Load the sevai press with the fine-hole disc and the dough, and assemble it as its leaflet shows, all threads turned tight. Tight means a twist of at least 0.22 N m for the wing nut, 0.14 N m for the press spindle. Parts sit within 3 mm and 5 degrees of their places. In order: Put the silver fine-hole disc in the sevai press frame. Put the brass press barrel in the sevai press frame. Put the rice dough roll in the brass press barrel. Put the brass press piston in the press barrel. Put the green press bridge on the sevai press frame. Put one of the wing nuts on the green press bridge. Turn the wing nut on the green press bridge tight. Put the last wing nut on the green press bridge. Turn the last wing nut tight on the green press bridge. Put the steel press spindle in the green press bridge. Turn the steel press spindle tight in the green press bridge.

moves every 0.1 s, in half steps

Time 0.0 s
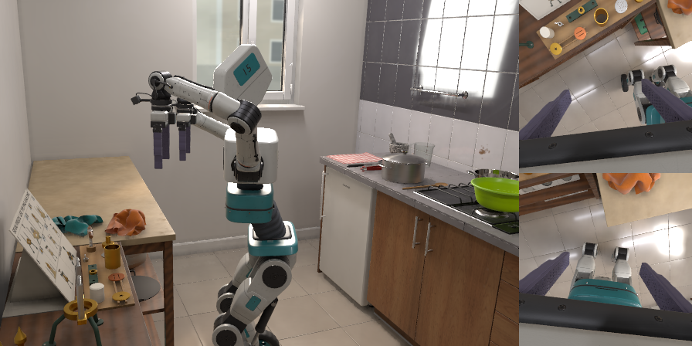C514 R430612729500600500499500600128e421578795 L423598644500600500498500600128e491555621

hold
B500500502
B500500506
B499500513
B499500520
B499500526
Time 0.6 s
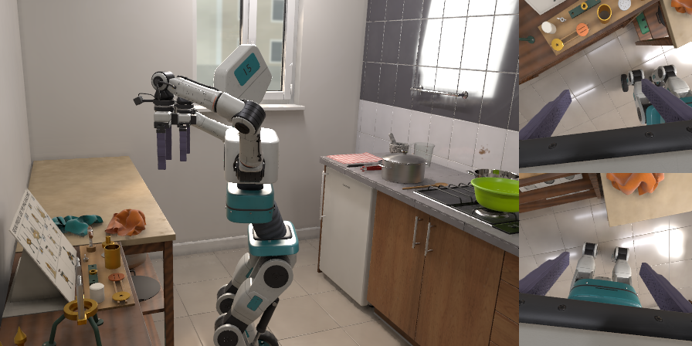C514 R431612726500600500495500600128e420578792 L427598641500600500495500600128e495555621

L501500499 B498500532
B498500538
R501500499 B498500544
B498500549
B497500555
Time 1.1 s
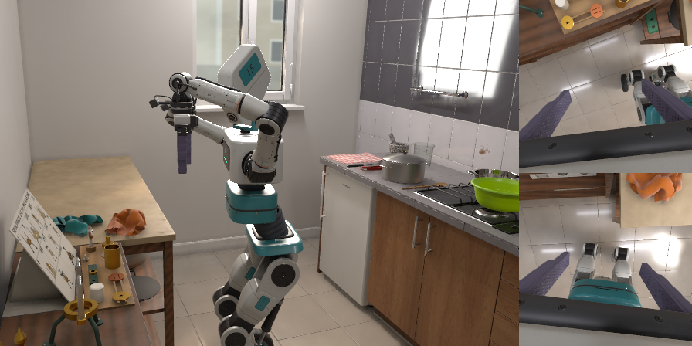C514 R434612715500600500480500598128e413578778 L443598630500600500480500598128e514555620

B497500560
B496500564
L501500499 B496500568
B496499571
R501500499 B497499575
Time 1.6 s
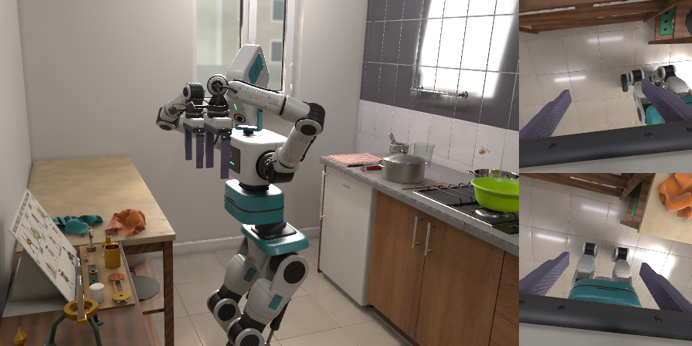C514 R444612698500600500456500590128e408578755 L474599619499600500456500590128e545555626

B496500578
B496500580
B496500582
B496499583
B496499584
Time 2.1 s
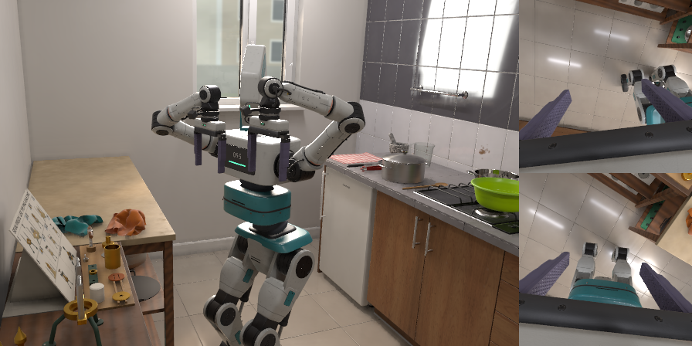C514 R461612681500600500431500573128e409578724 L513599615500600500431500572128e579555644

B495500585
B495500585
B496500584
B496500582
B496500580
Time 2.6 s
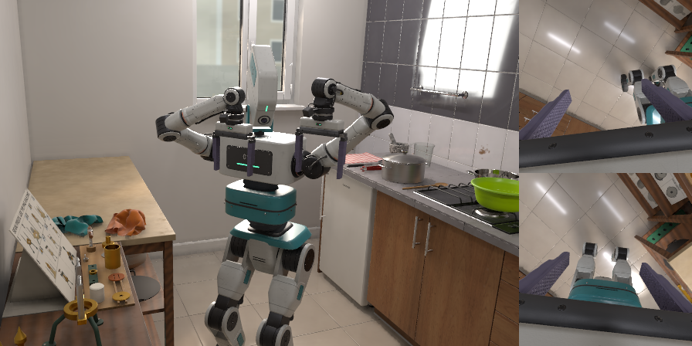C514 R483612670500600500412500547128e421578695 L554598624500600500412500547128e607555672

B496499578
B496499576
B496500573
B497500569
B497500565
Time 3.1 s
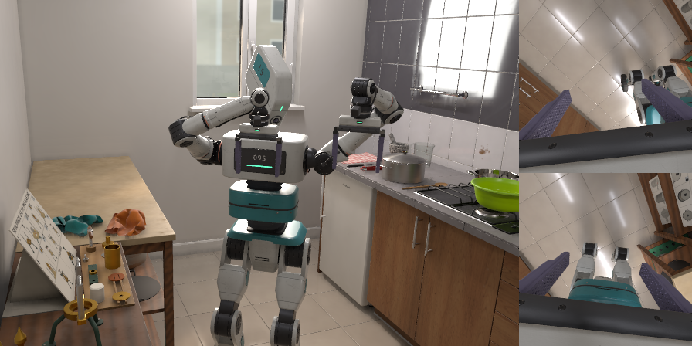C514 R505612667500600500402500520128e438578673 L586599642500600499402500520128e623555703

B497500561
B497500556
B497500551
B498500546
B498500540
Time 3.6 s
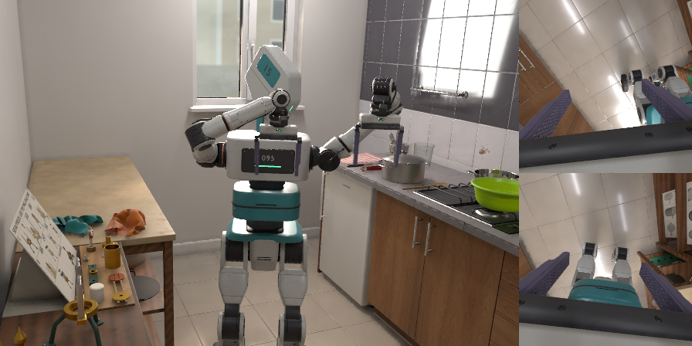C514 R521612668500600500400500500128e454578661 L605598661500600499400500500128e629555728

R499500499 L499500499 B498500534
B498500528
B499500521
L499500499 B500500515
R497500500 B500500509
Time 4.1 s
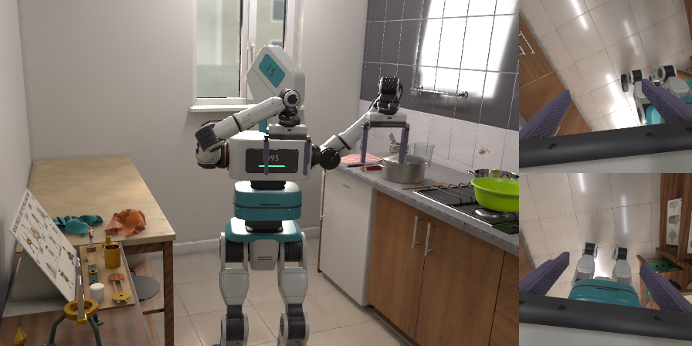C514 R528612670500600500400500490128e462578656 L612598671500600499401500490128e630555740

L499500499 B501500503
B505500500
B513500500
B521500500
B529500500
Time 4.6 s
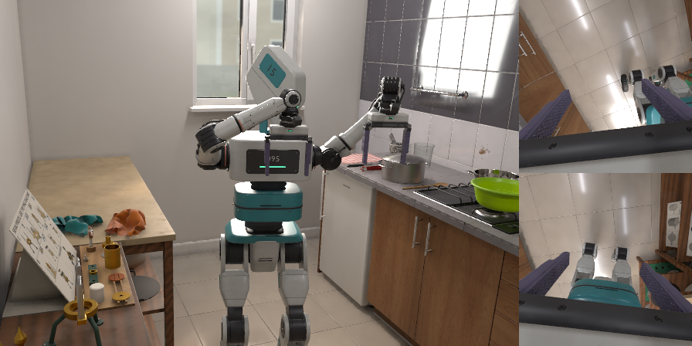C514 R529612666500600500401500489128e463578651 L613598667500600499401500489128e630555736

B536500500
B543500501
B549500501
B554500501
B558500500
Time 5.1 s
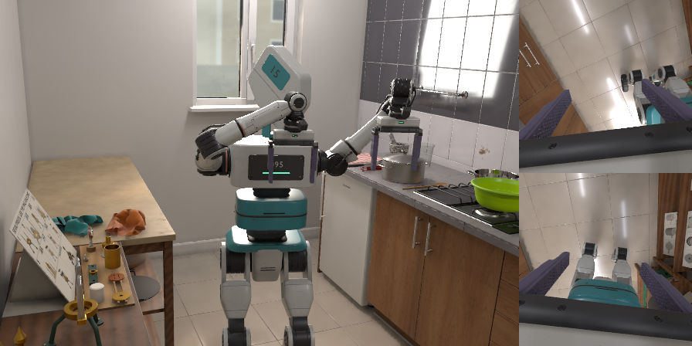C514 R531612641500600500401500489128e466578626 L616598643500600499401500489128e633555712

B563500500
B566500501
B569500501
B570500501
B571500501
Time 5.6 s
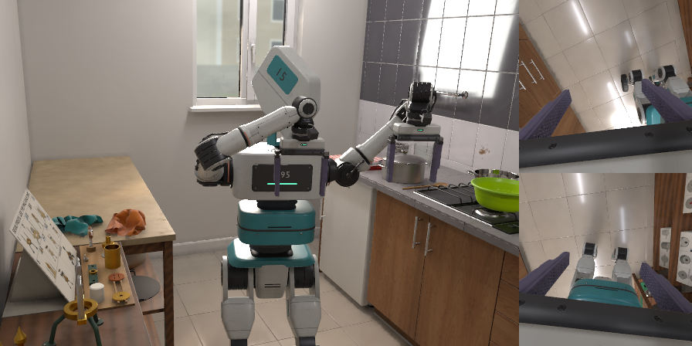C514 R535612605500600500401500489128e470578590 L620598607500600499401500489128e637555676

B571500501
B570500500
B568500500
B565500501
B562500501
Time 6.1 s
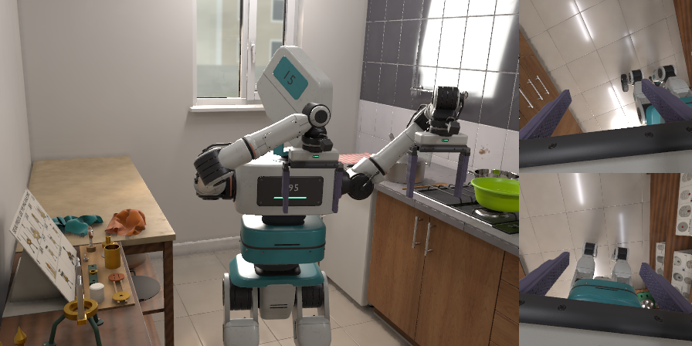C514 R540612567500600500401500489128e474578553 L624598569500600500401500489128e641555639

B558500501
B553500500
B547500500
B540500500
B534500501
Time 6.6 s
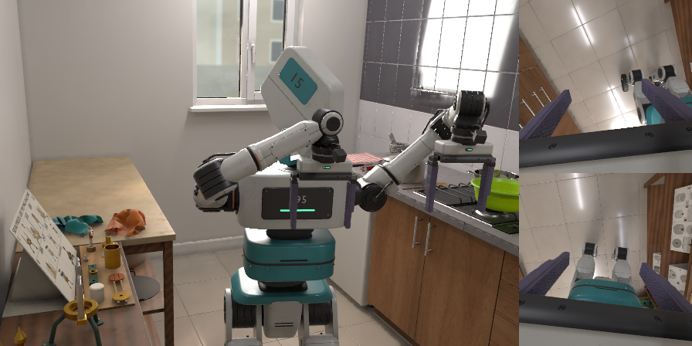C514 R543612540500600500401500489128e477578525 L628599542500600500401500488128e644555611

B527500501
B519500500
B511500500
B505500499
B502500496
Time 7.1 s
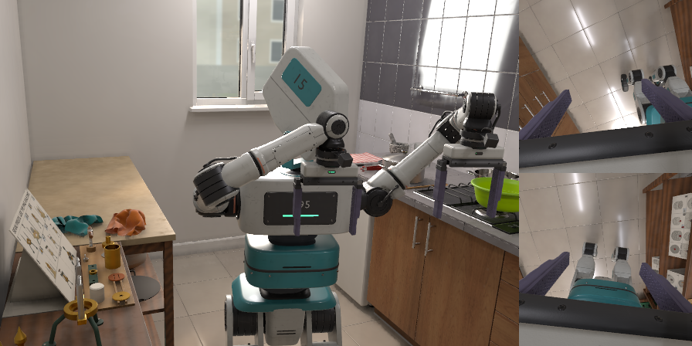C514 R544612531500600500401500489128e479578516 L629598533500600500401500488128e645555602

B502500489
B504500480
B507500472
B509500465
L499500499 B510499459
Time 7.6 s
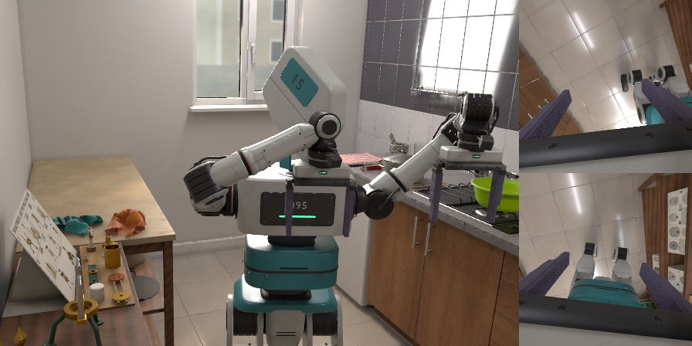C514 R538612527500600500400500497128e472578517 L623598522500600499400500497128e644555590

R499500499 L499500499 B511499452
B512499445
L499500499 B513500439
L499500499 B515499435
B516499430
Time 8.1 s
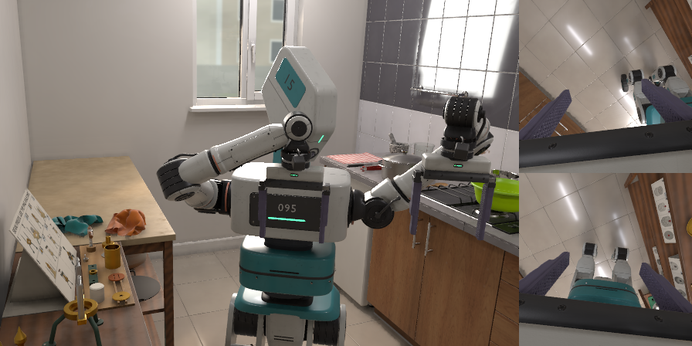C514 R521612520500600500402500518128e454578525 L603598497500600500402500518128e638555559

B517499426
B517499423
L500500500 B518499420
R499500501 B518499418
B519498417
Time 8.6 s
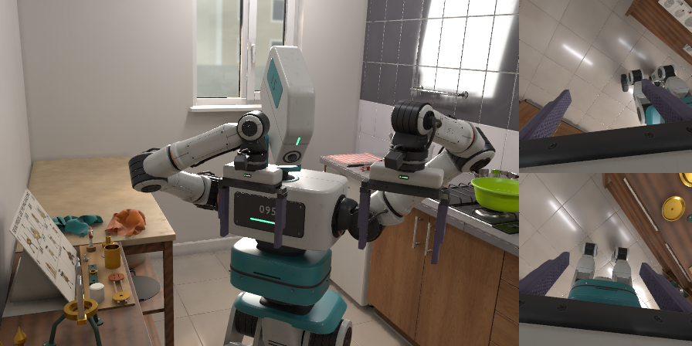C514 R496612516500600500411500546128e433578540 L567598470500600500411500546128e619555519

B519498417
B518498418
B518499419
B518499420
B517499423
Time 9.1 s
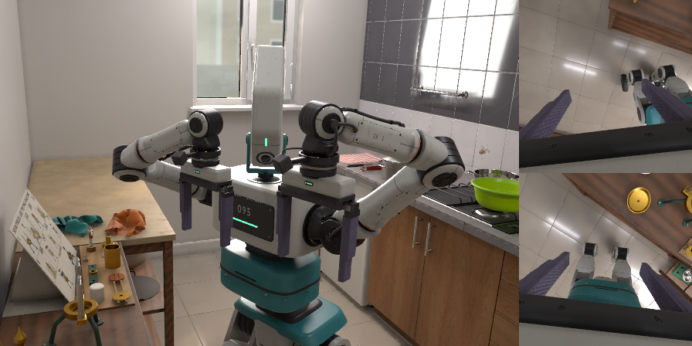C514 R470612521500600500430500571128e417578563 L523598455500600500430500571128e588555485

B516499427
B516499431
B515499435
B513499440
B512499446
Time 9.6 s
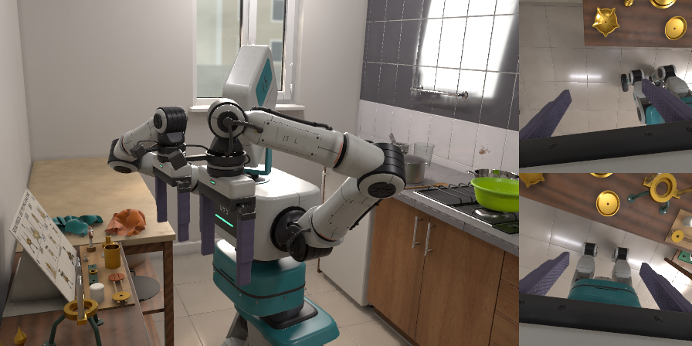C514 R449612530500600500450500587128e410578584 L484599453500600500450500587128e555555465

B511500452
R501500499 L501500499 B509500459
B507500466
L503500500 B506500474
B505500481
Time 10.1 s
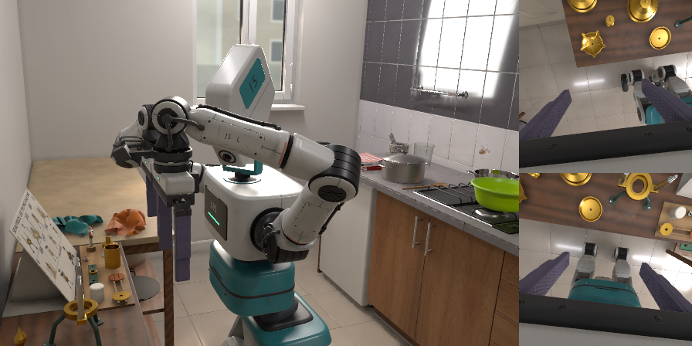C514 R440612538500600500464500593128e408578597 L463598456500600500463500593128e534555458

B503500489
R501500499 L501500499
hold
hold
hold
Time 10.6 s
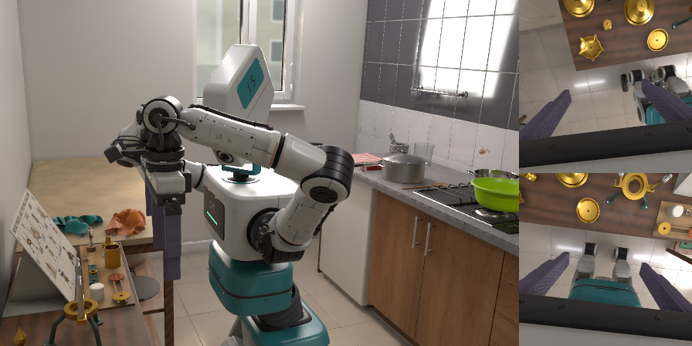C514 R439612538500600500465500594128e408578598 L461598456500600500465500594128e532555457

hold
hold
R487510525500504500460e492492536
R472522552500510500460e486484577
R461530576500514500460e486480607
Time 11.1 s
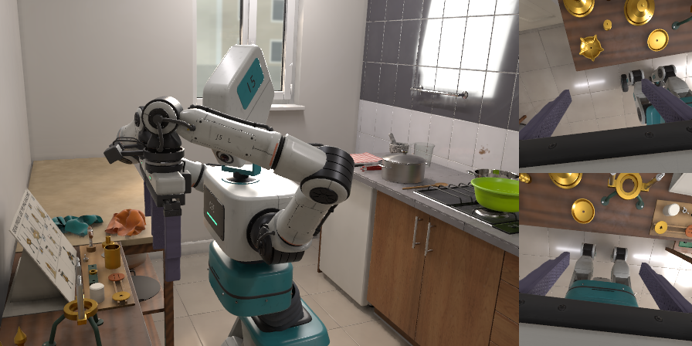C514 R436614544500600500469500595117e407576606 L460599456500600500465500594128e532555457

R454536587500514500460e493480624
R451538592500516500470e506480632
R452538594501516499500e510496622
R452538594501516499500e507522609
R451538592501516499500e506540602
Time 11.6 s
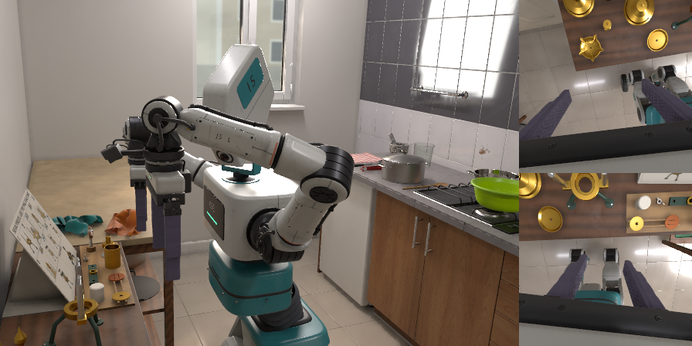C514 R423625568500600500483500599066e407575640 L460598457500600500465500594128e532555457

R450538591500516500500e513544598
R451540592501516501500
R451538592503516500500
R451538592503518500500
R451538592501518501500
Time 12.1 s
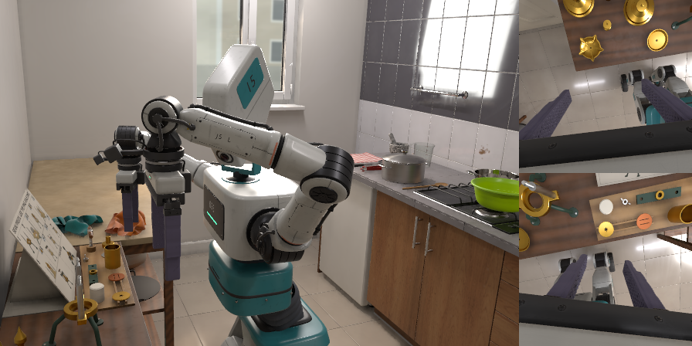C514 R409635593500600500499500600066e413589666 L460598457500600500465500594128e532555457

R452538594501516501500
R451538592501516501500e552536567
R451540592503516500500
R451538592501516501500
R450538594501516501500
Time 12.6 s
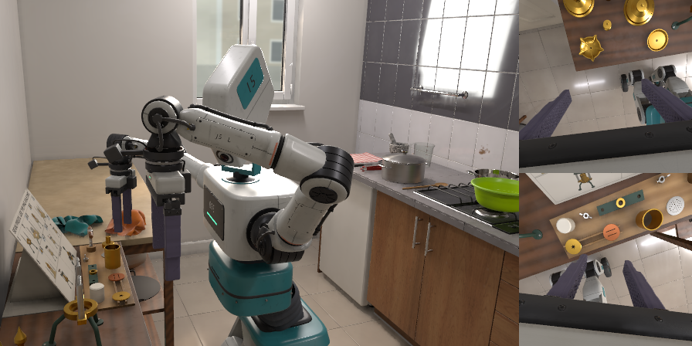C514 R395646618500600500514500599066e426600684 L460598457500600500465500594128e532555457

R450538594501516501500
R450538591501516501500
R450538591501518501500
R450538591501518501500
R450540591501516501500
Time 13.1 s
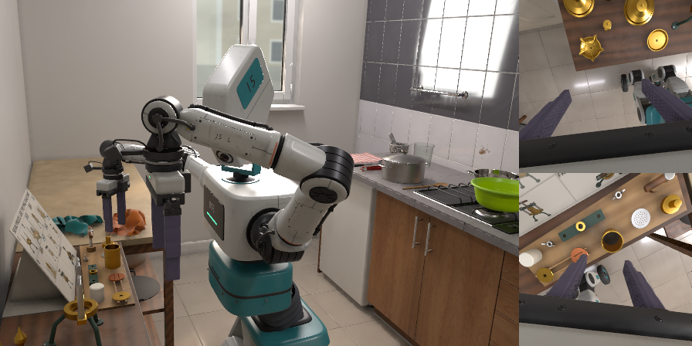C514 R382657644500600500530500596066e437607692 L460598457500600500465500594128e532555457

R450540591501516501500
R454546584501514501500
R458552573501512501500
R466562558501510501500
R474568540501508501500
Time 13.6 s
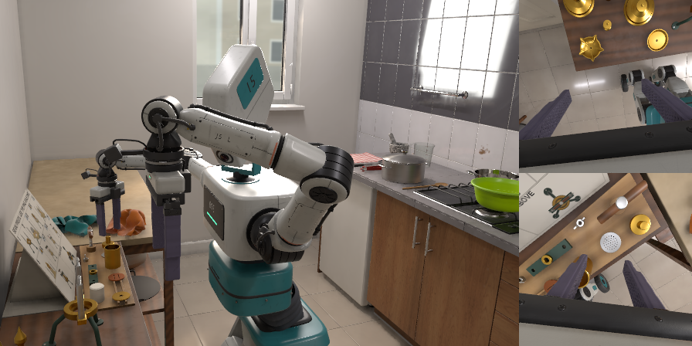C514 R371670665501600500541500591066e440609693 L460598457500600500465500594128e532555457

R483566523501506501500
R491556508
R496532501
hold
R499500499
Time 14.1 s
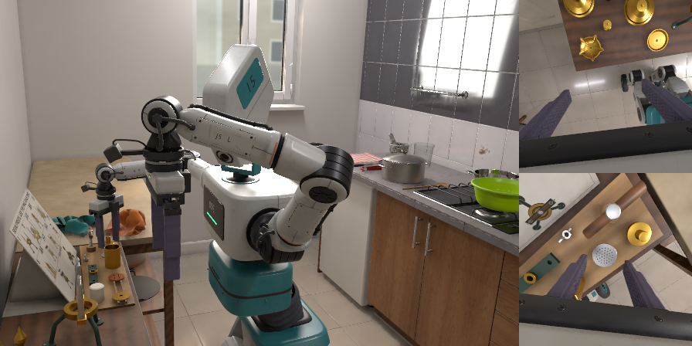C514 R368682668501600500543499590066e439610693 L460598457500600500465500594128e532555457

hold
R500502500
R499516499499500501500
R499532499
R497540500
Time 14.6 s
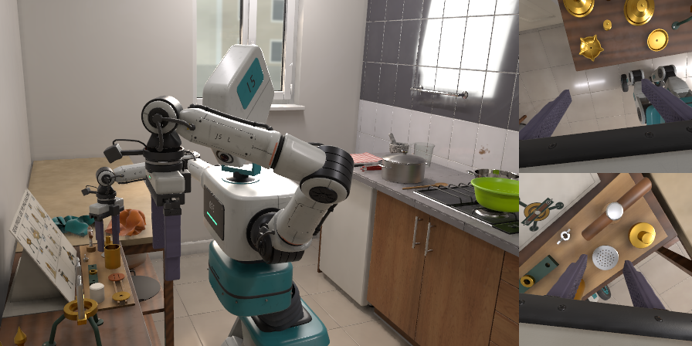C514 R368687668500600500544500590066e439610693 L460598457500600500465500594128e532555457

R499540499
R499532499
R499522499
R500510500
hold
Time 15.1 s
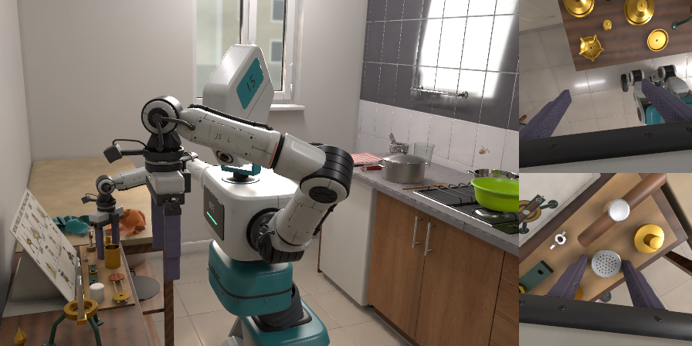C514 R368693668500600500543500590066e438611692 L460598457500600500465500594128e532555457

hold
R500500500500500500496
hold
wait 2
R500500500500500500496
hold
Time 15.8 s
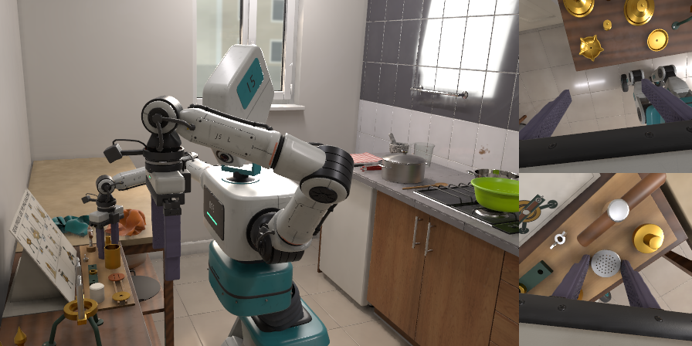C514 R368693668500600500543500590058e438611692 L460598457500600500465500594128e532555457

R500500500500500500496
hold
R500500500500500500496
hold
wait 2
R500476500500500500496
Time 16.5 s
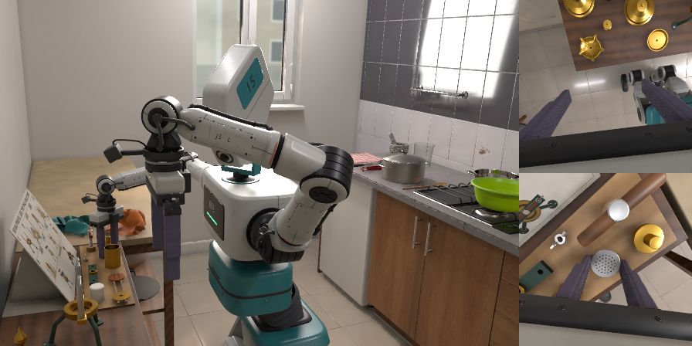C514 R368693668500600500543500590052e438611692 L460598457500600500465500594128e532555457

R500448500
R502420496
R502404487
R505404469
R509412447
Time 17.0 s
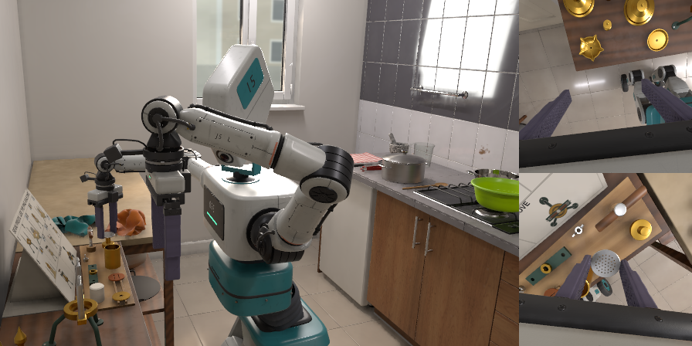C514 R369670663499600500544501590052e439609692 L460598457500600500465500594128e532555457

R511430426e477484486
R512448411e470482481
R514462402e466486477
R517470399e459488472
R514470399e459480469
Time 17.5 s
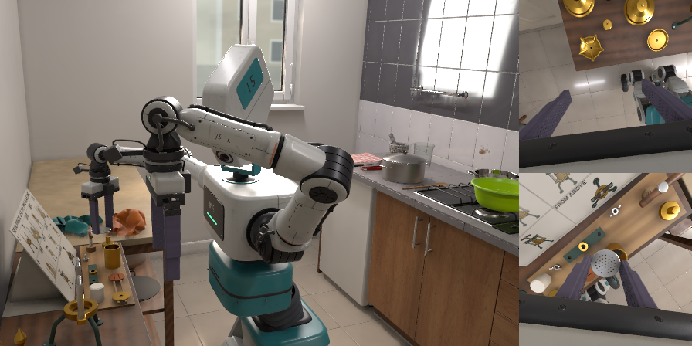C514 R373657638500600500544500590052e430605687 L460598457500600500465500594128e532555457

R515470397e454480464
R515470397e451482458
R515472397e450478451
R515470397
R515470397
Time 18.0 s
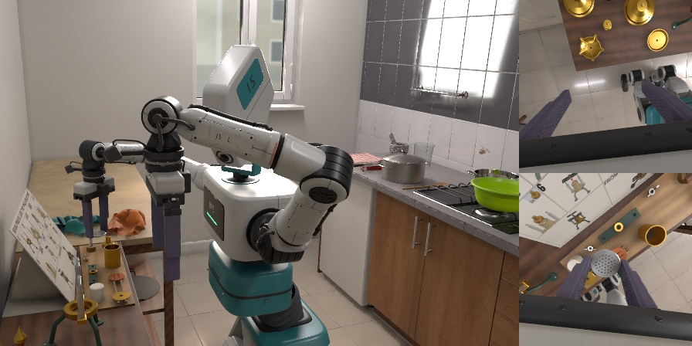C514 R377649610500600500544500590052e417599674 L460598457500600500465500594128e532555457

R514470399
R514470399
R514470399
R515470397
R515470397e472468418
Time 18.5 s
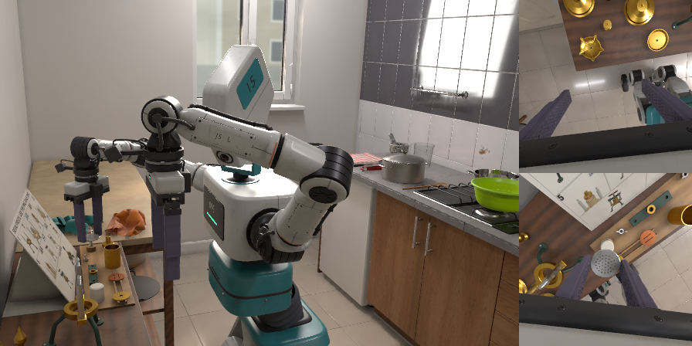C514 R382641582500600500544500590052e405593654 L460598457500600500465500594128e532555457

R515470397
R514470399
R514472399499498501500
R515472397
R515478397
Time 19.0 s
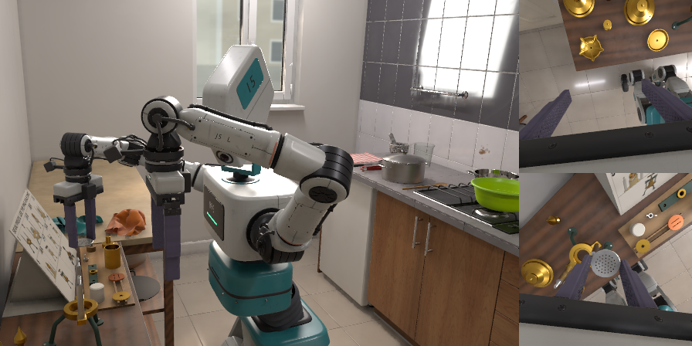C514 R386633554500600500543500590052e401585628 L460598457500600500465500594128e532555457

R514500404
R512528414
R507562442
R503584470e491532484
R501594489
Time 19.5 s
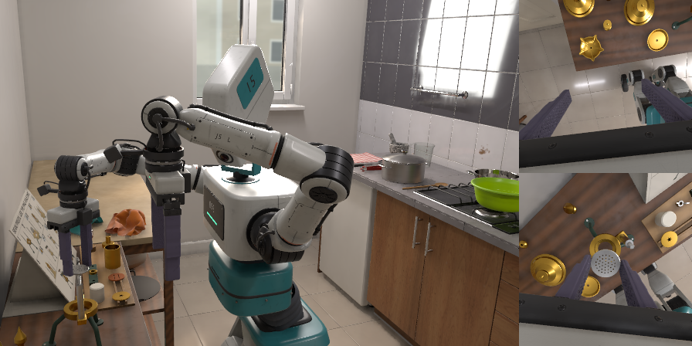C514 R389647538500600500543500590052e401589612 L460598457500600500465500594128e532555457

R500592497
R500580500
R500562500
R499534501
hold
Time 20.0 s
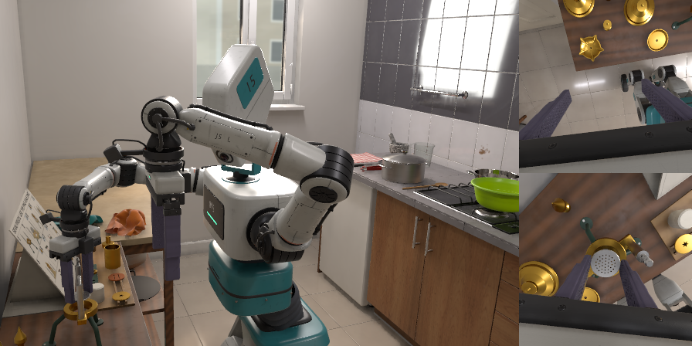C514 R388663538500600500543501590052e399598613 L460598457500600500465500594128e532555457

hold
hold
R501510499
R503520500
R503524500
R501522501
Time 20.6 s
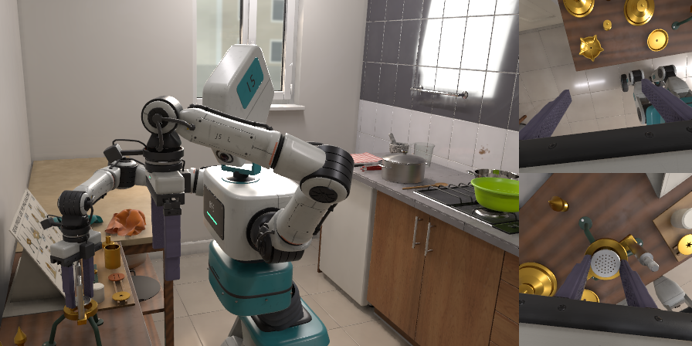C514 R389667538499600500543501590052e398599613 L460598457500600500465500594128e532555457

R501520501
R500514500
R500506500
R500502500
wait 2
R500500500500500500514
R500500500500500500512
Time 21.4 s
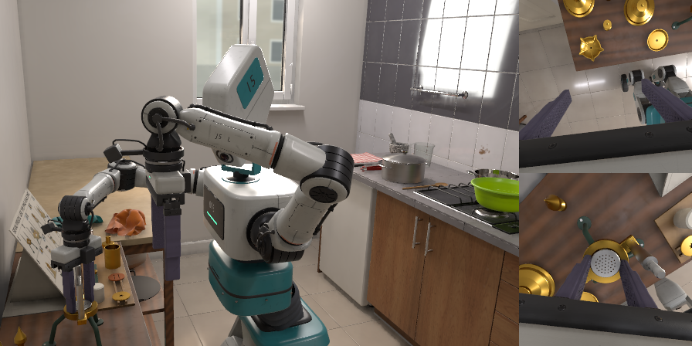C514 R389670538500600500543501590052e398601613 L460598457500600500465500594128e532555457

hold
hold
hold
hold
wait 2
R500470500
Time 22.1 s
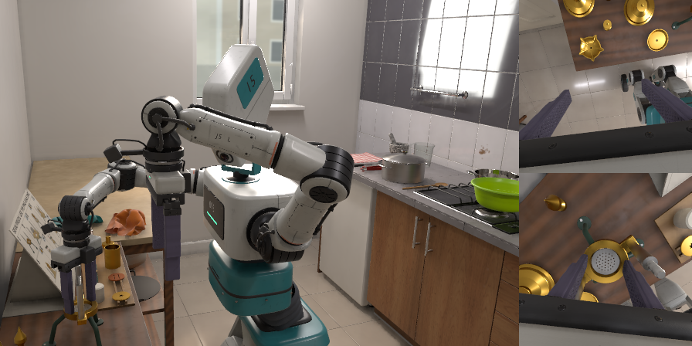C514 R389670538500600500543501590064e398601613 L460598457500600500465500594128e532555457

R500438500
R500412500
R500398503500500500504
R499396517
R498404537
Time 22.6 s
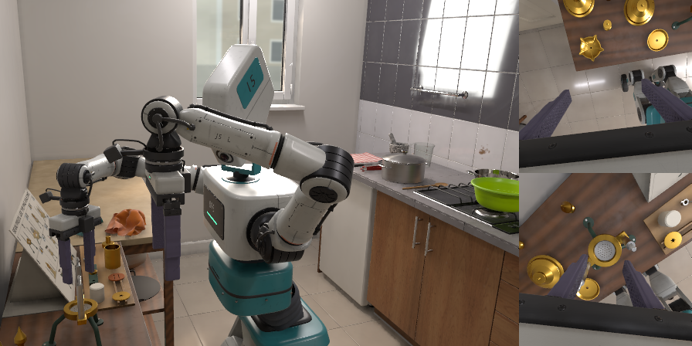C514 R389647539499600499543501590064e400590614 L460599456500600500465500594128e532555457

R495430566
R491460592e504478580
R490488606501500499500e505496595
R490504609
R490510609
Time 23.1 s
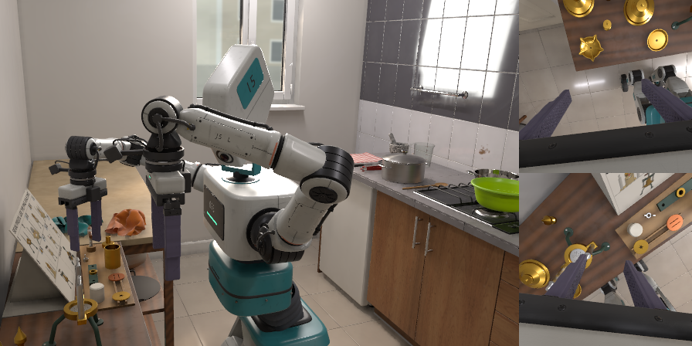C514 R386637563499600499543501590068e401587636 L460598457500600500465500594128e532555457

R490510609
R490510609
R491510607501498499500
R491510607
R490510609e544518582
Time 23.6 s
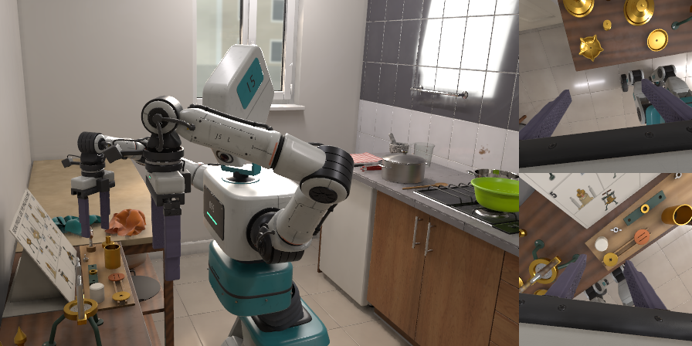C514 R384640593500600499542501591068e409593661 L460598457500600500465500594128e532555457

R490510609e547514573
R490510609
R490510609
R490510609
R491514607
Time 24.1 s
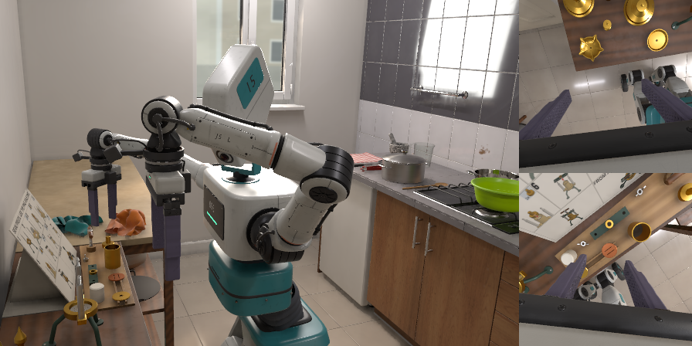C514 R380643622500600499542501591068e423600680 L460598457500600500465500594128e532555457

R492522604
R491540592
R492560575
R496580549503498500500
R499590525
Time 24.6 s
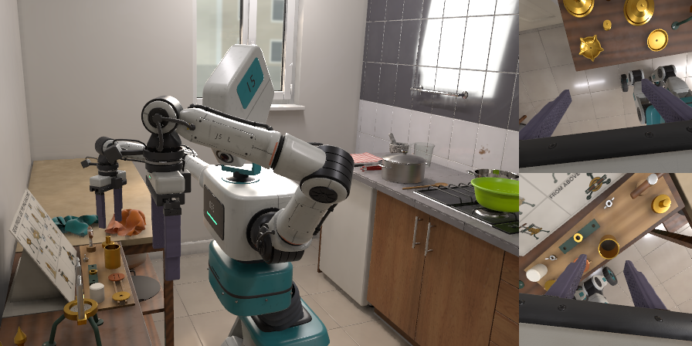C514 R378656645500600500541500591068e435606690 L460598457500600500465500594128e532555457

R498580510
R500562503
R500534500
R500512500
hold
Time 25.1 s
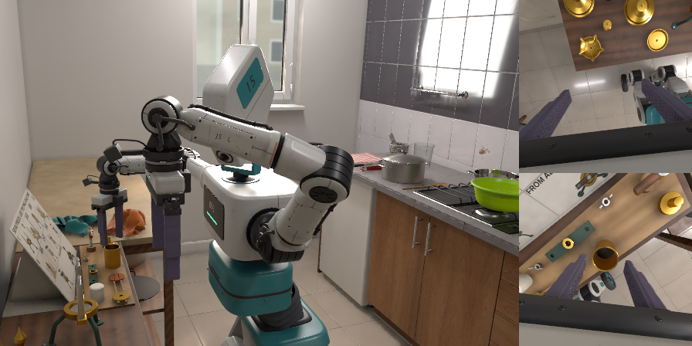C514 R378670646500600500541500591068e437608692 L460598457500600500465500594128e532555457

hold
R499516499
R499534499
R500544500
R500542500
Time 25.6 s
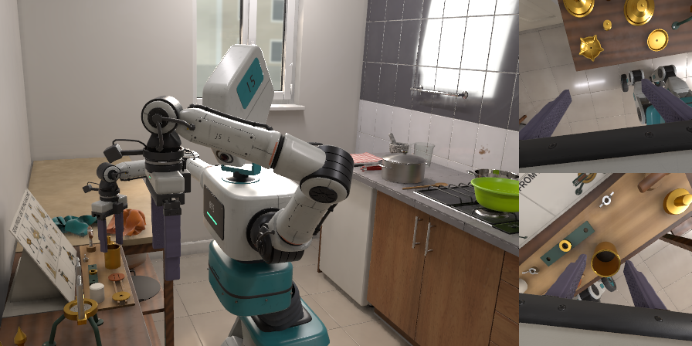C514 R378677646500600500541500591068e437609692 L460598457500600500465500594128e532555457

R500534500
R500524500
R500512500
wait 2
R500500500500500500460
R500500500500500500460
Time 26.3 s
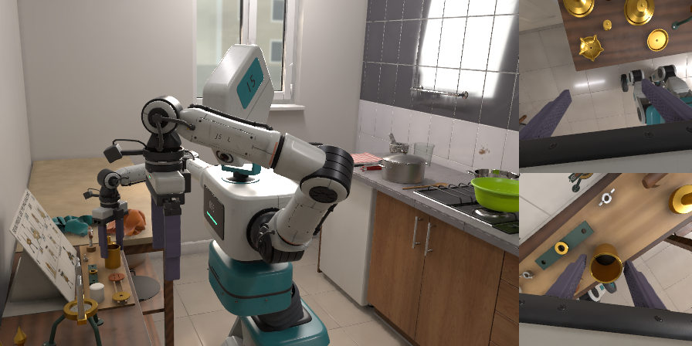C514 R378681646500600500541500591068e437610692 L460598457500600500465500594128e532555457

R500500500500500500460
hold
R500500500500500500460
R500500500500500500490
R500500500500500500490
R500500500500500500490
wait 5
R500474500
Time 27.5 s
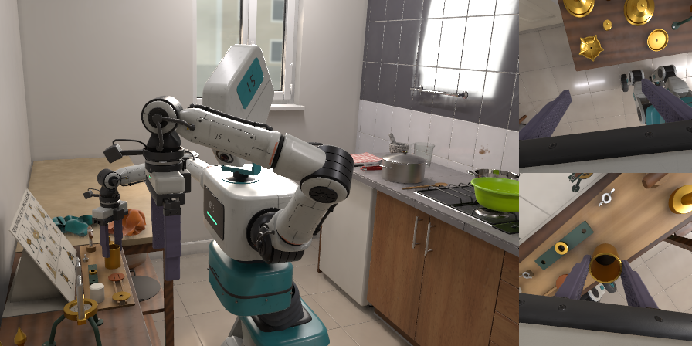C514 R378681646500600500541500591053e437610692 L460598457500600500465500594128e532555457

R500444500
R499412499
R502396496
R503396476e480480486
R504408453e467474478
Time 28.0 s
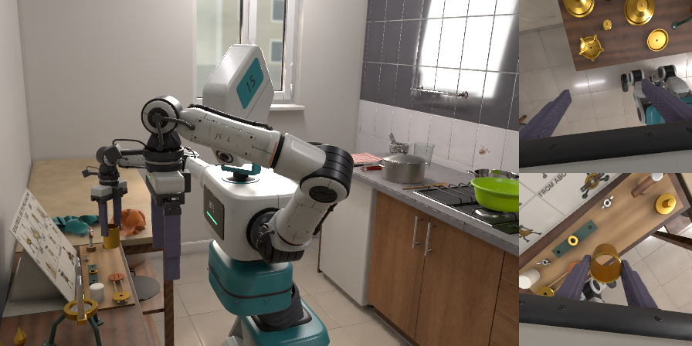C514 R378659644500600500541500591053e436607691 L460598457500600500465500594128e532555457

R507430424500500500500e454474469
R509452403e444476459
R509464393e440474451
R509466393e441468443
R509466393
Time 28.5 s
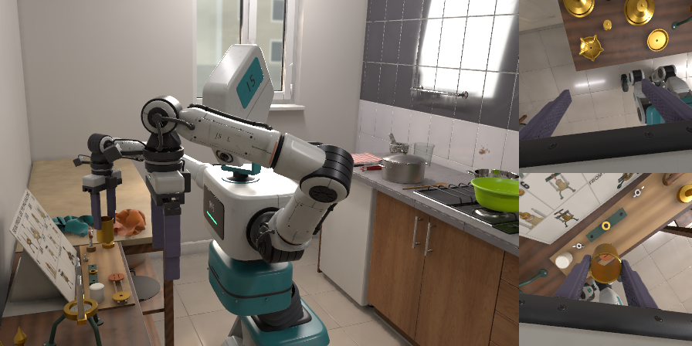C514 R381646619500600501541500591053e421599679 L460598457500600500465500594128e532555457

R510464394
R511464393
R510464391499502501500
R509466393
R510466394e472452418
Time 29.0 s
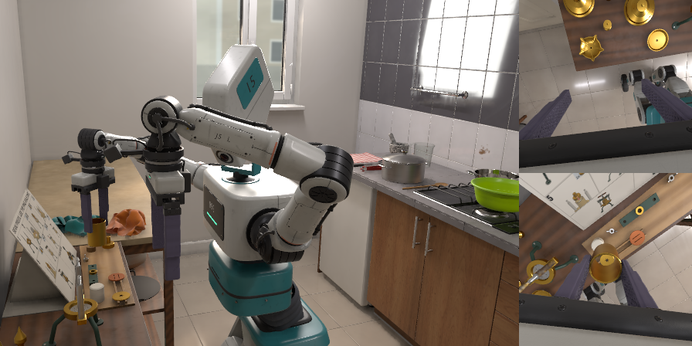C514 R384636590500600501542500591053e407591657 L460598457500600500465500594128e532555457

R510466394e481444413
R510464394e484454407
R509464393e487466402
R509464393e493470399
R510464394e501472397
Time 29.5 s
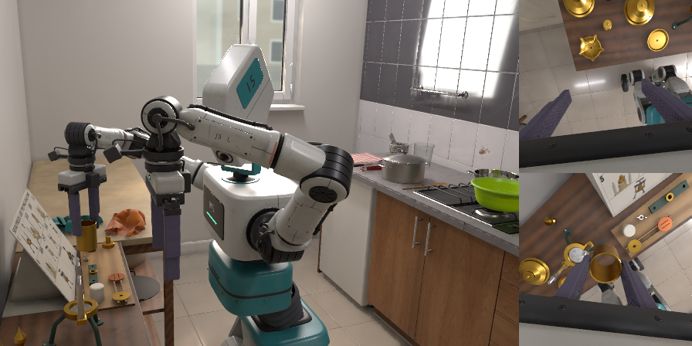C514 R387627561500600501542500591053e403579631 L460598457500600500465500594128e532555457

R511470396e508476398
R508494404
R506522420499502501500
R502560455
R501586486
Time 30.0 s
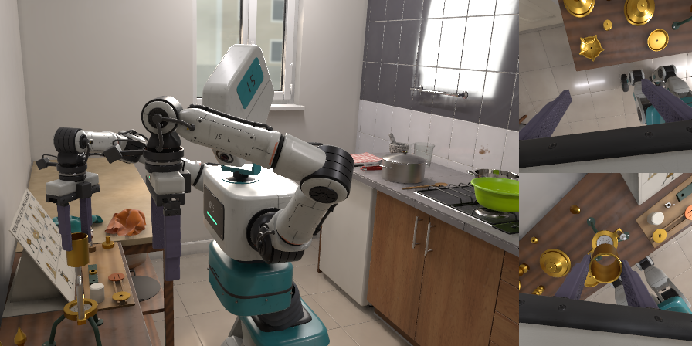C514 R389630538499600500543500590053e405579609 L460599456500600500465500594128e532555457

R499598501
R497596503
R499584501
R501564501
R501534501
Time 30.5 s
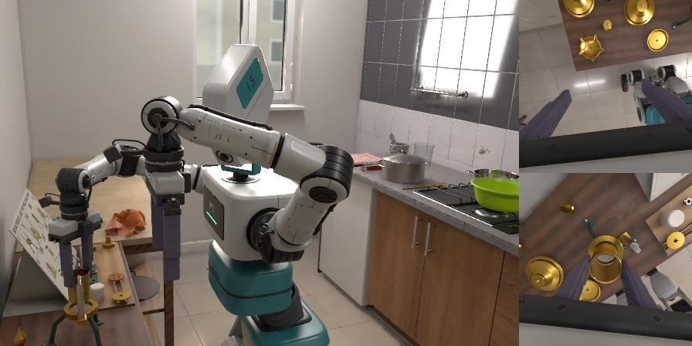C514 R389654538499600500543500590053e400590612 L460598456500600500465500594128e532555457

hold
R500498500
hold
R500500500
R500508500
R500516500
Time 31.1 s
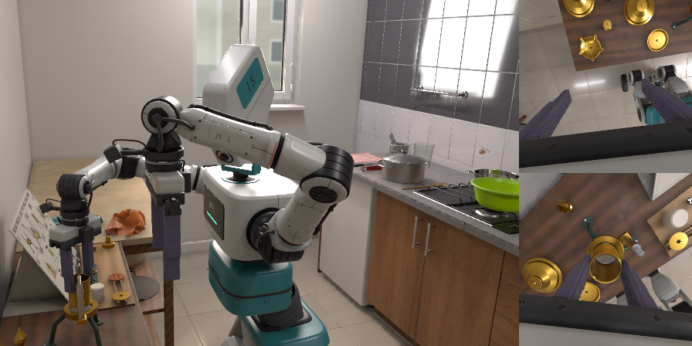C514 R389657538499600500543500590053e400592612 L460598457500600500465500594128e532555457

R500514500
R500510500
R500510500
R500510500
hold
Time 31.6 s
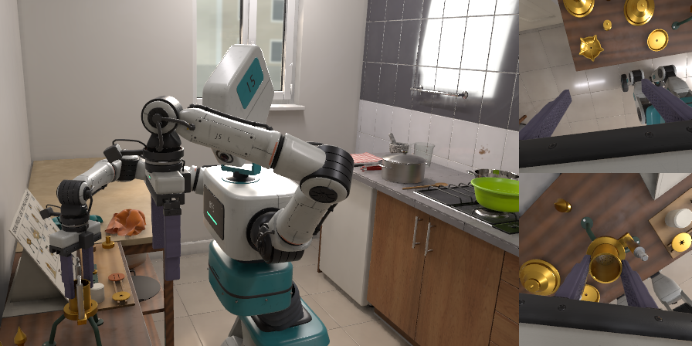C514 R389660538500600500543500590053e400593612 L460598457500600500465500594128e532555457

hold
hold
R500500500500500500515
R500500500500500500511
hold
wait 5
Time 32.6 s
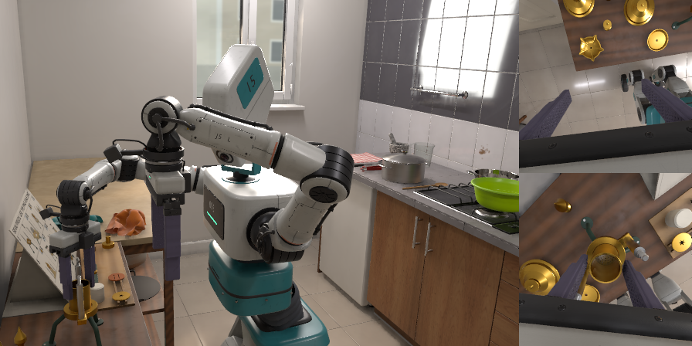C514 R389660538500600500543500590064e400593612 L460598457500600500465500594128e532555457

R501472501e504480499
R501442501e509466498
R501416499e512460495
R501406504500500500492e513458496
R497418532e510462523
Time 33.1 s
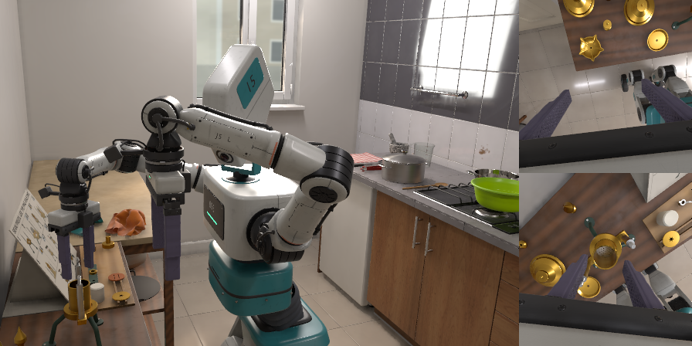C514 R389644538499600500543501590064e402585612 L460598457500600500465500594128e532555457

R494444565
R489476590501498499500
R489500601
R489512604
R489512604
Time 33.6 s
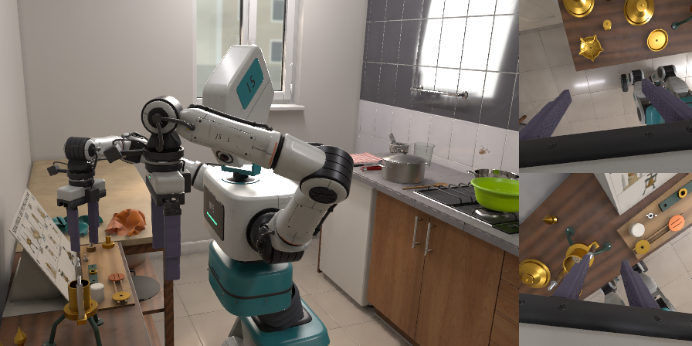C514 R386637562499600500542501591056e402584634 L460598457500600500465500594128e532555457

R490512606
R490516600e522516590
R491540580
R496566555
R497584530501500499500
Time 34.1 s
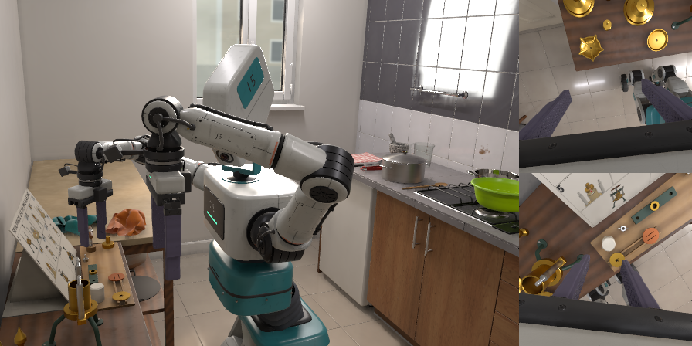C514 R384647585500600500542500591056e406591656 L460598457500600500465500594128e532555457

R497590508
R500594500
R501592499e496530501
R500578500
R500560500
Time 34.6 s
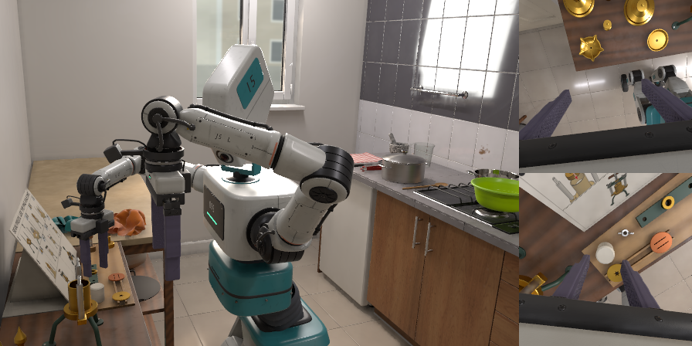C514 R384671586500600500542500591056e405600658 L460598457500600500465500594128e532555457

R500532500
R500510500
hold
hold
R500520500
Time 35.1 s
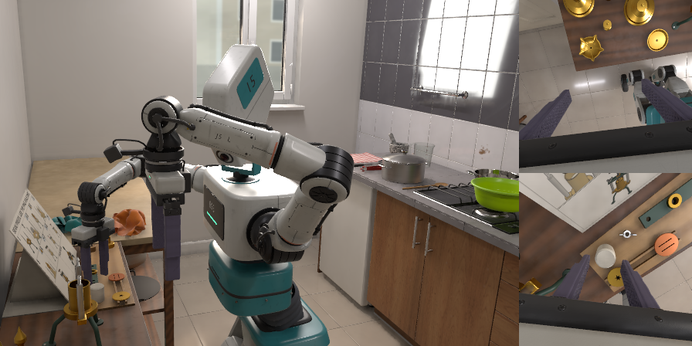C514 R384675586500600500542500591056e405602658 L460598457500600500465500594128e532555457

R500538500
R500538500
R497528500
R499514499
hold
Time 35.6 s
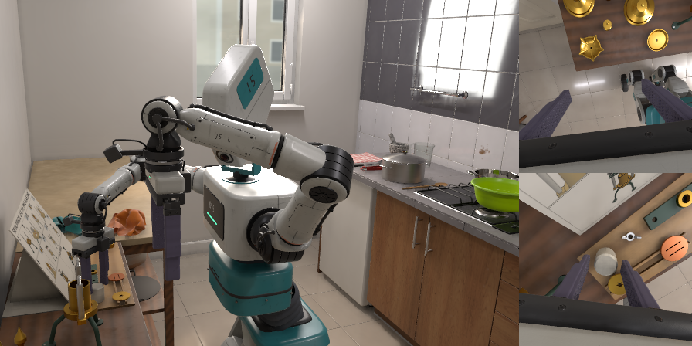C514 R383683586500600500542500591056e405606657 L460598457500600500465500594128e532555457

R501500501
R501500501500500500497
hold
hold
R500500500500500500497
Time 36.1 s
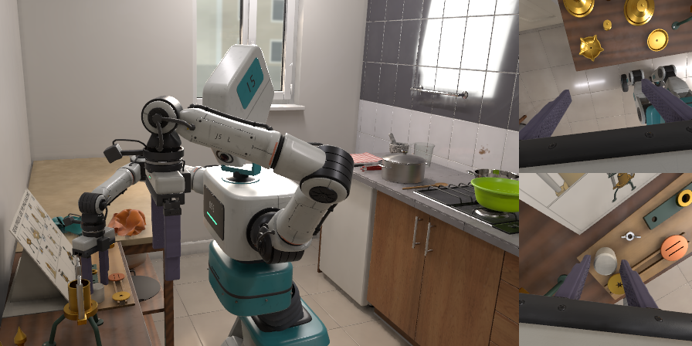C514 R384683586500600500542500591050e405606657 L460598457500600500465500594128e532555457

hold
R500500500500500500497
hold
R500500500500500500497
hold
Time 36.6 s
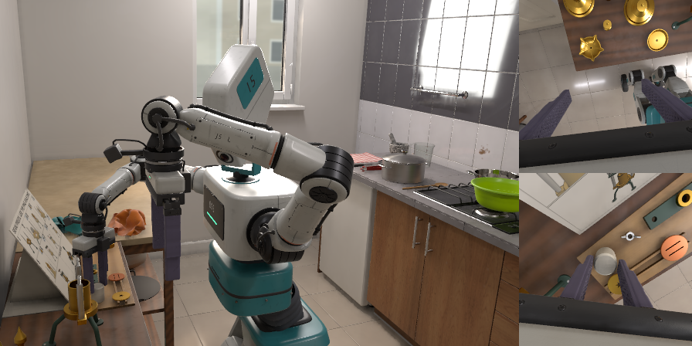C514 R384683586500600500542500591044e405606657 L460598457500600500465500594128e532555457

R500500500500500500497
hold
R500500500500500500497
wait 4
R500476500
R500448500
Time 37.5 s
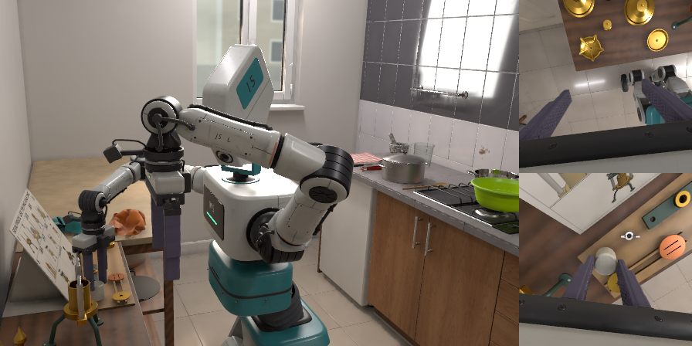C514 R384680586500600500542500591041e405605658 L460598457500600500465500594128e532555457

R499420499
R499402499e504460499
R500394494e503452492
R502394487e501452483
R503398470
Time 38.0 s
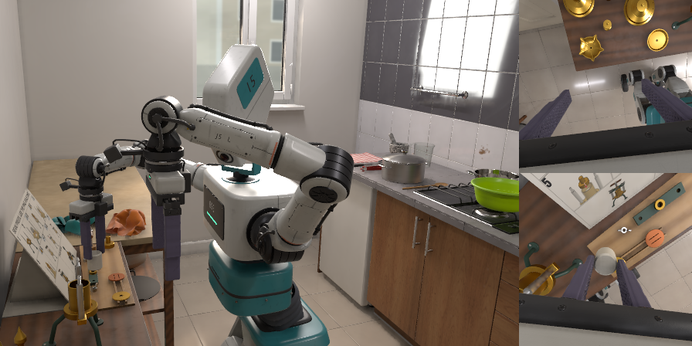C514 R384653584500600500542500591041e406594656 L460598457500600500465500594128e532555457

R504406453
R506418435
R508428423
R509438414
R511442410
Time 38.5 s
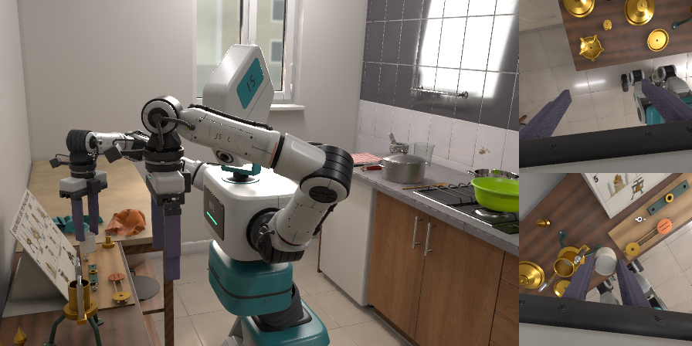C514 R386632564500600500542500591041e403583638 L460598457500600500465500594128e532555457

R509444408e505460410
R509448408
R509468408
R508498413
R505542439499502501500
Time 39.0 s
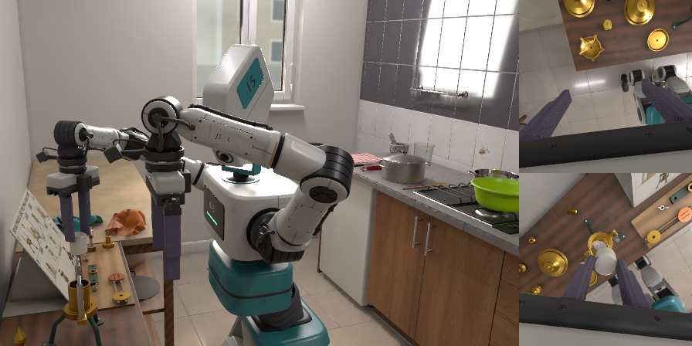C514 R389625540500600501542499591041e405577612 L460599456500600500465500594128e532555457

R502576469
R499580490
R500562497
R501534499
hold
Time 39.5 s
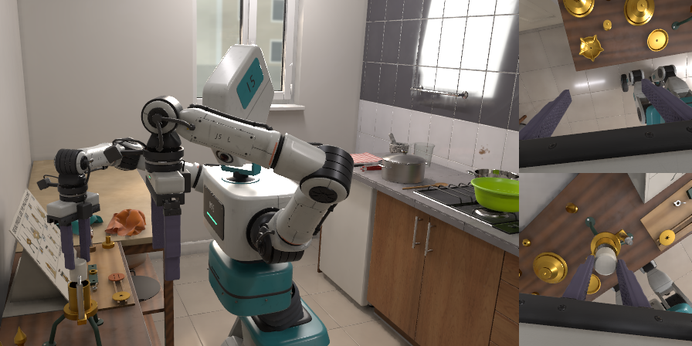C514 R389641538500600500543500590041e402584611 L460598457500600500465500594128e532555457

hold
hold
R501510501
R501520501
R499522501
R497518500
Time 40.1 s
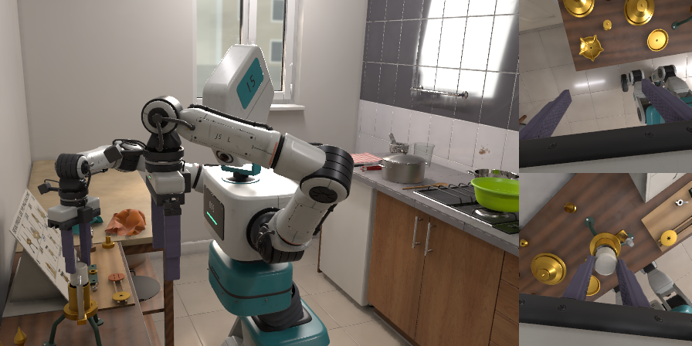C514 R389644538500600500543500590041e402586612 L460598457500600500465500594128e532555457

R500520500
R501522499
R500524500
R500526500
R500526500
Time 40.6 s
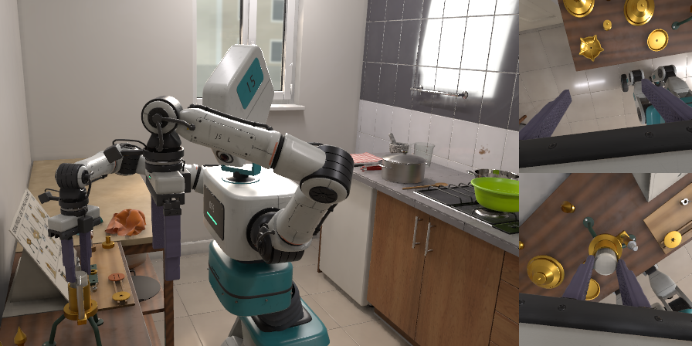C514 R389650538500600500543500590041e401589612 L460598457500600500465500594128e532555457

R500524500
R500514500
hold
hold
R501500501500500500511
hold
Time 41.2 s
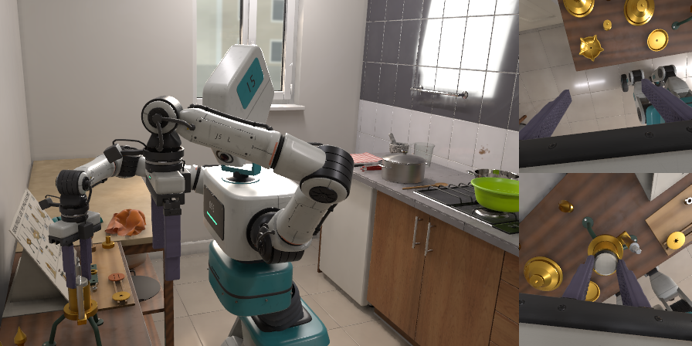C514 R389654538500600500543500590041e400590612 L460598457500600500465500594128e532555457

hold
hold
hold
hold
hold
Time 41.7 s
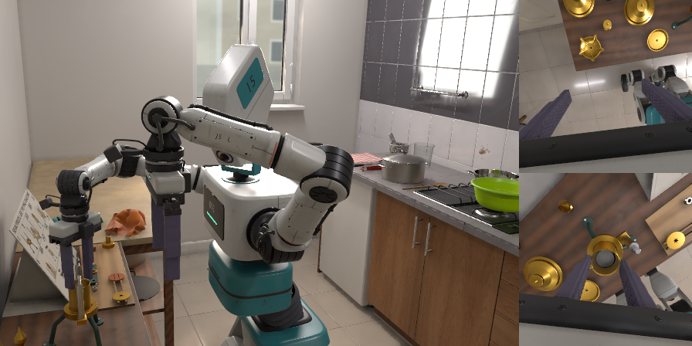C514 R389654538500600500543500590052e400590612 L460598457500600500465500594128e532555457

hold
R499468499e507476496
R499436501
R499412514500502500500
R495410534500504500480
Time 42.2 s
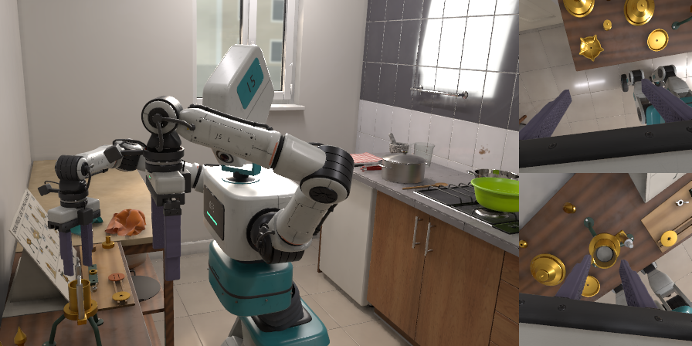C514 R389642539500600500543500590052e402584613 L460598456500600500465500594128e532555457

R488438567500510500500
R484478595500516500500
R482510605500516500500
R482526605501516499500
R483534607501518499500
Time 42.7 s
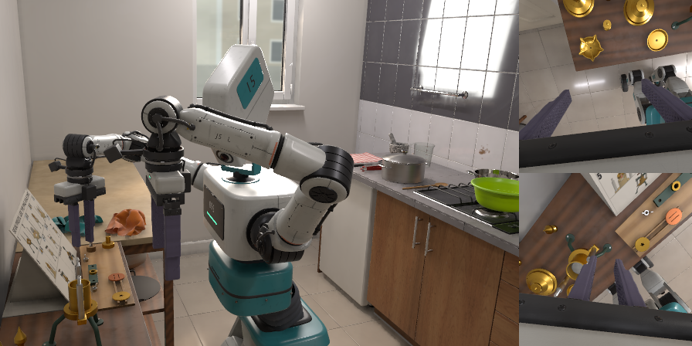C514 R384636563499600499554501584032e402583635 L460598457500600500465500594128e532555457

R483536607501518499500e516522596
R483536607501516499500e523522592
R482534605501516499500e528524585
R482534605501516499500
R482534605501516499500
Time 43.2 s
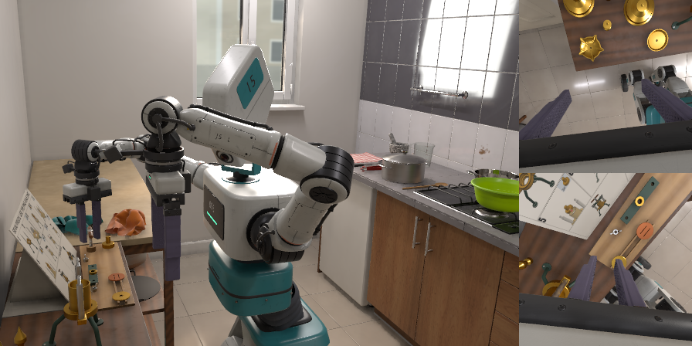C514 R379646592500600499567501574032e409591661 L460599456500600500465500594128e532555457

R482534605501518499500
R482534605500518500500
R480534607501516501500
R483534607503516500500
R482534605501516499500
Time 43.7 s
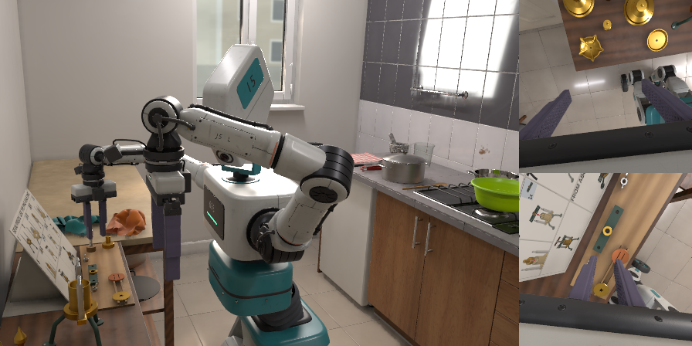C514 R374655621500600499578501562032e421600679 L460598457500600500465500594128e532555457

R482534605500516500500
R482534605501518501500
R482532605503518500500
R482534605501518499500
R482534605501516501500
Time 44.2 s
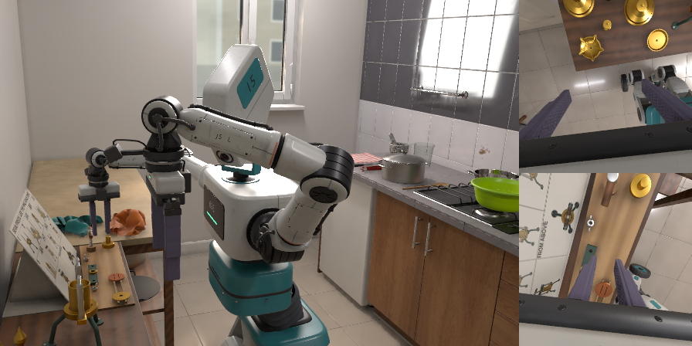C514 R368665650500600499587500549032e432606689 L460598456500600500465500594128e532555457

R483534607501516501500
R482532605501516501500
R482534605500518500500
R482534602501516501500
R484528587501514501500
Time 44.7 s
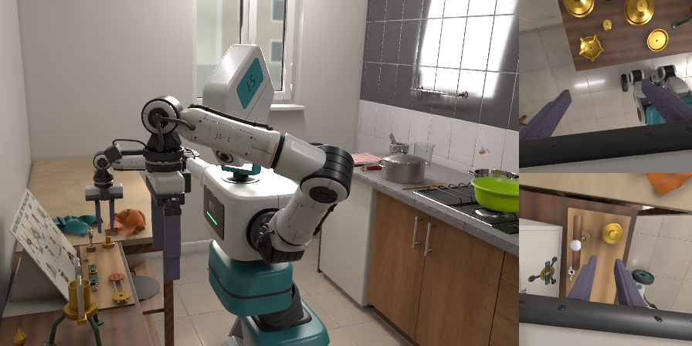C514 R363674678500600499594500535032e437608692 L460598457500600500465500594128e532555457

R488520565503510500500
R493510534503506500500
hold
hold
hold
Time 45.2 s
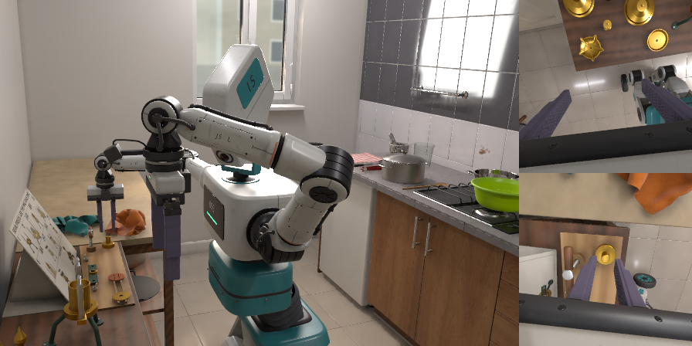C514 R362677687500600500595500530032e437609691 L460598457500600500465500594128e532555457

R500516500
R500530500
R500536500
R499536499
R499528499
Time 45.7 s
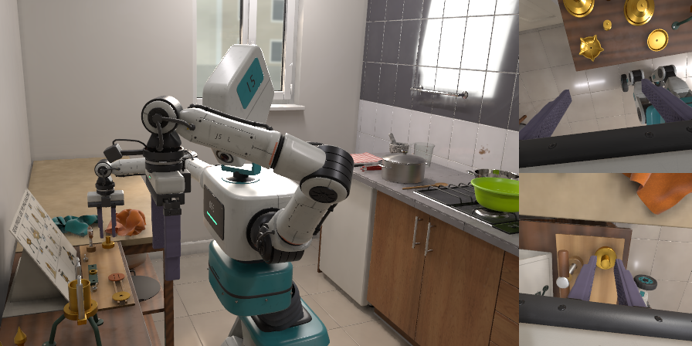C514 R362684687500600500595500530032e436610691 L460598457500600500465500594128e532555457

R500518500
R500510500
hold
R500500500
R501498501500500500468
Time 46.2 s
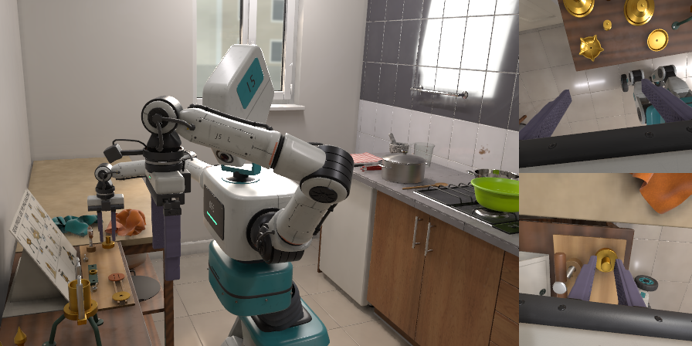C514 R362687687500600500595500530032e436610691 L460598457500600500465500594128e532555457

hold
R500500500
hold
hold
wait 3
R501486483
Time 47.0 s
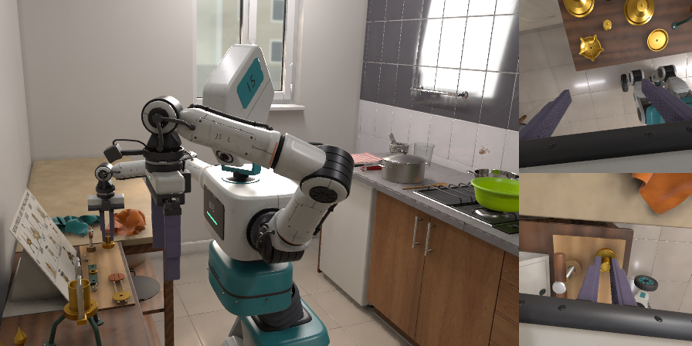C514 R362686687500600500595500530017e436610691 L460598457500600500465500594128e532555457

R506470462
R511458434
R515452412
R517452402
R518454398
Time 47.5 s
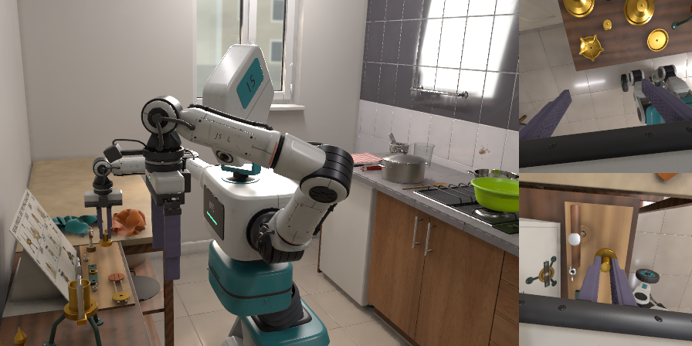C514 R365676669500600501595500530017e437609691 L460598457500600500465500594128e532555457

R518454398497502500500
R518454398
R517454399
R517454399e462482472
R518454398e459476469
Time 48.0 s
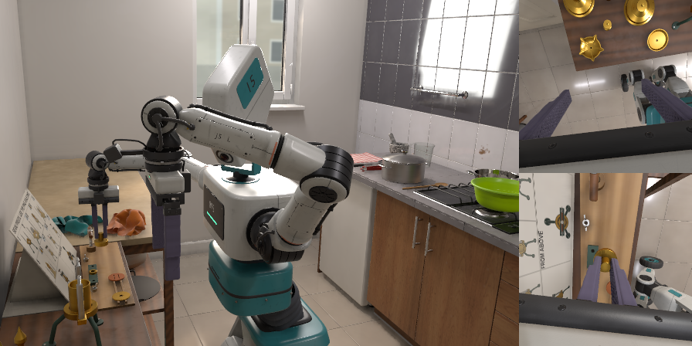C514 R370664641500600500596500529017e429606687 L460598457500600500465500594128e532555457

R517454399
R517454399
R517454399500502500500
R517456399
R518456400
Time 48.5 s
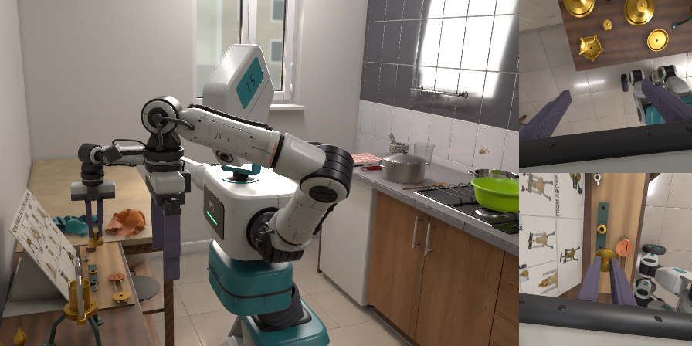C514 R375652614500600501596500528017e416600674 L460598457500600500465500594128e532555457

R517454399e457466437
R517454399e461462433
R517454399e464464427
R518454400
R517454399
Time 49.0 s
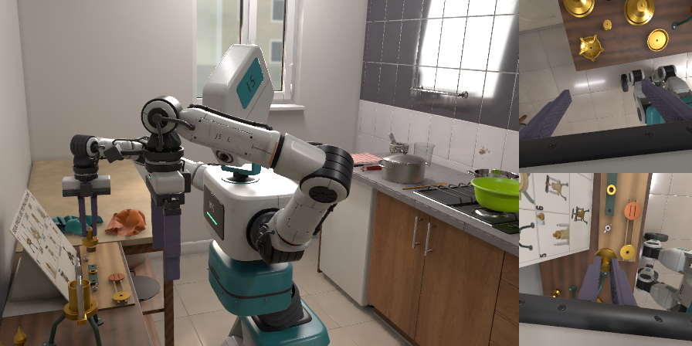C514 R380640586500600501596500528017e406591654 L460598457500600500465500594128e532555457

R517454399499502501500
R518454400e485462409
R520456399e499448412
R517456399e506448408
R517458399e508464404
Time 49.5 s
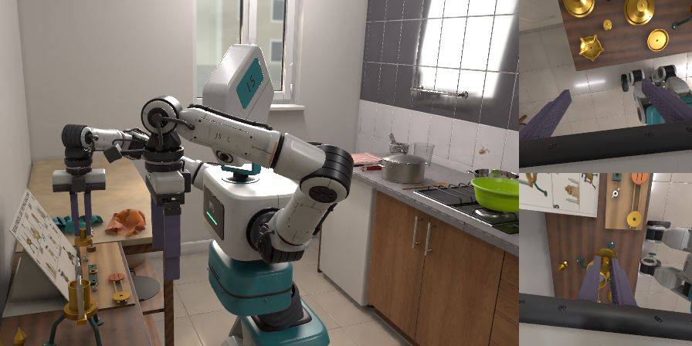C514 R385628559500600500596500527017e403579629 L460598457500600500465500594128e532555457

R517480402e508482407
R516510407500502500500e507498415
R509550435e499518448
R503578465
R501580489497500500500
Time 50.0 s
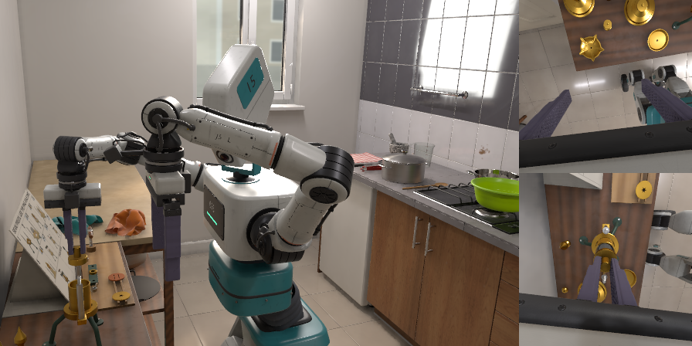C514 R389635538500600501597500526017e404581610 L460599456500600500465500594128e532555457

R501564499
R501534501
R500510500
hold
hold
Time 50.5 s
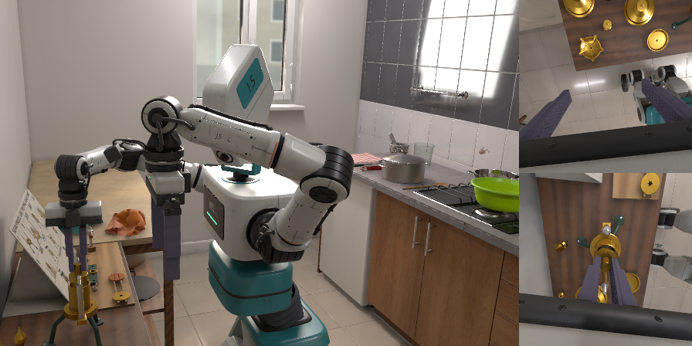C514 R389644538500600500597500526017e402585612 L460598457500600500465500594128e532555457

R501508501
R500516500
R500518500
R500514500
R500514500
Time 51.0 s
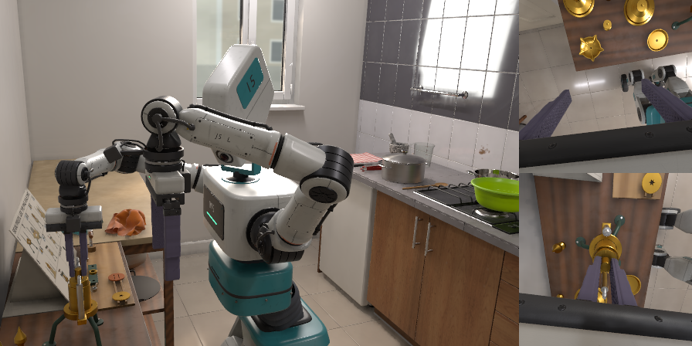C514 R389648538500600500596500526017e401587612 L460598457500600500465500594128e532555457

R500516500
R500520500
R500520500
hold
R500502500
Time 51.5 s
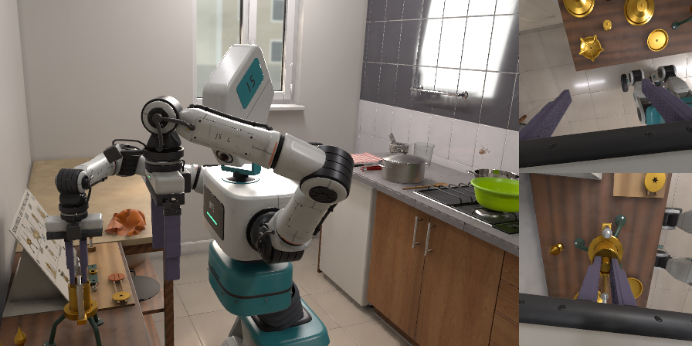C514 R389653538500600500596500526017e401589612 L460598457500600500465500594128e532555457

hold
hold
R500500500500500500515
R500500500500500500511
hold
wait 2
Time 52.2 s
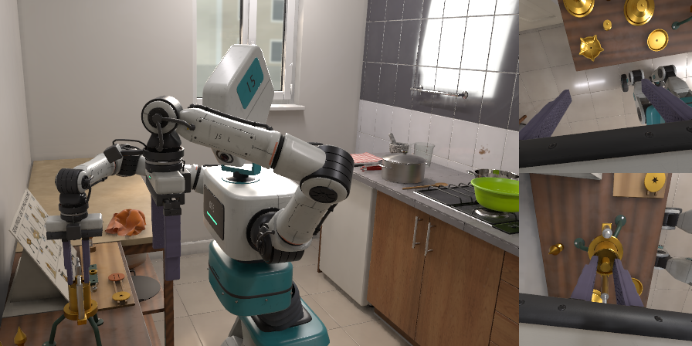C514 R389653538500600500596500526028e401589612 L460598457500600500465500594128e532555457

hold
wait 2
R500470500
R500438503500500500514
R498414515
R494414535500498500500
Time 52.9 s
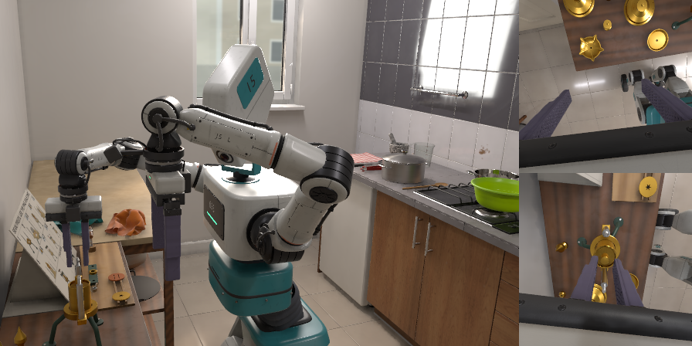C514 R388639540500600500596500527038e402584613 L460599456500600500465500594128e532555457

R484452566
R477498591500498500500
R475532601e496516595
R478548598501496499500
R479552597
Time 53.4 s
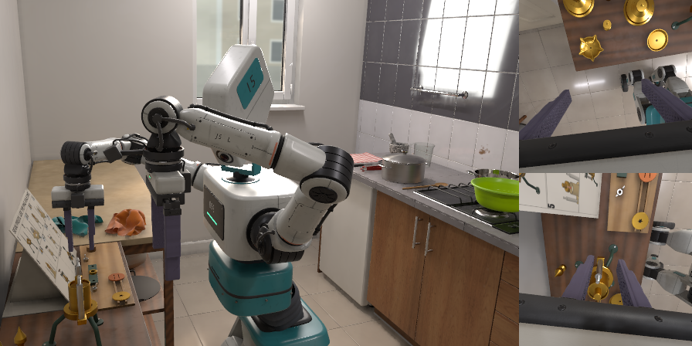C514 R382642565500600499596500529042e402585634 L460598457500600500465500594128e532555457

R478552595
R476552596500498500500
R478552598
R478552598501496499500
R478552595e530526570
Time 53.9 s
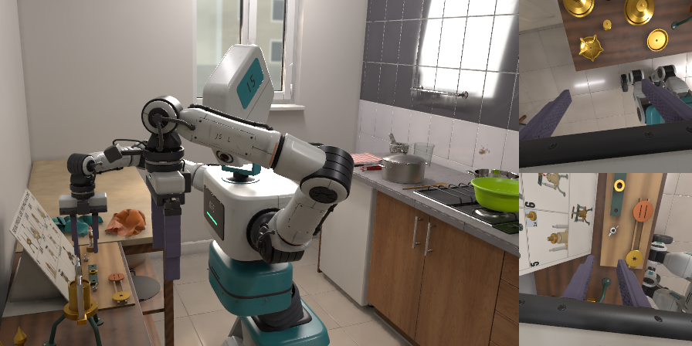C514 R376657591500600499595500531042e406595658 L460598457500600500465500594128e532555457

R478552595503498500500e533522564
R476550596501498501500
R478552595
R478554592500498500500
R480556582
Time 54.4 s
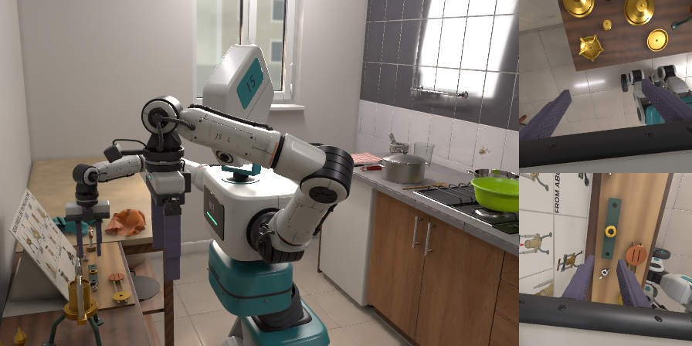C514 R369671617500600499594500533042e416603674 L460598457500600500465500594128e532555457

R483558571501498499500
R487558552
R491552529501500501500
R497530511
R500510503
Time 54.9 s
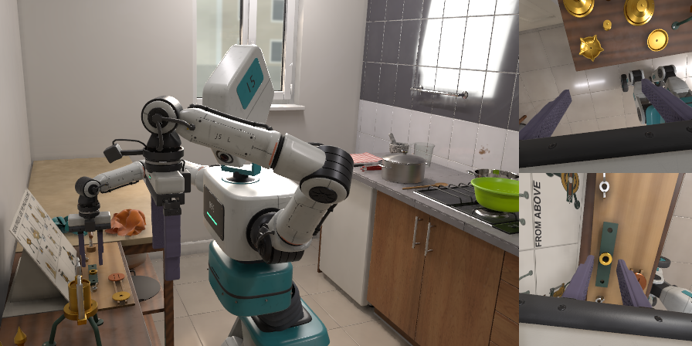C514 R367683626500600500594500534042e420607679 L460598457500600500465500594128e532555457

hold
hold
R500522500500498500500
R500544500
R500546500
R500534500
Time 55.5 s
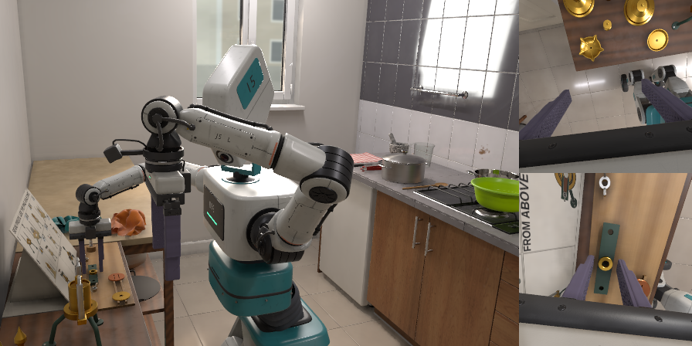C514 R367690626500600500594500535042e420609678 L460598457500600500465500594128e532555457

R500518500e497500500
Re497496500
hold
R500500500500500500460
R500500500500500500460
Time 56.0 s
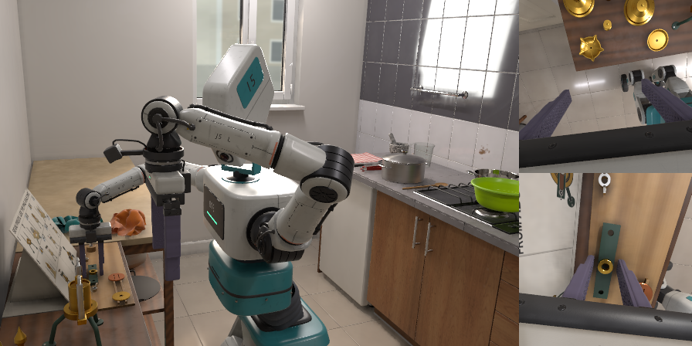C514 R367693626500600500594500535042e419609678 L460598457500600500465500594128e532555457

R500500500500500500460
hold
R500500500500500500472
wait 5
R500476500
R500450500
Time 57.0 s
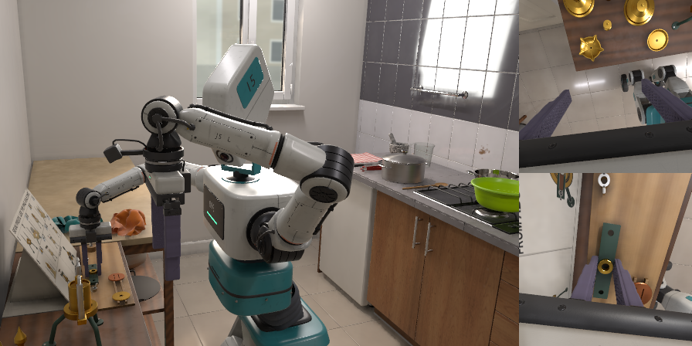C514 R367691626500600500594500535028e419609678 L460598457500600500465500594128e532555457

R499420499
R501400499
R503392495
R504396486e496468493
R507402466e487466482
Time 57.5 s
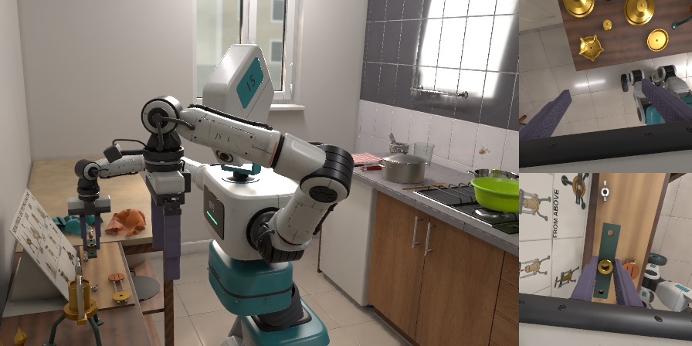C514 R368666625500600500594500535028e420603679 L460598457500600500465500594128e532555457

R513412448e477468472
R517428429e471468462
R520444415e467470454
R522456408e465470446
R521462403
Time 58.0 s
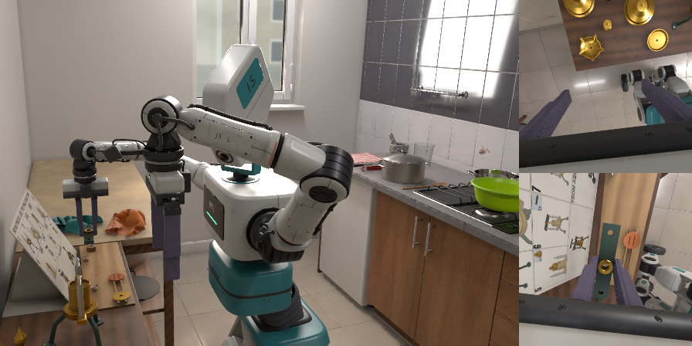C514 R372648605500600500594500535028e412594667 L460598457500600500465500594128e532555457

R522464402500498500500
R522462402
R524462404
R524462404
R524462404497498500500e484468423
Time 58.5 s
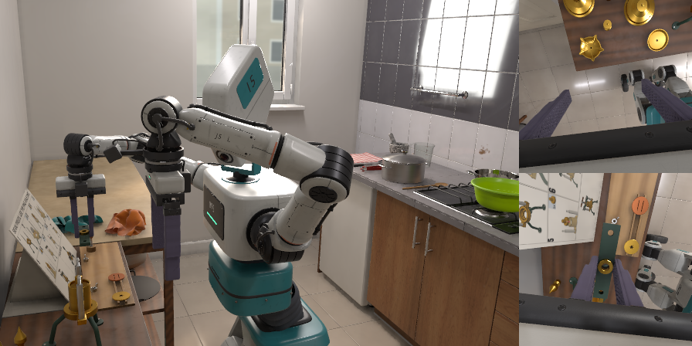C514 R379638579500600501594500535028e404587647 L460598457500600500465500594128e532555457

R522464405e489468419
R522464405e495470416
R522464402
R524468404
R522478408
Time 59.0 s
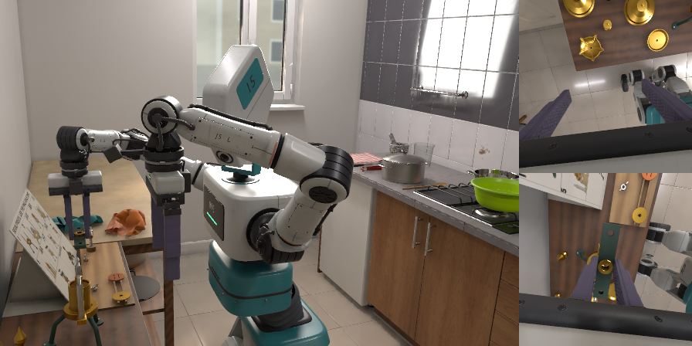C514 R385629553500600500593499536028e403579623 L460598457500600500465500594128e532555457

R519506419499498501500
R515532436
R509548462
R502548485
R500528497
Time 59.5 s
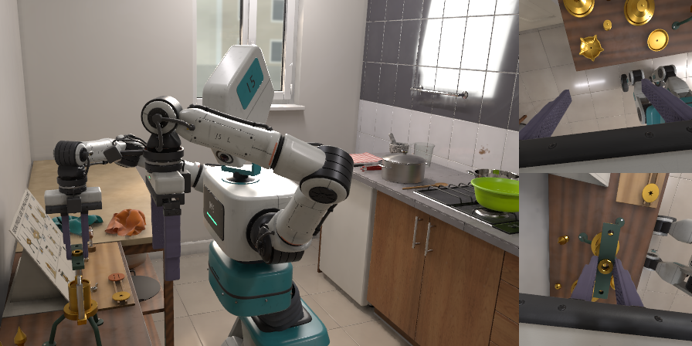C514 R389637538500600500593500537028e403582611 L460598456500600500465500594128e532555457

R500508500
hold
hold
R500508500
R500516500
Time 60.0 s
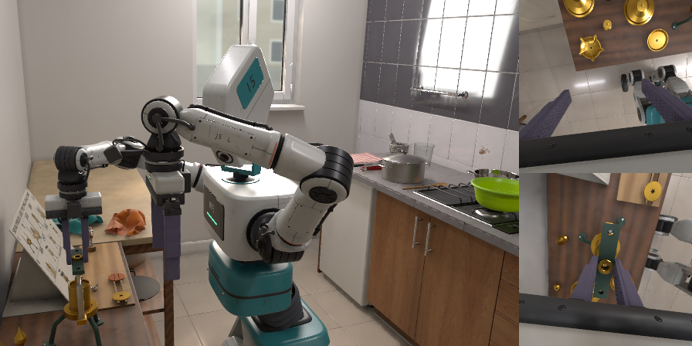C514 R389639538500600500593500537028e403583611 L460598457500600500465500594128e532555457

R501518501
R501516501
R500516500
R500518500
R500522500
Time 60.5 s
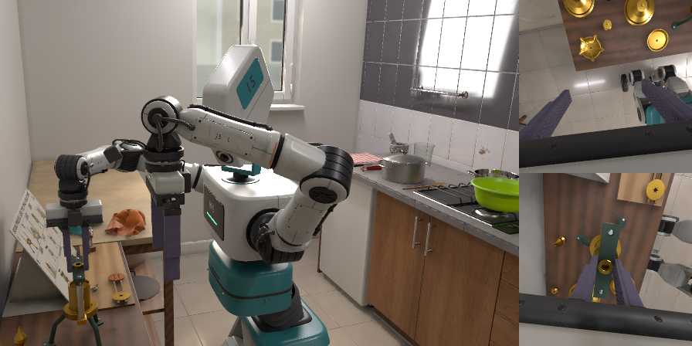C514 R389645538500600500593500537028e402585612 L460598456500600500465500594128e532555457

R500520500
R500512500
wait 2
R500500500500500500514
R500500500500500500510
hold
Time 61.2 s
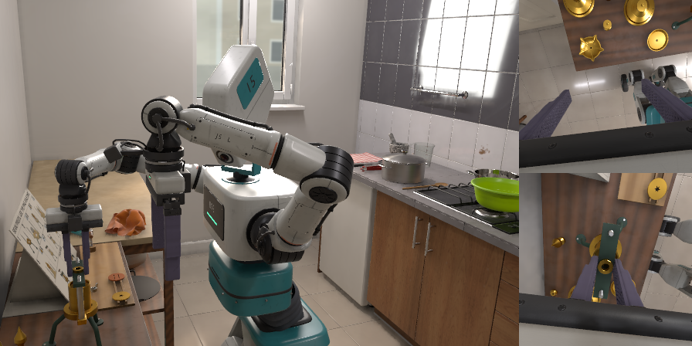C514 R389647538500600500593500537028e401587612 L460598457500600500465500594128e532555457

hold
hold
hold
hold
hold
R500472506
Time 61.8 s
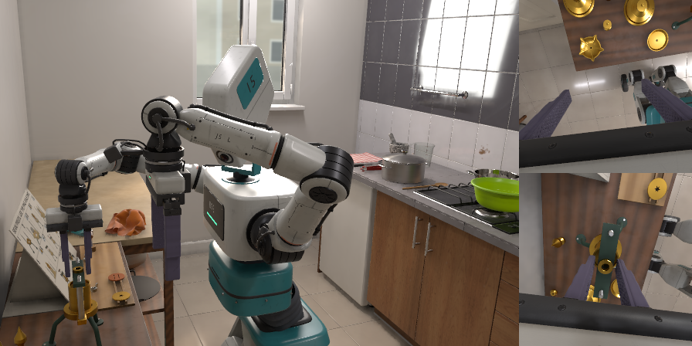C514 R389647538500600500593500537038e401587612 L460598457500600500465500594128e532555457

R495444518500498500493
R486444550
R476464581500498500500e500482572
R469494597500498500500
R469518603501496499500
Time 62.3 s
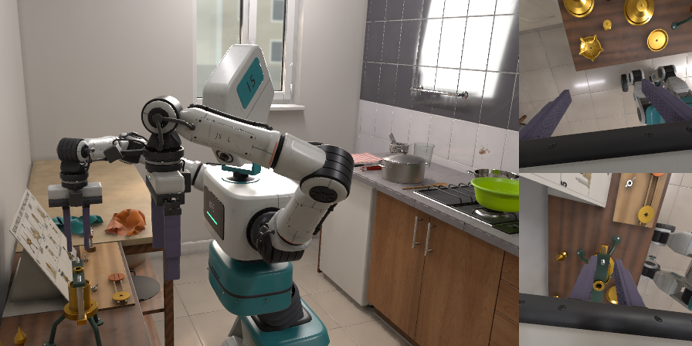C514 R383638556499600499592501539031e402583626 L460598457500600500465500594128e532555457

R467530604
R468530602501498499500
R468530602500498500500
R469532603500496500500
R469532603e524520575
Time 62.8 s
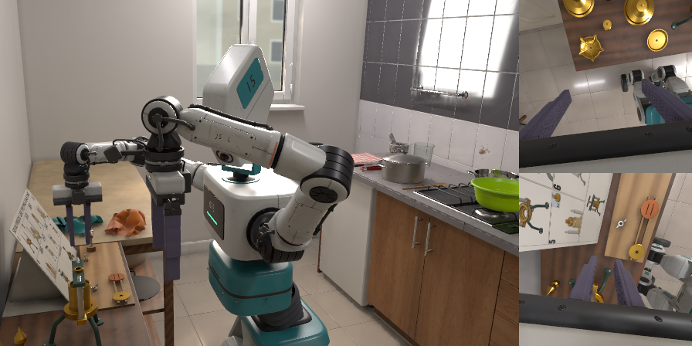C514 R374646585500600499591501542031e404591651 L460598457500600500465500594128e532555457

R468530602503498500500
R468530602503498500500
R469532603501496499500
R469532603
R468530602501498501500
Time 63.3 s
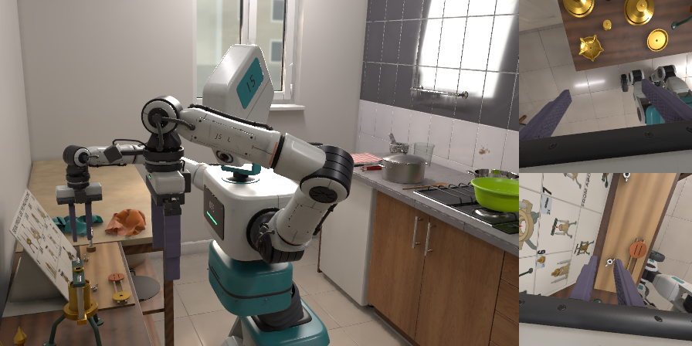C514 R365655612500600499590500544031e412597668 L460598457500600500465500594128e532555457

R468530602501498501500
R468530602
R468530602500498500500
R469532600501496501500e523506525
R471538593501496501500e517508519
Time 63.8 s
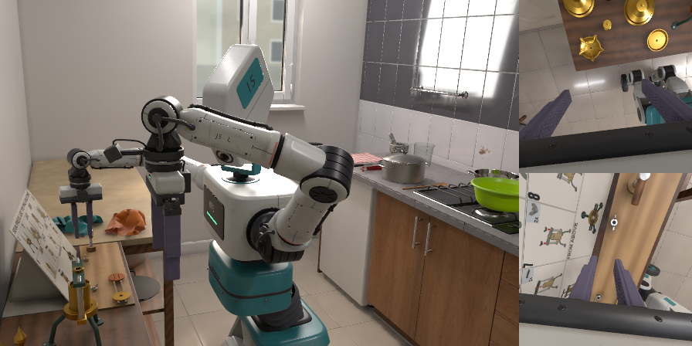C514 R356663640500600499589500546031e420602678 L460598457500600500465500594128e532555457

R474546585
R479558567
R485566549
R490564528501498501500
R495556512
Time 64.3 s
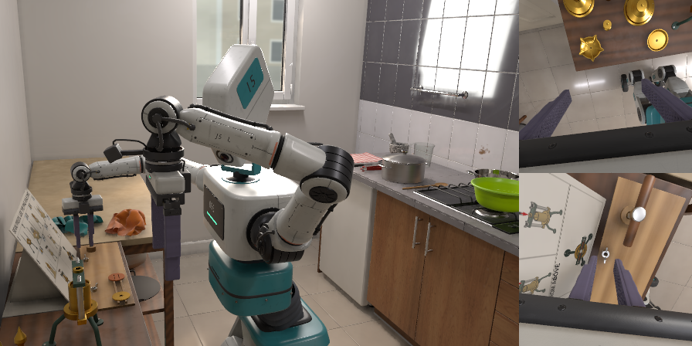C514 R352680654500600500588500548031e422607681 L460598457500600500465500594128e532555457

R498532504
R500510500
hold
hold
R500516500
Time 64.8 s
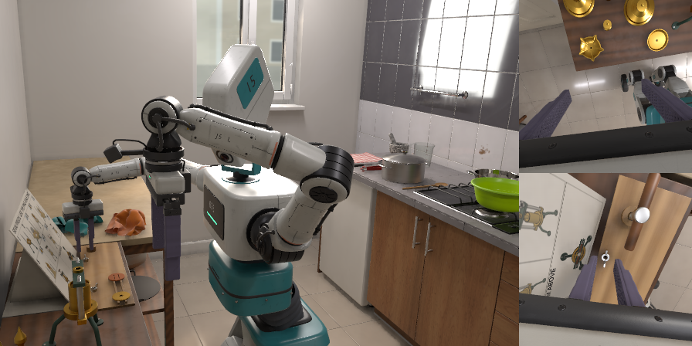C514 R352683654499600500588501548031e422608681 L460598457500600500465500594128e532555457

R500532500
R499538499
R499536499
R500530500
R500520500
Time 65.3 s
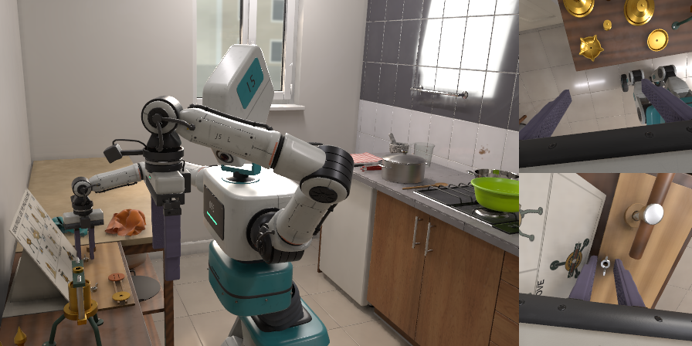C514 R352692654500600500588500548031e421610680 L460598457500600500465500594128e532555457

R500510500
hold
hold
R500500500500500500469
hold
hold
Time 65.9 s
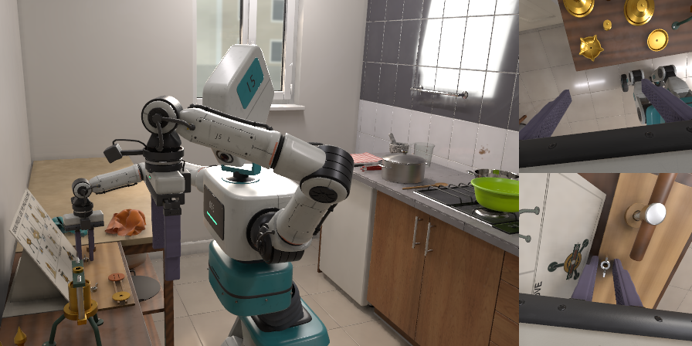C514 R352693654499600500588501548017e421610680 L460598457500600500465500594128e532555457

hold
hold
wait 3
R504484486
R509468468500498500500
R519456443500496500500
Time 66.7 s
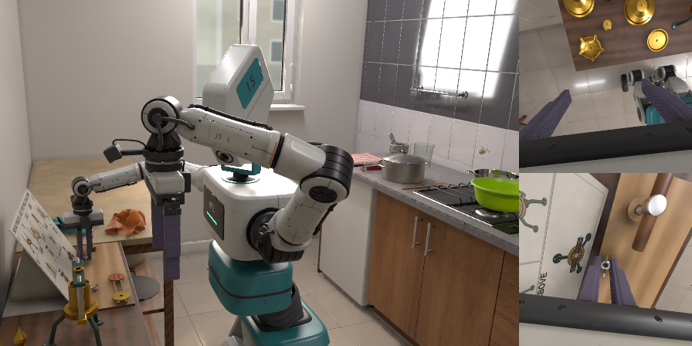C514 R353689651499600500588501548016e421610680 L460598457500600500465500594128e532555457

R524452422500494500500e492482491
R529452412500492497500e488478487
R530452411500492497500
R530452411499492499500
R529450410499492499500
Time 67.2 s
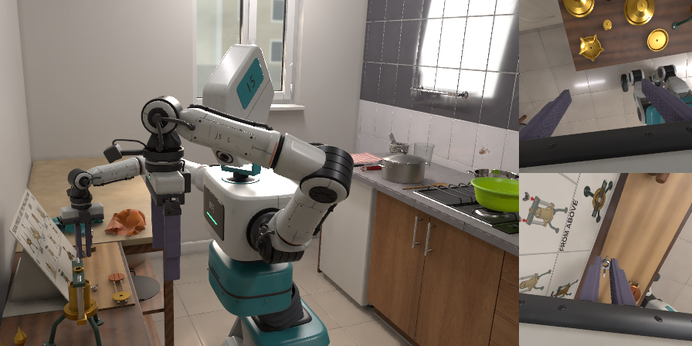C514 R360676628499600500584500554016e418605676 L460598457500600500465500594128e532555457

R529450410499492499500
R527450411500492500500
R527452411500492500500
R529452410499492499500e470468452
R529450410499492499500e470466446
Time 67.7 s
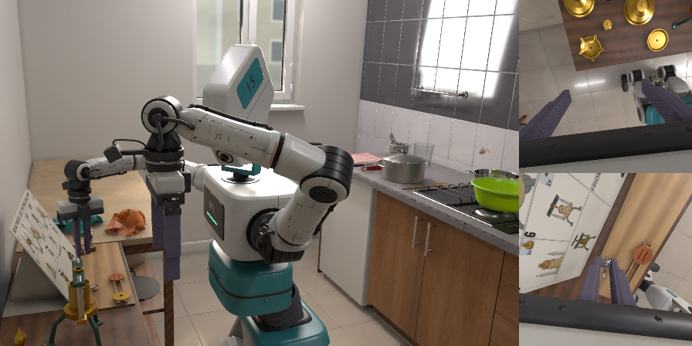C514 R368663603500600500580500560016e410599666 L460598457500600500465500594128e532555457

R527450411500492500500
R527452411500492500500
R527452411499492499500
R529452410499492499500
R529450410500492500500
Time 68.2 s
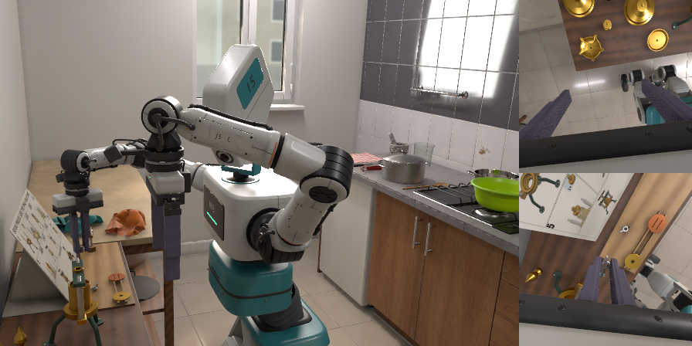C514 R376649579500600500575500566016e403591648 L460598457500600500465500594128e532555457

R529450410499492501500
R529452410499492501500
R527452411500492500500e499464421
R527450411500492500500
R527450411499492501500
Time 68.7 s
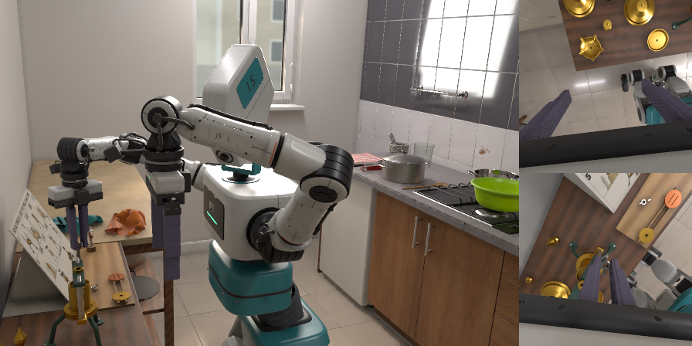C514 R384636554500600501570500571016e402582626 L460598457500600500465500594128e532555457

R529452412499492501500
R527456411500492500500
R527464411500492500500
R527492419499494501500
R521522433499494501500
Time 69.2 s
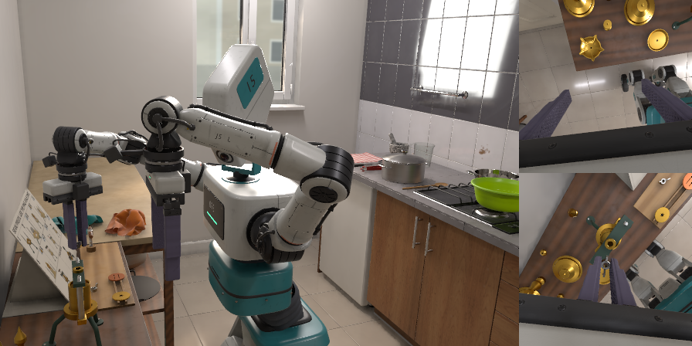C514 R392626531500600501565499576016e407578601 L460599456500600500465500594128e532555457

R512542460
R505548482
R500530497497500500500
R500510500
R500500500
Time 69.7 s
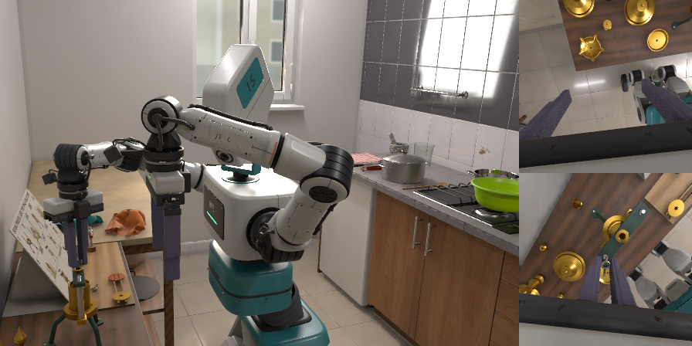C514 R394635525500600500563500577016e407582598 L460598457500600500465500594128e532555457

hold
R500502500
R500510500
R500520500
R500526500
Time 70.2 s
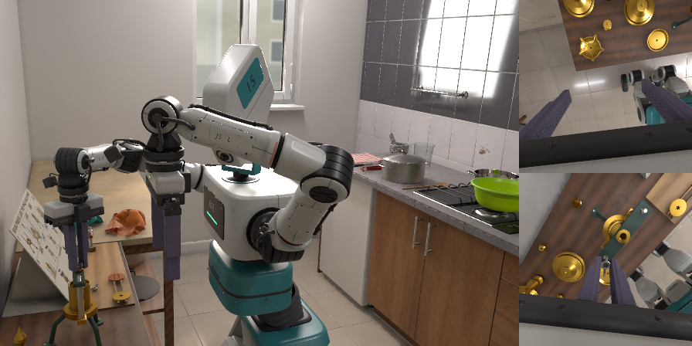C514 R394638525500600500563500577016e406583598 L460598457500600500465500594128e532555457

R500526500
R500520500
R499516499
R499516499
R500516500
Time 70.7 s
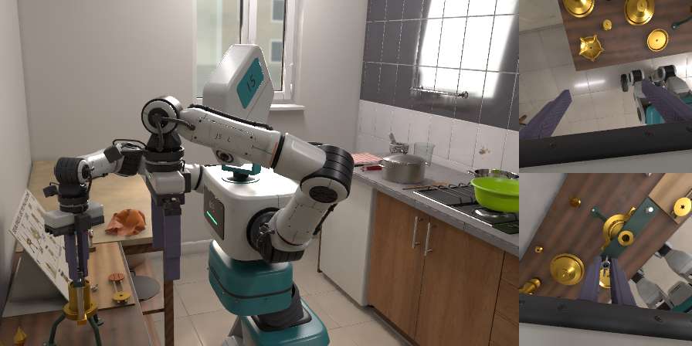C514 R394643525500600500563500577016e405585599 L460598457500600500465500594128e532555457

R501510501
hold
hold
R500502500500534500500
R500502500500572500500e504488499
R500502500500594500500
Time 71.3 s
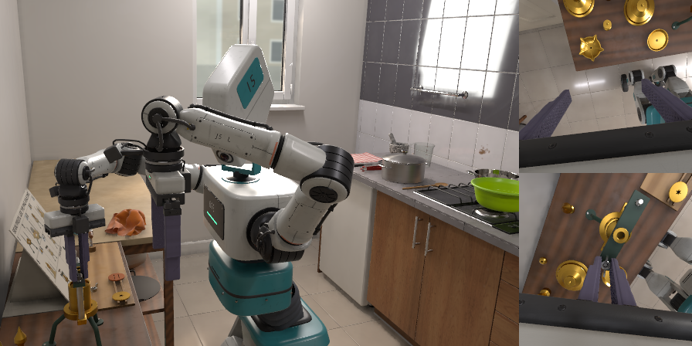C514 R394644525500600500581500558016e405585599 L460598457500600500465500594128e532555457

R500502500500600500500
R500502500500600500500
R500502500500592500524
R500502500500556500500
R500502500500520500500
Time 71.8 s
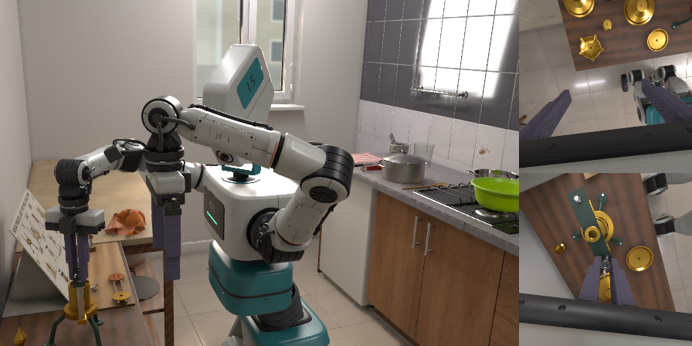C514 R394644525500600500598500482016e406582599 L460598457500600500465500594128e532555457

hold
hold
hold
R501498499
R506488497
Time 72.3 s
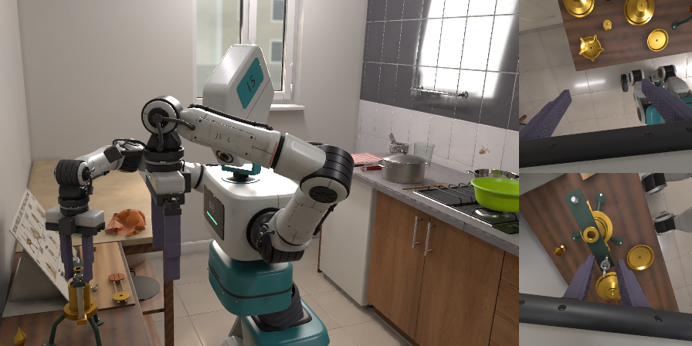C514 R394644525500600500598500481040e406582599 L460598457500600500465500594128e532555457

R514480501
R520484517500496500500
R522494531500492500500
R524500527500490500500
R529500511500490500500
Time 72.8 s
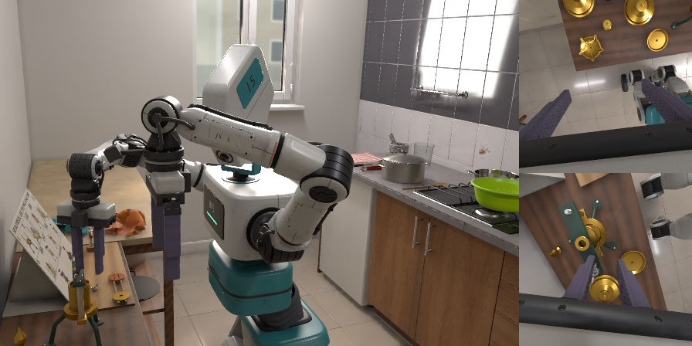C514 R400641530499600500599501486040e406580604 L460598457500600500465500594128e532555457

R530500492501490499500e506492495
R530500476500488497500
R518500463499488499500
R502500455500490500500
R491500454499488499500
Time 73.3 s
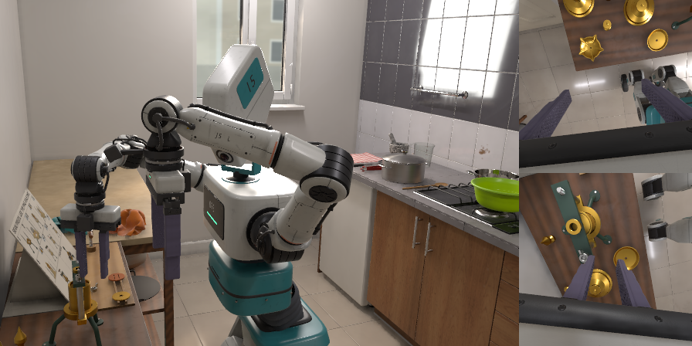C514 R404641522500600500600500496040e408579598 L460598457500600500465500594128e532555457

R478502466500488500500
R469502490500490500500
R467500508499490501500
R469500525499490501500
R475502538499490501500
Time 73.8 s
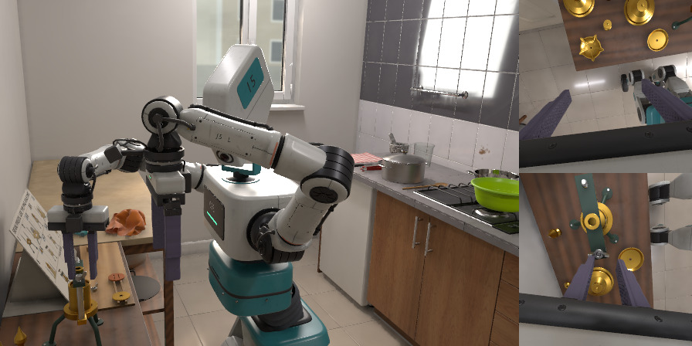C514 R397641522500600500600500506040e408581596 L460599456500600500465500594128e532555457

R489502548499490501500
R504502550501490501500
R519500539503490500500
R527500521501490499500
R531500502501490499500
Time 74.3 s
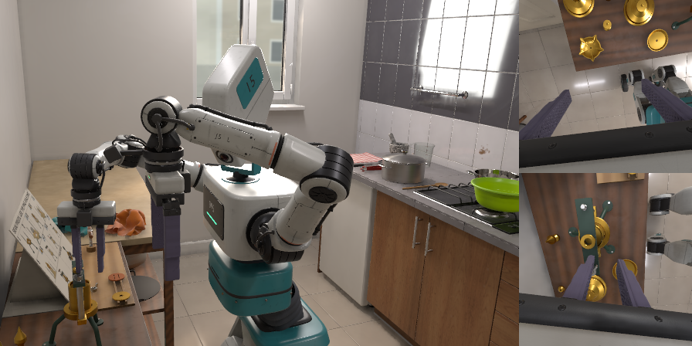C514 R400641531499600499599501516040e405581606 L460599456500600500465500594128e532555457

R533500486501490499500
R529500469501490499500
R516500458501490499500
R504500453499488499500
R487500461499488499500
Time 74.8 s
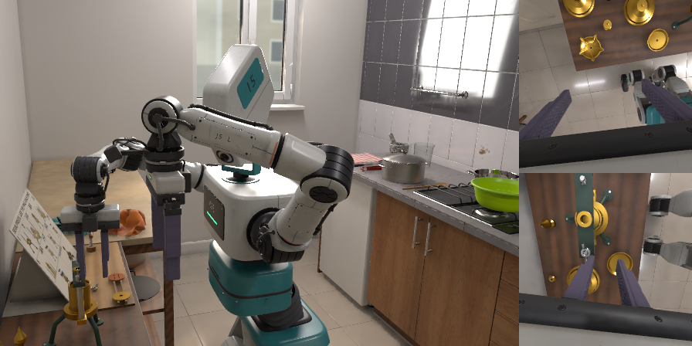C514 R404641523500600501597500525039e407581598 L460598456500600500465500594128e532555457

R474500480499490499500
R468502497499490501500
R465502515499490501500
R467500532499490501500
R478500544499490501500
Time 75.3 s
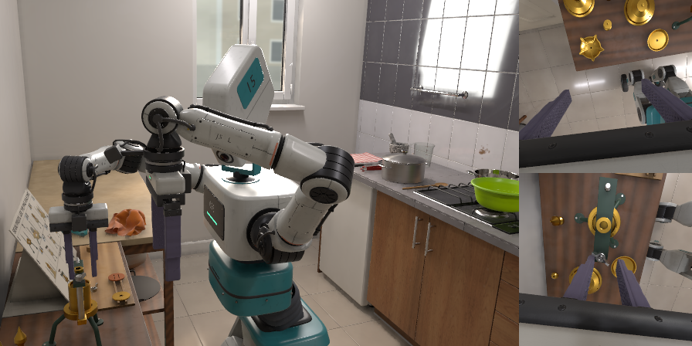C514 R396641525500600499594500534040e406583599 L460599456500600500465500594128e532555457

R490500552501490501500
R506500543501490501500
R520500528501490501500
R529500509501490499500
R537500494501490499500
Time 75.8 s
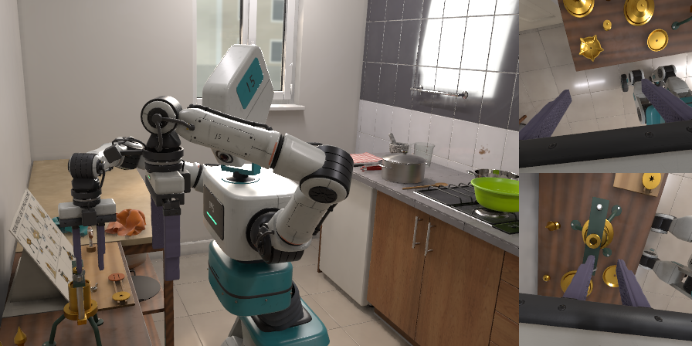C514 R400642533499600500590501543040e404582608 L460598457500600500465500594128e532555457

R535500476501490499500e508492476
R526500463500488500500e512494465
R514500455499488499500e512500460
R498500459499490499500
R480502475499490499500
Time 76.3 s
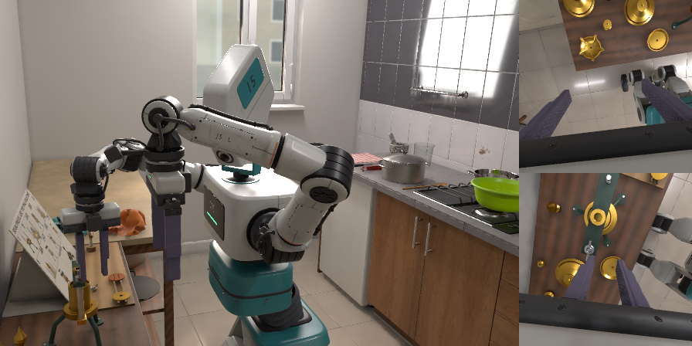C514 R403642524500600500586500552039e406582599 L460598457500600500465500594128e532555457

R469502490500488500500
R463502506499490501500
R461502522499490501500
R468500537500490500500
R478500547501490501500
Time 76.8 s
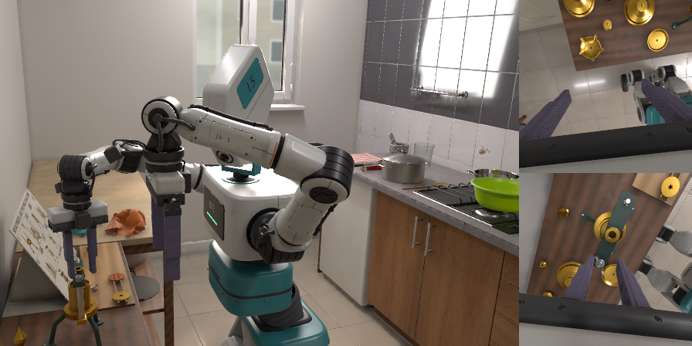C514 R395642528500600500580500560040e405584601 L460599456500600500465500594128e532555457

R495502542501490501500
R512500532500490500500
R526500517500490500500
R535500503501490499500
R538500485501490499500
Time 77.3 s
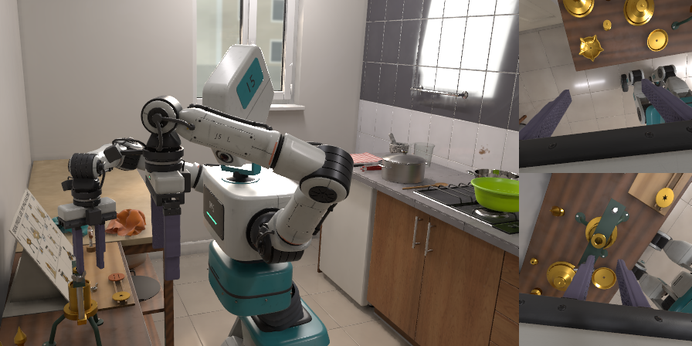C514 R399642534499600500574501567040e403583609 L460598457500600500465500594128e532555457

R536500471501490499500
R528500462500488497500
R509500459500488500500
R489500470500490500500
R474500480500490500500
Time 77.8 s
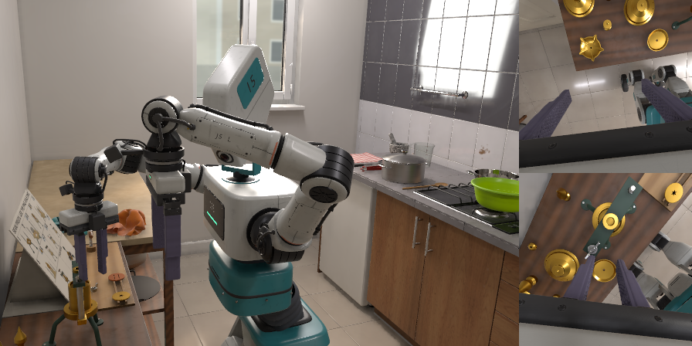C514 R402642526500600501567499574039e405584600 L460598457500600500465500594128e532555457

R462500497499490501500
R457502509499486501500
R468502510500470500500
R481504503500450500500
R493506495499428501500
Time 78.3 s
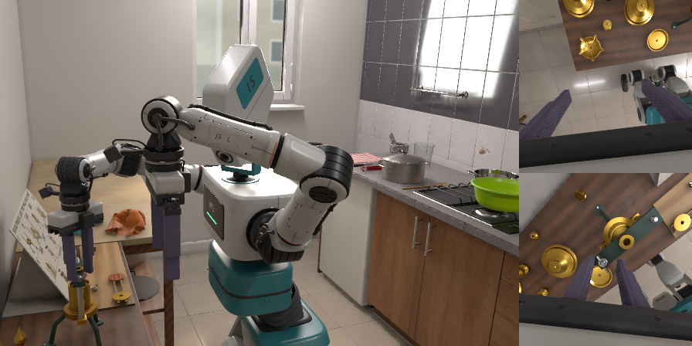C514 R395643526500600500541500591040e405586600 L460598457500600500465500594128e532555457

R497506494500418503500
R496504496501426501500
R496504496500444500500
R499504499500470500500
R500502500500490500500
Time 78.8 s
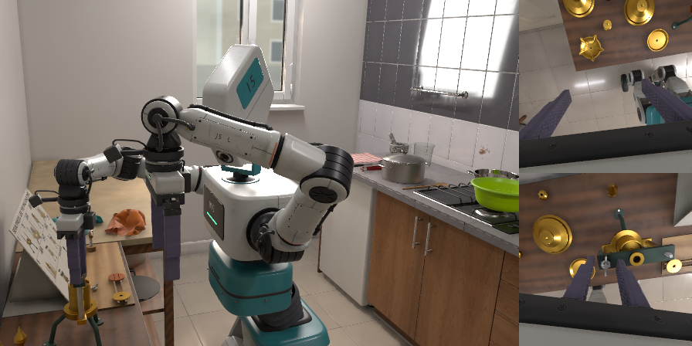C514 R394644525500600500492500600040e404588599 L460598457500600500465500594128e532555457

hold
hold
R500502500500488500500
R500504500500478500460
R500504500500484500500
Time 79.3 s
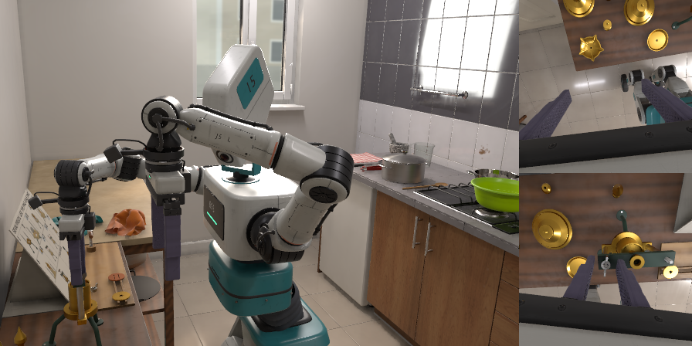C514 R394644525500600500482500598040e404589598 L460598457500600500465500594128e532555457

R500502500500494500500
hold
hold
hold
R500500500500504500500
R500500500500526500500
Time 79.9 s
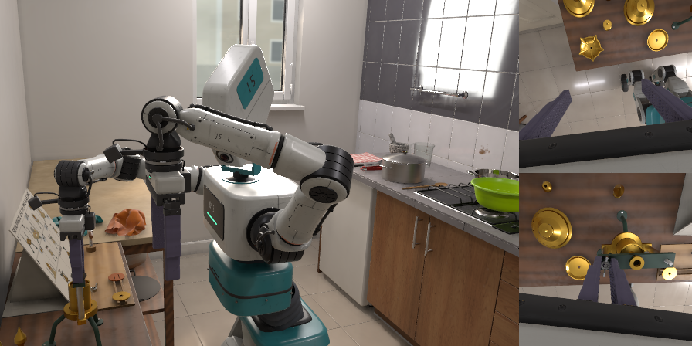C514 R394644525500600500481500598016e404589598 L460598457500600500465500594128e532555457

R500500500500552500500e503488500
R500500500500576500500
R500500500500592500500
R500500500500598500500
R501500499500600500500
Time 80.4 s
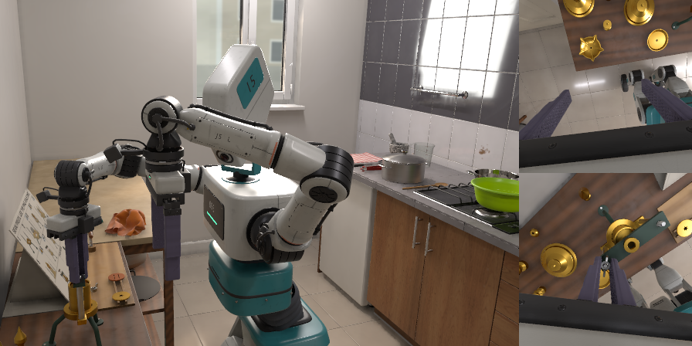C514 R394644525500600500550500586016e405587599 L460598457500600500465500594128e532555457

R501500499500600500500
R501500499500596500500
R500500500500582500500
R500500500500562500500
R499500501500548500500
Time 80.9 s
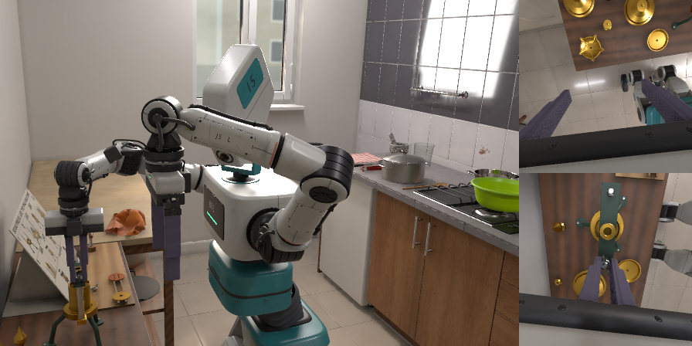C514 R394644525500600500597500525015e406585599 L460598457500600500465500594128e532555457

R500500500500542500500
R500500500500538500500
R500500500500534500500
R500500500500522500500
hold
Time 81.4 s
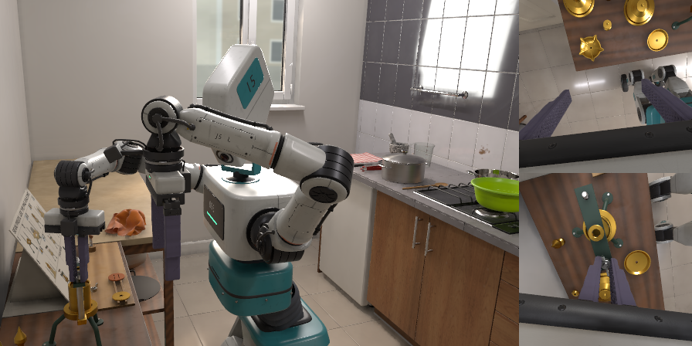C514 R394644525500600500600500495015e406584599 L460598457500600500465500594128e532555457

hold
R500500500500504500520
hold
hold
R500500500500502500500
hold
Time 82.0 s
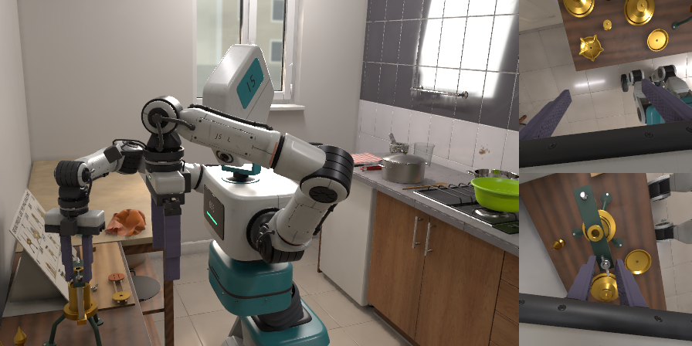C514 R394644525500600500600500494035e406584599 L460598457500600500465500594128e532555457

hold
R500472506
R496446517500502500496e509468513
R490442546500504500500
R483456577500506500500
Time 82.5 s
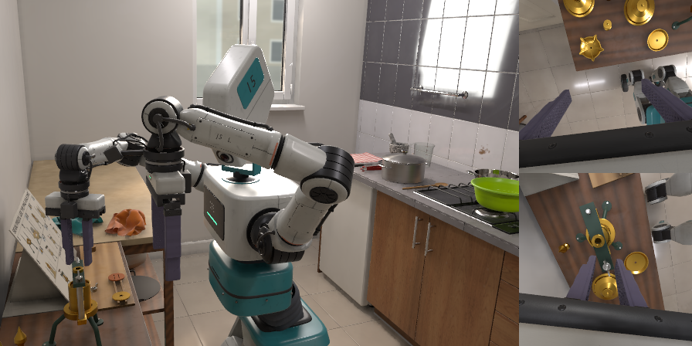C514 R393635532500600500600500492031e407579603 L460599456500600500465500594128e532555457

R478484595500508500500
R476508602501510499500
R477522604501510499500
R477524604501508499500
R477524604501508499500
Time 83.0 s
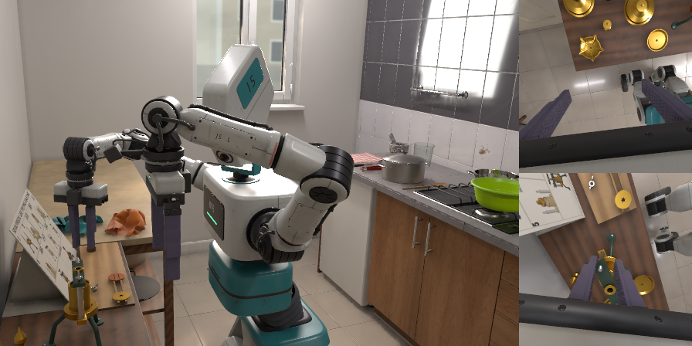C514 R386637559499600499599500483031e403580630 L460598457500600500465500594128e532555457

R477524604501508499500
R476524602501510499500e515518589
R478526601501510499500e521518586
R479528599500508500500e524524581
R479536597503508500500e526532576
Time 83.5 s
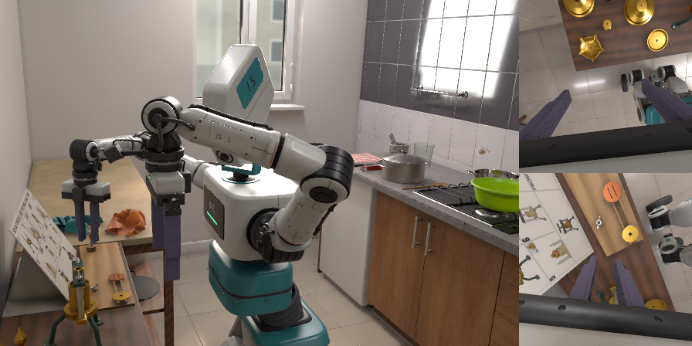C514 R380645587500600499597500475031e407586655 L460599457500600500465500594128e532555457

R481552584503508500500e524532562
R485570567501506499500
R489584545
R494592524500502500500
R497594508
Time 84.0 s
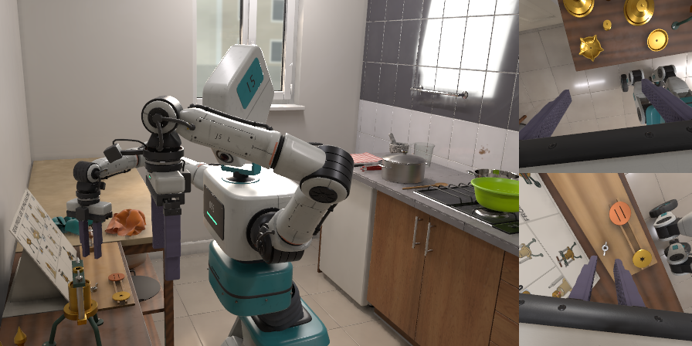C514 R376666600500600500596500471031e411597667 L460598457500600500465500594128e532555457

R500592503
R500580500
R500562500e495512494
R499534499e497504497
hold
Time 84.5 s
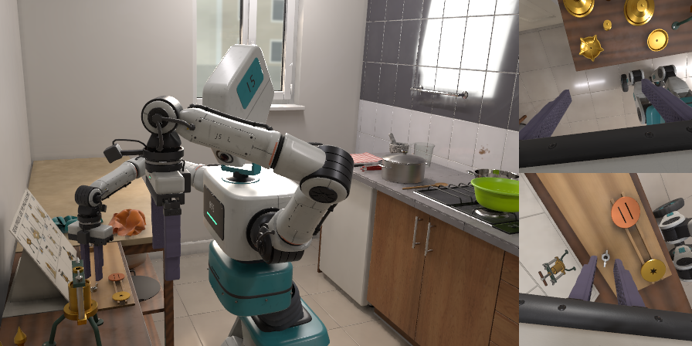C514 R376682600500600500596500471031e410602666 L460598457500600500465500594128e532555457

hold
hold
R500516500
R501532501
R501540501
R500536500
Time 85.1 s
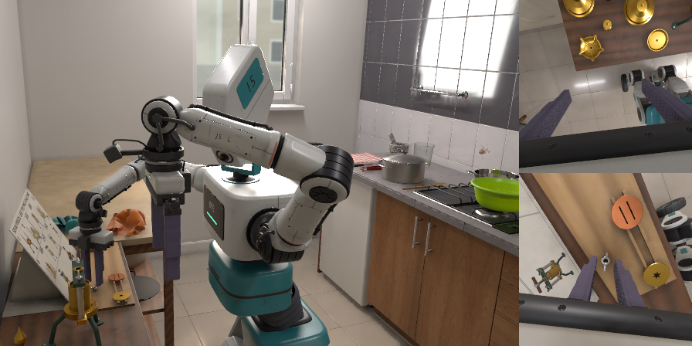C514 R376688601500600500596500471031e410604666 L460598457500600500465500594128e532555457

R500528500
R500520500
hold
R500502500
R500500500500500500469
hold
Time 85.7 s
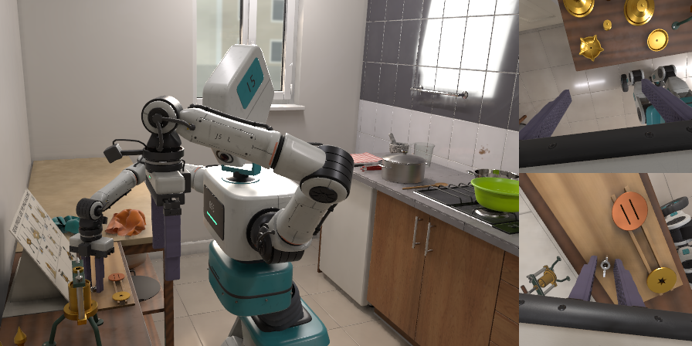C514 R376693601500600500596500471031e409606666 L460598457500600500465500594128e532555457

hold
hold
hold
hold
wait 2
R500476500
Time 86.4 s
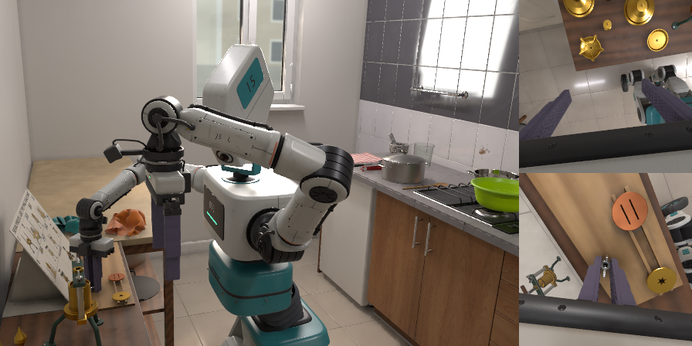C514 R376693601500600500596500471016e409606666 L460598457500600500465500594128e532555457

R500448500
R499420496500498500500
R502404490500494500500
R504398475500484500500e495456483
R506404459501472499500
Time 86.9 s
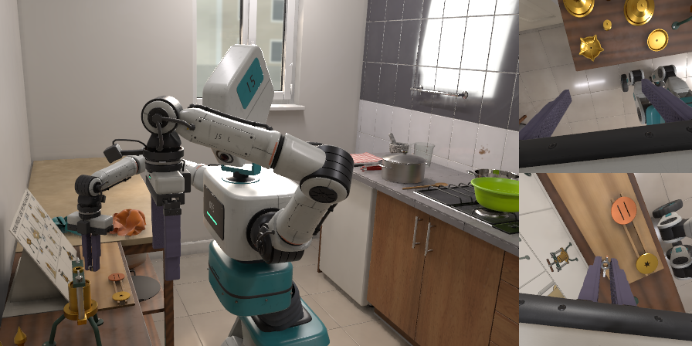C514 R377671598499600499597500477016e410599666 L460598457500600500465500594128e532555457

R509416441503460500500
R510426427500450500500
R512436417500442500500
R512442411500440500500
R512444409500440500500
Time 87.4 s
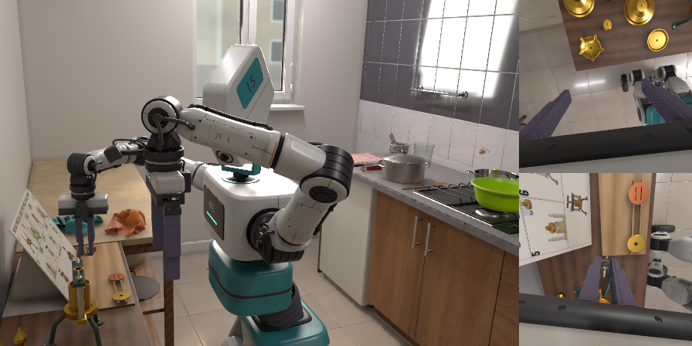C514 R380651578500600500597500524016e404590649 L460598457500600500465500594128e532555457

R512444409500438500500
R513444410500438500500
R513446413500440500500e497470416
R510454427499450501500
R507466445499464501500
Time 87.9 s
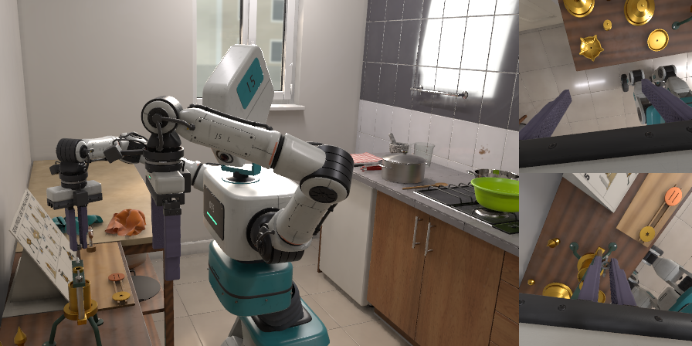C514 R383637555500600501570500571016e402582626 L460598456500600500465500594128e532555457

R503482470499480501500
hold
hold
hold
R500512500
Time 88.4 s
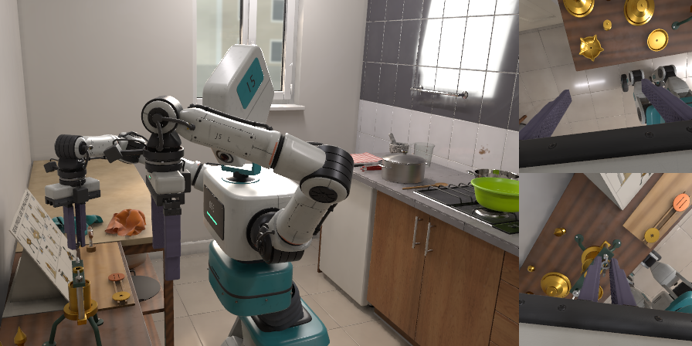C514 R384634551499600500563501577016e402582623 L460598457500600500465500594128e532555457

R500524500
R499528501
R499524501
R499520501
R500516500
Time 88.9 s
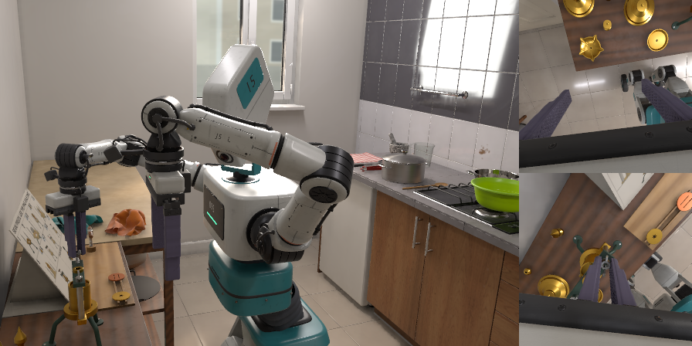C514 R384640551499600500563500577016e401584623 L460598457500600500465500594128e532555457

R500516500
R500516500
R500510500
hold
hold
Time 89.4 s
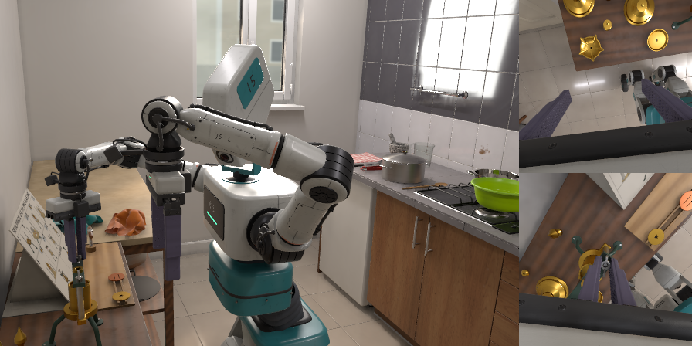C514 R384643551499600500563500577016e401586624 L460598457500600500465500594128e532555457

R500502500500536500500
R500502500500574500500
R500502500500592500500
R500502500499598499500e506484500
R500502500499600499500
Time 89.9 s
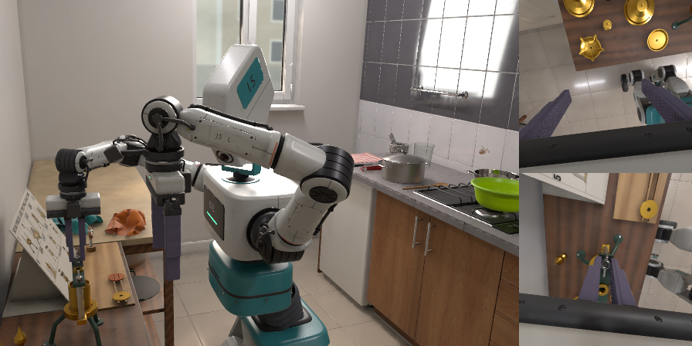C514 R384643551500600500597500524016e402584624 L460598457500600500465500594128e532555457

R500502500500594500524
R499502501500558500500
R499502501500520500500
hold
hold
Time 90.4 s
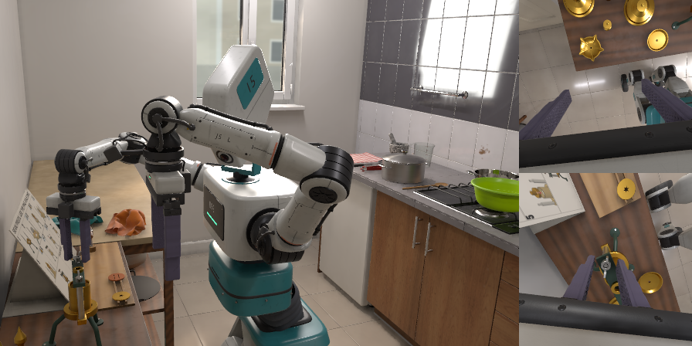C514 R384644551500600500598500480040e402582624 L460598457500600500465500594128e532555457

hold
R501498499
R509488498
R516480499
R519486515500496500500
R521496529500492500500
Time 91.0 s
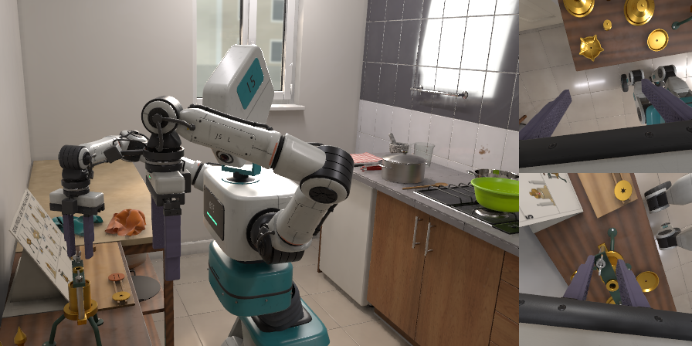C514 R386641552500600500598500481040e403581625 L460598456500600500465500594128e532555457

R527500527500490500500
R530500513500490500500
R529500490501490499500
R528500475500488497500
R516500461500488497500
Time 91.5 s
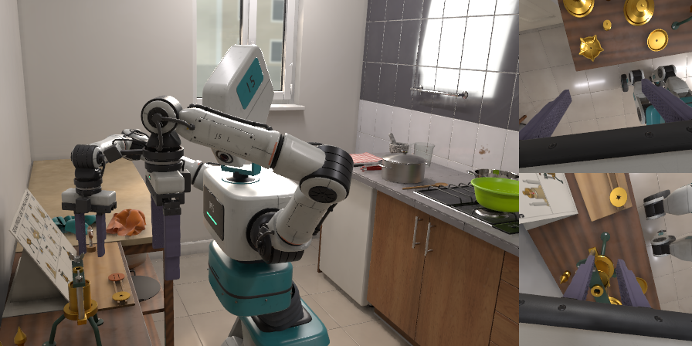C514 R393641554500600500600500491040e403580628 L460598457500600500465500594128e532555457

R501500456500490500500
R490500456500488500500
R478502469500488500500
R471502489499490499500
R468502507499490501500
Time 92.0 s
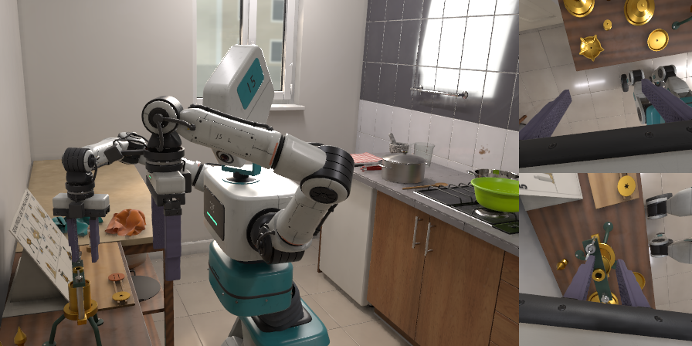C514 R390641546501600500600499501039e403581619 L460598457500600500465500594128e532555457

R469500525499490501500
R477500540499490501500
R490500549501490501500e502496547
R506502551501490501500
R518500538500490500500
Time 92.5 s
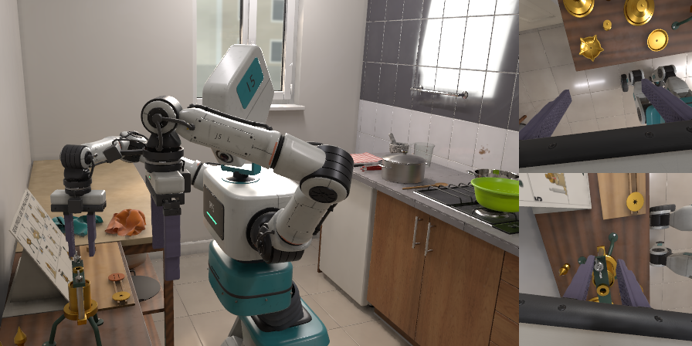C514 R387641555500600499599500511040e402582629 L460598457500600500465500594128e532555457

R527500521501490499500
R531500502503492500500
R532500485501490499500
R524500467501490499500
R514500458501490499500
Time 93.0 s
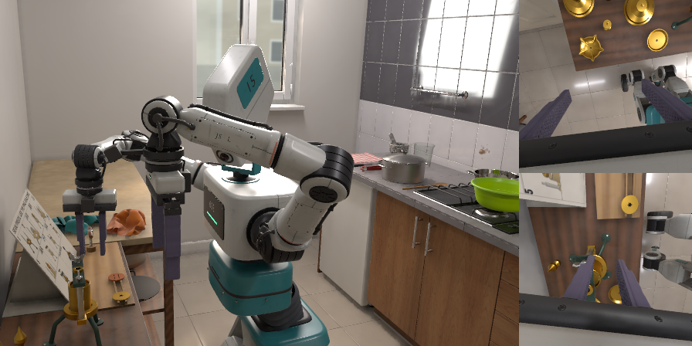C514 R393641555499600500598501519040e402581629 L460598457500600500465500594128e532555457

R501500453499488499500
R487500461499488499500
R474502480500490500500
R468502497499490501500
R464502516499490501500
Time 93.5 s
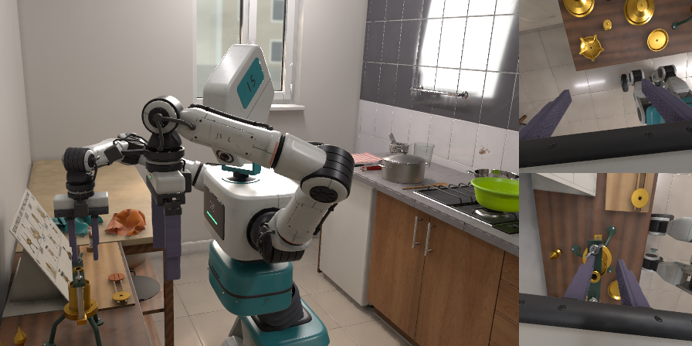C514 R390641548500600501596499529039e402582621 L460598457500600500465500594128e532555457

R468500534499490501500
R481500544499490501500
R492500551501490501500
R506500543501490501500
R520500528500490500500
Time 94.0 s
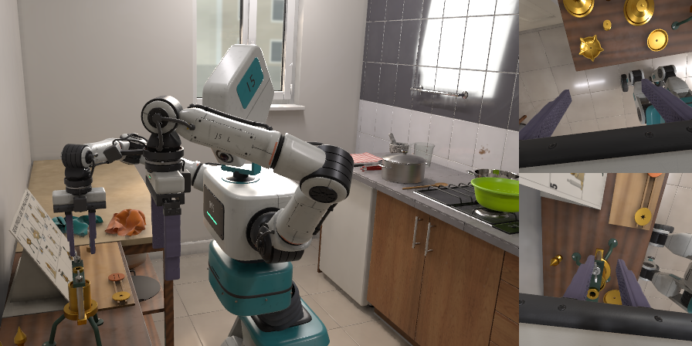C514 R386641558500600499592501539040e402584631 L460598457500600500465500594128e532555457

R529500509501490499500
R536500492501490499500
R534500475501490499500e503488479
R526500463500490500500
R517500456499488499500
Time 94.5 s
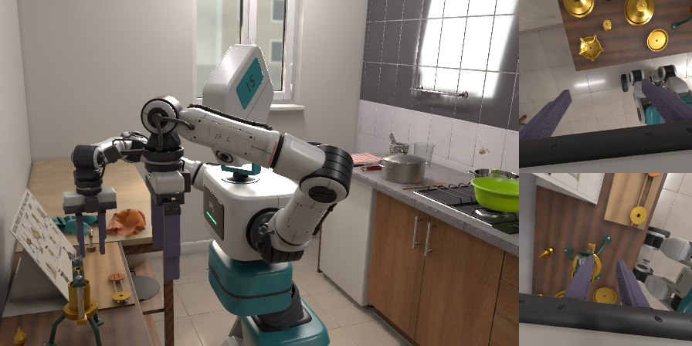C514 R393642555499600500588501547040e402582629 L460598457500600500465500594128e532555457

R498500459499488499500
R480502475500490500500
R468502488500490500500
R461502505500490500500
R461502522499490501500
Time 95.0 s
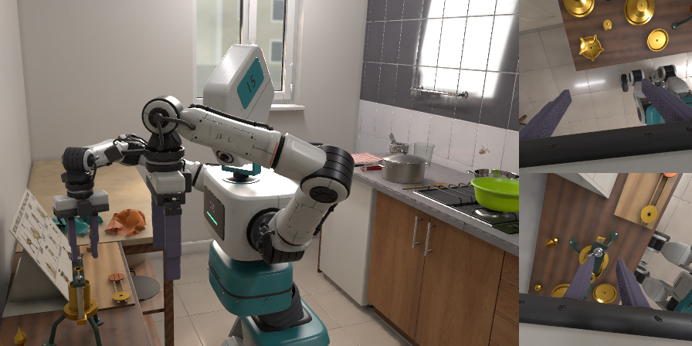C514 R388642550501600501583499555039e402584623 L460598456500600500465500594128e532555457

R468500537499490501500
R478500547500490500500
R496500544500490500500
R514502533501490501500
R526500517501490501500
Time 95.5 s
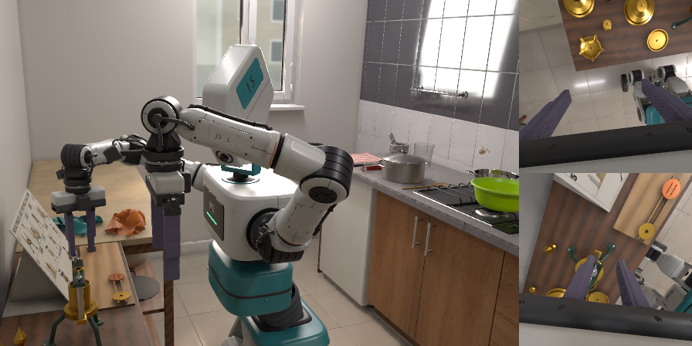C514 R385642559500600500578500563040e401585632 L460598456500600500465500594128e532555457

R537500502500490500500
R538500485501490499500
R533500471501490499500
R525500462499488499500
R508500461500490500500
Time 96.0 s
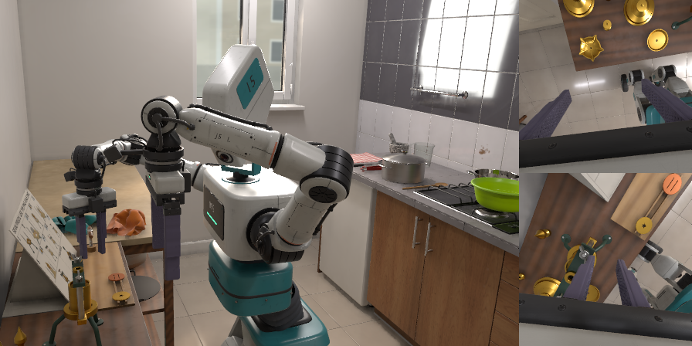C514 R393642555500600500571500570039e401585629 L460598457500600500465500594128e532555457

R486500470500490500500
R473500482500490500500
R462500497499490501500
R459502508499486501500
R470504508500470500500
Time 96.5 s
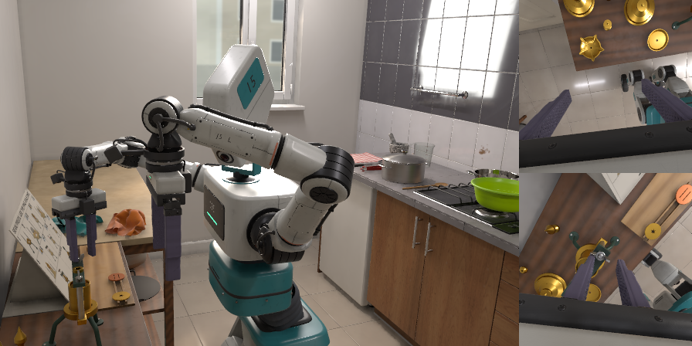C514 R387642552500600500563500578039e401586625 L461598456500600500465500594128e532555457

R483504505500450500500e499502499
R492506497499428501500
R495506494500416503500
R496506496501426501500
R496504496500444500500
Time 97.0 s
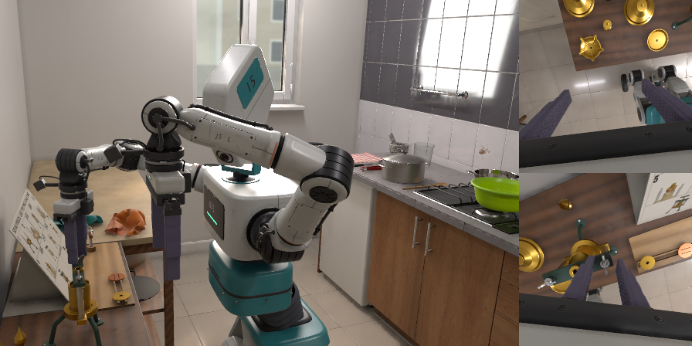C514 R384643551500600500506500600040e400588624 L460598457500600500465500594128e532555457

R499502499500468500500
hold
hold
hold
R500502500500488500500
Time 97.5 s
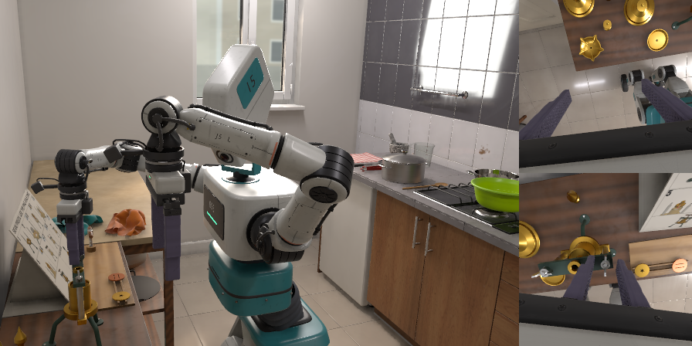C514 R384644551500600500492500600040e400589623 L460598457500600500465500594128e532555457

R501506499500476500460
R501506499500482500500
R500502500
hold
hold
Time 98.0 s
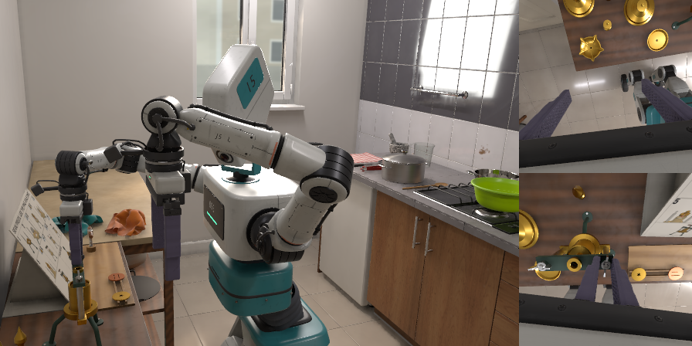C514 R384645551500600500480500598016e400590624 L460598457500600500465500594128e532555457

hold
R500500500500504500500
R500500500500526500500
R500500500500552500500
R500500500500576500500
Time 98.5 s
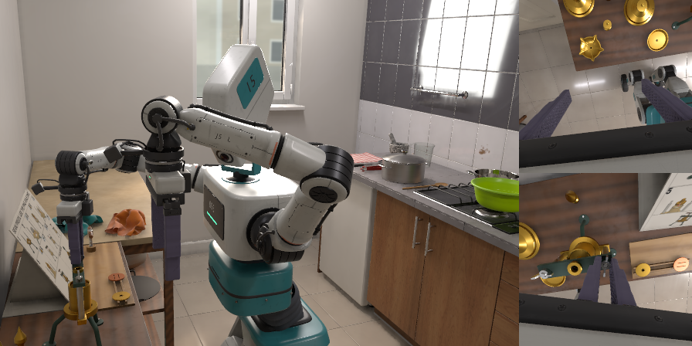C514 R384645551500600500500500600016e400589623 L460598457500600500465500594128e532555457

R500500500500592500500e504484502
R500500500500598500500
R500500500500600500500
R500500500500600500500
R500500500500596500500
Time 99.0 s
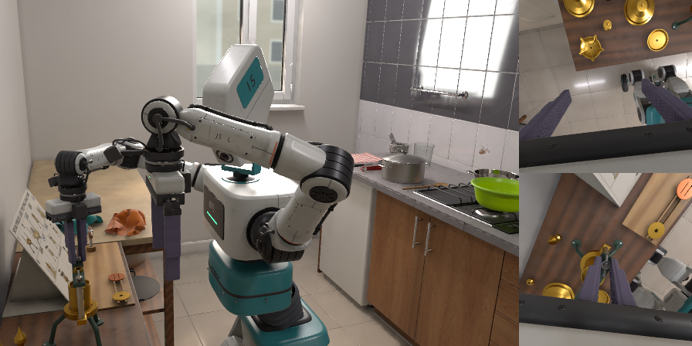C514 R384645551500600500578500562016e401586624 L460598457500600500465500594128e532555457

R500498500500580500500
R500498500500562500500
R500498500500548500500e504490502
R500500500499542501500
R500500500500538500500
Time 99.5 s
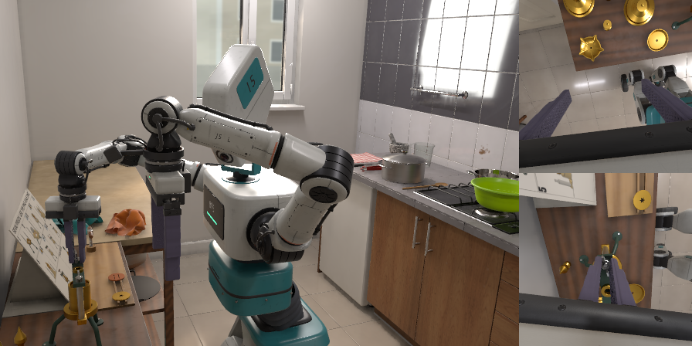C514 R384645551500600500599500510015e401584624 L460598457500600500465500594128e532555457

R500500500500534500500
R500500500500522500500
hold
hold
R500500500500504500520
hold
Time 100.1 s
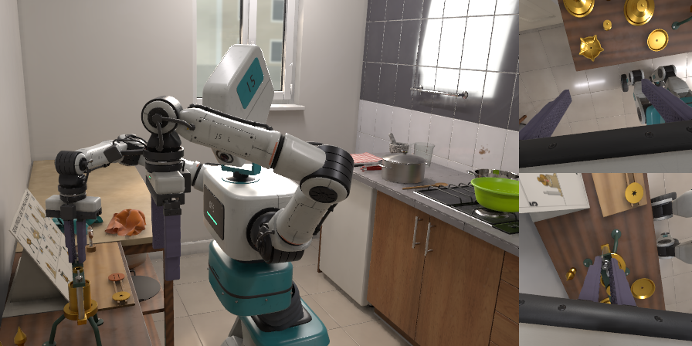C514 R384645551500600500600500495015e401584624 L460598457500600500465500594128e532555457

hold
hold
hold
hold
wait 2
R496480520500498500500
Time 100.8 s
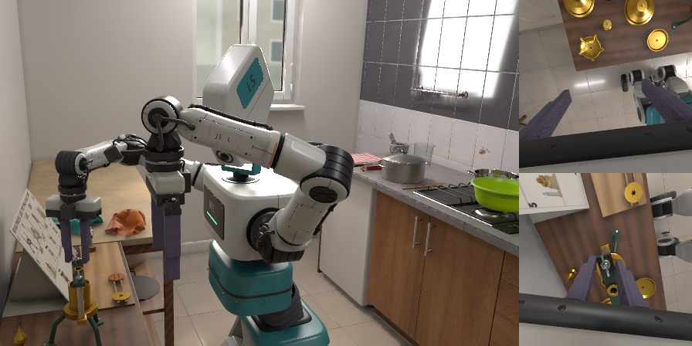C514 R384645551500600500600500494035e401584624 L460598457500600500465500594128e532555457

R489466542500496500500
R482478573500492500500
R475502595500490500500
R472516606500490500500e512516591
R472522606501490499500e518520589
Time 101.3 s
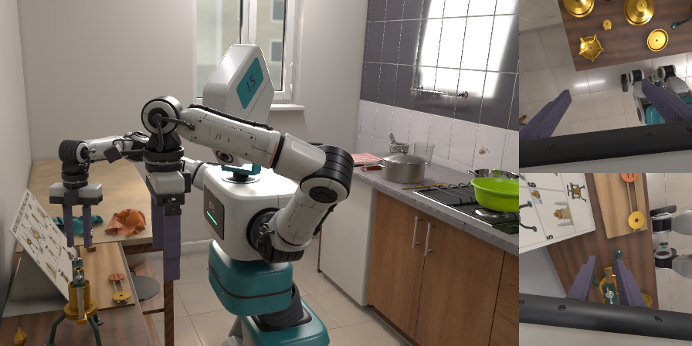C514 R378642571499600500600501501035e403585642 L460598457500600500465500594128e532555457

R473524605501490499500e521524583
R473526605501490499500e524524578
R473526605500490500500
R473526605500490500500
R472524606501490499500
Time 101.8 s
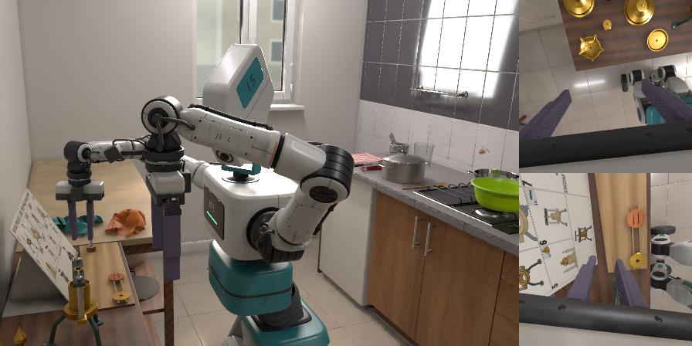C514 R370649600500600499599500511035e410592664 L460598457500600500465500594128e532555457

R472524606503490500500
R472524603503490500500
R472524603501490501500
R473526605500490500500
R473526605500490500500
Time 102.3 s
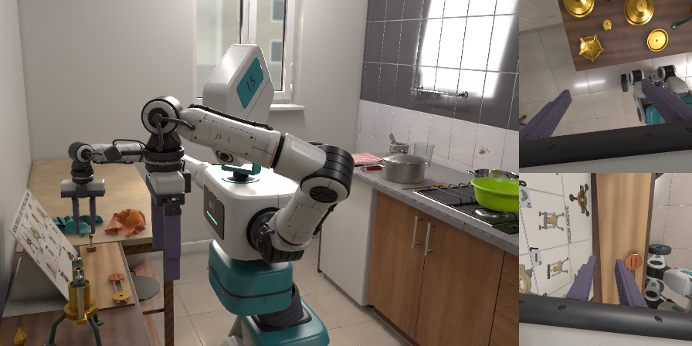C514 R363655628500600499598500520035e419599677 L460598457500600500465500594128e532555457

R472524603503490500500e527512527
R472524603503490500500e526506523
R472524606501490501500
R472524606501490501500
R472524603500490500500
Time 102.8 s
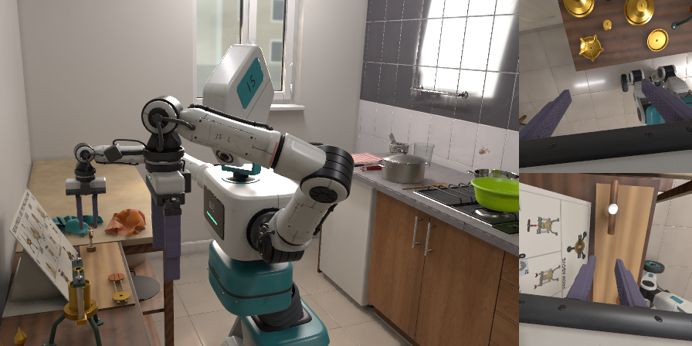C514 R355662657500600499595500530035e425602683 L460598457500600500465500594128e532555457

R472524600500490500500
R477520585501490501500
R484514563
R490506533503496500500
R495502510503498500500
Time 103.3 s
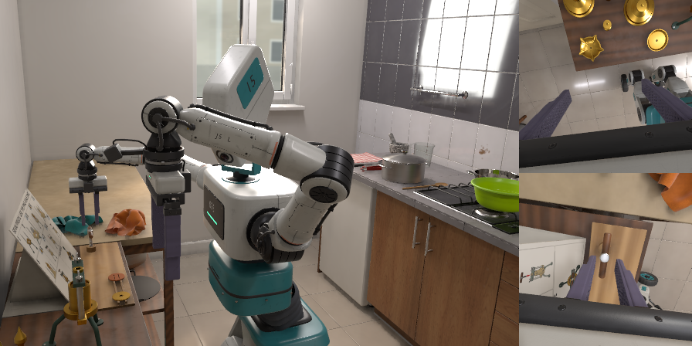C514 R349667677500600499593500536035e424604682 L460598457500600500465500594128e532555457

hold
hold
R500516500
R499534499
R499540499
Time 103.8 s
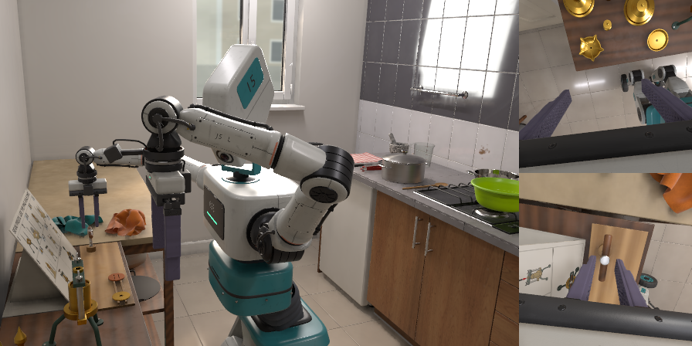C514 R349670677500600500593500537035e424605682 L460598457500600500465500594128e532555457

R500538500
R500530500
R500522500
R500510500
hold
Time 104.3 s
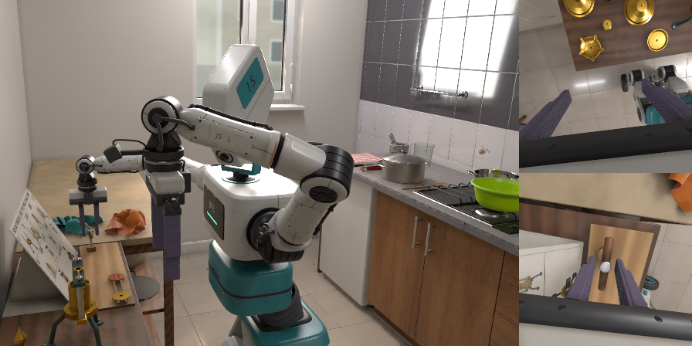C514 R349677677500600500593500536035e424606682 L460598457500600500465500594128e532555457

hold
R500500500500500500465
hold
hold
hold
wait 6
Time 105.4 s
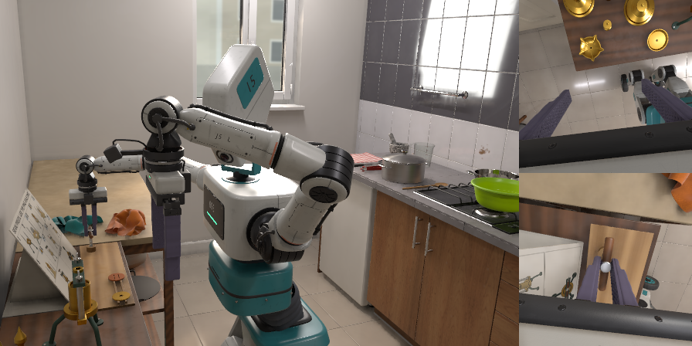C514 R349677677500600500593500536018e424606682 L460598457500600500465500594128e532555457

R500480500
R500458500
R500442500
R501434499
R502416493e497474494
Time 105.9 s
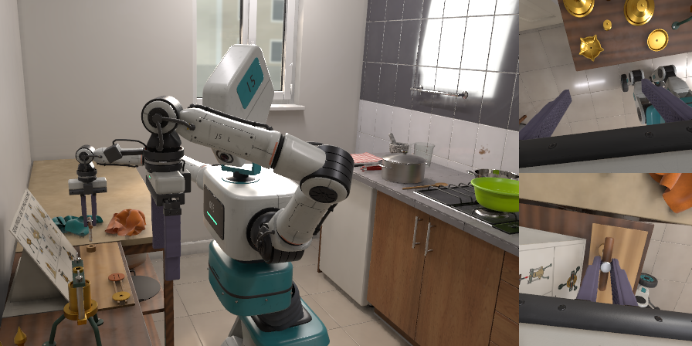C514 R349666677500600500593500537018e424604682 L460598457500600500465500594128e532555457

R504402486500500500500e495468491
R509402462e493466490
R516416437
R524438416
R528458402
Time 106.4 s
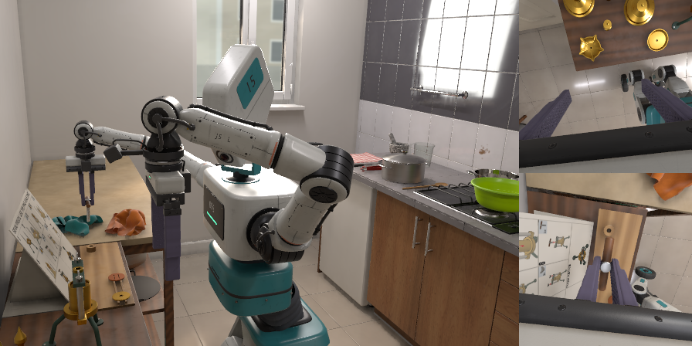C514 R353643664499600500593500536018e423597680 L460598457500600500465500594128e532555457

R528472397
R529478391
R530480393
R530480393
R530480393e478476469
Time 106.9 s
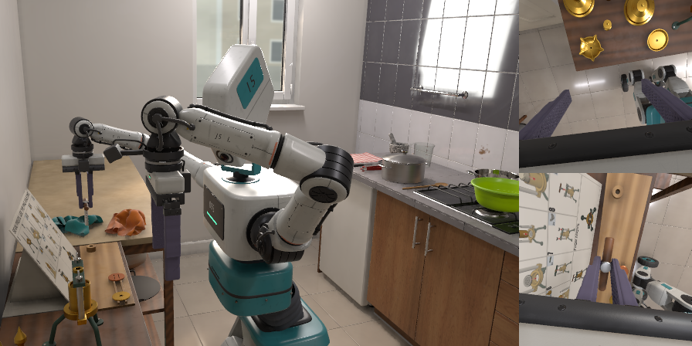C514 R361636635500600501593500536018e419593676 L460598457500600500465500594128e532555457

R530478393e475474463
R528478394e474474459
R528480394e473472452
R528478394
R530478393
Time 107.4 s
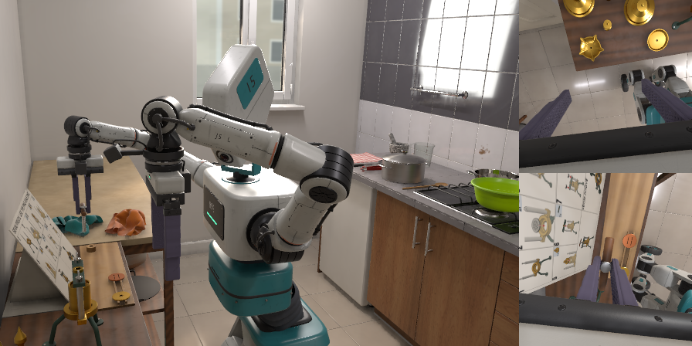C514 R369631607500600501593500536018e412586663 L460598457500600500465500594128e532555457

R530478393
R528478394
R528478394
R528478394e484470423
R528478394e490470417
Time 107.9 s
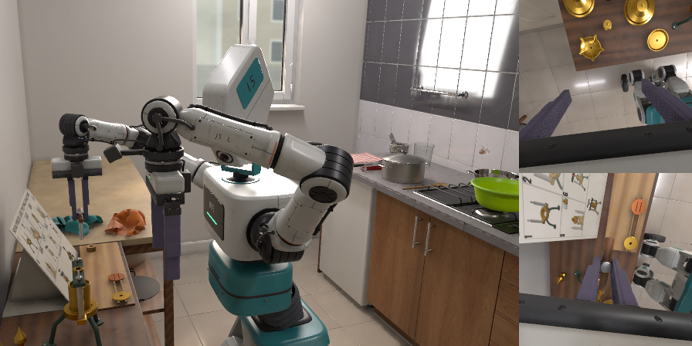C514 R377625577500600500593500536018e406579643 L460598457500600500465500594128e532555457

R528478394e495474413
R528480394e498478411
R528480394e504480408
R528488400
R526498407
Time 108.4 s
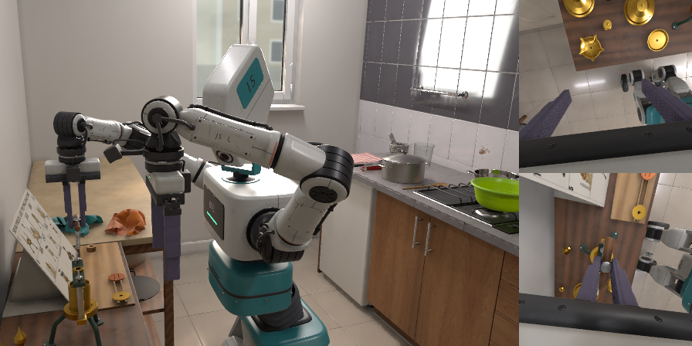C514 R386620549500600501593500536018e407573618 L460599456500600500465500594128e532555457

R519516429
R512530457
R505524482
hold
R500500500
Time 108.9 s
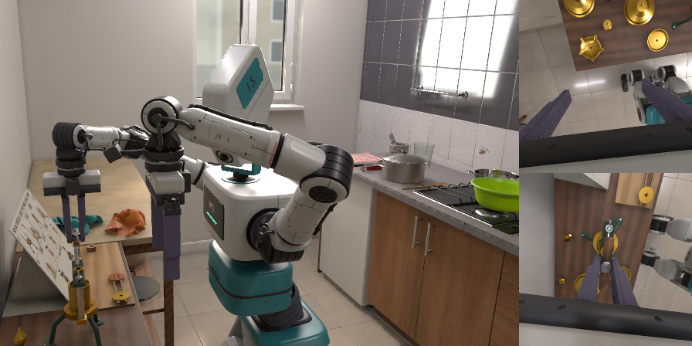C514 R389624538500600500593500536018e407574609 L460598457500600500465500594128e532555457

hold
R500502500
R500508500
R500516500
R500516500
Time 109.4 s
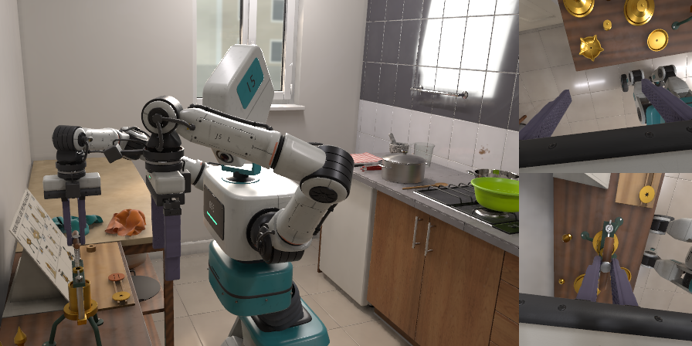C514 R389627538500600500593500537018e407575609 L460598457500600500465500594128e532555457

R500512500
R500512500
R500512500
R500508500
hold
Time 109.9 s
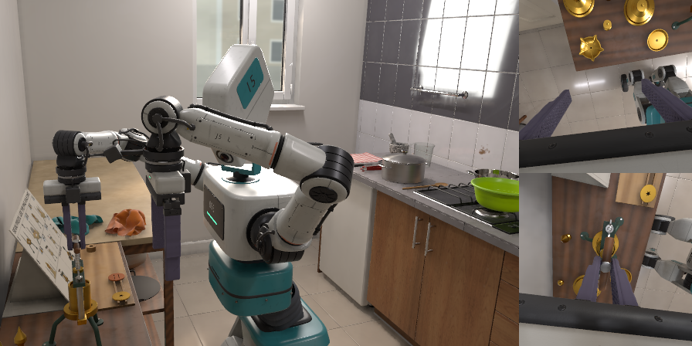C514 R389629538500600500593500537018e406577610 L460598457500600500465500594128e532555457

hold
R500502500500536500500
R500502500500574500500
R500502500500594500500
R500502500500600500500e508482500
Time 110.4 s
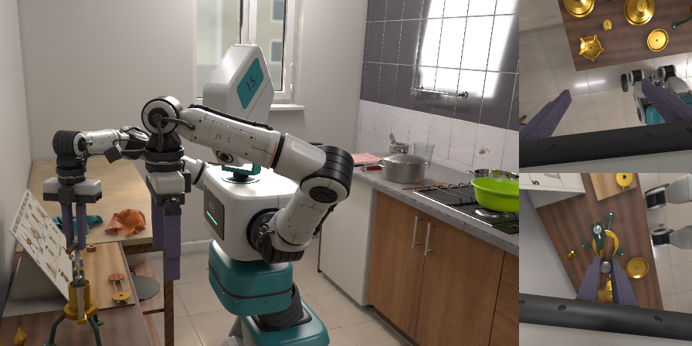C514 R389629538500600500598500482018e407575610 L460598457500600500465500594128e532555457

R500502500500600500500
R500504500500590500540
R500504500500556500540
R500504500500520500540
R499502499500502500540
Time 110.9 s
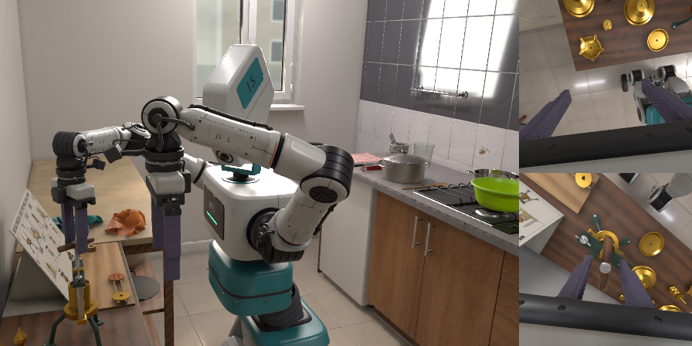C514 R389630538500600500576500434058e408572610 L460599457500600500465500594128e532555457

R499498499500500500534
R500498500
hold
hold
R503500497
R513498488
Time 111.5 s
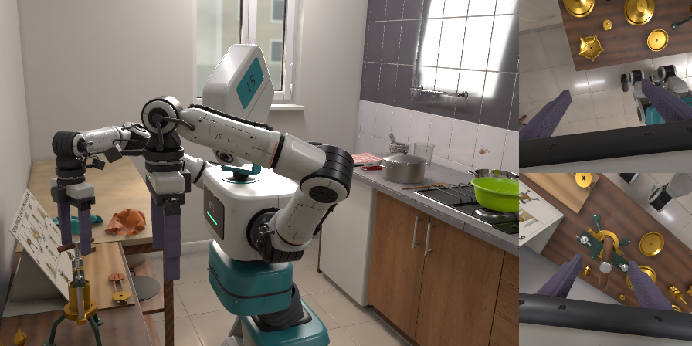C514 R389630538500600500575500434082e408572610 L460598457500600500465500594128e532555457

R529496482500498500500
R541498498500494500500
R549500518500490500500
R549500518500488500500
R547502501500488500500
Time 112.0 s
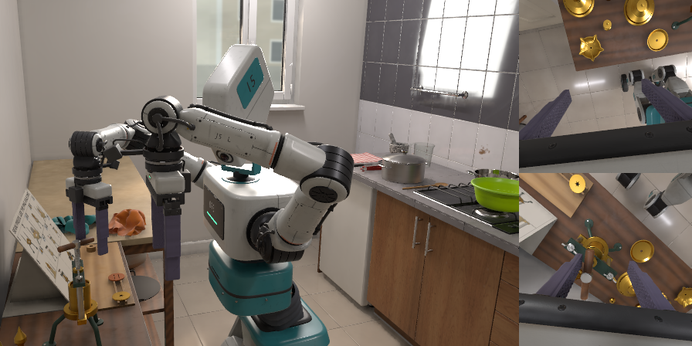C514 R400629538500600500580500440082e409570612 L460598457500600500465500594128e532555457

R539502478500488500500e509490484
R528500462500488500500
R507500454501488499500
R488502451500486497500
R471502456499486499500
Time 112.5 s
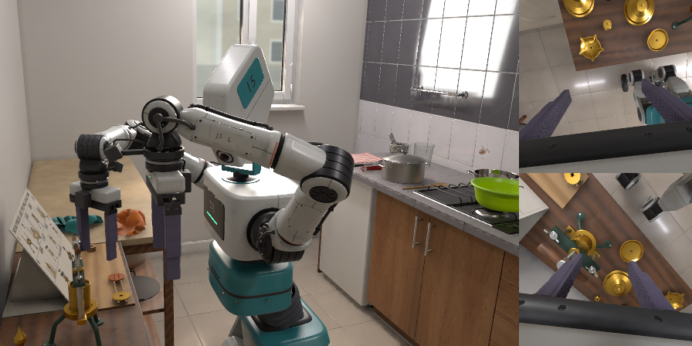C514 R404630529500600501586500449082e411570603 L460598457500600500465500594128e532555457

R459502469499488501500
R457502491499488501500
R457502509499488501500
R462502529499488501500
R476502545500488500500
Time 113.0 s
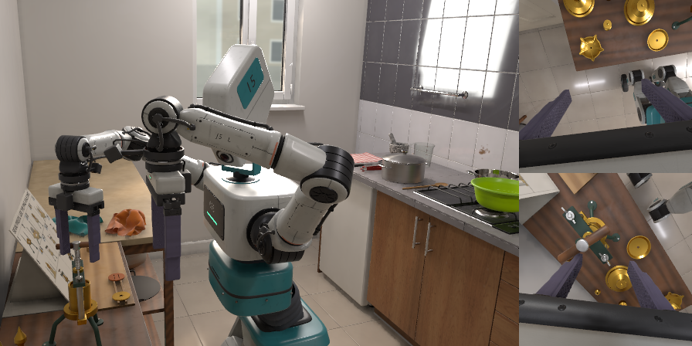C514 R394630528500600500591500460082e410574601 L460598456500600500465500594128e532555457

R494500556501488501500
R511500560501488501500
R530500554500488500500
R542500540501488499500
R546500521501488499500
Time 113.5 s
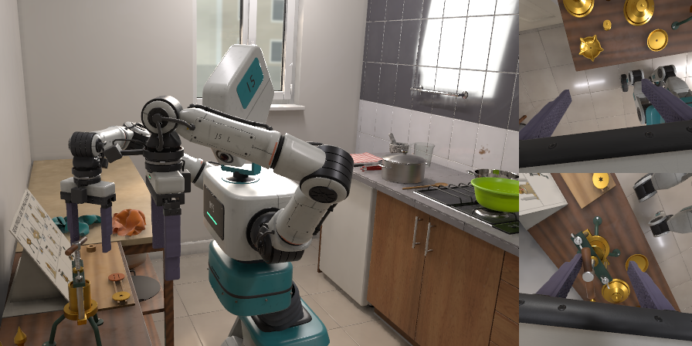C514 R398630542499600500596500471082e407572616 L460598457500600500465500594128e532555457

R545500502501488499500
R539502481501488499500
R529502463500488500500e509492465
R513502451499486499500
R496500447499486499500
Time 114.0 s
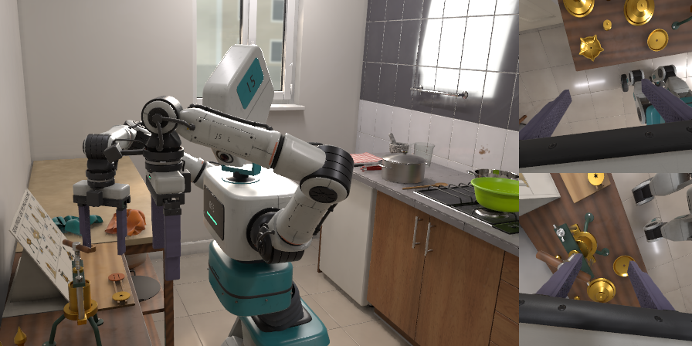C514 R406631536500600500598500482082e408571611 L460598457500600500465500594128e532555457

R478502455500488500500
R465502467500488500500
R458502486500488500500
R456502508499488501500
R460500530499488501500
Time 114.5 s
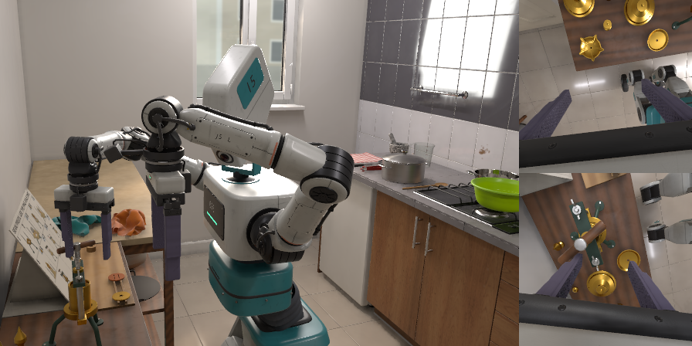C514 R398631530500600500600500494082e409574603 L460598456500600500465500594128e532555457

R469500546500488500500
R484502557500488500500
R502502562500488500500
R518500556500488500500
R532500544500488500500
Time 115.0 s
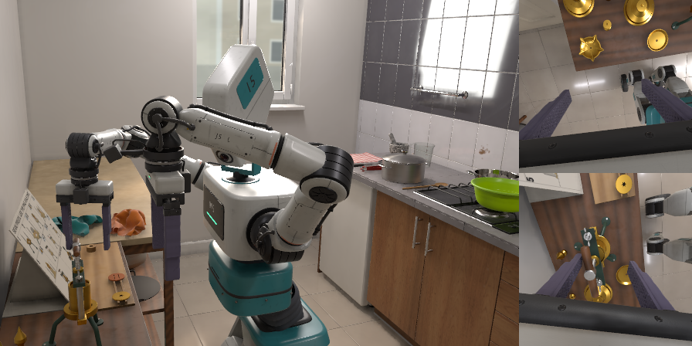C514 R395631544500600499600500506082e405575618 L460598457500600500465500594128e532555457

R540500523503488500500
R545500502503488500500
R542500481501488499500
R535500464499488499500e506490468
R518502451499486499500
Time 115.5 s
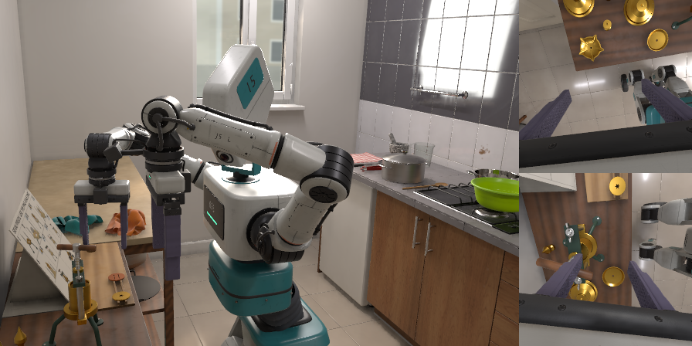C514 R405631544499600500599501517083e406574618 L460598457500600500465500594128e532555457

R504502448500486500500
R485502454500488500500
R469500466499488499500
R458502486499488499500
R453502505499486501500
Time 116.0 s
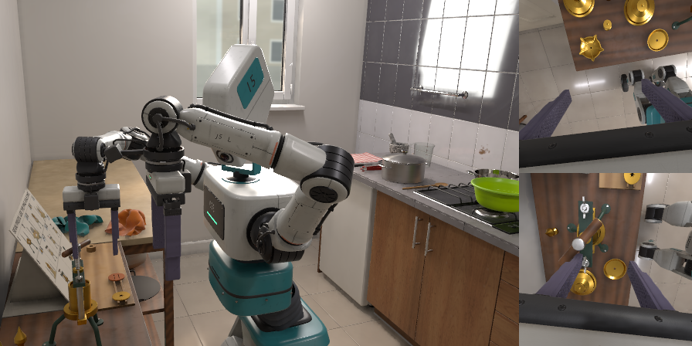C514 R401632533501600500596499528082e407576607 L460598457500600500465500594128e532555457

R455502527500488503500
R461500540500486500460
R470500530500468500460
R483500508500448500460
R486500494501428501500
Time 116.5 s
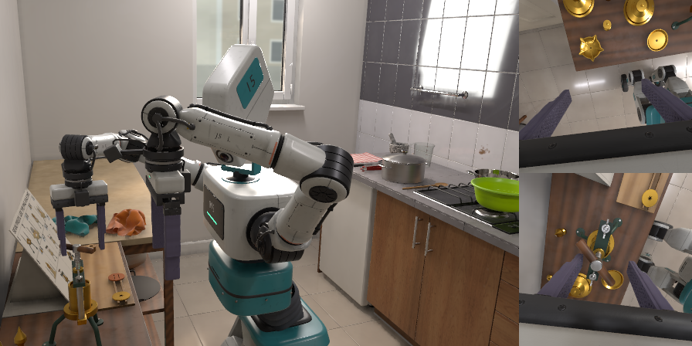C514 R392632539500600500585500553070e404578612 L460598457500600500465500594128e532555457

R485500492501416501470
R485500495500426500500
R489500497500444500500
R495500497500470500500
R499502499500490500500
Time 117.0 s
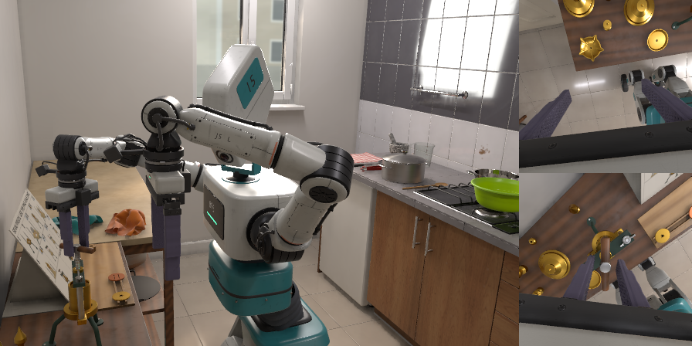C514 R389632538500600500542500591040e404581610 L460598457500600500465500594128e532555457

hold
hold
hold
hold
R500498500500486500500
R500498500500474500476
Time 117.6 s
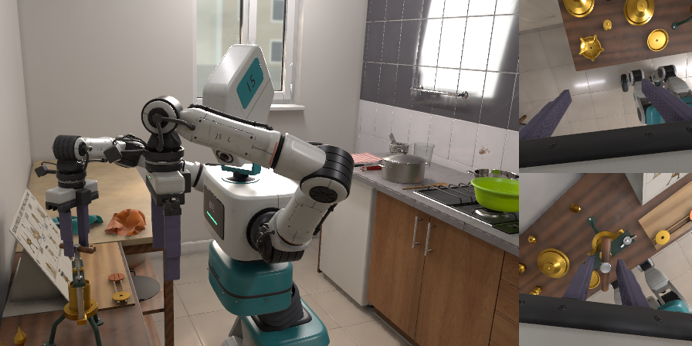C514 R389632538500600500538500592040e404582610 L460598457500600500465500594128e532555457

R500500500500482500500
hold
hold
R500500500500504500500
R500500500500526500500e504488502
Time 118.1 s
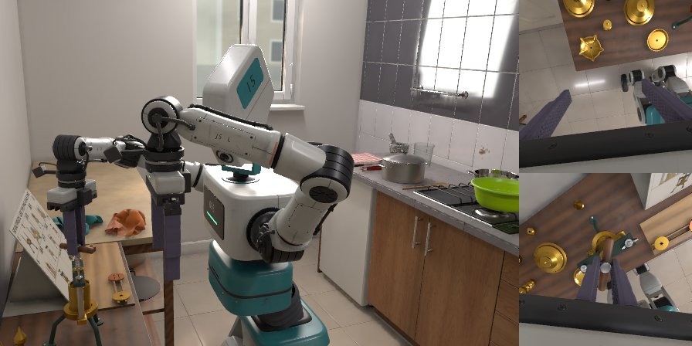C514 R389632538500600500532500595019e403582610 L460598457500600500465500594128e532555457

R500500500500554500495
R500500500500578500500
R500500500500592500500
R500500500500582500500
R500500500500566500500
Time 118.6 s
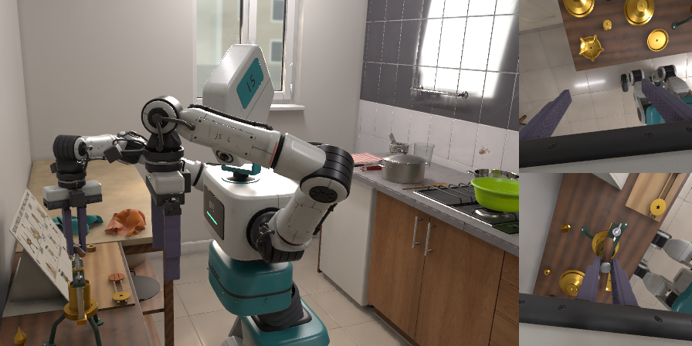C514 R389632538500600500584500554019e405579610 L460598457500600500465500594128e532555457

R500500500500552500500
R501500499500542500500
R500500497500538500500
R500500497500534500500
R500500497500522500500
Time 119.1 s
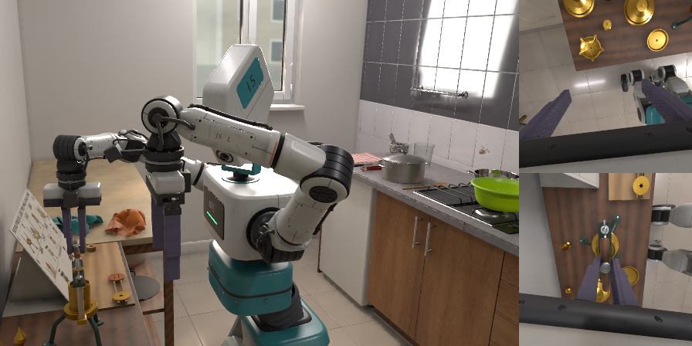C514 R389632538500600500598500518019e405578610 L460598457500600500465500594128e532555457

hold
hold
R499498499499504501519
hold
hold
hold
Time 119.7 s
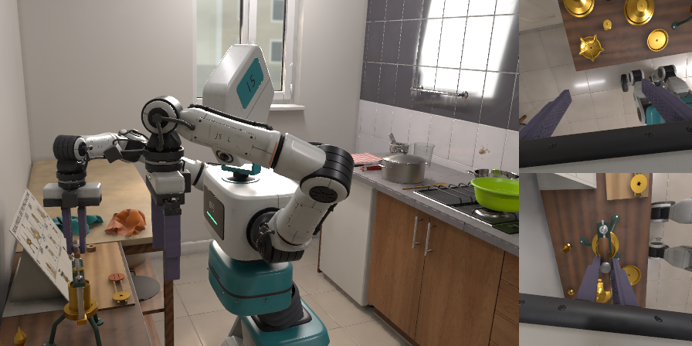C514 R389632538500600500599500515026e405577610 L460598457500600500465500594128e532555457

R500500500
hold
R500500500500502500500
R500500500
hold
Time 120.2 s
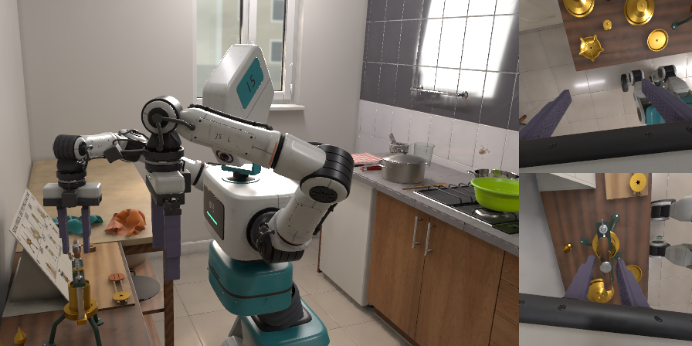C514 R389632538500600500599500513038e405577610 L460598457500600500465500594128e532555457

hold
R500470500500500500540
R504442504500500500540
R527438524500500500540
R548450548500500500540
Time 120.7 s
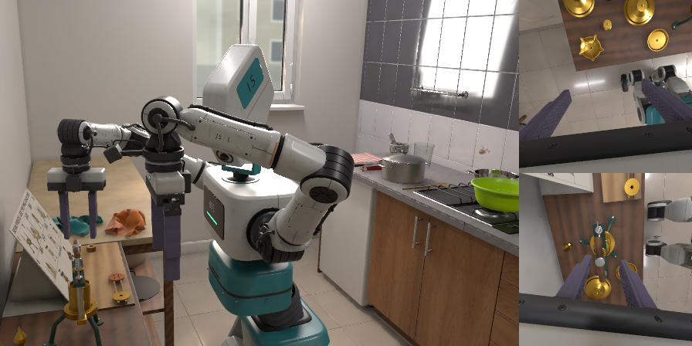C514 R393621541500600500599500513062e407573612 L460599456500600500465500594128e532555457

R564470566500500500529e507474571
R573488572e509480578
R565496563
R547498546
R527500524
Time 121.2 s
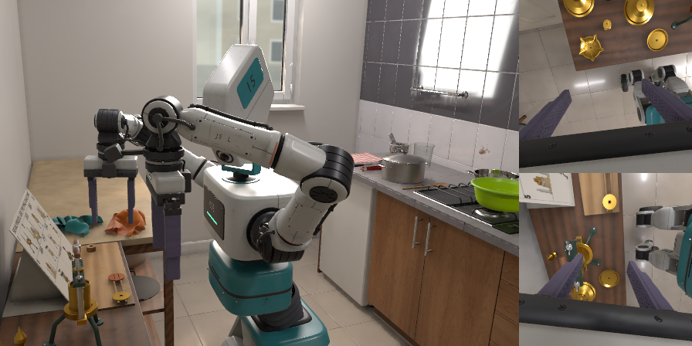C514 R408618557499600499599501513080e409569630 L460598457500600500465500594128e532555457

R510500508
hold
hold
hold
hold
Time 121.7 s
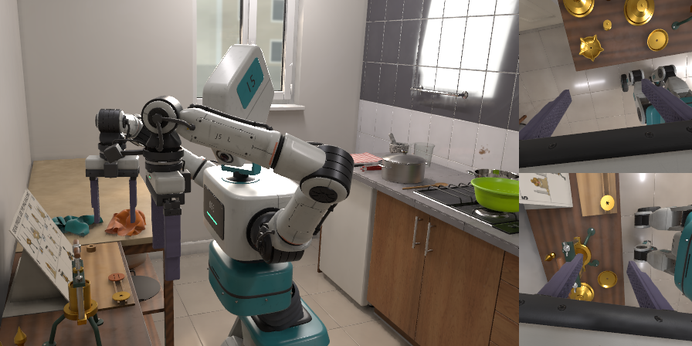C514 R408618557500600500599500513080e409569631 L460598457500600500465500594128e532555457

hold
hold
hold
hold
hold
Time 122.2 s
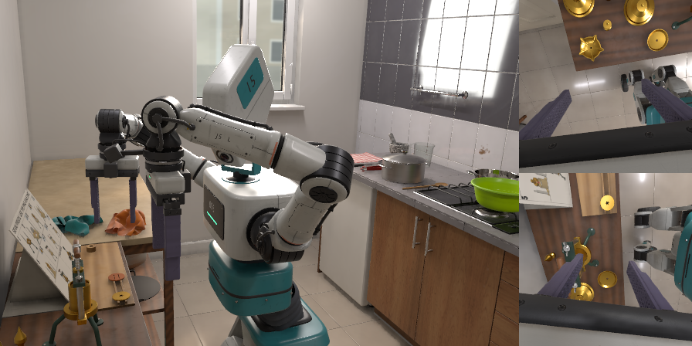C514 R408618557500600500599500513080e409569631 L460598457500600500465500594128e532555457

done
